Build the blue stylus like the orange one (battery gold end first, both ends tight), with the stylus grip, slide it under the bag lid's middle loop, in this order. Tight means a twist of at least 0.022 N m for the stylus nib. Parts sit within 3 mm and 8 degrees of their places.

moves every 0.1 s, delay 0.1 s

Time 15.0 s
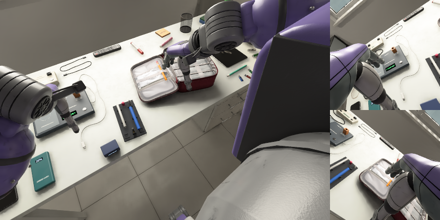C557 R510591342500600500440500580096t515488623i521606624m504606625r487607622e597522310 L432596309500600500560500420096t515512623i521394624m504394625r487393622e413579229 E463556

hold
R500505500e501509500 L500505500e506511500
R500515499499500499500e499513502 L501515499499500499500e516530502
R500524499e496511505 L502525499e523547504
R500525500e494506506 L501526500e525551506
R500521501e495505504 L499521500e524547508
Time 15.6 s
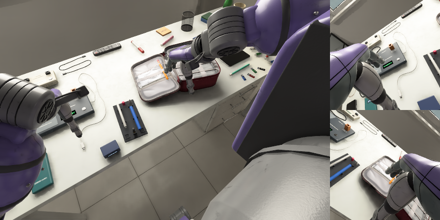C556 R509597342501600499440502580096t515488623i521606624m504606625r487607622e596525312 L432602310502600499560498420096t515512623i521394624m504394625r487393622e417588230 E463556

R499514500e496503501 L499513501501500501500e523540510
R499505501501500501500e499502499 Le523527509
Re502502498 L500499501501500501500
Le508502501
hold
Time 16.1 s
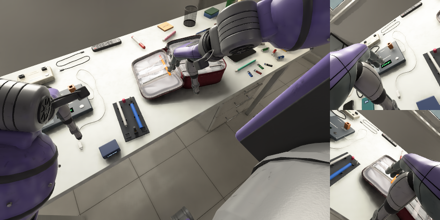C556 R515589338500600500439500580096t515488623i521606624m504606625r487607622e601514308 L438593305501600501561500420096t515512623i521394624m504394625r487393622e435592229 E463556

R500501500
hold
L500500500 E512500
E539501
E573502
E603503
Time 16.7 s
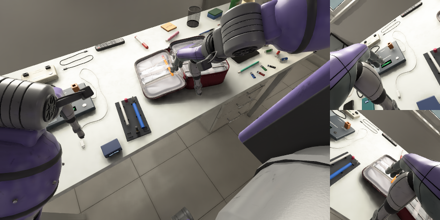C556 R515590336500600500441500581096t515488623i521606624m504606625r487607622e600516305 L437595304501600500559500419096t515512623i521394624m504394625r487393622e433593229 E467556

E617504
E611504
E585503
hold
hold
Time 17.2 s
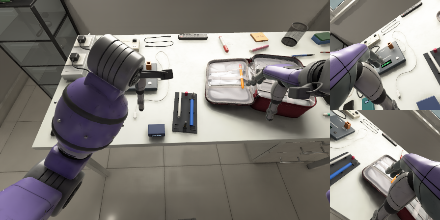C557 R566589316500600500488500599096t515488623i521606624m504606625r487607622e625515248 L482594327501600500512500401096t515512623i521394624m504394625r487393622e442592263 E497557

hold
hold
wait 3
B501499498
B504493492
B509486483
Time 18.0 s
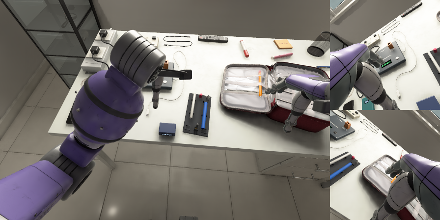C557 R576588308500600500500500600096t515488623i521606624m504606625r487607622e626514232 L494592329501600500500500400096t515512623i521394624m504394625r487393622e447591270 E500557

B514478474
B518471467
B520467462
B520465460
B520466460
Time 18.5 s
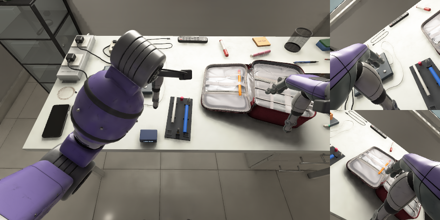C558 R582590309500600500501500600096t515488623i521606624m504606625r487607622e634515233 L501594331501600500499500400096t515512623i521394624m504394625r487393622e455593274 E500557

B519469463
B516474468
B511481478
B507489487
hold
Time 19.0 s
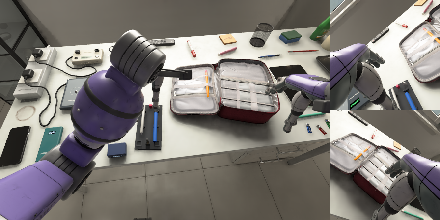C557 R578590309500600500501500600096t515488623i521606624m504606625r487607622e628515233 L496594330500600500499500400096t515512623i521394624m504394625r487393622e449593272 E500557

L498500500500500500500
hold
hold
hold
hold
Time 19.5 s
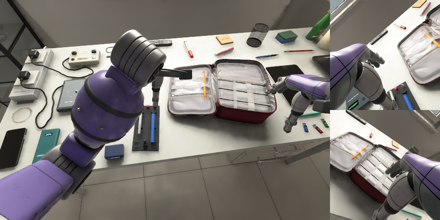C557 R576590309500600500500500600096t515488623i521606624m504606625r487607622e627515234 L494594330500600500500500400096t515512623i521394624m504394625r487393622e447593271 E500557

hold
hold
Lr500501500
Li501500500m501500500r500518501
Li502500500r501547490
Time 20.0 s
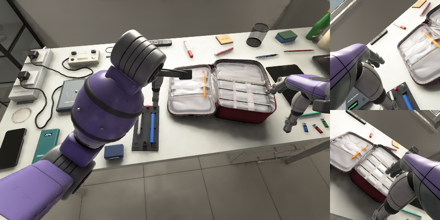C558 R575589308500600500501500600096t515488623i521606624m504606625r487607622e625514232 L493593329500600500499500400096t515512623i521394624m504394625r487399622e446592270 E500557

Li502500500m502500500r502561461
Lr502542450
Lr502516459
hold
hold
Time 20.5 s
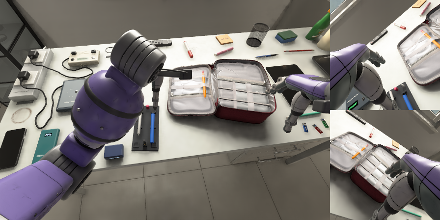C558 R575589308500600500501500600096t515488623i521606624m504606625r487607622e625514232 L493593329500600500499500400096t515512623i523394624m506394625r490460568e446592270 E500557

Lr500500498
Rr500499500
Ri501500500m501500500r500482501
Ri502500500r501452490
Ri502500500m502500500r502439461
Rr502459450
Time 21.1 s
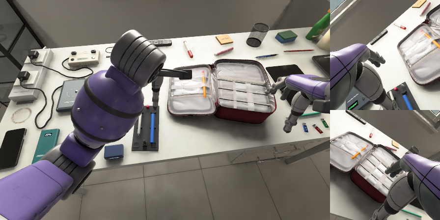C558 R575589308500600500501500600096t515488623i523605624m505606625r488568617e625514232 L493593329500600500499500400096t515512623i523394624m506394625r490460566e446592270 E500557

Rr502485463
Rr501498482
Rr500500493
R499500500t500502501i500495501m500498500r500500496 Lt500498501i500505501m500502500
R495501501500498500500t500507501i500489501m500492500 L497500498500503500500t500493501i500511501m500508500
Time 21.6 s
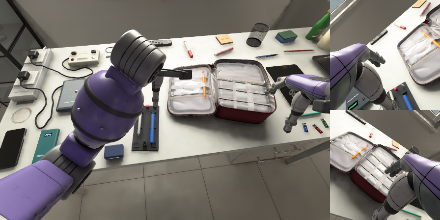C558 R575589308500600500501500600096t515488623i523604625m506606625r490540567e625515232 L493593329500600500499500400096t515512623i523396625m506394625r490460566e446592270 E500557

R488503502500495500500t500511501i500486501m500488500 L493500495500506500500t500489501i500514501m500512500e483499499
R478505505500490500500t500512501i501488500m500488500 L486502491500511500500t500488501i501512500m500512500e468497497
R468507507500485500500t500512500i501489500m500488500 L480502487500516500500t500488500i501511500m500512500e461497491
R458511509500481500500t500512500i500489500m500488500 L473503482499521500500t500488500i500511500m500512500
R448513511500476500500t500512500i500489500m500488500 L467503478500526500500t500488500i500511500m500512500
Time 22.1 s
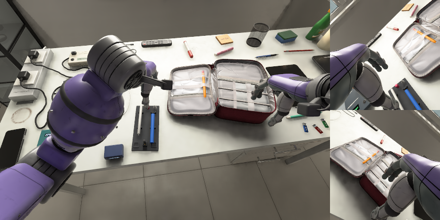C558 R565591310500600500485500599067t515505625i524585626m506589625r490540566e626533234 L487594325500600500481500402067t515495625i524415626m506411625r490460566e435591269 E500557

R439514513500473500500t500512500i500488500m500488500 L462503475500529500500t500488500i500512500m500512500
R437513514500472500500t500510500i500488500m500488500 L461503474499530499500t500490500i500512500m500512500
R437514513501472500500t500510500i500489500m500488500 L462504474499531499500t500490500i500511500m500512500
R439514513501472500500t500510500i500494500m500490500 L463504475500530500500t500490500i500506500m500510500
R438514513500472500500t500509500i500496500m500495500 L466507477500527500500t500491500i500504500m500505500
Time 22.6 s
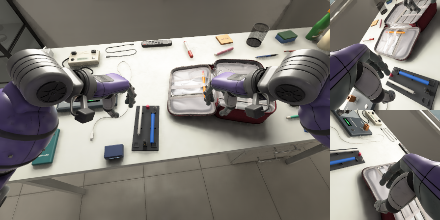C558 R535598316500600500441500581031t515522625i524567626m506569625r490540566e609568252 L469596312500600500435500424031t515478625i524433626m506431625r490460566e408586253 E500557

R437514513500472500500t500504500m500497500 L471512480499524500500t500496500m500503500
R438514513500472501500t500501499i500498499 L478519486499518499500t500499499i500502499
R438514513500472501500t500502500i500500499 L484524490500513500500t500494499i499503499m500504499r500500499e491495477
R439514513501472501500 L490526494500507500500t500498500i500499500m500501500r500499500e498502482
R440515513501473501500 L496525497r500500501
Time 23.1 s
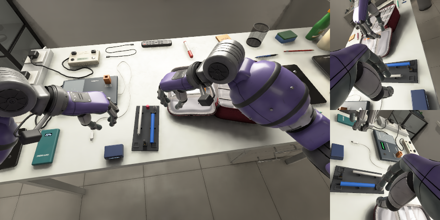C558 R499606324500600500407501537020t515529625i524564625m506565625r490540566e581577277 L456605304500600501413500451017t515469624i523437625m506437625r490460566e394578236 E500557

R446518512500475501500i500500501 L499520499r500500501
R453521511500479500500 L500513500m500499500
R464525508501484500500 L500507500500500500500
R474528506501488501500
R486528503500493501500
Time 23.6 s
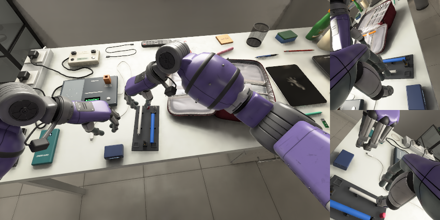C558 R477617329500600500400500503020t515529625i524564626m506565625r490540566e559577286 L456611304500600500413500451020t515470624i524435625m506436625r490460566e395580234 E500557

R494526501
R499520500
R500514500
R500507500501500500500
R500503500
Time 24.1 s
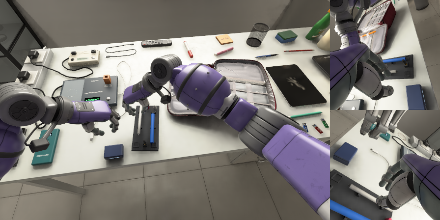C558 R475627329500600500400500500020t515529625i524564626m506565625r490540566e555579285 L456611304500600500413500451020t515470624i524435625m506436625r490460566e394580234 E500557

hold
hold
R500505500t500503499i500498499m500499499
R500512500t500507498i499496499m500497499r500500498
R500520500t500502500i500498500m500499500r500500499
R500524501t500504499i500498499m500498499r500500499
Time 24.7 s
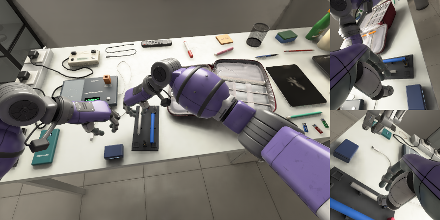C558 R476630329500600500400500500013t515534623i523561625m506563625r490540565e555580284 L456611304500600500413500451020t515470624i524435625m506436625r490460566e395580234 E500557

R499523501t501508498i500496499m500496499r500500497
R499519500t500498501i500501501m500500501r500500501
R500512500i500503501
R501508500
hold
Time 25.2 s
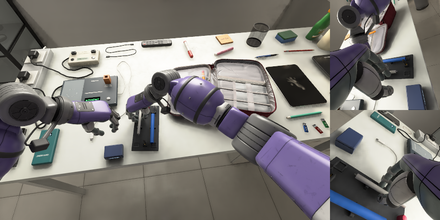C558 R476640330500600500400500500015t515532625i524562625m506562626r490540566e552582282 L456611304500600500413500451020t515470624i524435625m506436625r490460566e395580234 E500557

Rt500499500
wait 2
Rt500506500i500495500m500494500
hold
Rt500506500i500495500m500494500
Rt500501500i500495500m500499500
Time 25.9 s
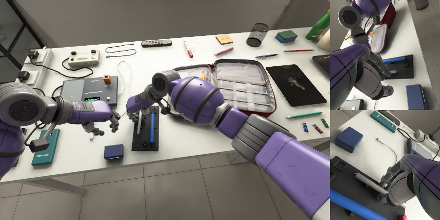C558 R476640330500600500400500500008t515535625i524559626m506558626r490540566e552582282 L456611304500600500413500451020t515470624i524435625m506436625r490460566e394580234 E500557

Rt501511496i499495498m500494497r500500499
Rt502522491i498491496m500490494r500500497
Rt503530486i497488494m499486492
Rt503527487r500500497
Rt503526488i498487495r500500497
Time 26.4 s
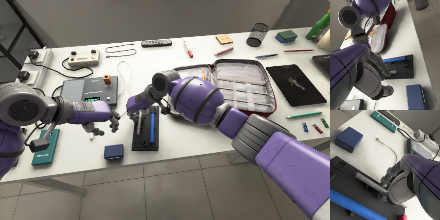C558 R476640330500600500400500500003t515538624i523557625m506557625r490540563e552582282 L456611304500600500413500451020t515470624i524435625m506436625r490460566e395580234 E500557

Rr500500497
R499498500r500500497
R499495500
R500489500r500501497
R500484500
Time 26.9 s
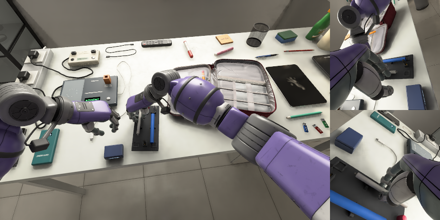C558 R475639330500600500400500500003t515538624i524557625m506556625r490540559e552582282 L456611304500600500413500451020t515470624i524435625m506436625r490460566e394580234 E500557

R502479499502500500500
R506476497506500501500r500501499
R513474494512499501500e531499495
R519476490517499502500
R525478487523498502500r500501499
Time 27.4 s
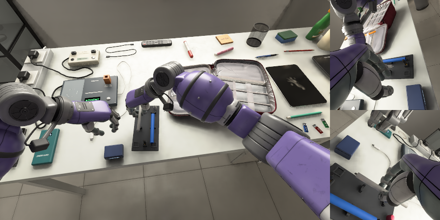C558 R478628329499600509400499500003t515538624i524557625m506556625r490542556e560581282 L456611304500600500413500451020t515470624i524435625m506436625r490460566e395580234 E500557

R529482485527498502500
R531484484530497502500
R533485484531497503500
R534485484532497503500 L501500500
R534485484533498503500 L503501500
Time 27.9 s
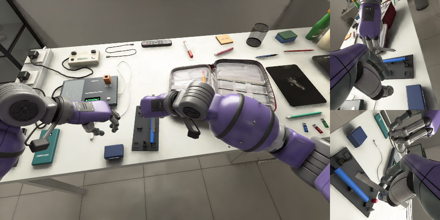C558 R494617323494581558400496495003t515538624i524557625m506556625r490543556e588584262 L456611304500600500413500451020t515470624i524435625m506436625r490460566e395580234 E500557

R534486485533498502500 L508502500
R533487486532497502500 L516505500
R534487487533497502500 L527509500
R533487487532498502500 L536513500
R530489488530498502500 L540517500
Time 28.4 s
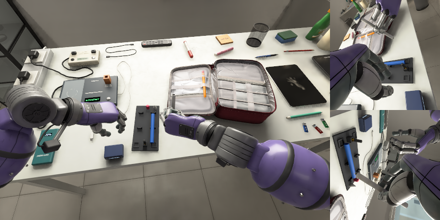C558 R510607317487537592401497488003t515538624i524557625m506556625r490543556e603582232 L464614304500600500413500451020t515470624i524435625m506436625r490460566e401585237 E500557

R526492490526498501500 L540521500500501500500
R521495493520499501500i497486494m499487494 L534521500
R516497496514500501500 L526519500
R510499498508501501500 L516515500
L507512500
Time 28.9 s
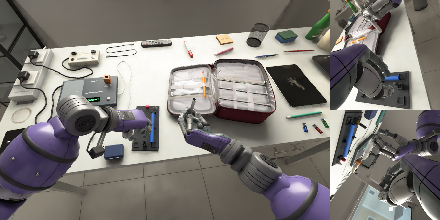C558 R520602313484503599401499484003t515538624i524557625m505556625r490543556e599584214 L480623303500600500412500452020t515470624i524435625m506436625r490460566e411592240 E500557

L501508500
hold
R500500500
hold
hold
Rt502526489r500497501
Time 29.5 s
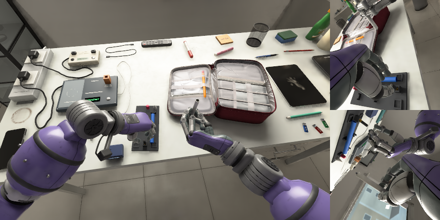C558 R521602312485501599401499485003t515538624i524557625m504556625r490543556e598585212 L482627303500600500412500452020t515470624i524435625m506436625r490460566e412593239 E500557

hold
Rr500497502
Rt503526488r500497502
hold
hold
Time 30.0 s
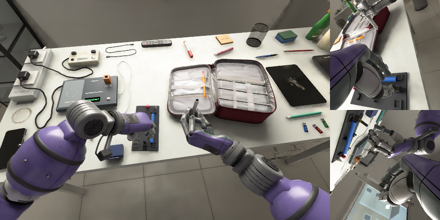C558 R521602312485501599401499485003t515538624i524557625m504556625r490538558e598585212 L482627303500600500412500452020t515470624i524435625m506436625r490460566e412593239 E500557

hold
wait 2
L500505501
L501511501
L501516501
L500517500500499500500
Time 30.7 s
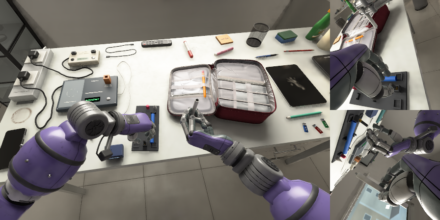C558 R521602312485501599401499485003t515538624i524557625m504556625r490538558e598585212 L482629304500600500412500452020t515470624i524435625m506436625r490460566e413594239 E500557

L500513500
L500509500
hold
hold
hold
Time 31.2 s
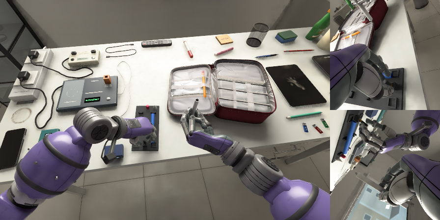C558 R521602312485501599401499485003t515538624i524557625m504556625r490538558e598585212 L482634304500600500413500451020t515470624i524435625m506436625r490460566e414594237 E500557

Lt500495500i500505500m500505500
hold
Lt500495500i500505500m500505500
Lt500496500i500505500m500505500
Lt500496500i500505500m500505500
Lt500496500i500506500m500505500
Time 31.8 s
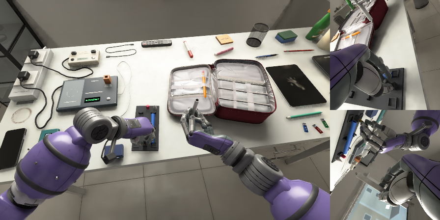C558 R521602312485501599401499485003t515538624i524557625m504556625r490538558e598585212 L482634304500600500413500451006t515464624i524443626m506443625r490460566e413594237 E500557

Lt500495500i500506500m500505500
Lt500497500m500504500
Lt500496498i499502498m500501498r500500499
Lt500495498i499502498m500501498r500500497
Lt500492498i499504499m500504499
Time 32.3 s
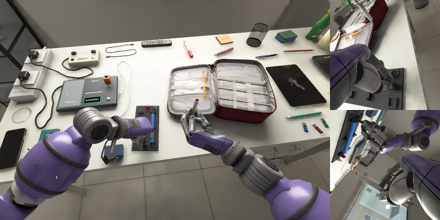C558 R521602312485501599401499485003t515538624i524557625m504556625r490538558e598585212 L482634304500600500413500451000t515461624i524447625m506447625r490460566e413594237 E500557

Lr500500497
L500498500m500504499r500500497
L500496500e503501501
L501490501e503501503
L503484501r500499498
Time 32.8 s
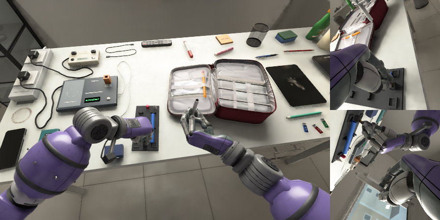C558 R521602312485501599401499485003t515538624i524557625m504556625r490538558e598585212 L482633304500600500413500451000t515459625i525447626m506449625r490460561e414594238 E500557

L507475502
L511466503500501501500
L517457504
L523450506500500500500
L527445507
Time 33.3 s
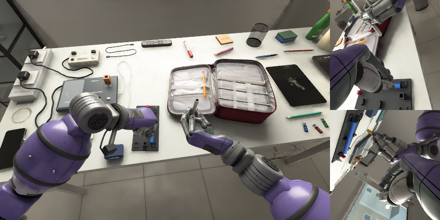C558 R521602312485501599401499485003t515538624i524557625m504556625r490538558e598585212 L487616305499600500412500452000t515459625i525447626m506449625r490459559e419594249 E500557

L529445507500500500500
L531442507
L531442507501500500500
L531445507e524470556
L531454507e511459555
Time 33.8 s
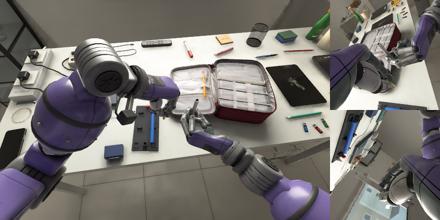C558 R521602312485501599401499485003t515538624i524557625m504556625r490538558e598585212 L502588309500600502413500451000t515459625i525447626m506449625r490459559e434587274 E500557

L531462508e511459547
L530474508e518471532
L528485507e515479521
L525495506e508483515
L518501504e502486511
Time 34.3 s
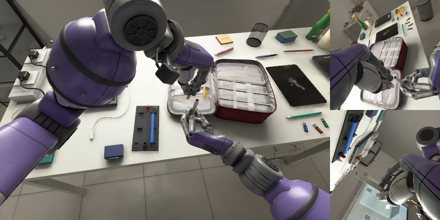C558 R521602312485501599401499485003t515538624i524557625m504556625r490538558e598585212 L518573312499600501413500451000t515459624i525447626m506449625r490459559e441571291 E500557

L512503503e500491506
L507502502e499495503
hold
hold
hold
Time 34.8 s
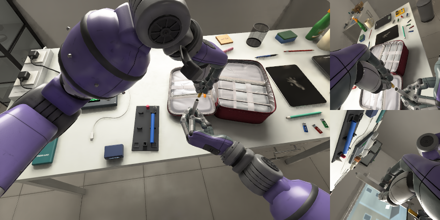C558 R521602312485501599401499485003t515538624i524557625m504556625r490538558e598585212 L522574313500600501413500451000t515459624i525447626m506449625r490459559e441569293 E500557

L499501500500500499500
L498501500500500498500
L497502499499500497500
L497503498499500497500
L498505499498500497500
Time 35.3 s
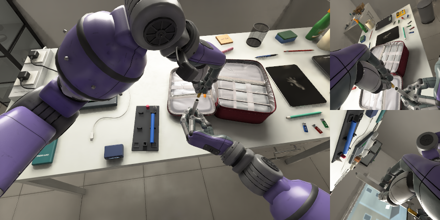C558 R521602312485501599401499485003t515538624i524557625m504556625r490538558e598585212 L522575313503600501413503451000t515459624i525447626m506449625r490459559e439571291 E500557

L498505499
L498506500499500499500
L499506500
L500507500
L500509500
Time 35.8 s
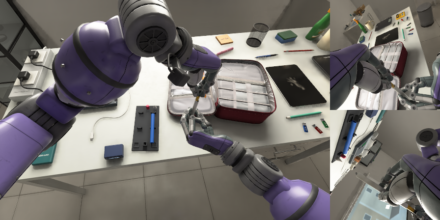C558 R521602312485501599401499485003t515538624i524557625m504556625r490538558e598585212 L521577313505600499413504451000t515459624i525447626m506449625r490459559e437573290 E500557

L500511500
L499511500
L499509500
L500506500
L500504500
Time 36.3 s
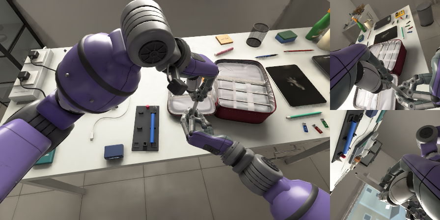C558 R521602312485501599401499485003t515538624i524557625m504556625r490538558e598585212 L521582313505600499413504451000t515459624i525447626m506450625r490459559e436575287 E500557

hold
hold
hold
Lt501497498i499503498m500500499r500500501
Lt501503499i500497499m500494500r500500503
Lt500509500i500494499m500488501r500501505
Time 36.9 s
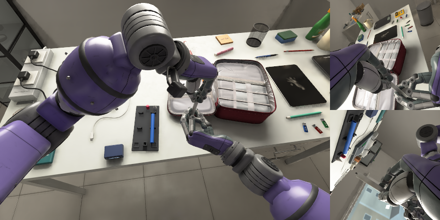C558 R521602312485501599401499485003t515538624i524557625m504556625r490538558e598585212 L521583313505600499413504451000t515459624i525447626m506449624r490459560e436575287 E500557

Lt500511501i499493499m500487501r500501505
Li499490500m500489501
Li499493500m500496500
Lt500502500i500497500r500500501
Lm500501500
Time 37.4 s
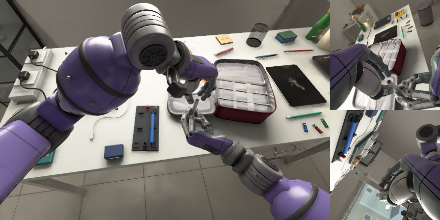C558 R521602312485501599401499485003t515538624i524557625m504556625r490538558e598585212 L521583313505600499413504451020t515470625i524435625m506435625r490460566e436575287 E500557

L500499500
L500498500
L499496501
L496494504
L489492509
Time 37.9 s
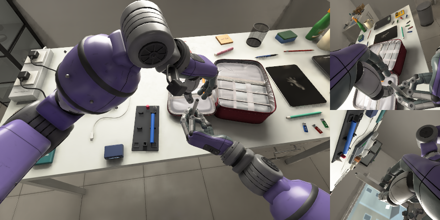C558 R521602312485501599401499485003t515538624i524557625m504556625r490538558e598585212 L521582313505600499413504451020t515471625i524436625m506435625r490460566e436575287 E500557

L480491516
L472495523500499500500
L466504529500496500500
L463518531500493501500
L464529530500491501500
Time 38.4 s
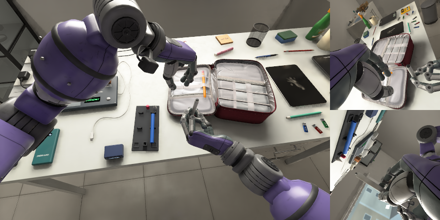C558 R521602312485501599401499485003t515538624i524557625m504556625r490538558e598585212 L506582326505600499415504447020t515471625i524436625m506435625r490460566e426573286 E500557

L466540528500489501500
L469547526500486502500
L471553524500484502500
L472554523500484502500
L474553521501486502500
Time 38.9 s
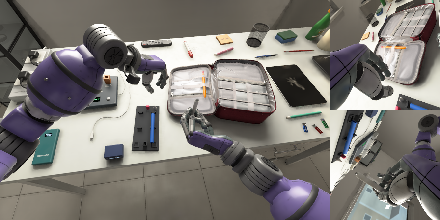C558 R521602312485501599401499485003t515538624i524557625m504556625r490538558e598585212 L490606339502600499430501428020t515471625i524436625m506436625r490460566e418579275 E500557

L479550517501489502500
L485546513500491501500
L491537509501494501500
L495528505
L498519501501499500500
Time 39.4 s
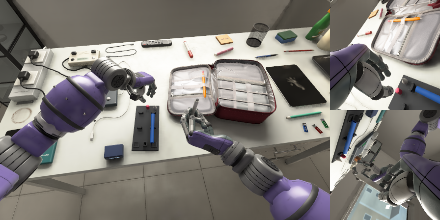C558 R521602312485501599401499485003t515538624i524557625m504556625r490538558e598585212 L482627345500600500441500420020t515471625i524436625m506436625r490460566e419584270 E500557

L500511500
hold
hold
hold
L499504500
L499509500500499501500
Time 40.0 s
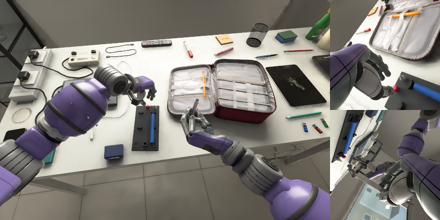C558 R521602312485501599401499485003t515538624i524557625m504556625r490538558e598585212 L482630345501600500441501419020t515471625i524436625m506436625r490460566e420585269 E500557

L500515500
L500518500
L500518499
L500514500
L500510500
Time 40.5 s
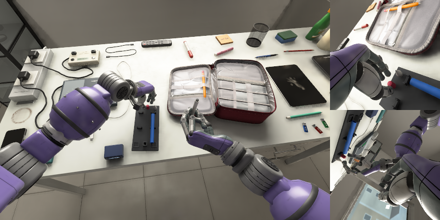C558 R521602312485501599401499485003t515538624i524557625m504556625r490538558e598585212 L482637345500600500442500419020t515471625i524436625m506436625r490460566e421587268 E500557

L500505500
hold
hold
hold
Lt500494500i500504500m500505500
hold
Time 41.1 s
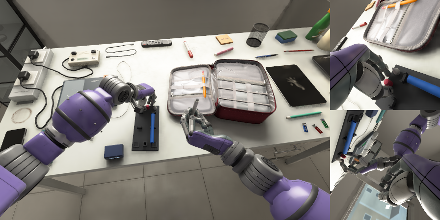C558 R521602312485501599401499485003t515538624i524557625m504556625r490538558e598585212 L482640345500600500442500419018t515470625i524437625m506437625r490460566e422587267 E500557

Lt500495500i500504501m500505500
Lt500495500i500504501m500505500
Lt500495500i500505500m500505500
Lt500499500i500507500m500506500
Lt501494498i499504499m500502499
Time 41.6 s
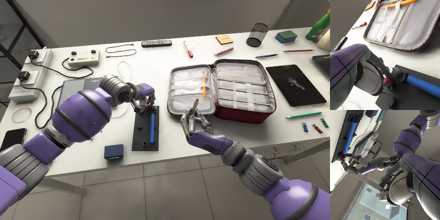C558 R521602312485501599401499485003t515538624i524557625m504556625r490538558e598585212 L482640345500600500442500419007t515465625i525442627m506444626r490460566e422587267 E500557

Lt501486495i498506497m500504497r500500497
L500501500t502479492i498508496m499506496
Lt502480492i498509496m499507496r500500497
Lt503481493i498511496m499508496r500500497
Lr500500497
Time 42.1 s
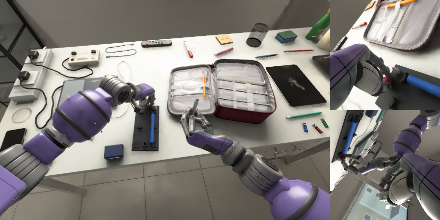C558 R521602312485501599401499485003t515538624i524557625m504556625r490538558e598585212 L482640345500600500442500419003t514461624i525442626m506445625r490460563e422587267 E500557

L500499500i497512496r500500497
L500497500r500500497
L500493500
L501488499500501499500r500499498
L504480497500502498500
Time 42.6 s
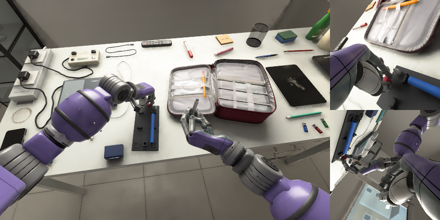C558 R521602312485501599401499485003t515538624i524557625m504556625r490538558e598585212 L482637345500600500441500419002t515461624i525442626m505445624r490459558e421587267 E500557

L507472493500503497500
L512465489501505496500i496513495r500499499
L516458485502507494500
L520452482503509492500
L523450479503511490500r499499499
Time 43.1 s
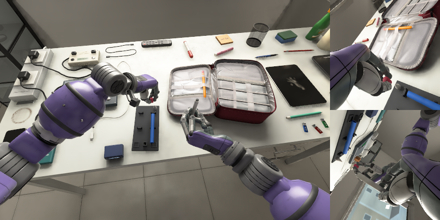C558 R521602312485501599401499485003t515538624i524557625m504556625r490538558e598585212 L488621340507600502435507424002t515461624i524442626m505446624r490458557e418585268 E500557

L524449478503512490500
L525447477504512490500
L526447477504511490500e497492509
L526449477503511490500
L525453478503511490500m501505498
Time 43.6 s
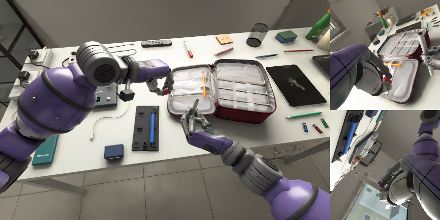C558 R521602312485501599401499485003t515538624i524557625m504556625r490538558e598585212 L502592328527596506423525441002t515461624i524442626m505446624r489457556e415581271 E500557

L525459478503510491500
L525470478502508493500
L524480479501506495500
L521489482501503497500
L517497485
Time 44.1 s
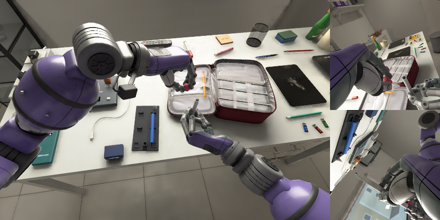C558 R521602312485501599401499485003t515538624i524557625m504556625r490538558e598585212 L515577317538592506420536452003t515461624i524441626m506446625r489457556e420581275 E500557

L513502489500501499500
L509503492
L505502496
hold
hold
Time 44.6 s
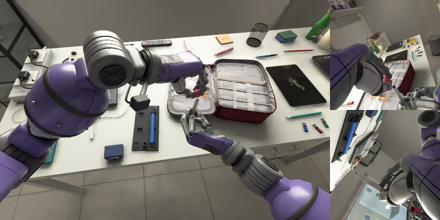C558 R521602312485501599401499485003t515538624i524557625m504556625r490538558e598585212 L519578313539592506420537453003t515461624i524441626m506446625r489457556e423583274 E500557

L500500500
Lt501483494
L500501500
L499504500501499498500
L499507499502499497500
L498509498502499496500
L498509498502499496500
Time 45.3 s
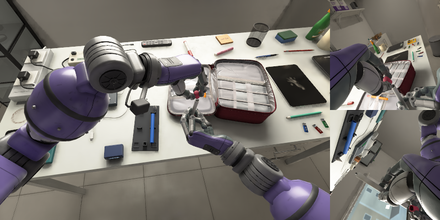C558 R521602312485501599401499485003t515538624i524557625m504556625r490538558e598585212 L519580313541591508421539452003t515461624i524442626m506445625r489457556e422585271 E500557

L499509499502499496500
L500506500
L502503500501500499500
L503501500
L503500500500500501500
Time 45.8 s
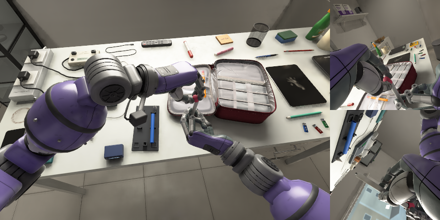C558 R521602312485501599401499485003t515538624i524557625m504556625r490538558e598585212 L519583313545589510424544453003t515461624i524442626m506445625r489457556e421587267 E500557

L503500501499500506500
L504499501498500511500
L505499501498500515500
L505499501497500517500
L503499501497500516500
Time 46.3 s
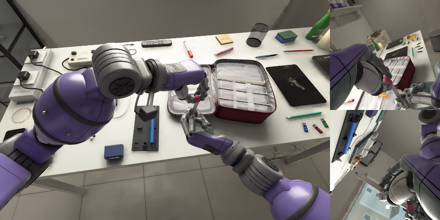C558 R521602312485501599401499485003t515538624i524557625m504556625r490538558e598585212 L520583313533594508419533452003t515461624i524442626m506446625r489457556e425584274 E500557

L503499500498500515500
L502500500498500513500
L502499500499500510500
L501500500499500507500
L500500500499500505500
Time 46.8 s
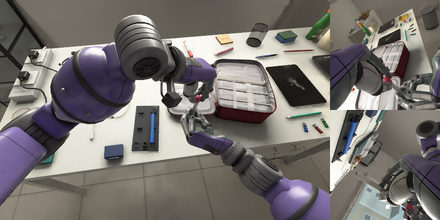C558 R521602312485501599401499485003t515538624i524557625m504556625r490538558e598585212 L521583313508600505413509451003t515461624i524442626m506446625r489457556e435577286 E500557

L500501500499500503500i497515494
hold
hold
hold
L500501500
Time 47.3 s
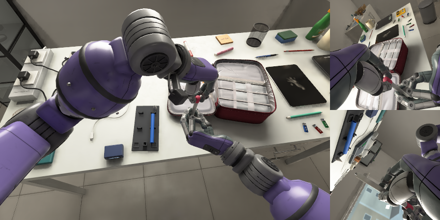C558 R521602312485501599401499485003t515538624i524557625m504556625r490538558e598585212 L521583313504600504413506451003t515462624i524442626m506446625r489457556e435576286 E500557

L500504500
L500507500
L499508500
L499508500
R500498500501499500500 L499509500
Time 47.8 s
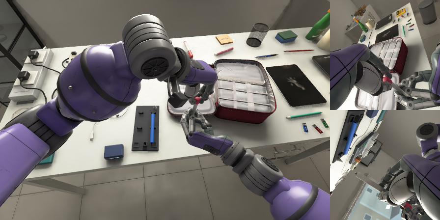C558 R521603312485501599401499485003t516539624i524557625m504556625r490538558e598585212 L521586313505600504413506451003t514462624i524442626m506446625r489457556e435577285 E500557

L499508500500500501500
hold
L499506500
L499507500i497513495m500504499
hold
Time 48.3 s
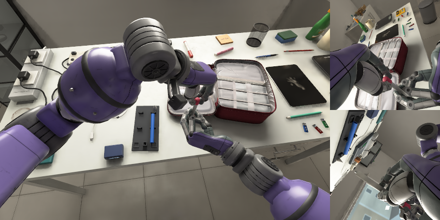C558 R521603312484500599401500484003t517539624i524557625m504556625r490538558e598585212 L521586313505600505413506451002t514461624i524442626m506446625r489457556e435577285 E500557

hold
L498507500
hold
hold
L499508499
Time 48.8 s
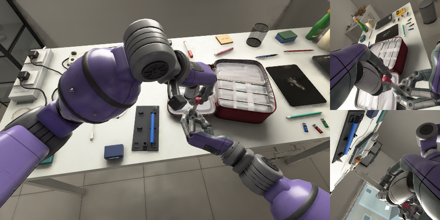C558 R521603312484500599401500484003t518539624i524558625m504556626r490538558e598585212 L521587313505600505413506451002t514461624i524442626m506446625r489457556e435577285 E500557

hold
hold
R500499500 L498506500t504484494i497514494
hold
L498507500
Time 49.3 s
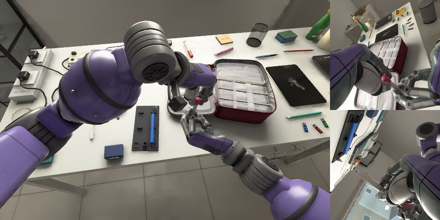C558 R521603312484500599401500484003t518539624i524558625m504556625r490538558e598585212 L521587313505600505413506451002t514461624i524441626m506446625r489457556e434578284 E500557

hold
L499507500
hold
hold
hold
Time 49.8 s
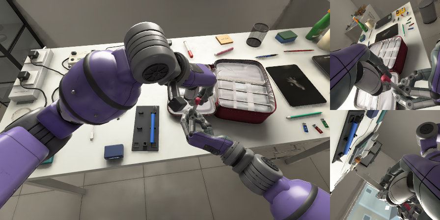C558 R521603312484500599401500484002t518539624i524558625m504556625r490538558e598585212 L521588313505600505413506451002t514461624i524441626m506446625r489457556e434578284 E500557

L498505499t502492497i499508497m500502499
L498504499t500501500i500501500m500501500
L499502500i500499500m500499500
L499500500t500501500i499498500m500498500
L500497500t500502500i499498500m500497500
L500495500t500503500i500497500m500496500
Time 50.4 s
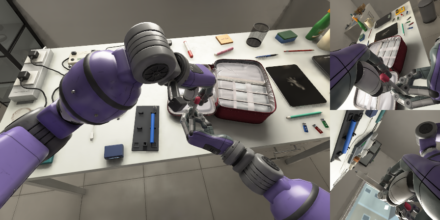C558 R521602313484500599401500484002t517539624i524558625m504556625r490538558e598585212 L521588313504600504413505451005t514462624i524440626m506445625r489457556e434578284 E500557

L500495500t501507500i500494499m500491500r500501504
L500496500m500493500r500501505
Li500498500r501501505
Li500502500r501501505
Lr500501505
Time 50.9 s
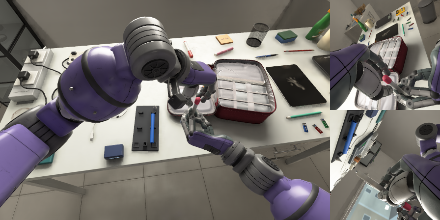C558 R521602312484500599401500484002t517539623i524558625m504556625r490538558e598585212 L521586313504600504413505451020t514470624i524434625m506436625r490458561e435577285 E500557

Lr500501504
hold
L501498500499500501500
L503497500499500503500
L504495500499500504500
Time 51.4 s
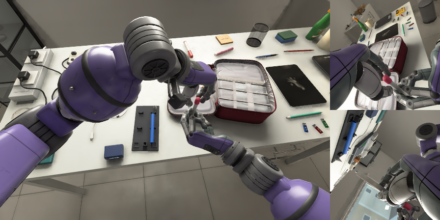C558 R521602312484500599401500484002t517539623i524558625m504556625r490538558e598585212 L521586313504600504413505451019t514470624i524436625m506436625r490460566e435577286 E500557

L503496499499500503500
L501498499500500502500
hold
hold
Lt501499500i500502500m500502500
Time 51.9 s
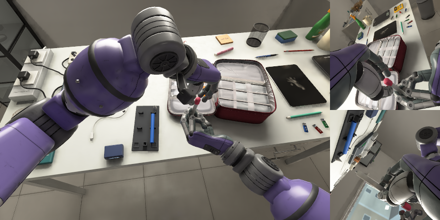C558 R521602312484500599401500484002t517539623i524558625m504556625r490538558e598585212 L522585313499600503413501451019t514470624i524436625m506436625r490460566e438575288 E500557

Lt501496500i500504500m500504500
Li500504500m500504500
Li500504500m500504500
Lt500497500i500504500m500504500
Li500504500m500504500
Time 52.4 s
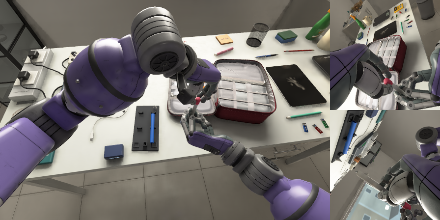C558 R521602312484500599401500484002t517539623i524558625m504556625r490538558e598585212 L522584313499600503413501451010t515466624i524441625m506441625r490460566e438575288 E500557

Lt500499500m500505500
Lt499500500i500501500m499500500
Lt500492498i499503499m500502499r500500499
L500500500t501484495i498507497m500505497r500500497
Lt502480492i498510496m500508495
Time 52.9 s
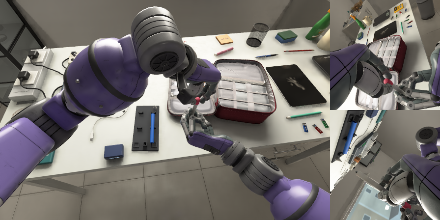C558 R521602312484500599401500484002t517539623i524558625m504556625r490538558e598585212 L522584313499600503413501451007t515465624i524443626m506443625r490460565e438575288 E500557

Lt502482493r500500497
Li498511496m499509496r500500497
hold
Lr500500497
hold
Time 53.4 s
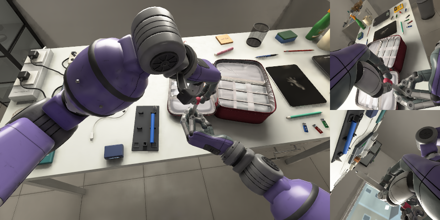C558 R521602312484500599401500484002t517539623i524558625m504556625r490538558e598585212 L522584313499600503413501451004t515463624i524443625m506444625r490460561e438575288 E500557

Lr500499497
hold
L500499500
Lr500499499
L501498500
hold
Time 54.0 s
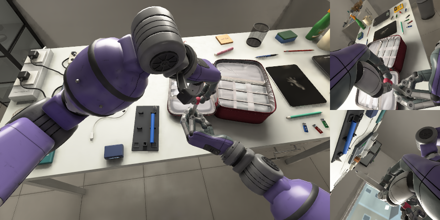C558 R521602312484500599401500484002t517539623i524558625m504556625r490538558e598585212 L522584313499600503413501451004t515463624i524443625m506444625r490458557e438575288 E500557

Lr500499499
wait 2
Rt500513495i499493497m500493497
Rt501500500i500499500m500499500
Rt500499500i500501500m500501500
Rt500499500i500502500m500502500
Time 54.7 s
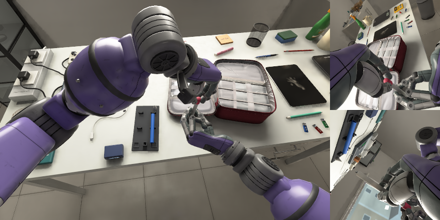C558 R521602312484500599401500484006t517537624i524559625m504557626r490538558e598585212 L522584313499600503413501451004t515463624i524443625m506444625r490457556e438575288 E500557

Rt500499500i500502500m500502500
Rt500498500i500503500m500503500
Rt500491500i500508500m500508500r500501503
Rt499487500i500512500m501512499r500501504
Rt499488500i500509500m502510499r500502506
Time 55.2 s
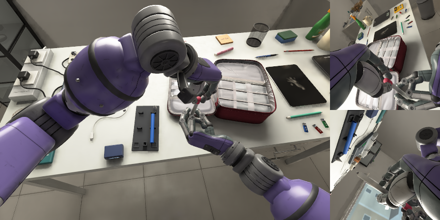C558 R521602312484500599401500484018t516531624i524565625m504564626r490538560e598585212 L522584313499600503413501451004t515463624i524443625m506444625r490457556e438574288 E500557

Ri500504500m502506500
Rr500501503
hold
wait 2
R500500497
R501500492
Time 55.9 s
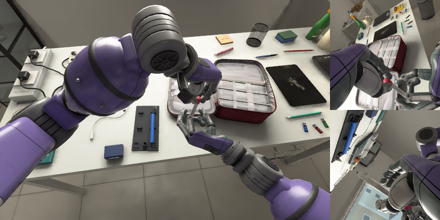C558 R521602312484500599401500484035t515522624i524572625m506572625r490540566e598585212 L522584313499600503413501451004t515463624i524443625m506444625r490457556e438574288 E500557

R503500483
R504500475
R504500474
R503499479
R502500488
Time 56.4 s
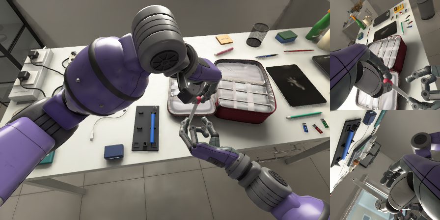C558 R523602302484500599401500484035t515522624i524572625m506572625r490540566e598581201 L522584313499600503413501451004t515463624i524443625m506444625r490457556e438575288 E500557

R501500495
hold
hold
hold
Lt503482494i497511496r500502501
hold
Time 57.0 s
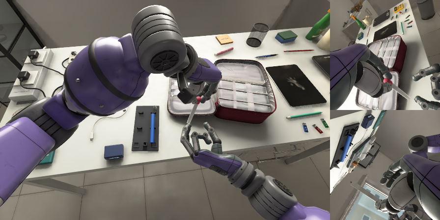C558 R523602300484500599401500484035t515522624i524572625m506572625r490540566e597580199 L522584313499600503413501451004t515463624i524443625m506444625r490457556e438574288 E500557

Lr500502501
Lm500508496r500502501
Lr500502501
Lt502482493r500502501
hold
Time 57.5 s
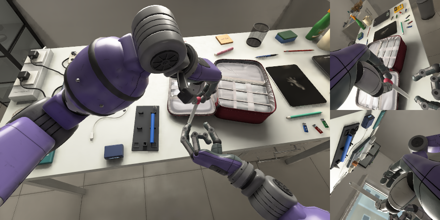C558 R523602300484500599401500484035t515522624i524572625m506572625r490540566e597580199 L522584313499600503413501451005t516463624i524443625m507445625r490461558e438574288 E500557

hold
hold
Rt500504500i500495500m500495500 L494499502
L486497503
R500500500499501500500t500504500i500495500m500495500 L475495505
R500500501498501500500t500504500m500497500 L465493508
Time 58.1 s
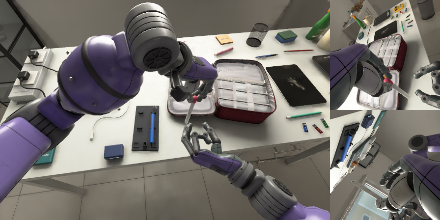C558 R523602300484500599401500484027t515525624i524567625m506568625r490540566e597580199 L518583313499600503413501451005t516463624i524443625m507444625r490462558e436574288 E500557

R500499501494500499500t500505499i499497499m500497499 L454491510499500500500
R500498503490500499500t499500500i500499500m500499500 L446490512
R499497505485501499500t500502500i500498500m500498500 L442490513499500497500
R499497507481502499500t501509498i500495499m500495498r500501498 L444491512499500493500
R500496508477502498500t500500501i500501500m500501500r500500501 L446493512499499487500
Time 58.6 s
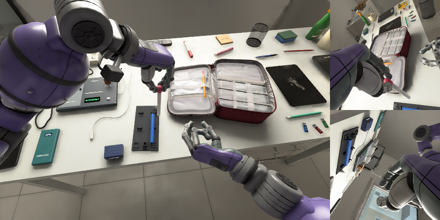C558 R523602302486521597401498486016t516531623i524563625m506563625r490540565e607575210 L490578320504600502413505451005t516463624i524443625m507445625r490462558e412571279 E500557

R500496508475502498500r500500501 L451496511498498482500
R500496509474502497500t499495501e520476555 L455500509497498476500
R501497509473502497500 L458502508497498472500
R500497509473502498500 L461504508497497469500e488517455
R501497510473502498500 L462505508496497468500e500522462
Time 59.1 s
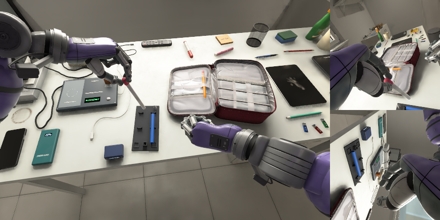C558 R524602306492562578400497492022t515528624i524565625m506565625r490540566e616564236 L469577324545589499424538448005t516463624i524443626m507445625r490462558e396574256 E500557

R500497511474502498500 L463506507496497468500e510525470
R500497511474502498500 L464505507497497468500
R499497511473502498500 L464507507497498468500
R499498511473502498500 L465507507497498468500
R497499511473502498500 L465508507496498467500
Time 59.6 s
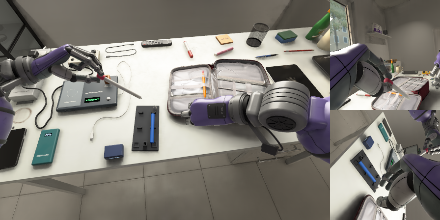C558 R524602310497591542400498497022t515528624i524565625m506565625r490540566e612562255 L451578328586551499457569442004t516463624i524443626m507445625r490462558e404586246 E500557

R494501511475502499500 L466508506496498467500
R487505510479502499500 L468508506497498468500
R478510508483502499500 L471507506497499470500
R466517507488501499500 L476506506497499474500
R458522506493501499500 L481505505498500479500
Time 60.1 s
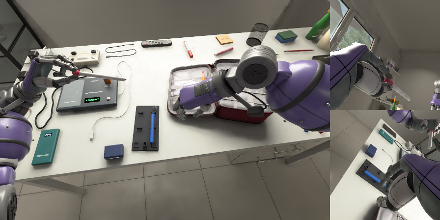C558 R515606313500600509400500500022t515528624i524565625m506565625r490540566e599567270 L435579331600500502501577437004t516463624i524443626m507445625r490462558e414591251 E500557

R451526505 L487504503498500485500e514503512
R449529503 L492502502499500490500e512503509
R454532502 L497501501499500495500
R463533502
R474530501
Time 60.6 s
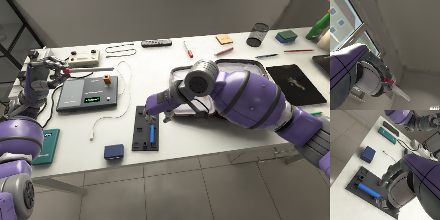C558 R494619315501600506400501501022t515528624i524565625m506565625r490540566e583576277 L431579332599484502513575435004t516463624i524443626m507445625r490462558e418592255 E500557

R484525501
R493520500
R498514500
R500507500
hold
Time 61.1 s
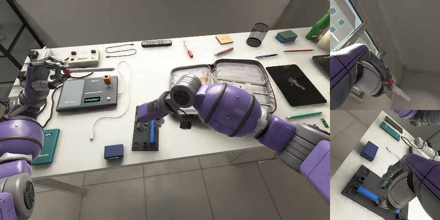C558 R488630315500600506400500501022t515528624i524565625m506565625r490540566e575581276 L431579332599485502513575435004t516463624i524443626m507445625r490462558e418592255 E500557

hold
hold
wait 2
R500504500
R500509500
R500515500500499500500
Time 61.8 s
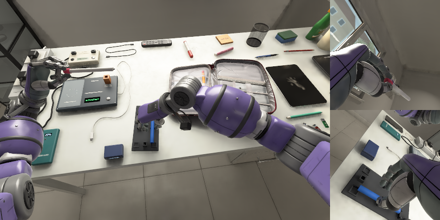C558 R488632315500600507400500501022t515528624i524565625m506565625r490540566e574582276 L431579332599485502513575435004t516463624i524443626m507445625r490462558e418592255 E500557

R500518500
R500517500
R500514500
R499509500
R500506500
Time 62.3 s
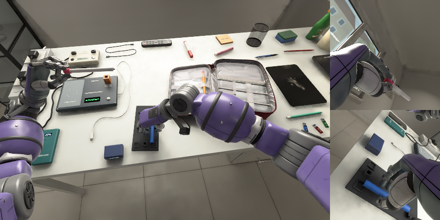C558 R488639315500600507400500500022t515528624i524565625m506565625r490540566e573584274 L431579332599485502513575435004t516463624i524443626m507445625r490462558e418592255 E500557

hold
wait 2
Rt500501500m500499500
Rt500505500i500496500m500495500
hold
Rt500504500i500495500m500495500
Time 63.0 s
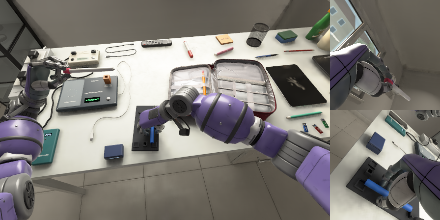C558 R488640315500600507400500500019t515530624i524565625m506564625r490540566e573584274 L431579332599485502513575435004t516463624i524443626m507445625r490462558e418592255 E500557

Rt500504500i500495500m500495500
Rt500504500i500495500m500495500
Rt500499500i500497500m500499500
Rt501505498m500498498r500500499
Rt501511496i499497498m500496497r500500497
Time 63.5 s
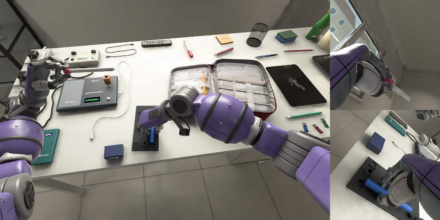C558 R488640315500600507400500500011t515533625i524558626m506558626r490540566e573584274 L431579332599485502513575435004t516463624i524443626m507445625r490462558e418592255 E500557

Rt501514495i499496497m500494497
Rt501512496i499495498r500500497
Rt501511497r500500497
R499498500r500500497
R500495500r500500497
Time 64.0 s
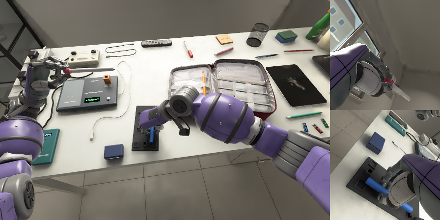C558 R488640315500600507400500500008t515535623i524559625m507558625r490540562e573584274 L431579332599485502513575435004t516463624i524443626m507445625r490462558e418592255 E500557

R500491500
R501486500499501500500r500501497
R501480501499502500500
R504474502501505500500
R508471503502509499500r500501499
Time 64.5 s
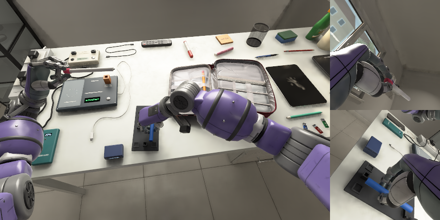C558 R488633316500600506400500502008t515535624i524559625m507558625r490541557e575582275 L431579332599485502513575435004t516463624i524443626m507445625r490462558e418592255 E500557

R512468505502515497500
R516466507502521496500
R519467508503525496500r500501499
R521468509504528496500
R522468510504529495500
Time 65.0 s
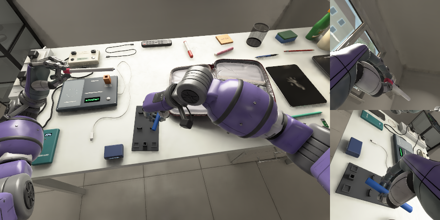C558 R495618318507599509405504530008t515535624i524558625m507558625r490542556e580580275 L431579332599484502513575435004t516463624i524443626m507445625r490462558e418592255 E500557

R523468511505529495500
R524467512505530495500
R523468510504530495500
R522468510504530495500 L502500500
R523467511504531495500 L504500500
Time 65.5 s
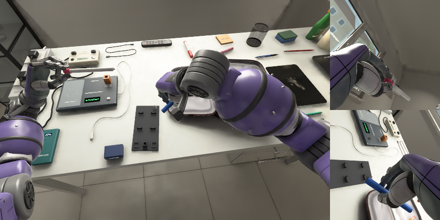C558 R508601324520598510433506574007t515536624i524558625m507558625r490543556e580578276 L431579332599485502513575435004t516463624i524443626m507445625r490462558e418592255 E500557

R523467511504530494500 L512500500500500499500
R522467511504530494500e485482522 L521499499
R516470510504526495500e500457532 L531499499
R512473509503521496500e513430538 L538500499
R510475508502518496500e513422534 L546501499501499499500
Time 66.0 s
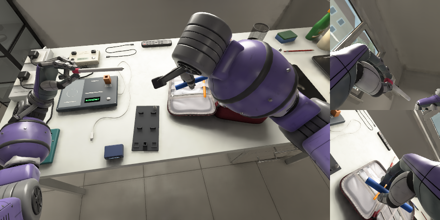C558 R519583329532595504483502598007t515536624i524558625m507558625r490543556e578561291 L441579332599484502514575435004t516463624i524443626m507445625r490462558e425597251 E500557

R505476506501514497500e503432525 L552500499
R498477503501510499500e496447517 L554499499500499499500
R494481502500506500500e493463511 L547499498
R493486501e493474507 L536499498500500499500
R493492500e494484504 L524501499
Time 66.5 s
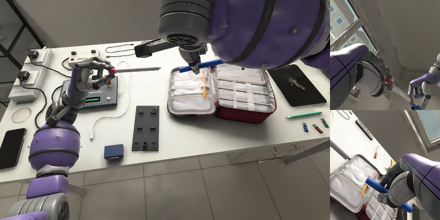C558 R520572331535594499502500600007t515536624i524558625m507558625r490543556e577536299 L466579331598482503515575436004t516463624i524443626m507445625r490462558e438601245 E500557

R495495500e495490503 L515500500
hold
hold
hold
L500500500
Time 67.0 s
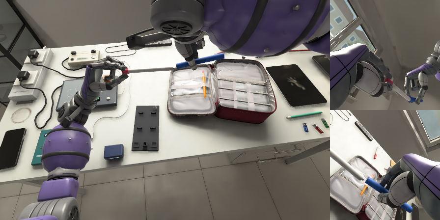C558 R518570331535594499502501600007t515536624i524558625m507558625r490543556e576533300 L471579331598482503516575436004t516463624i524443626m507445625r490462558e440602245 E500557

Rr499499501
hold
Rr500499501
Rr500499500
Rr500498500
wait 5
R500500499500499499500
R500500499500499498500e501492500
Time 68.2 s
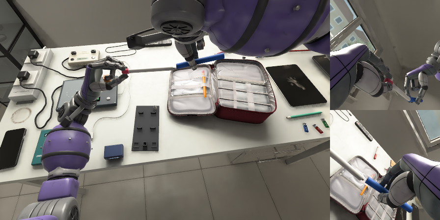C558 R519570331535594499502501600007t515536624i524558625m507558625r489540557e576533300 L471579331598482503516575436004t516463624i524443626m507445625r490462558e440602245 E500557

R500500498500498497500e499488501
R499499498499498497500e499488501
R498500498499498498500
R496499500e498491501
R495501500e496490502
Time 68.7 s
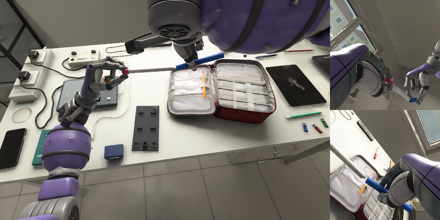C558 R518571330539592499498502600007t515536624i524558625m507558625r489540557e575528301 L471579331598482503516575436004t516463624i524443626m507445625r490462558e440602245 E500557

R494499500e495489502
R495500500e495492502
R496500500e496491501
R498502500e499493500
R499501500e499492500
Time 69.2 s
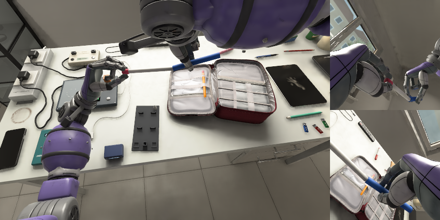C558 R516570330539592500498501600007t515536624i524558625m507558625r489540557e573523301 L471579331598482503516575436004t516463624i524443626m507445625r490462558e440602245 E500557

R501503500500500502500e502494499
R501503500500500504500e506494498
R502503500500500508500e515493494
R502504499500499512500
R502503500500500513500
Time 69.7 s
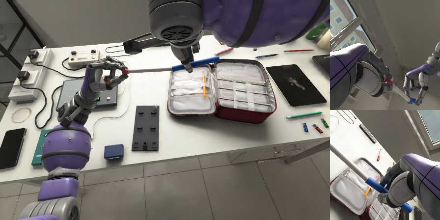C558 R516572330532595500498501600007t515536624i524558625m507558625r489540557e576521300 L471579331598482503516575436004t516463624i524443626m507445625r490462558e440602245 E500557

R502505500500500512500
R501502500500500510500
R501501500500500508500
R500501500500500505500
R499501500500500503500
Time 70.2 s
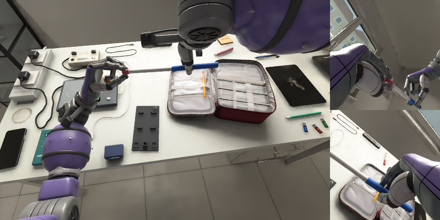C558 R516574331514599500498501600007t515536624i524558625m507558625r489540557e585525296 L471579331598482503516575436004t516463624i524443626m507445625r490462558e440602245 E500557

hold
R500500500
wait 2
R499500500
R497500500
R494501500500500501500
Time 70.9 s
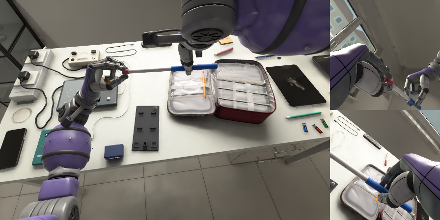C558 R516574330513599500498501600007t515536624i524558625m507558625r489540557e585525296 L471579331598482503516575436004t516463624i524443626m507445625r490462558e440602245 E500557

R491501500
R486502500
R482502500
R479502500e480498509
R478502500
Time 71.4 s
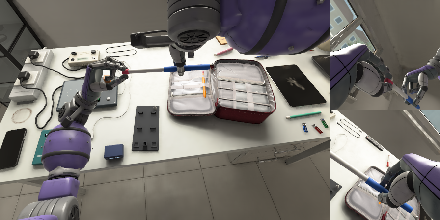C558 R509575331512599500498501600007t515536624i524558625m507558625r489540557e578526299 L471579331598482503516575436004t516463624i524443626m507445625r490462558e440602245 E500557

R476502500
R476502500
R477502500
R478502500
R478502500
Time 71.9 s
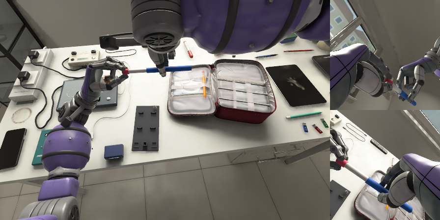C558 R498576331512599500498501600007t515536624i524558625m507558625r489540557e569526303 L471579331598482503516575436004t516463624i524443626m507445625r490462558e440602245 E500557

R479502500
R482502500e482498503
R486501500
R491500500
R495501500
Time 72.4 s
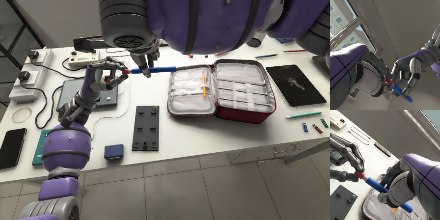C558 R488577331512599500498501600007t515536624i524558625m507558625r489540557e559526305 L471579331598482503516575436004t516463624i524443626m507445625r490462558e440602245 E500557

R498500500
hold
hold
Rt500505499i500498499m500497499r500499501
Rt500499500i500499500m500499500r500500501
Ri500501500m500501500r500501500
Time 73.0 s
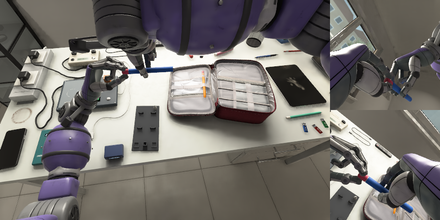C558 R487577331512599500498500600008t515535624i524559625m507558625r489539557e558526305 L471579331598482503516575436004t516463624i524443626m507445625r490462558e440602245 E500557

Rt500499500i500502500m500502500r500501499
Rt500499500i500503500m500503500
Rt500498500i500503500m500503500
Rt500495500i500504500m500505500r500499504
Rr501499506
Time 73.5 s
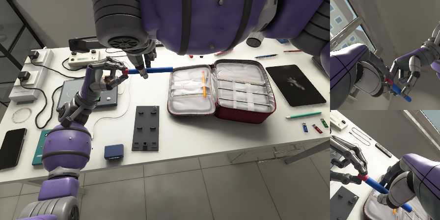C558 R487577331512599500498500600013t515533624i524562625m507561625r489540556e558526305 L471579331598482503516575436004t516463624i524443626m507445625r490462558e440602245 E500557

Rr501500507
Rm499501500r500501505
Rr500501503
R500498500
R500495500t500499500r500500501
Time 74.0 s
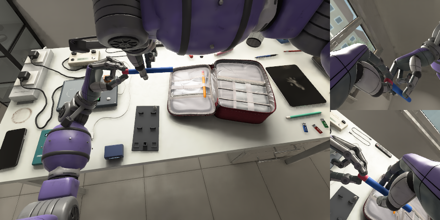C558 R487577331512599500498501600021t515529624i524565625m506565625r490540565e558526305 L471579331598482503516575436004t516463624i524443626m507445625r490462558e440602245 E500557

R501491500
R507488500
R516487500
R525487500
R529490500
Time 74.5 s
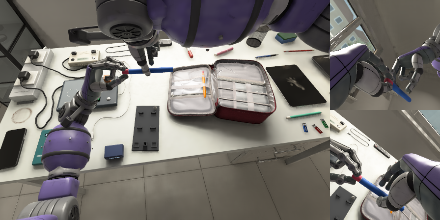C558 R490572331512599500498500600022t515528624i524565625m506565625r490540566e561524304 L471579331598482503516575436004t516463624i524443626m507445625r490462558e440602245 E500557

R529495500500499500500 L499500500
R525501501500498500500e528498492 L497500500500499499500
R518508503499494500500 L492500501500499498500
R508515505499489501500 L487499501500500497500
R502524509499483502500 L480498502500500496500
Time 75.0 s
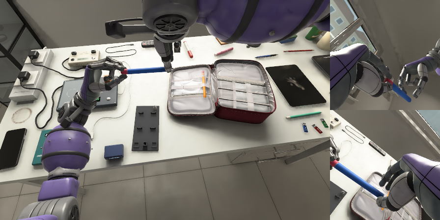C558 R503571331511599500494500600022t515528624i524565625m506565625r490540566e575523301 L470579331598481504517575436004t516463624i524443626m507445625r490462558e440602245 E500557

R500532512499477503500 L473498502500500495500
R500539515498473503500 L468498503500500494500
R499543516498470504500 L465497503501501494500
R498545517498469505500e514520491 L464497503501501494500
R496546516499469505500e507517494 L463497503500500493500
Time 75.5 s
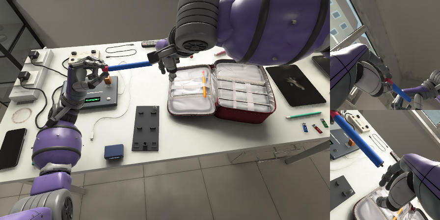C558 R503590338506600501450502586022t515528624i524565625m506565625r490540566e586535295 L454578333596471503524573436004t516463624i524443626m507445625r490462558e434600251 E500557

R492546514499473504500 L464497502500500493500
R486546512499478503500 L465496502500500494500e493494513
R480548509499484503500 L468498503500500494500e497495514
R477547505500490502500 L474498503500500495500e499495514
R478543503501495501500 L480498502500500496500e499495511
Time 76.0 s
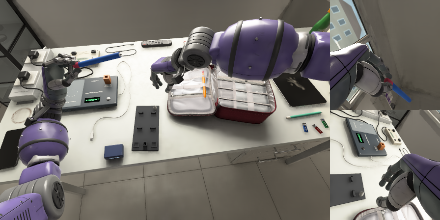C558 R498611344501600500421501562022t515528624i524565625m506565625r490540566e581543296 L438576334592462503531570436004t516463624i524443626m507445625r490462558e431597255 E500557

R482536501 L487499500500500497500
R488528500 L493500500
R494518500
R498511500
L500500500
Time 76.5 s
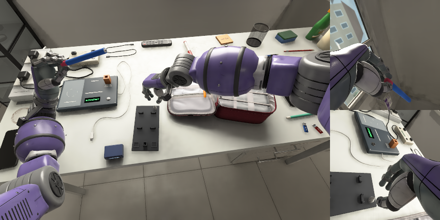C558 R490627344500600500419500558022t515528624i524565625m506565625r490540566e571553297 L431575334591458503534569436004t516463624i524443626m507445625r490462558e431595258 E500557

hold
hold
hold
hold
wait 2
R500505500
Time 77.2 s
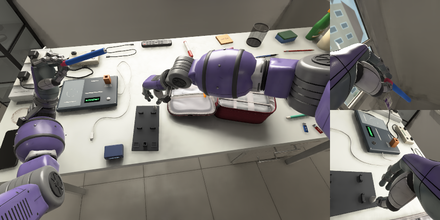C558 R490629344500600501419500558022t515528624i524565625m506565625r490540566e571554297 L431575334591458503534569436004t516463624i524443626m507445625r490462558e431595258 E500557

R501511500499500500500
R501518500
R500522500
R500523499
R500518500
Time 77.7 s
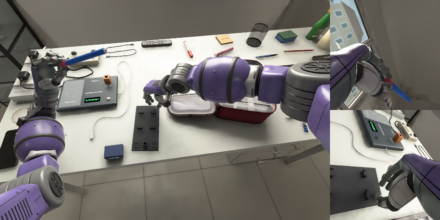C558 R490636344500600499419500558022t515528624i524565625m506565625r490540566e569557296 L431575334591458503534569436004t516463624i524443626m507445625r490462558e431595258 E500557

R500512500
R500506500
hold
R500501500
hold
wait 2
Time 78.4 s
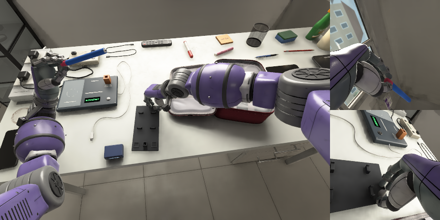C558 R490641344500600500419500558022t515528624i524565625m506565625r490540566e567560295 L431575334591458503534569436004t516463624i524443626m507445625r490462558e431595259 E500557

Rt500504500i500496500m500495500
hold
Rt500504500i500495500m500495500
Rt500503500i500495500m500495500
Rt500503500i500495500m500495500
Rt500503500i499494500m500495500
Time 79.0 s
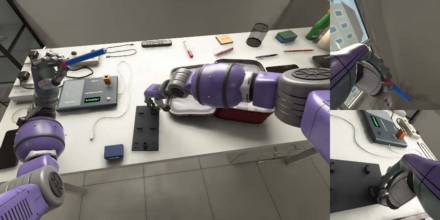C558 R490641344500600500419500558010t515533624i524559626m506558625r490540566e567560295 L431575334591458503534569436004t516463624i524443626m507445625r490462558e431595259 E500557

Rt500501501i499494500m500497500
Rt500499500i500493499m500500499
R501500500t500504499i499497499m500498499
R501497500t500509497i499498498m500496498r500500498e502495502
R501491500500501501500t501508498i499499499m500497499r500500497e504493502
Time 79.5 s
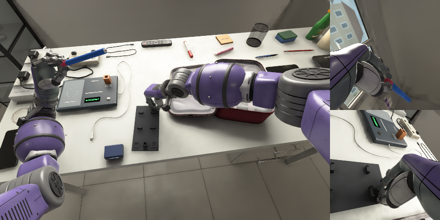C558 R490640344500600500419500558007t515533625i524554626m506556625r490540566e567560295 L431575334591458503534569436004t516463624i524443626m507445625r490462558e431595259 E500557

R501484500499503502500r500500497
R504477500497505504500r500500497
R508471498494508507500t500506498i499497499r500500497 L500500500
R513465497491512510500
R517461496489516513500r500501498
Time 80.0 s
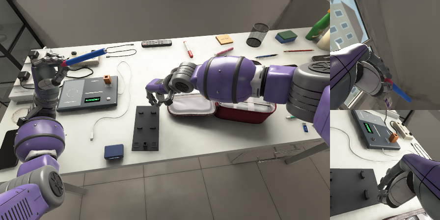C558 R492630344492600495425498566006t516534624i524555626m506556625r490540561e576555294 L431576334591458503534569436004t516463624i524443626m507445625r490462558e431595259 E500557

R519460495487519516500t500507498m500496498e537489487
R521459495485521518500t500508498i499496498r500501498e538489484
R522458494484522519500r500501498e537490481
R522458493484522519500r500501498
R522458493485522519500r500501498
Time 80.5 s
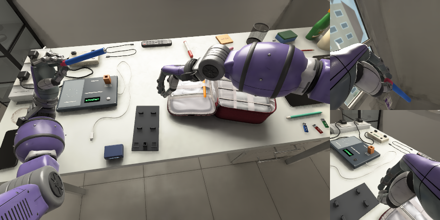C558 R501608340459589480453498588006t516534624i524555625m506555625r490542558e595550285 L431575334591458503534569436004t516463624i524443626m507445625r490462558e431595258 E500557

R522459493485521518500
R521460493485521518500 L501500500
R521460492484521518500 L503500500
R522460492484521519500e526487474 L509500500
R521460492485521519500 L519500500
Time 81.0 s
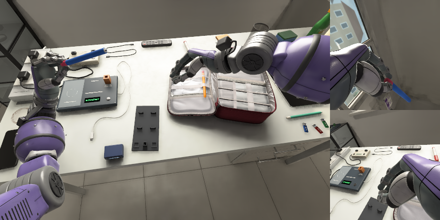C558 R511586337426565482488514598006t516534624i524555625m506555625r490543556e609545272 L432575334591458503534569436004t516463624i524443626m507445625r490462558e431596258 E500557

R519460492486521518500 L530500500
R514463492487519516500 L541499500500501500500
R507468493489516514500 L549499499
R498474495491511510500 L554500499
R491479497494507507500 L554500500
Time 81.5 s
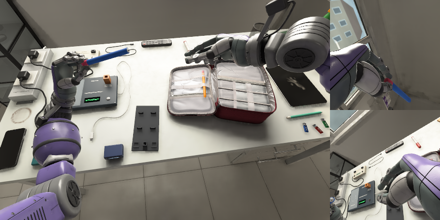C558 R517566333408538499514535593006t516534624i524555625m506555625r490543556e616541263 L451575334591458502533569436004t516463624i524443626m507445625r490462558e445600253 E500557

R487485499497504504500i500497499m500495498r500501500 L547500500e524503491
R486491500 L536500500e512502492
R488494500 L525500499e504501493
R493497500 L513500500
L506500500
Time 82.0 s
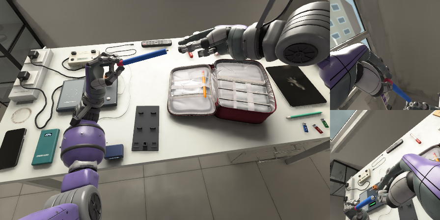C558 R512560333406534502516540590006t516534624i524555625m507555625r490544556e614542266 L469575334591458502534569436004t516463624i524443626m507445625r490462558e452601250 E500557

hold
hold
hold
R499501500500499500500
R498501501499498500500
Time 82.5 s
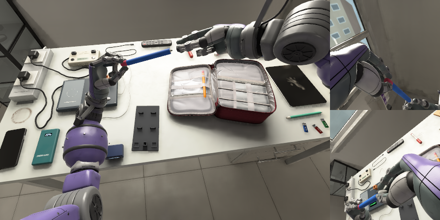C558 R511560333406534502516540590006t516534624i524555625m507555625r490544556e614542267 L471575334591458502534569436004t516463624i524443626m507445625r490462558e452602250 E500557

R497501501499497500500
R497501501499497499500
R497502501499496499500t500509497i499498500
R497502500499496500500
R497502500499497500500
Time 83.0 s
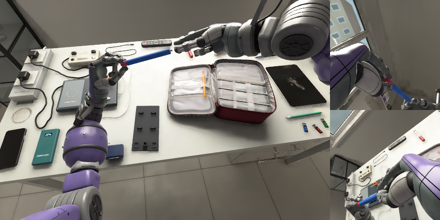C558 R510561333406534495510541590005t516535624i524555626m507556625r490544556e613542269 L471575334591458502534569436004t516463624i524443626m507445625r490462558e452602250 E500557

R498501500
R498501500
R497501500
R497501500
hold
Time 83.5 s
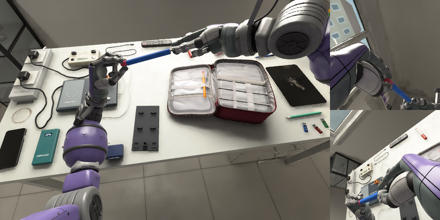C558 R508562333406535494510542590005t516535624i524556626m507556625r490544556e612542270 L471575334591458502534569436004t516463624i524443626m507445625r490462558e452602250 E500557

R498500500
hold
hold
hold
R500501500491503500500
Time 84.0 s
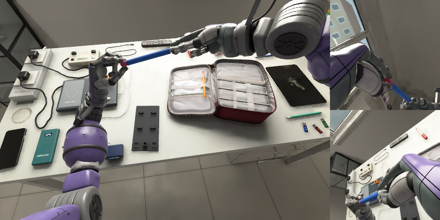C558 R508562333406535494510542590005t516535624i524555626m507556625r490544556e611542270 L471575334591458502534569436004t516463624i524443626m507445624r490462558e452602250 E500557

R500501500480507500500
R500501501466511501500e491489516
R500501501455515501500
R500501500449517501500
R500501500447518501500
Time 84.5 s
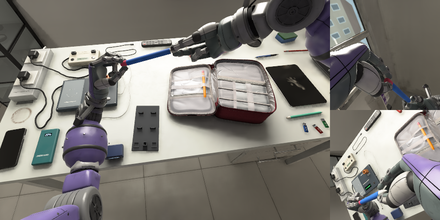C558 R508562333404528494523586545005t516535624i524555626m507556625r490544556e606538278 L471575334591458502534569436004t516463624i524443626m507445624r490462558e452602250 E500557

R500501500447517501500
R500501499447517500500e479494521
R499501499447518500500t500508498m499494497
R499501499450517501500
R500501499458514501500
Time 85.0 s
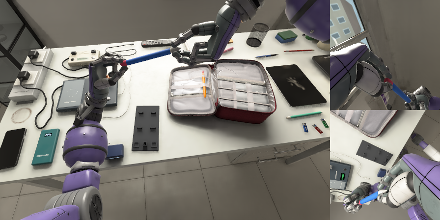C558 R508562333403524500522589459005t516535624i524555626m506555625r490544556e598536286 L471575334591458502534569436004t516463624i524443626m507445624r490462558e452602250 E500557

R500500500472509501500
R500500500485504500500
R499501500495501500500
R500501500
hold
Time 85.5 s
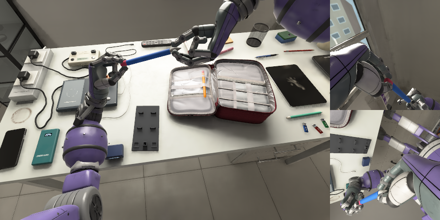C558 R508562333403524503515569429005t516535624i524556626m506555625r490544556e593538290 L471575334591458502534569436004t516463624i524443626m507445624r490462558e452602250 E500557

R500500500
hold
Rt500504499i500499500m500497499
Rt499500500i500499500m500499500
Rt500499500i500501500m500501500
Rt500498500i500502500m500502500
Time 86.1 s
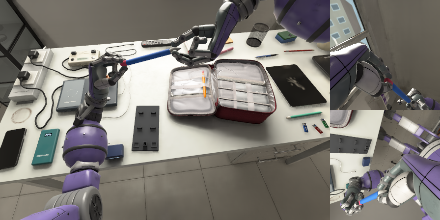C558 R508562333403523503515569429007t515534624i524556626m506556625r490544556e593538290 L471575334591458502534569436004t516463624i524443626m507445624r490462558e452602250 E500557

Rt500498500i500503500m500503500
Rt500497500i500503500m500503500
Rt500495500i499508500m500507500r500498504
Rt500497500r500497506
Ri500504499r500497507
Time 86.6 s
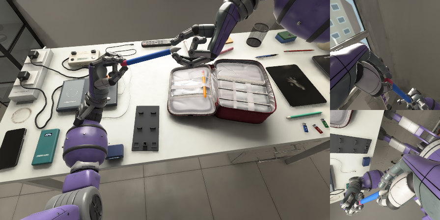C558 R508562333403523503515569429020t515529624i524564626m506563625r490541560e593538290 L471575334591458502534569436004t516463624i524443626m507445624r490462558e452602250 E500557

Rr500499505
R500500500501500500500r500500504
R499500500503499499500
R498499500512496497500
R497498500526492494500
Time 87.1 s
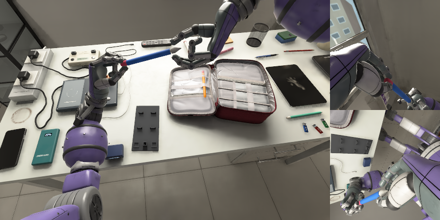C558 R508562333403525502517573434021t515529624i524565625m506564625r490540566e594538290 L471575334591458502534569436004t516463624i524443626m507445624r490462558e452602250 E500557

R497498499540489493500e513486492
R498498499549486494500
R499499499553483496500
R500500500555482498500
R500500500555482499500
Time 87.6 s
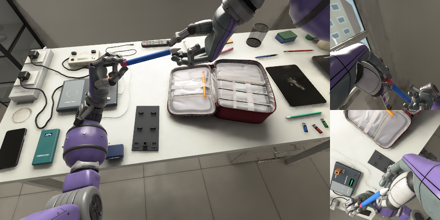C558 R507562333405532502532594507021t515529624i524565625m506564625r490540566e600534285 L471575334591458502534569436004t516463624i524443626m507445624r490462558e452602250 E500557

R501500499555482499500e523510473
R500500499555482499500
R501501499556481499500
R501500500556481500500
R501500501555482500500
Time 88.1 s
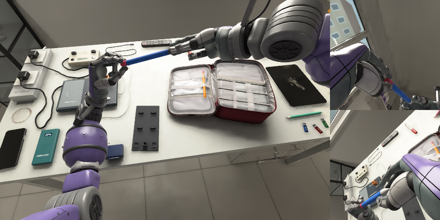C558 R507562333405532502514533593021t515529624i524565625m506564625r490540566e612542269 L471575334591458502533569436004t516463624i524443626m507445624r490462558e452602250 E500557

R500501500555482500500
R500502500555482499500
R501503500556481499500
R501503501555482500500
R501504502555482500500e478535506
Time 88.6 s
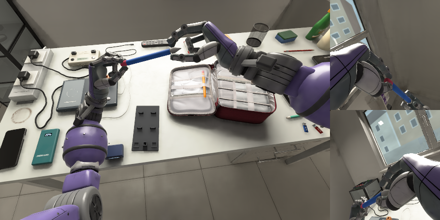C558 R506561332406533502484449584021t515529624i524565625m506564625r490540566e612555263 L471575334591458502533569436004t516463624i524443626m507445624r490462558e452602250 E500557

R501503502554482500500e473528515
R501502502553482499500
R500501502554481499500
R500501502555481499500
R500500502554481499500
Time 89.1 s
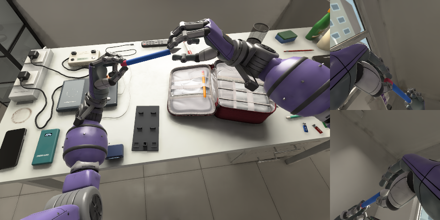C558 R507562333405532503467406486021t515529624i524565625m506564625r490540566e595567275 L471575334591458502534569436004t516463624i524443626m507445624r490462558e452602250 E500557

R500500502554481499500
R500499502554481499500
R499499502555481499500
R499499502554481499500
R499499501555481498500
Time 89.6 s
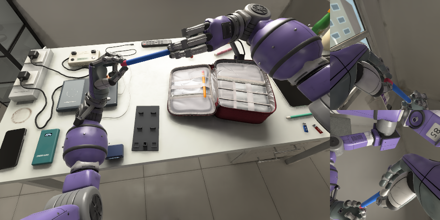C558 R507563333405531503482454413021t515529624i524565625m506564625r490540566e584561287 L471575334591458502534569436004t516463624i524443626m507445624r490462558e452602250 E500557

R500499501555482498500
R500498500555482498500
R500499500553482498500
R500499500546484499500
R500499500535488499500
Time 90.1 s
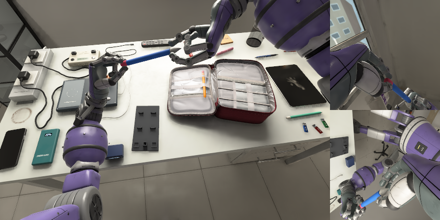C558 R507562333405532502516553417021t515529624i524565625m506564625r490540566e584550292 L471575334591458502534569436004t516463624i524443626m507445624r490462558e452602250 E500557

R500499500521493499500
R500500500509497500500
hold
hold
hold
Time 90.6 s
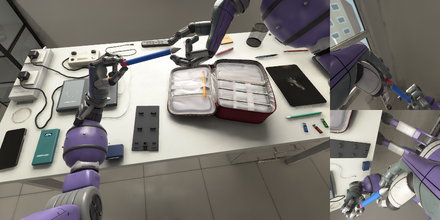C558 R507562333405532502521567429021t515529624i524565625m506564625r490540566e586549292 L471575334591458502534569436004t516463624i524443626m507445624r490462558e452602250 E500557

Rt500505500i500496500m500495500
R500500500
Rt500505500i500496500m500495500
R500500501t500505500i500496500m500495500
R500500501498501499500t499504500i500496500m500495500
R500500501493502499500t499505500i500495500m500495500
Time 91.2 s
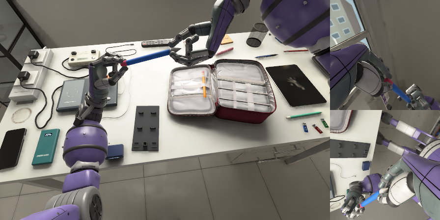C558 R507562333405532502521567429008t515535625i524559625m506557626r490540566e586549292 L471575334591458502534569436004t516463624i524443626m507445624r490462558e452602250 E500557

R500500500480506500500t500503499i499500500m500499499
R500500500467511501500t501507497i499499499m500497498r500500499
R500501500455516501500t502510496i499497498m500496497r500500497
R500501500449518501500
R500501500446519501500t501508498m500495498r500500497
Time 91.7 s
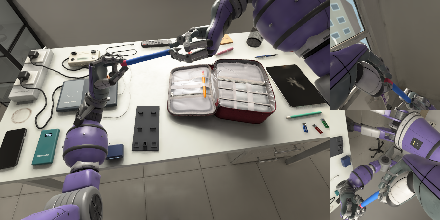C558 R507562333406533503505523403006t515537624i524559625m506556625r490540564e582551293 L471575334591458502534569436004t516463624i524443626m507445624r490462558e452602250 E500557

R500500500445519501500i499495499r500500497
R500500500445519502500e510520485
R501501500444519502500r500500497
R501501500446519502500
R501501499445519502500m500497498r500501497
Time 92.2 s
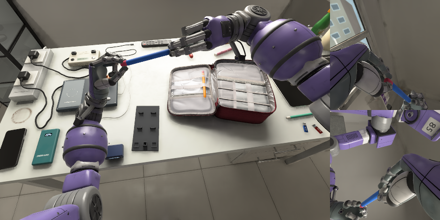C558 R507563334406533502473427438005t516536624i524558625m506556625r490541559e587563285 L471575334591458502533569436004t516463624i524443626m507445624r490462558e452602250 E500557

R500500499445519501500
R500500499445519501500
R500500499444520501500r500501499
R500500499445520501500
R500500499445520501500
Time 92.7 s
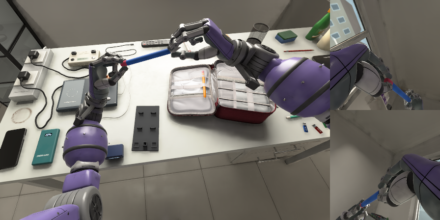C558 R507562334406533501470412536006t516536624i524558625m507556625r490542557e602566268 L471575334591458502534569436004t516463624i524443626m507445624r490462558e452602250 E500557

R500500498445520501500
R500500498445520501500
R500499499445520501500
R500499500446519501500
R500500500446519500500
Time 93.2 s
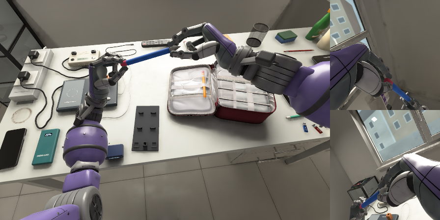C558 R506562333405531502497483599005t516536624i524558625m507556625r490542556e613549265 L471575334591458502534569436004t516463624i524443626m507445624r490462558e452602250 E500557

R501500500445519500500
R500500499444518500500
R500501499445518500500
R500500499445518500500
R499500500446518500500
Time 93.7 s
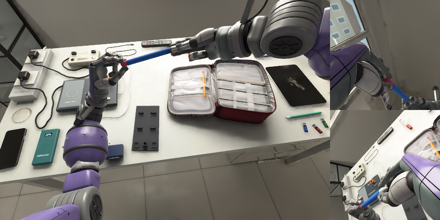C558 R507562333405532503524565573005t516537624i524558626m507556625r490542556e611535273 L471575334591458502534569436004t516463624i524443626m507445624r490462558e452602250 E500557

R499499501444518500500
R499499501445518501500
R499499501444518501500e474494525
R500500501446518501500m500498500r500501499
R500499501449517501500
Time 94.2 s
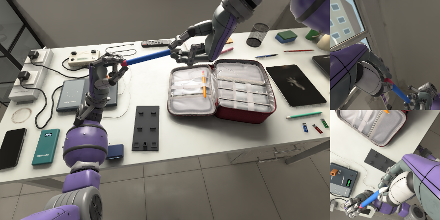C558 R507562333406533503530590468005t516537624i524558626m507555625r490543556e597530288 L471575334591458502534569436004t516463624i524443626m507445624r490462558e452602250 E500557

R499500501460514501500
R499500501471510501500
R500500501486505501500
hold
R500500500500500500500
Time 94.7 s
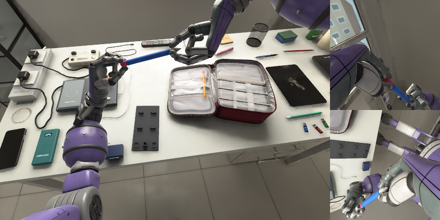C558 R507562333405532502521567429005t516537624i524558626m507555625r490543556e592532292 L471575334591458502534569436004t516463624i524443626m507445624r490462558e452602250 E500557

hold
Rt501506498i499496498
R500501500500500500500t500502500i500499500m500499500
Rt500499500i500501500m500501500
Rt500499500i500501500m500502500
Rt500498500i500502500m500503500
Rt500498500i500502500m500503500
Rt500495500i500505500m500508500r500499502
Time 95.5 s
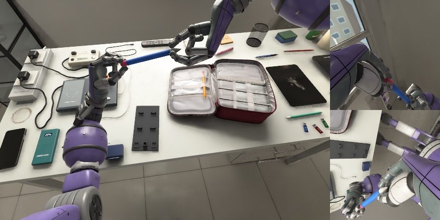C558 R507562333405533502521567429010t516535625i525561626m506558625r490543556e591532292 L471575334591458502534569436004t516463624i524443626m507445624r490462558e452602250 E500557

Rt500495500i499504500r500499505
Rr500499505
Rr500499505
Rr500499505
R500500500502499500500r500499504
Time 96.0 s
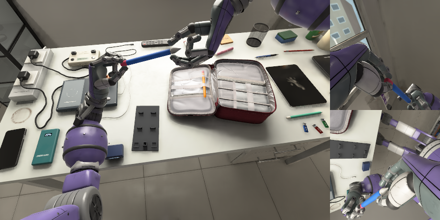C558 R507562333405532502521567429020t516530625i524565626m506565625r490542561e591532292 L471575334591458502534569436004t516463624i524443626m507445624r490462558e452602250 E500557

R500500500507497500500t499499500r500499503
R500500500520493500500
R500500500533488500500e515492490
R500499500544485499500
R501500500552482499500
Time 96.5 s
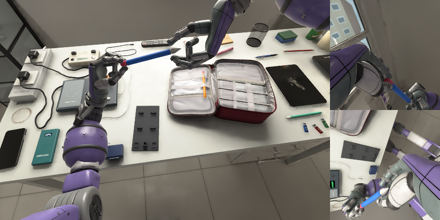C558 R506562333405532502528586457021t515529625i524565626m506565625r490540566e597530288 L471575334591458502534569436004t516463624i524443626m507445624r490462558e452602249 E500557

R501500499555481499500
R501500499555481499500
R500499500554482500500e524507474
R500500500555481500500
R500500499554482500500
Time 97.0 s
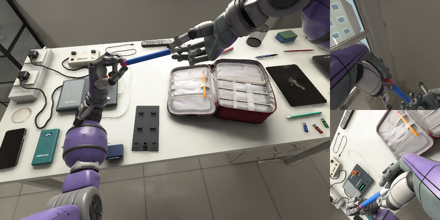C558 R507562333405533501528578556021t515529625i524565626m506565625r490540566e609533276 L471575334591458502534569436004t516463624i524443626m507445624r490462558e452601250 E500557

R500501500554482500500
R500500500555482500500
R501501500555482500500
R501502500554481500500
R501502500554481500500
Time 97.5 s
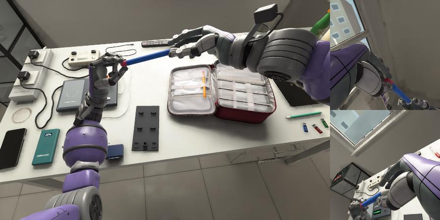C558 R506562333406533502500495600021t515529625i524565626m506565625r490540566e613547265 L471575334591458502533569436004t516463624i524443626m507445624r490462558e452602250 E500557

R501503501555481500500
R501504501555482501500
R501503502555481501500
R501502502555481501500
R501501503554481500500
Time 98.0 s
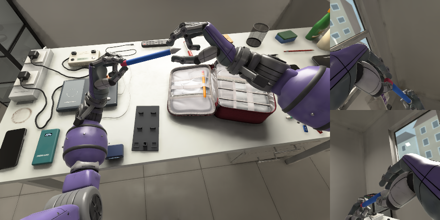C558 R507562333406533502471416546021t515529625i524565626m506565625r490540566e603565267 L471575334591458502533569436004t516463624i524443626m507445624r490462558e452602250 E500557

R500501503554482500500
R500500502554481500500
R499500502554481500500
R499500502554481499500
R499499502554481499500
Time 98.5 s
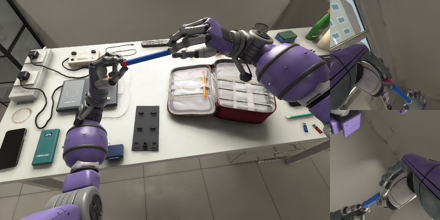C558 R507563333405532502470415457021t515529625i524565626m506565625r490540566e590566280 L471575334591458502534569436004t516463624i524443626m507445624r490462558e452602250 E500557

R500499502554481499500
R499498502555481499500
R499498501556481499500
R499499501555481499500
R500499500554481499500
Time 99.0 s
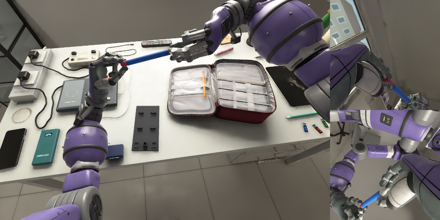C558 R507563333405532502495491401021t515529625i524565626m506565625r490540566e580555292 L471575334591458502534569436004t516463624i524443626m507445624r490462558e452602250 E500557

R500499500552482499500
R500499500542486499500
R500499500529491499500
R500500500514495499500
R500500500505498500500
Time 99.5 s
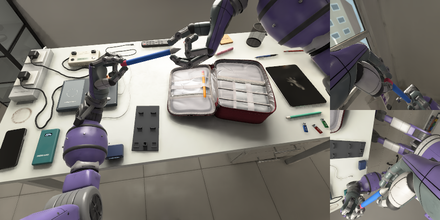C558 R507562333405532502521564426021t515529625i524565626m506565625r490540566e585549292 L471575334591458502534569436004t516463624i524443626m507445624r490462558e452602250 E500557

hold
hold
Rt500504500i500496500m500497500
Rt500506500i500494500m500495500
Ri500494500m500495500
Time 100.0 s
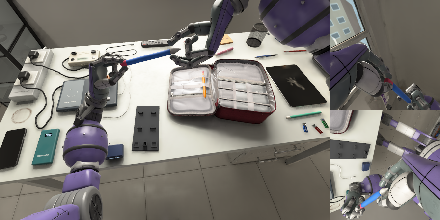C558 R507562333405532502522567429015t515532625i524562626m506562625r490540566e585549292 L471575334591458502534569436004t516463624i524443626m507445624r490462558e452602250 E500557

R500501500499501501500t500505500i500493500m500495500
R500501500497502501500t500505500i500493500m500495500
R501501500493503501500t500501500i500493499m500495500
R500500500481506501500t501504498i499497498m500499499
R500500500467511501500t501510497i499497498m500498498r500500498
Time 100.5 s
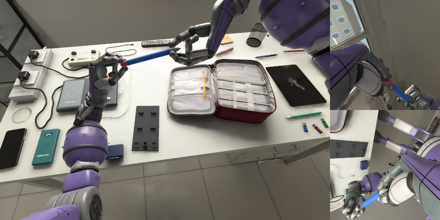C558 R507563333405531502518562424007t514533625i524555626m507557626r490540566e585550292 L471575334591458502534569436004t516463624i524443626m507445624r490462558e452602250 E500557

R500501501455515501500t502513496m499498498r500500497
R500501501449517501500t502510497i499496499m499496498r500500497
R500501500446518501500i498495498r500500497
R500500500446518501500i498494498r500500497
R500500500446518501500r500500497
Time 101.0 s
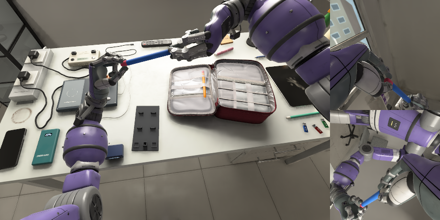C558 R507563333405532503492483402005t515537624i524556626m506558625r490540562e581555292 L471575334591458502534569436004t516463624i524443626m507445624r490462558e452602250 E500557

R501500499445518502500
R501501499444518502500r500501497
R501500499445518502500
R500500500445519501500
R500500499446519501500r500501498
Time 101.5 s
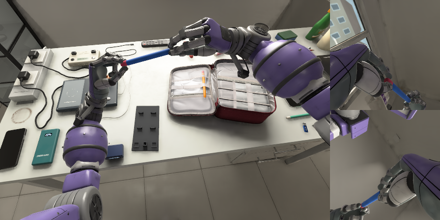C558 R507563333405532502469408475005t515537624i524556626m506558625r490541557e591568277 L471575334591458502534569436004t516463624i524443626m507445624r490462558e452602250 E500557

R501500499445519501500
R501500499446519501500
R500500499445519501500
R500499499446519501500
R500499499446519501500
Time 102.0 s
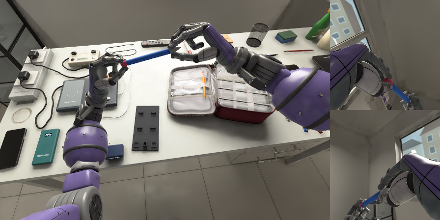C558 R507563333405531501477426563005t515537624i524555626m506558625r490542556e604566264 L471575334591458502534569436004t516463624i524443626m507445624r490462558e452602250 E500557

R499499499445519501500
R500499499445519500500
R501499499445518500500e508449517
R501501500445518500500
R500501500444518500500
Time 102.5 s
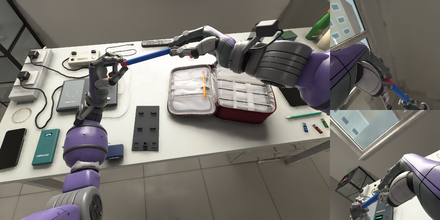C558 R507562333405530502507513599005t515537624i524555626m506558625r490542556e613545266 L471575334591458502534569436004t516463624i524443626m507445624r490462558e452602250 E500557

R500500499445518500500e488470524
R500500499445517500500
R500500500444517500500
R499499500444517500500
R499499500444518501500e475489526
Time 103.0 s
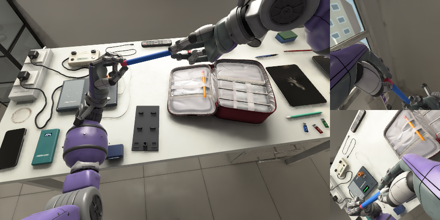C558 R507563333405531503530587538005t514537624i524555626m506558625r490542556e607531278 L471575334591458502534569436004t516463624i524443626m507445624r490462558e452602250 E500557

R499499501445518501500
R500499501445518501500t501508498r500501500
R500501501448516501500
R500500501459513501500
R500500501472509501500
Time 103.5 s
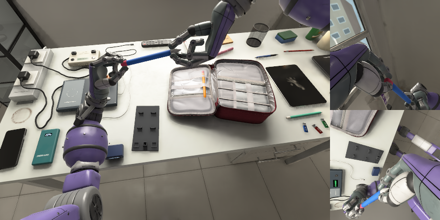C558 R507563333405532502524576439005t514537624i524555626m506558625r490543556e593531291 L471575334591458502534569436004t516463624i524443626m507445624r490462558e452602250 E500557

R500500500485505500500
hold
R500500500t501505499i499497499m501497499
Rr500499501
Rt501504499m500498499
Rt501502500i500499500m499499500r500500501
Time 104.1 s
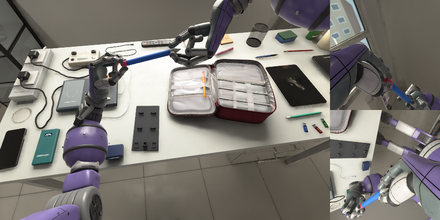C558 R507563333405532502521567428006t514536625i524556626m507558625r490542556e591531292 L471575334591458502534569436004t516463624i524443626m507445624r490462558e452602250 E500557

Rt500500499i500501500m499500500r500501499
Rt500499500i500501500m500501500
Rt500498500i500502500m500502500
Rt500498500i500502500m500503500
Rt501495500i500508500m500506500r500499502
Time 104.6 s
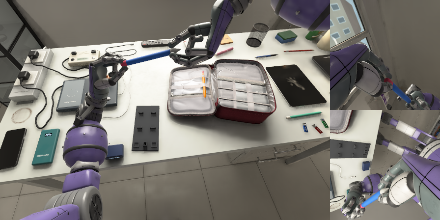C558 R507563333405532502521567429010t513534625i524558626m506560625r490543556e591531292 L471575334591458502534569436004t516463624i524443626m507445624r490462558e452602250 E500557

Rt501495500i500508500m500507500r500499505
Ri500505500m501503500r500499505
Rr500499505
Rt501499500r500499505
R500500500502499501500r500499504
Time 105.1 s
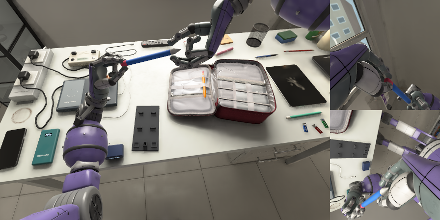C558 R507563333405532502521567429021t515529625i524565626m506565625r490541563e591531292 L471575334591458502534569436004t516463624i524443626m507445624r490462558e452602250 E500557

R500500500507498500500r500499503
R500500500520494500500e510493494
R500499500533489500500
R500500499545485500500
R500500499552483499500
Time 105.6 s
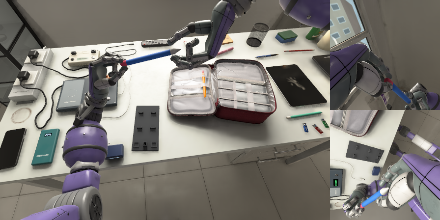C558 R506562333405531502528590466021t515529625i524565626m507565625r490540566e597529288 L471575334591458502534569436004t516463624i524443626m507445624r490462558e452602249 E500557

R500500499555482499500
R500499500555482499500e524503476
R500500500555482499500
R500500500556482500500
R501501499555482500500
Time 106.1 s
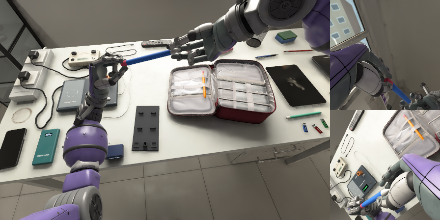C558 R506563334405531502525573564021t515529625i524565626m507565625r490540566e609533276 L471575334591458502534569436004t516463624i524443626m507445624r490462558e452602250 E500557

R501500499555483500500e515521476
R500500500556483500500
R500501499556482500500
R500501500555482500500
R501503500556482500500 L500500500
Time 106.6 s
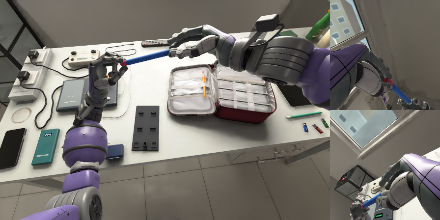C558 R506562333405531502500495600021t515529625i524565626m507565625r490540566e613543267 L471575334591458502533569436004t516463624i524443626m507445624r490462558e452602250 E500557

R501503501555482500500
R502503502555483500500
R501503502556483500500
R501502502555483501500
R500501502554482500500
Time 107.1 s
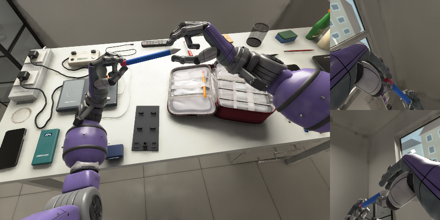C558 R506562333405532503472412537021t515529625i524565626m507565625r490540566e601569265 L471575334591458502533569436004t516463624i524443626m507445624r490462558e452602249 E500557

R500501502554481500500
R500501502554482500500
R500500502555482500500
R499499502556482499500
R499499502555482498500
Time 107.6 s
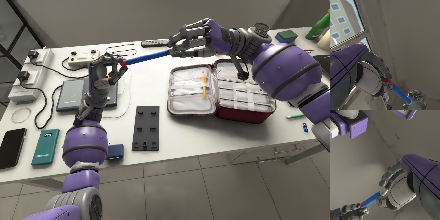C558 R507563333405530503474424440021t515529625i524565626m507565625r490540566e585567283 L471575334591458502534569436004t516463624i524443626m507445624r490462558e452602249 E500557

R499499501556481498500
R500499501554481499500
R500498501556481499500
R500499501555482499500
R499499500554483499500
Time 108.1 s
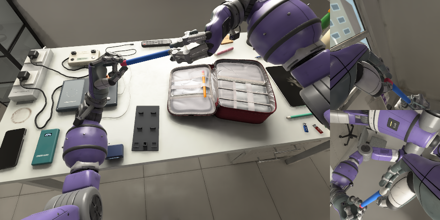C558 R507563333405530502502511401021t515529625i524565626m507565625r490540566e579555293 L471575334591458502534569436004t516463624i524443626m507445624r490462558e452602249 E500557

R500499500551484499500
R500499500541487499500
R500499500528491499500
R500500500515495499500
R500500500505498500500
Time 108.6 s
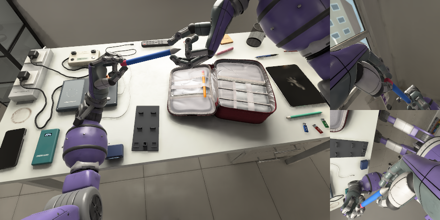C558 R506562333405531502520566428021t515529625i524565626m507565625r490540566e584552292 L471575334591458502534569436004t516463624i524443626m507445624r490462558e452602250 E500557

R500500500
hold
Rt500503500i500495500m500497500
Rt500506500i500493500m500495500
Ri500493500m500495500
Rt500505500i500493499m500495500
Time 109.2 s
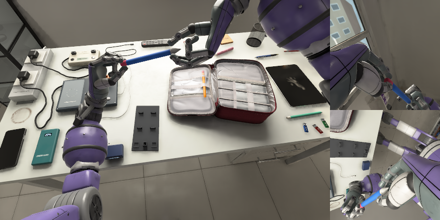C558 R507562333405531502521567429013t515533625i524560626m507561625r490540566e584552292 L471575334591458502534569436004t516463624i524443626m507445624r490462558e452602249 E500557

R500501500t500505500i500493499m500495500
R500501500498501500500t500501500i499493500m500494500
R500501500493503500500t500504498i499499499m500498499
R500501500480507500500t501509497i498498498m499498498r500500498
R499501500467511501500t501512496i499499498r500500497
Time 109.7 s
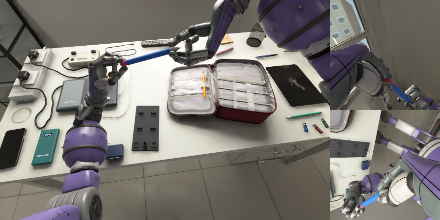C558 R507562333405531502519565426007t515533625i524553626m507557626r490540566e584552292 L471575334591458502534569436004t516463624i524443626m507445624r490462558e452602249 E500557

R499501500455514501500i499496499m500496498r500500497
R500500500448517501500t501508498m500495498r500500497
R500500500445518501500i499495498r500500497
R500501500445518501500r500500497
R500501500445517502500
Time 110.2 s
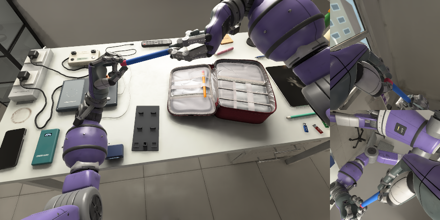C558 R507563333405531502492483402005t515536624i524554625m506558625r490540561e579559291 L471575334591458502534569436004t516463624i524443626m507445624r490462558e452602249 E500557

R500501500445518502500t501509497r500501497
R501500499444518501500e523522472
R501500499445518501500
R500500499446518501500i499496499r500501498
R500501499444519501500
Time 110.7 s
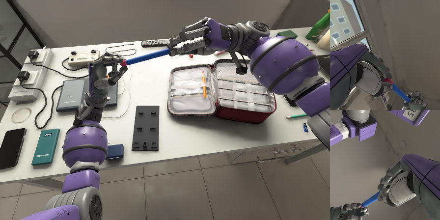C558 R507563333405531502470411464005t515536624i524554625m506558625r490541557e590570277 L471575334591458502534569436004t516463624i524443626m507445624r490462558e452602249 E500557

R500500499444519501500
R500500499445519501500
R500500499445519501500
R500500499444519501500
R500500499444519501500
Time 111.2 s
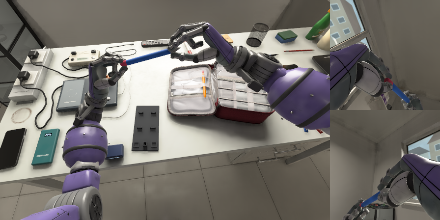C558 R506563333405531501475419553004t515537624i524554625m506558625r490542556e603568264 L471575334591458502534569436004t516463624i524443626m507445624r490462558e452602250 E500557

R499499499446518501500
R499499499445518501500
R500500500445518500500
R501501500445518499500
R501501500445517499500
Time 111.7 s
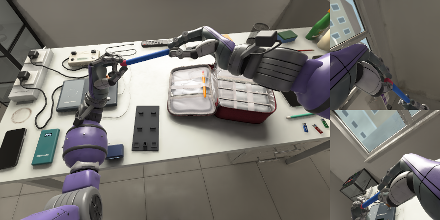C558 R506563333404529502507513599004t515537624i524554625m506558625r490542556e613539269 L471575334591458502534569436004t516463624i524443626m507445624r490462558e452602250 E500557

R500500499445517500500
R500500499444517500500
R499500500444517500500
R499498500443517501500
R499498500444517501500t503507498i499497499m500493497r500501500
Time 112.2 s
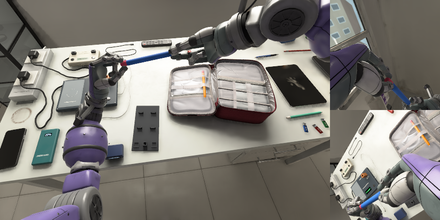C558 R507563333405531503529587540004t513537624i524554625m506559626r490542556e605527280 L471575334591458502534569436003t519463624i524442626m506448623r490462558e452602250 E500557

R499499500444517501500
R499499501446517501500
R499499501448517501500e475502520
R499499501459513501500
R499500501472508501500t504508498i500501500m499493497
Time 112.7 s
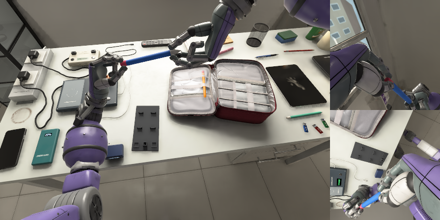C558 R506563333405531503524579444004t514536624i523551624m506559626r490543556e594527290 L471575334591458502534569435003t520463624i524441626m506449623r490462558e452601250 E500557

R500501501485504501500m499492496
R500500500495502500500
hold
R500500500500500500500
hold
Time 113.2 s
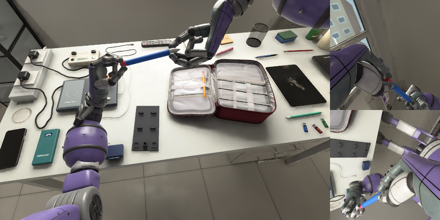C558 R506563333405531502520567429004t515536624i523552624m506559625r490543556e592529292 L471575334591458502534569435003t520463624i524441626m506449623r490462558e452602250 E500557

hold
hold
hold
hold
Rt500508498
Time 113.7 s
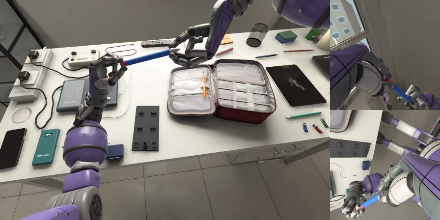C558 R506563333405531502520567429004t516537624i523552625m506559625r490543556e592529292 L471575334591458502534569435003t520463624i524441626m506449623r490462558e452602250 E500557

hold
hold
Ri500498500
hold
hold
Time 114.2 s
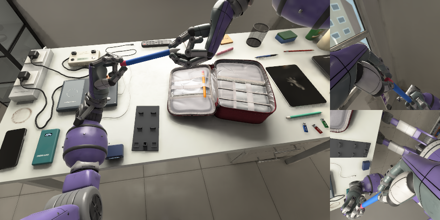C558 R506563333405531502520567429004t515537624i523552625m506559625r490543556e592529292 L471575334591458502534569436003t520463624i524441626m506449623r490462558e452602250 E500557

hold
R500500500503499500500
R500500500507498500500
R500499500513496500500
R499499499515495500500
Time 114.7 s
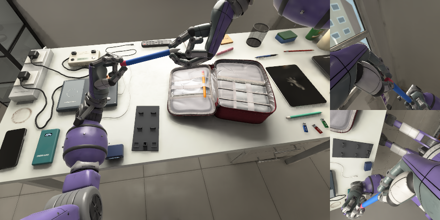C558 R506563333405531502521572434003t515537624i523551625m506559625r490543556e592529291 L471575334591458502534569436003t519463624i524441626m506449623r490462558e452602250 E500557

R500500499514495500500
R500500500510497499500
R500500500506498499500
R500500500502499500500
Rt498507498i499499499
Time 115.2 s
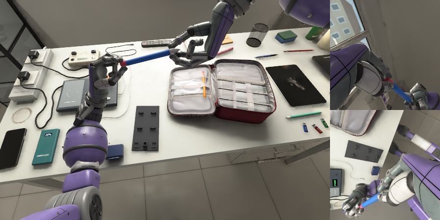C558 R506563333405531502526583450002t516537624i523551625m506558625r490543556e595528290 L471575334591458502534569436003t519463624i524442626m506448623r490462558e452602250 E500557

hold
Rt498505498m500495498
Rt500502499i501500500m500498499
Rt501500500i501501501m500501500
Rt500499500i500502501m500501500
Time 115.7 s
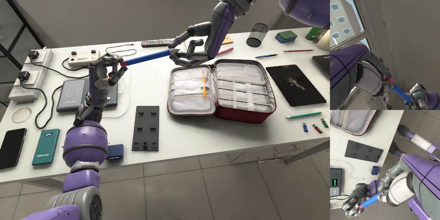C558 R506563333405531502525582449004t517536624i523551625m506560625r490543556e595528290 L471575334591458502534569436003t519463624i524442626m506448623r490462558e452602250 E500557

Rt500498500i500502500m500502500
Rt500497500i500503500m500502500
Rt500495500i501508500m500506500r500499502
Rt499490500i501516500m500512499r500499505
Rt499488500i501521500m500514499r500499505
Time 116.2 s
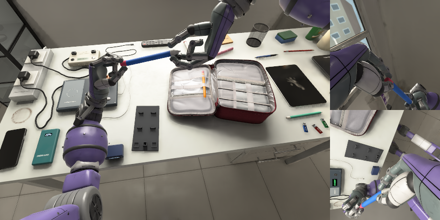C558 R506563333405531502525582449019t516530625i524561625m506567625r490542558e595528290 L471575334591458502534569436003t519463624i524442626m506448623r490462558e452602250 E500557

Ri500513500m500507500r500499506
Ri499504501m500500501r500499505
Rr500499504
hold
R501500500
R502499500
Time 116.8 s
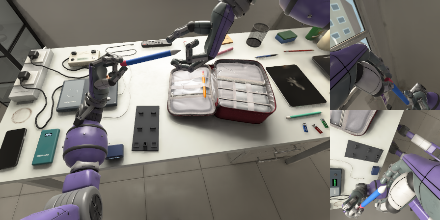C558 R506563333405531502525582449037t515521624i523573626m506573626r490540566e595528290 L471575334591458502534569436003t519463624i524442626m506449623r490462558e452602250 E500557

R507498500
R512496499
R517496498500502501500
R520497496499504502500
R522500493496507505500
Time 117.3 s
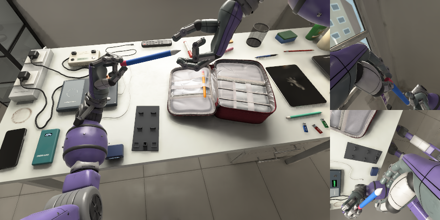C558 R511562333405530503525583449037t515521624i523573626m506573626r490540566e598528287 L471575334591458502534569436003t519463624i524442626m506449623r490462558e452602250 E500557

R522503489494511508500e526505475 L501500500500500501500
R519508485493515511500 L504500499500501505500
R516513481491519513500 L507500497501501509500
R512516479490521515500 L510499496501501514500
R510517478489522516500 L513499495502501519500e477500492
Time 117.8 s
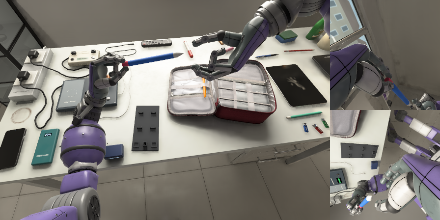C558 R521563327404517522500579438037t515521624i523573626m506573626r490540566e611531273 L473575333593464501528571436003t519463624i524442626m506449623r490462558e451602249 E500557

R509518477489523517500 L517499493502501524500e463498491
R508518477489524517500 L520499492503501528500e454495491
R508518477489524517500 L522499491503502529500e458493495
R507517478489522516500 L522499492503502528500
R506513483492517512500 L517499494502501522500
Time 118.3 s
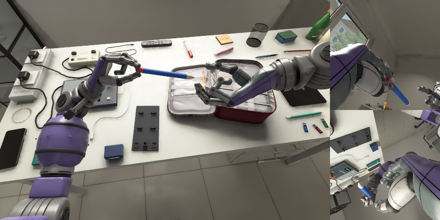C558 R525572318419498558452559435037t515521624i523573626m506573626r490540566e622537251 L482576330600505498495579439003t519463624i524441626m506449623r490462558e434601246 E500557

R504508490495510507500 L510499496501500514500
R502505494497507505500 L506499498501500509500
R501505494497506505500 L507499498501501508500
R502506493497506505500 L507499498501501508500
R502505493497506505500 L507500498501501508500
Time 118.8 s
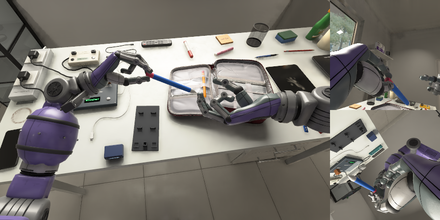C558 R528576312434493575430543443037t515521624i523573626m506573626r490540566e624541239 L488577327594533497471576441003t519463624i524441626m506449623r490462558e424597247 E500557

R501505494497507505500 L507500498501500509500
R502506493496508506500 L508499497501500510500
R503507491495509506500 L509499496501501512500
R503507490495510507500 L510499496501501512500
R503507491496511507500 L511499497502501512500
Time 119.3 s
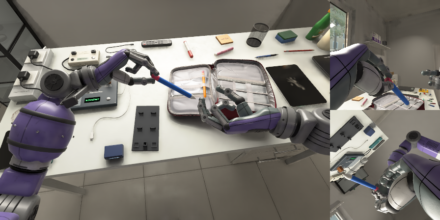C558 R530579308446493584419532450037t515521624i523573626m506573626r490540566e623549228 L492578326587550496457570443003t519463624i524441626m506449623r490462558e419594250 E500557

R503508490495512508500 L513500496502501514500
R503511486493515511500e482533454 L519500494502501521500
R502514484491518513500e473539445 L523499492502502527500
R500515486491519512500e468537448 L526499491503502529500
R495515490493516510500e468532461 L526500491503502530500
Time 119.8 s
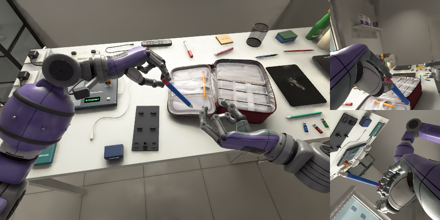C558 R532585302471496595405511471037t515521624i523573626m506573626r490540566e613565206 L501579323564577497434553447002t519463624i524441626m506449622r490462558e414586262 E500557

R489515496495510507500e472528478 L526501492503502529500
R484515501497506505500 L525500493503502527500
R479513506 L521500494503501522500
R476513508499501501500 L517500495503501519500
R477512509 L511501497502501513500
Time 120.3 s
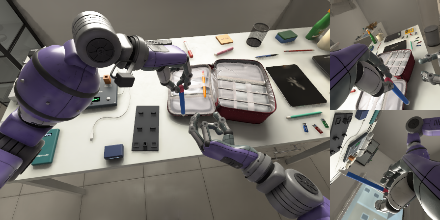C558 R526591302485500599401500485037t515521624i523573626m506573626r490540566e602576201 L511580319526597500416523451002t518463624i524441626m506449622r490462558e422579278 E500557

R479510510 L506500498501500508500
R482509513
R486506516 L501500499500500501500
R490505518
R494503518
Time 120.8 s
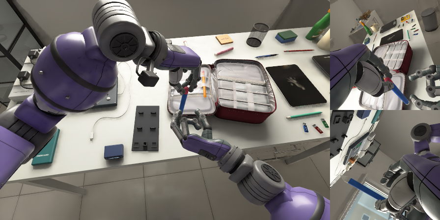C558 R516597309485500599401500485037t515521624i523573626m506573626r490540566e597586213 L513580318512599502413512451002t518463624i524441626m506450622r490462558e428575284 E500557

R496501516
R498500514
R499500510
R499500506
hold
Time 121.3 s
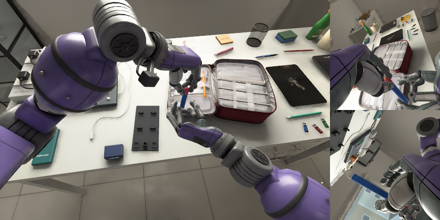C558 R514597316485500599401500485037t515521624i523573626m506573626r490540566e597587220 L513580318513599502413512451002t518463624i524441626m506450622r490462558e428575284 E500557

hold
hold
R500500501502500501500t500504500i500495500m501495500
R499501502504500502500t500505500i500494500m501494500
R499502503504500502500t500505500i500493500m500494500
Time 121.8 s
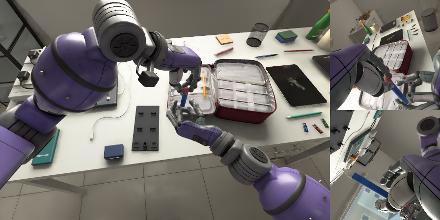C558 R514597317485498599401499485032t516523624i523570626m506570626r490540566e597587220 L513580318513599502413512451002t518463624i524441626m506450622r490462558e428575284 E500557

R499502502504500501500t499505500i500493500m500494500
Rt499504500i500493500m500494500
Rt500504500i500493500m500494500
Rt500505500i500493499m500494499
Rt500505500i500493499m500494499
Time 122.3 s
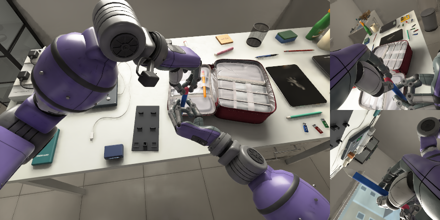C558 R514597318484494599401499484013t515531625i523558626m506559626r490540566e592590217 L513580318513599502413512451002t518463624i524441626m506450622r490462558e428575284 E500557

Rt500505500i500494500m500494500
Rt500500499i500499500m500495500
Rt501509497i499497498m500498498
Rt502516495i498494497m499496497r500500497
Rt502522493i498491496m499493495
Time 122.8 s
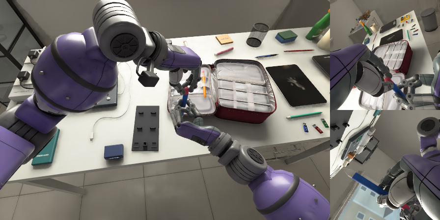C558 R514597317484494599401499484009t515532624i524555625m507556625r490540566e592590217 L513580318513599502413512451002t518463624i524441626m506450622r490462558e428575284 E500557

Rt502519494r500500497
Ri498490496m499492496r500500497
hold
Rt501513496i499493498m500494498
Rt500505499i500498499m500498499r500500501
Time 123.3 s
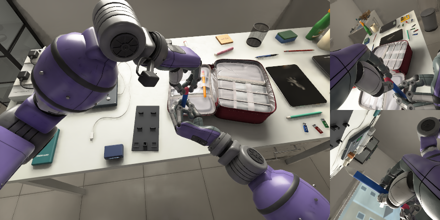C558 R514597318485494599401499484007t515534624i523555625m506556625r490540560e592590217 L513580318513599502413512451002t518462624i524441626m506450622r490462558e428575284 E500557

R501500499t500499500i500501500m501500500
Rt500499500m500501500
R501500498t500499500i500502500m500502500r500500501
Rt500498500i500502500m500502500
Rt500495500i500507500m500507500r500500501
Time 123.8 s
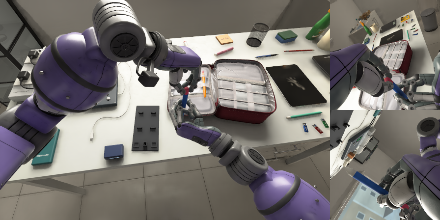C558 R514597317485494599401499484011t515531625i524558626m506558625r490540562e592590217 L513580318513599502413512451002t518462624i524441626m506450622r490462558e428575284 E500557

Ri500507500r500500502
Rt500498500r500500503
Rt500501500
Rt500507500i500494500m500495500r500500502
Ri500494500
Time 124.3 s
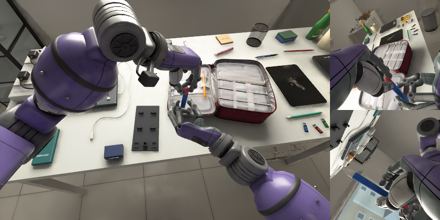C558 R514597317485494599401499484019t515529625i524563626m506563625r490540565e592590216 L513580318513599502413512451002t518462624i524441626m506450622r490462558e428575284 E500557

Rt500506500i500494500m500495500
Rt500505500i500494500m500495500
Rt500500499i500499500m500494500
Rt501506498i499497499m500498499
Rt501513496i498494497m500497497r500500498
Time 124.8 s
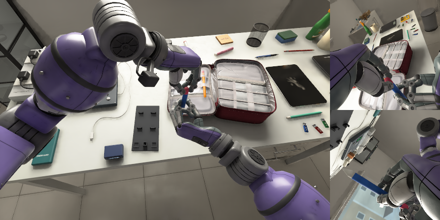C558 R514597317484494599401499484011t515532625i524558626m507558626r490540566e592590216 L513580318513599502413512451002t518463624i524441626m506450622r490462558e428575284 E500557

Rt502519494i498492497m499494496r500500497
Rt502518494i499491497m499492496r500500497
Ri499491497r500500497
Rr500500497
Rr500500497
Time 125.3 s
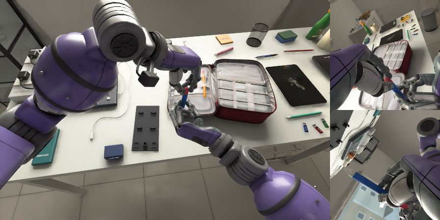C558 R514597317485494599401499484008t515535624i524558626m506558625r490540561e592590216 L513580318513599502413512451002t518463624i524441626m506450622r490462558e428575284 E500557

Rr500500497
hold
Rr500501497
hold
hold
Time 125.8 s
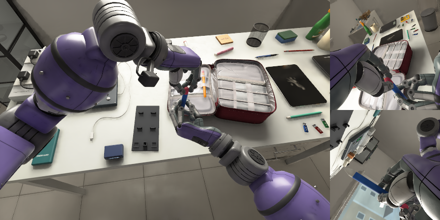C558 R514597317485494599401499484008t515535624i524558626m506558625r490541557e592590216 L513580318513599502413512451002t518463624i524441626m506450622r490462558e428575284 E500557

Rr500498501
hold
hold
Rr500498501
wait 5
Lt499491497i499507498m500501499
Lt500499500i500501500m500501500
Lt500501500i500499500m500499500
Lt500501500i499499500m500498500
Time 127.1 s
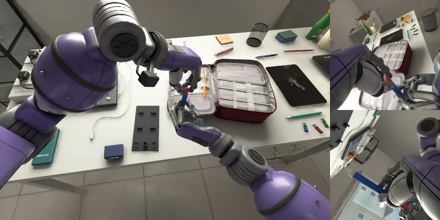C558 R514597317485494599401499484008t515535624i524558626m506558625r490538559e592590216 L513580318513599502413512451004t519464624i525440627m506449622r490462558e428575284 E500557

Lt499502500i499498500m500497500
Lt500502499i499498499m500497500
Lt498508500i500492499m500488502r500499503
Li500494499m500488502r500499505
Lt497505501i500497500m500491502r500499505
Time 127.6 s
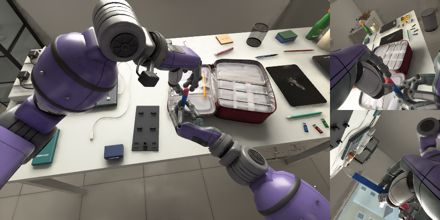C558 R514597317484494599401499484008t515535624i524558626m506558625r490538559e592590216 L513580318513599502413512451018t518470624i524434626m506440623r490461560e428575284 E500557

Lr500499504
L500499500t499500500r500499503
Li500501500
L500497500
L500495500m500499501
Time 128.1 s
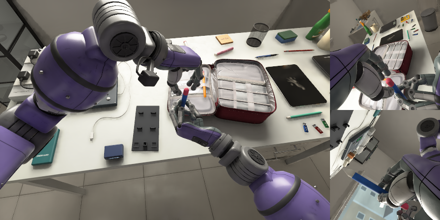C558 R514597317485494599401499484008t515535624i524558626m506558625r490538559e592590216 L513580318513599502413512451024t515473625i524433626m506435625r490460566e428575284 E500557

L500491500
L500487500
L499482500
L495479499
L488479498
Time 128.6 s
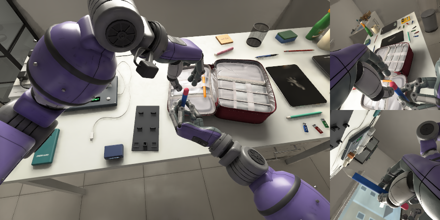C558 R514597317485494599401499484008t515535624i524558626m506558625r490538559e592590216 L513573318513599502413512451024t515473624i524434626m506433626r490460566e429572288 E500557

L479482497
R500500500501500500500 L471489496499498501500
R500500501502500499500 L463497495499496501500
R501501503506499495500 L459507495499493502500
R502500506512498491500 L459516495499490502500
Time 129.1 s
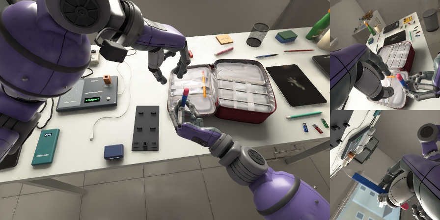C558 R514597317484493599401499484008t515535624i524558626m506558625r490538559e592590216 L501567317512599502415511449024t515473624i524434626m506433626r490460566e420569286 E500557

R504501509520498485500 L460523496498486503500
R506501513528497479500 L463528497498483504500
R507501517536495474500 L465532497498482505500
R509500521542494470500 L467532498498482505500
R510500523545494468500 L471529499498483504500
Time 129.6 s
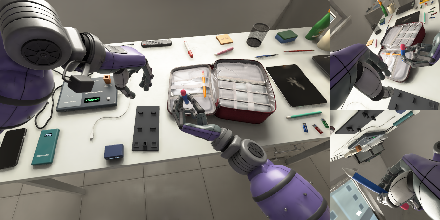C558 R516596322472462588407534486008t515535624i524558626m506558625r490538559e587593218 L482579315506600501429506429024t515473624i524434626m506433626r490460566e404572270 E500557

R511499524546494468500 L475525499498486504500
R510498524546494469500e493503536 L482518499499490503500
R510497525547493469500 L487513499500493502500
R510496525547492470500 L493507499500496501500
R510496525546491472500 L497503500
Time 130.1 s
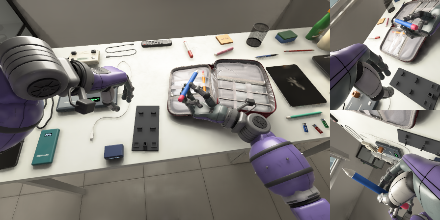C558 R520595333429436530444577531008t515535624i524558626m506558625r490538559e581596239 L469591314501600500447500415024t515473624i524434626m506433626r490460566e397574259 E500557

R509495525548490472500
R508494524547489472500
R508493524547487472500
R507494523547485473500
R506495523547484473500
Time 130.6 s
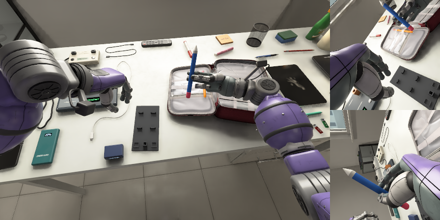C558 R524594343406479473466551579008t515535624i524558626m506558625r490538559e580587264 L469591314500600500448500415024t515473624i524434626m506433626r490460566e397574258 E500557

R505495522547482473500
R504495521546480473500
R504495521545478473500
R503497521544476473500
R503498520543474472500
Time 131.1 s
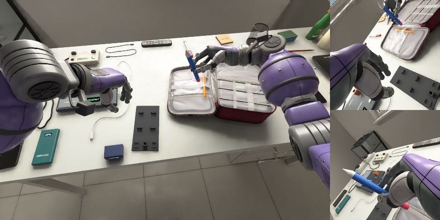C558 R527595353428552455448501585008t515535624i524558626m506558625r490538559e578572283 L469591314500600500448500415024t515473624i524434626m506433626r490460566e397574259 E500557

R502500519541472472500
R502501518538470472500e494473520
R502503517535469472500e492475518
R502504517533468471500e491479515
R502505516528469473500
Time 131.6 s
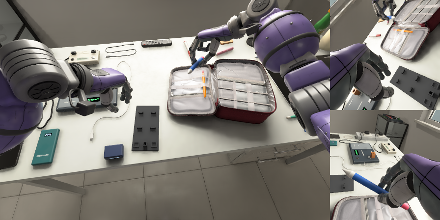C558 R530597363479596481412490547008t515535624i524558626m506558625r490538559e575561292 L469591314500600500448500415024t515473624i524434626m506433626r490460566e397574259 E500557

R502505513522474477500
R502503510516480483500
R501503506511486488500
R501502504506492493500
R500501502
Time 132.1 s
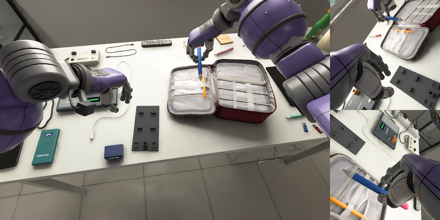C558 R533599370516597516401515506008t515535624i524558626m506558625r490538559e571556296 L469591314500600500448500415024t515473624i524434626m506433626r490460566e397574259 E500557

R500500501500499499500
hold
hold
Lt500501500i500498500m500501499
Lt499509502i498488502m499508494
Lt499523502i496475502m499521476
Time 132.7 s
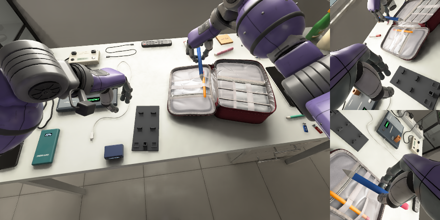C558 R533599371519596519402518503008t515535624i524558626m506558625r490538559e570555296 L469591314500600500448500415025t515473625i524432626m506435625r490460566e397574259 E500557

Lt500532500i493469499m500521461
Lt500529497i493475496m501512461
Li495486496m501502476
Lt500508498m500500490
Lm500499496
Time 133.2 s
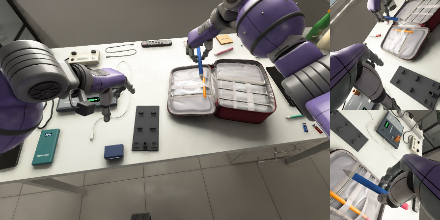C558 R533599371519596519402518503008t515535624i524558626m506558625r490538559e570556296 L469591314500600500448500415069t515510624i515395624m506457577r490460566e397574259 E500557

hold
B504501499
B514505498
B530509495
B545513493
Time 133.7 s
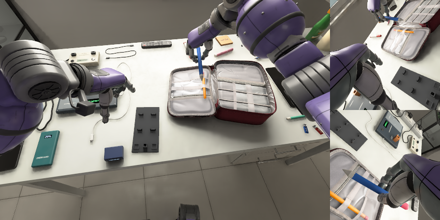C558 R532599374518596519402518504008t515535624i524558626m506558625r490538559e569556300 L468591318500600500448500415072t515512623i515394624m506456574r490460566e396574263 E500557

B554515491
B555516490
B551514491
B542512493
B527508496
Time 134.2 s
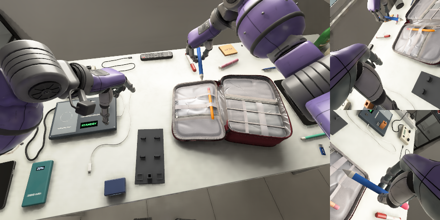C557 R532604374518597519402518502008t515535624i524558626m506558625r490538559e571560297 L469596316500600500449500414072t515512623i515394624m506456574r490460566e399578257 E500557

B511503498
hold
hold
hold
hold
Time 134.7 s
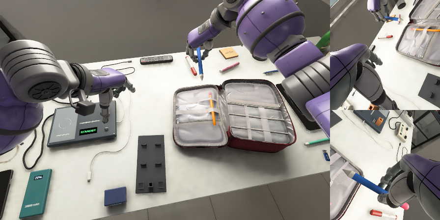C557 R530600375518596519402518502008t515535624i524558626m506558625r490538559e569556301 L467592317500600500449500414072t515512623i515394624m506456574r490460566e396574260 E500557

hold
L500500499
hold
hold
L501501501t500497501
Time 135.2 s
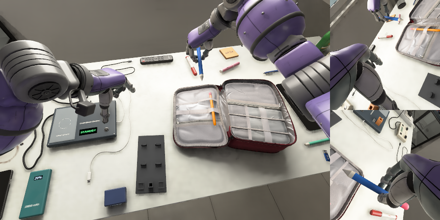C557 R530600374518596519402518502008t515535624i524558626m506558625r490538559e569556300 L467592316500600500449500414072t515512623i515394624m506456574r490460566e396574260 E500557

L505502502499498498500t500489502i500506502
L511505505499496496500t500485501i500511502
L519510509498492492500t500488499i500512501
R500502500 L527514513497489489500t500491494i500511496
R500505500 L538519518495485484500t500491489i500510491
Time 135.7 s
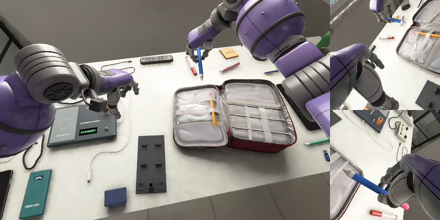C557 R530600374518596519402518502008t515535624i524558626m506558625r490538559e569556300 L475596320511599497459502409047t515495623i515410625m506456574r490460566e403580261 E500557

R501509500 L544522521495483482500t501490484i501512483
R501514500499501500500 L549525522495482481500t501491487i501511486
R501519500 L549526521495482481500t501489493i501510492
R501523500499501500500 L547527520496484483500t501489498i501510498
R501526501499501500500 L543527518497487487500t500498499i500501499
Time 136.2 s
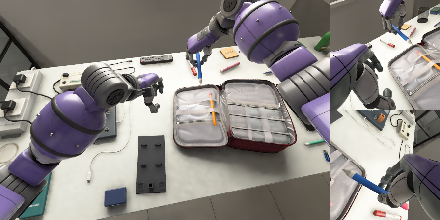C558 R530608374519597517402518503008t515535624i524558626m506558625r490538559e567559299 L500608331543590496488501401021t517478607i517428608m506456574r490460566e425594261 E500557

R502526500498501500500 L537525515498491491500t500497499i500503499m500500498r500500498
R501525500 L533524513499494494500t500501500i500503500m500501500r500500501
R501522500499500500500 L529524511t500499501m500500501r500500501e522503503
R501517501 L525522509t500501500i500501500m500500501e512498510
R500512500 L520519508t501495499i501504499m500500499r500500498e508497510
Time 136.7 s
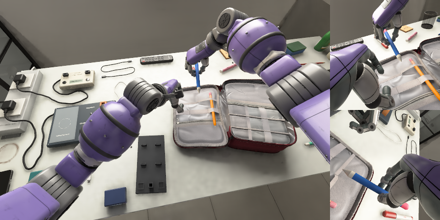C558 R531620374519597515402518503008t515535624i524558626m506558625r490538559e563561300 L516620337551586498497499400017t517477607i517432607m506456574r490460566e439597262 E500557

R500508500500501500500 L517516506t500499500i500501501m500500501r500500499e510499506
R501504500 L512511504t500499500i500502500m500500501
L508507502t500500501i499499500r500500501
L503503501t500499500i500499500
hold
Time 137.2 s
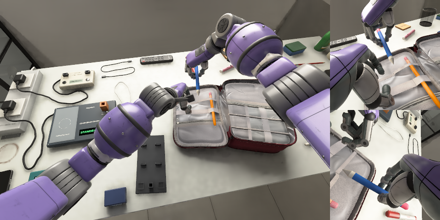C558 R531622375519597515402518504008t515535624i524558626m506558625r490538559e562561300 L522625339551586498497500400014t517474607i517433607m506457575r490460566e443597264 E500557

hold
R500500500 L500500500
hold
L501502500t500499500i500501500
L503504500
L505506500
L506508500
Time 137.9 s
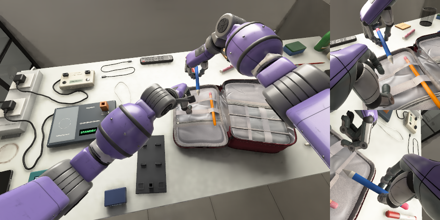C558 R531622375519597515402518504008t515535624i524558626m506558625r490538559e562561299 L523626340551586498497500400013t517473606i517433608m506457575r490460566e443597264 E500557

L507510499
L507511499
L508511500
L508510500
L508510500
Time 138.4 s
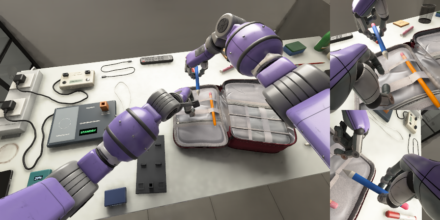C558 R531622375519597515402518504008t515535624i524558626m506558625r490538559e562561300 L527632339551586498497500400013t517473606i517433608m506457575r490460566e448598263 E500557

L507511499
L507511500
L507511500
L505510500
L503509500
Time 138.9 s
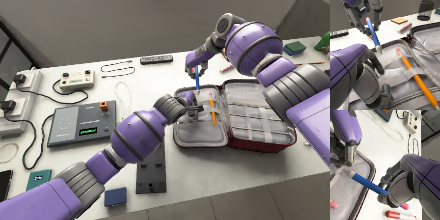C558 R531622375519597515402518504008t515535624i524558626m506558625r490538559e562561300 L530637339551586498497500400013t517473606i517433608m506457575r490460566e450598263 E500557

L502506500
L501505500
hold
hold
hold
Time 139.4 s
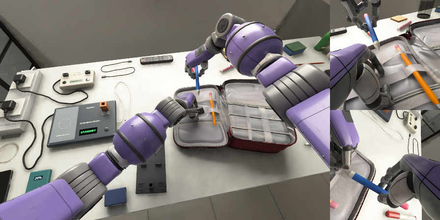C557 R531622375519597515402518504008t515535624i524558626m506558625r490538559e562561300 L531639339551586498497500400013t517473606i517433608m506457575r490460566e452598262 E500557

hold
L500501500
hold
L501502500
hold
L501502500
Lt500500501
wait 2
Lt500499500i500502500
Lt500496500i500505500
hold
Li501505500
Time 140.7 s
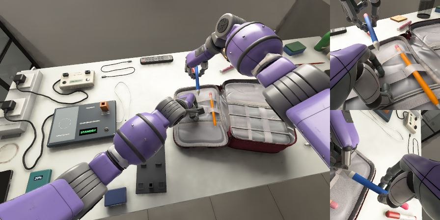C557 R531622375519597515402518504008t515535624i524558626m506558625r490538559e562561300 L531639339551586498497500400009t518470606i518436608m506457575r490460566e452598262 E500557

Lt500498500i501505500
hold
Lt500498501i500505501
Lt500497501i500504501
Li500505500
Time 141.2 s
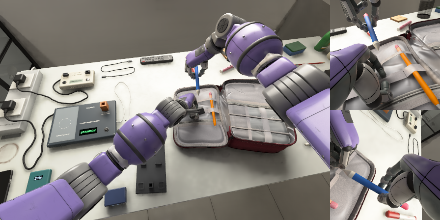C557 R531622375519597515402518504008t515535624i524558626m506558625r490538559e562561300 L531639339551586498497500400001t518466606i519444608m506457575r490460566e452598262 E500557

Lt500497500i501505500
Lt500497500i501505499
Lt500497500i501505499
Lt499496500i500505499
Lt500500499i500502499
Lt500494497i501506496m500500498r500500498
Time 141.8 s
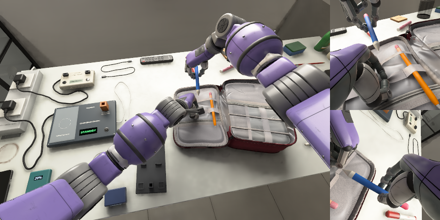C557 R531622375519597515402518504008t515535624i524558626m506558625r490538559e562561300 L531639339551586498497500400000t518463606i519449608m506457575r490460566e452598262 E500557

Lt501490494i502510493m500500497r500500497
Lt501488494i502511493m500500497r500500497
Lm500500497r500500497
Lm500500497r500500497
Li502511493m500500497r500500497
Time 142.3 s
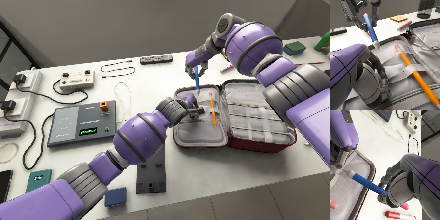C557 R531622375519597515402518504008t515535624i524558626m506558625r490538559e562561300 L531639339551586498497500400000t518462605i520450607m506456570r490460561e452598262 E500557

R500501499 L500501500501499500500m500500497r500499497
R500502498 Lm500500497r500499497
R501504497 L500500499503499500500m500500497
R501506495 L499499499504498500500m500500497r500499498
R501507493 L499498499505497500500t501489494m500500497
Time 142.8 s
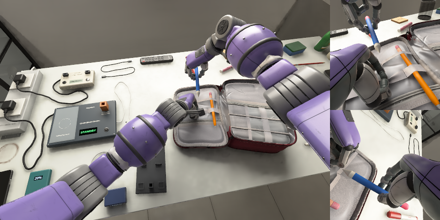C557 R531623374519597515402518504008t515535624i524558626m506558625r490538559e563562299 L531639339551586501498503400000t518462605i519450608m506456566r490459557e452599261 E500557

R501507493 L500497500505497500500m500499498r500499499
R502508493 L500497499505497500500r500499499
R502508493 L499497499506497499500t502488494m500499499
R502508493 L499497500506497499500
R501507493 L499497500505497500500
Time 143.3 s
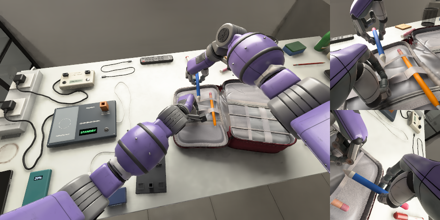C558 R532627370519597515402518504008t515535624i524558626m506558625r490538559e566566296 L530638339551585512504512401000t517462606i519450608m506455563r490457556e453601256 E500557

R501506494 L500497500504498500500i503511492
R501505496 L500499499503498500500
R500502498
hold
hold
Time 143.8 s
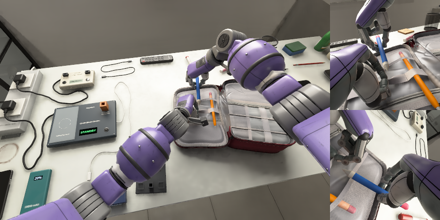C558 R533629368519597515402518504008t515535624i524558626m506558625r490538559e568568294 L530637340550584518507517402000t517462606i519450608m506455562r490457555e455602253 E500557

R500501498
R500502496
R501503493501499500500
R501503491
R501503489
R500502488
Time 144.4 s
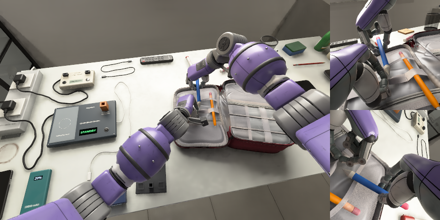C558 R533630365519597516402518503008t515535624i524558626m506558625r490538559e571570292 L530637340550584518507517402000t517462606i519450608m506455562r490457555e455602253 E500557

R499501488
R499500489
R499500491
R500500494
R501500497
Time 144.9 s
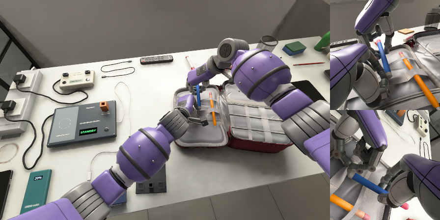C558 R533631359519597516402518503008t515535624i524558626m506558625r490538559e575574287 L530637340550584518507517402000t517462606i519450608m506455562r490457555e455602253 E500557

hold
hold
hold
hold
hold
Lt501492496i501506495m500500502r500501503
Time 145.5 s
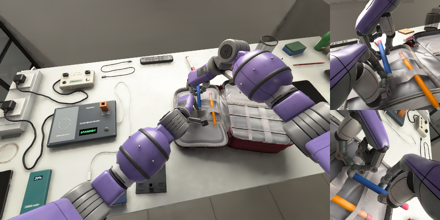C558 R533631359518597516402518503008t515535624i524558626m506558625r490538559e576574287 L530637340550584518507517402000t517462606i519450608m506455562r490457555e455602253 E500557

Lt501499499i500497498m500501504r500503506
Lt500503500i498492500m500500508r500502506
Li496491501m500501510r500501506
Lr500500505
hold
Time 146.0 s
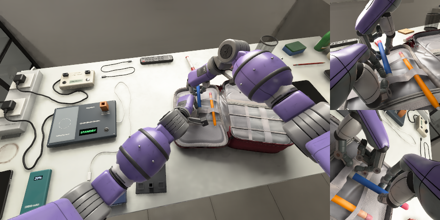C558 R533631359518597516402518503008t515535624i524558626m506558625r490538559e576574287 L530637340550584518507517402000t517464606i518441608m506456574r490460564e455602253 E500557

L500499500
L499498500i500501500
L497496500
L494496499498501500500
L488498496495503500500
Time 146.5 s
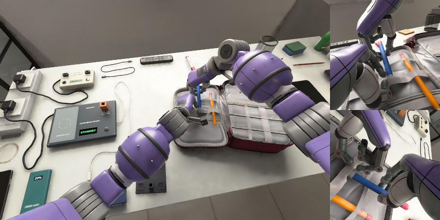C558 R533631359518597516402518503008t515535624i524558626m506558625r490538559e576574287 L529636339550585517507516402001t517465606i518441608m506457574r490460566e453602253 E500557

L482500493493505500500
L477505491491506500500
L476509490490506500500
L481512492492505501500
L487512495495503501500
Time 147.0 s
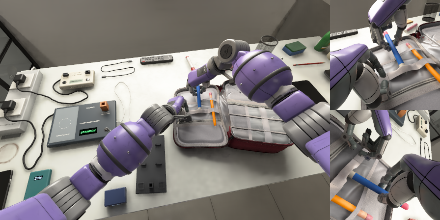C558 R533631359518597516402518503008t515535624i524558626m506558625r490538559e576574287 L519639335551586501498502400001t518465606i518441608m506457574r490460566e441600255 E500557

L494509497
L497507499
hold
hold
hold
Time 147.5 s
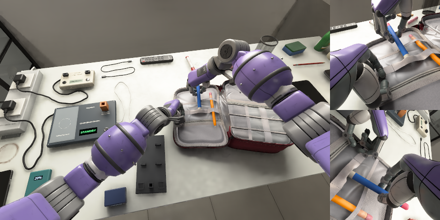C557 R533631359519597516402518503008t515535624i524558626m506558625r490538559e576574287 L517642334551586499497500400001t518465606i518442608m506457574r490460566e440600255 E500557

hold
L501502500i500499500
L502503500
L502504499
L502504499t500500501
hold
Li499499502
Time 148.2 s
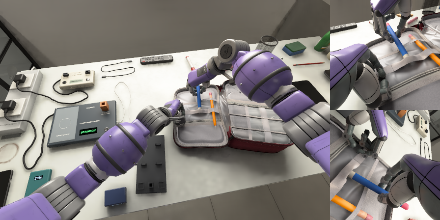C557 R533631359519597516402518503008t515535624i524558626m506558625r490538559e576574287 L518642334551586499497501400000t518464605i519442607m506457574r490460566e440600255 E500557

Lt500501502
hold
hold
R500500500 Lt500502502
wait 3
Li499498502
Lt499503502
R500501500499501500500
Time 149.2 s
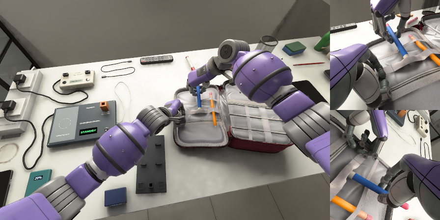C557 R533631359519597516402518503008t515535624i524558626m506558625r490538559e576574287 L518642334551586499497501400000t518464606i518442608m506457574r490460566e440600255 E500557

R500501498498501500500
R500501495497501500500
R500502492495501500500
R500503489494501500500
R499503486495501500500 L500505499t499503502
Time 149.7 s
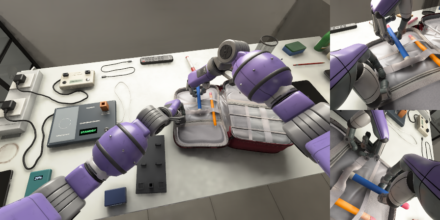C557 R533631357519598510402519504008t515535624i524558626m506558625r490538559e576574287 L518642334551586499497501400000t518464606i518442608m506457574r490460566e440600255 E500557

R499502483496501501500
R500502482496501501500 Lt499503501
R500502482496501500500
R500502483497501500500e510502493
R500503485497500500500
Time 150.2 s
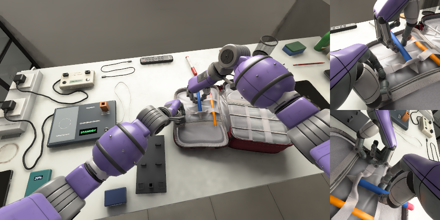C557 R532632348519598504402519504008t513535624i524557626m506558625r490538559e580576283 L518642334551586499497501400001t518465606i518442608m506457574r490460566e440600255 E500557

R500501490498500500500
R499501493
Li499497502
Li499497501
Lt499501501
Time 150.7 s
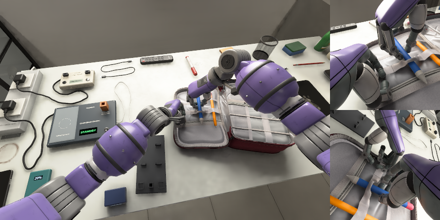C557 R532633344519598502402519504008t513535624i524557626m506558625r490538559e581576281 L518642334551586499497501400002t518466606i518442608m506457574r490460566e440600255 E500557

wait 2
Lt499500501
hold
Li499498502
hold
Lt499500500
hold
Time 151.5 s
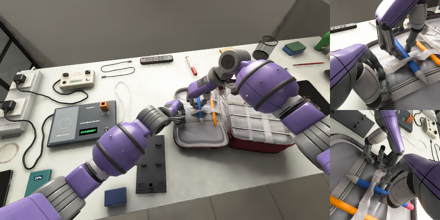C557 R532633344519598502402519504008t514535624i524557626m506558625r490538559e581576282 L518642334551586499497501400001t517465606i518441608m506456574r490460566e440600255 E500557

Li499499502
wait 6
Lt500500499
hold
hold
Rt502509497i499495498m500495498 Lt500500501
Rt500501500i500499500m500499500
Rt500499500i500501500m500501500
Rt500499500i500502500m500502500 Lt501500501
Rt500499500i500502500m500502500
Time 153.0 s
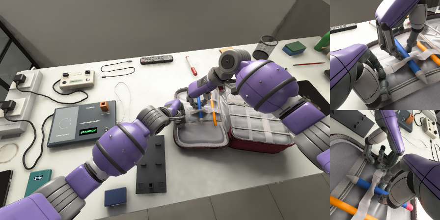C557 R532633344519598502402519504011t513533625i524558626m506559626r490538559e581576281 L518642334551586499497501400001t517465606i518442608m506456574r490460566e440600255 E500557

Rt501495500i500507500m500505500r500501503
Rt501496500r500501504 Li499498502
Rr500502506
hold
Rr500501503
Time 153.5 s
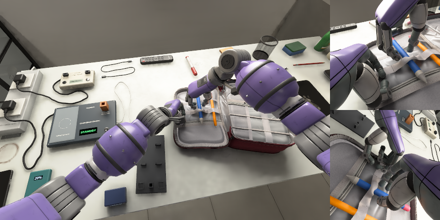C557 R532633344519598502402519504020t514529624i524565626m506564625r490539563e581576282 L518642334551586499497501400000t518464606i518442608m506456574r490460566e440600255 E500557

R500500501t501500500 L500505499499500500500
R501500503 Lt500501501
R501500507 Li499497502
R501501511
R500502513 Lt499501501
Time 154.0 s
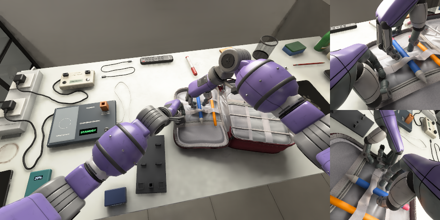C557 R533633346519598502402519504021t515529624i524565626m506564625r490540566e580575283 L518642334551586499497501400000t518464606i518441608m506456574r490460566e440600255 E500557

R500502511
R501502507
R500501504
Lt499502501
hold
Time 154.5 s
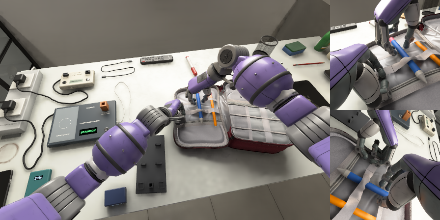C557 R533633350519598502402519504021t515529624i524565626m506564625r490540566e577575285 L518642334551586499497501400000t518464606i518441608m506456574r490460566e440600255 E500557

hold
R501501500499499500500
R501502500499497500500
R500503501498495500500
R500503501498495500500
R500502501
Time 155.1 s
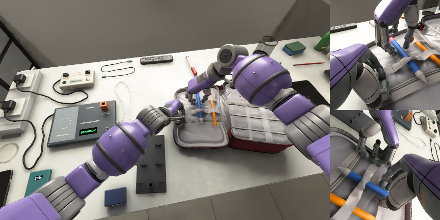C557 R533634350519598501402519500021t515529624i524565626m506564625r490540566e576574286 L518642334551586499497501400001t518464606i518441608m506456574r490460566e440600255 E500557

Rm500501500 Lt499502501
Ri499500500
hold
Rt500503500i500496500m500498500
Rt500505500i500495500m500495500
Ri500494500
Rt500505500i500494500m500495500
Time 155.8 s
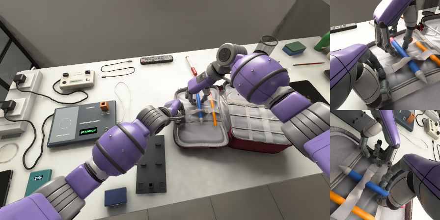C557 R533634350519598500402519498014t515532624i524561626m506561625r490540566e575574287 L518642334551586499497501400001t518465606i518441608m506456574r490460566e440600255 E500557

Rt500505500i500494500m500495500
Rt499500500i500499500m500495500
Rt500509497i499494498m500496498
Rt501519494i498489496m500492496r500500497
Rt502525491i497487495m499489495 Li499498501
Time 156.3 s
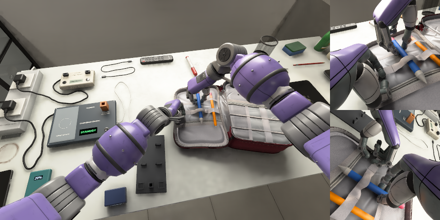C557 R533634350518598500402518498010t515533625i524558626m506557626r490540566e575574287 L518642334551586499497501400001t518465606i518441608m506456574r490460566e440600255 E500557

Rr500500497 Lt499502501
Rr500500497
Rr500500497
Rr500500497
hold
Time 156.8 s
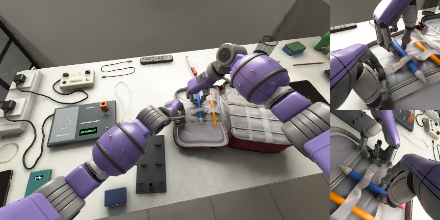C557 R533634350519598500402519498008t515534625i523557626m506557625r490540560e575574287 L518642334551586499497501400001t517465606i518441608m506456574r490460566e440600255 E500557

Rr500501497
hold
R500501500
R500500499r500501499
R500500497
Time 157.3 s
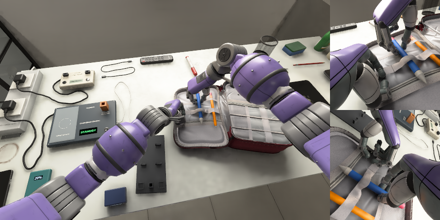C557 R533634350519598500402519498008t515534625i523557626m506557625r490541557e575574287 L518642334551586499497501400001t517465606i518441608m506456574r490460566e440600255 E500557

R500499494
R500499492r499501499 Li500498502
R501500490
R501500490 Lt500502500
R500500493
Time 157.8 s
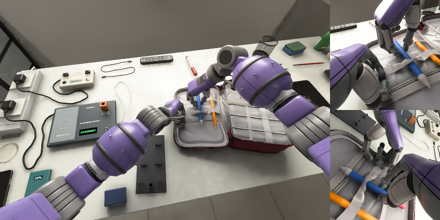C557 R533634346519598500402519498008t514534625i523557626m506557626r489543556e578575284 L518642334551586499497501400001t517465606i519441608m506456574r490460566e440600255 E500557

R500500496 Li499498502
Li499500501
Lt500498499i500502499m500500499r500500499
Lt501495498i501504498m500500497r500500497
L501504499m500500497
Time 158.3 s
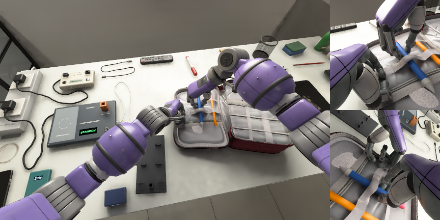C557 R533634345519598501402519498008t514534625i523557626m506557626r489543556e579576283 L518642334551586499497501400000t518465605i519444606m506456574r490460565e440600255 E500557

L501504499t499501501i499497502m500500501r500500502
R500500499 Lt499503503i499494504
Li498494504r500500502
Rt503521492i499488496m500491495 L501504499t499504504i498494504
Rt501510497i500495498m500496498 L501505499
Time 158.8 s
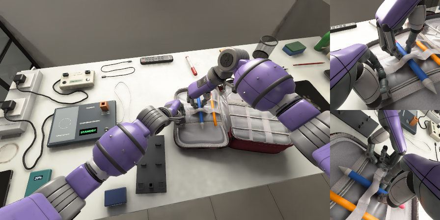C557 R533634345519598500402519498008t514534625i523557626m506557626r489543556e579576283 L518642334551586499497501400000t518463605i519443606m507457574r490460566e440600255 E500557

Rt499500500i499500500m499500500 Lt499504503
Rt500499500i499501500m499501500 Lt499504503i499496503
Rt500499500i499502500m500501500 Li499496503
Rt500498500i500502500m500502500 Lt499504503
Rt500497500i500504500m500504500
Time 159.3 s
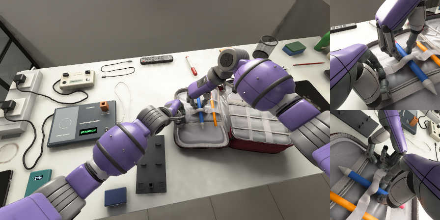C557 R533634345519598500402519498012t514532625i523559626m506559626r489543556e579576283 L518642334551586499497501400000t518464606i518441608m507456574r490460566e441600255 E500557

Rt500494499i500507499m500507499r500498504 Lt499505503
Rt501496499r501497506
Rm501503500r501498508
Ri501501500
Rr500500504
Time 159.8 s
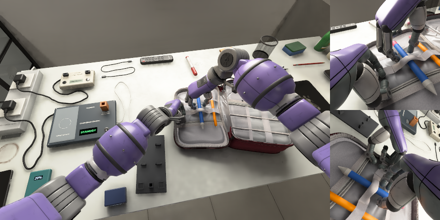C557 R533634345519598500402519498024t515527624i523566625m506566625r490540562e579576283 L518642334551586499497501400000t518464606i518441608m507456574r490460566e441600255 E500557

hold
R500499501 L500505498
R500496502t500501500 L498503498
R499492502 L496499499t499505502
R499487503 L493494499
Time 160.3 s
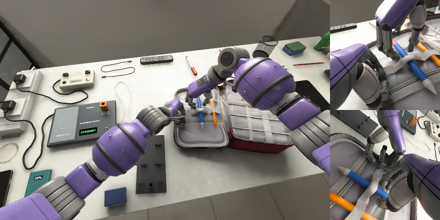C557 R533633345519598500402519498024t515527624i524566625m506566626r490540566e579575283 L518641334551586499497501400003t517466607i518440609m507456574r490460566e440600255 E500557

R502479503 L487486499i499499501
R506471502 L481478498t500498499i500502499
R511465500 L474473496t501496498i501503498
R516460499 L469469494
R518459498 L465466493
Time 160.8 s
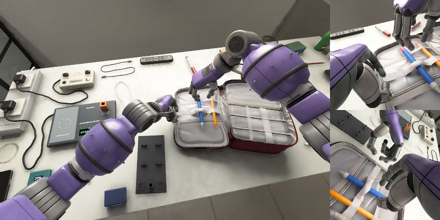C558 R536617346519598501402519498024t515528624i524566625m506566626r490540566e584570285 L507630332551586499497501400002t517466607i518440609m507456574r490460566e430598254 E500557

R517464497 L462464493i500501499e462486498
R514473498 L465468493
R510481499 L470473495
R506490499 L478480496
L486486497
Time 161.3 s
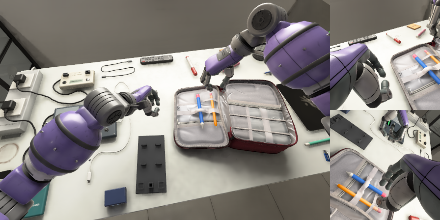C557 R543604345518598501402519498024t515528624i524566625m506566626r490540566e589566284 L492616329551586499497501400001t518465606i518441608m507456574r490460566e416593252 E500557

L493493498
hold
hold
L500500501
hold
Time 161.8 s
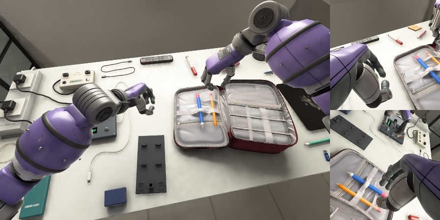C558 R543604345519598500402519498024t515528624i524566625m506566626r490540566e589565285 L489613328551586499497500400001t518465606i518441608m507456574r490460566e412591252 E500557

hold
hold
hold
hold
hold
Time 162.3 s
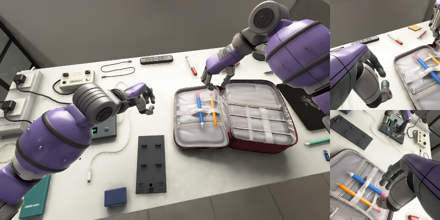C558 R543604345519598500402519498024t515528624i524566625m506566626r490540566e589565285 L489613328551586499497500400001t518465606i518441608m507456574r490460566e412591252 E500557

hold
hold
hold
hold
hold
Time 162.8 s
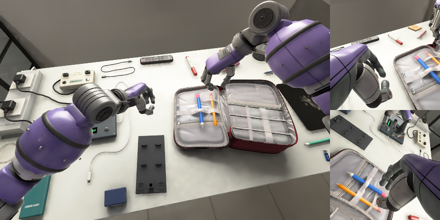C558 R543604345519598500402519498024t515528624i524566625m506566626r490540566e589565285 L489613328551586499497500400001t518465606i518441608m507456574r490460566e412591252 E500557

hold
hold
hold
hold
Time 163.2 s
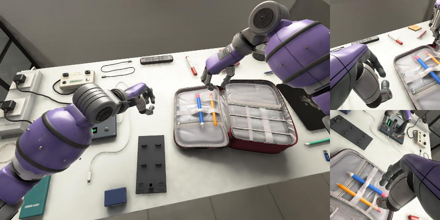C558 R543604345519598500402519498024t515528624i524566625m506566626r490540566e589565285 L489613328551586499497500400001t518465606i518441608m507456574r490460566e412591252 E500557

hold
hold
hold
hold
hold
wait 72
done
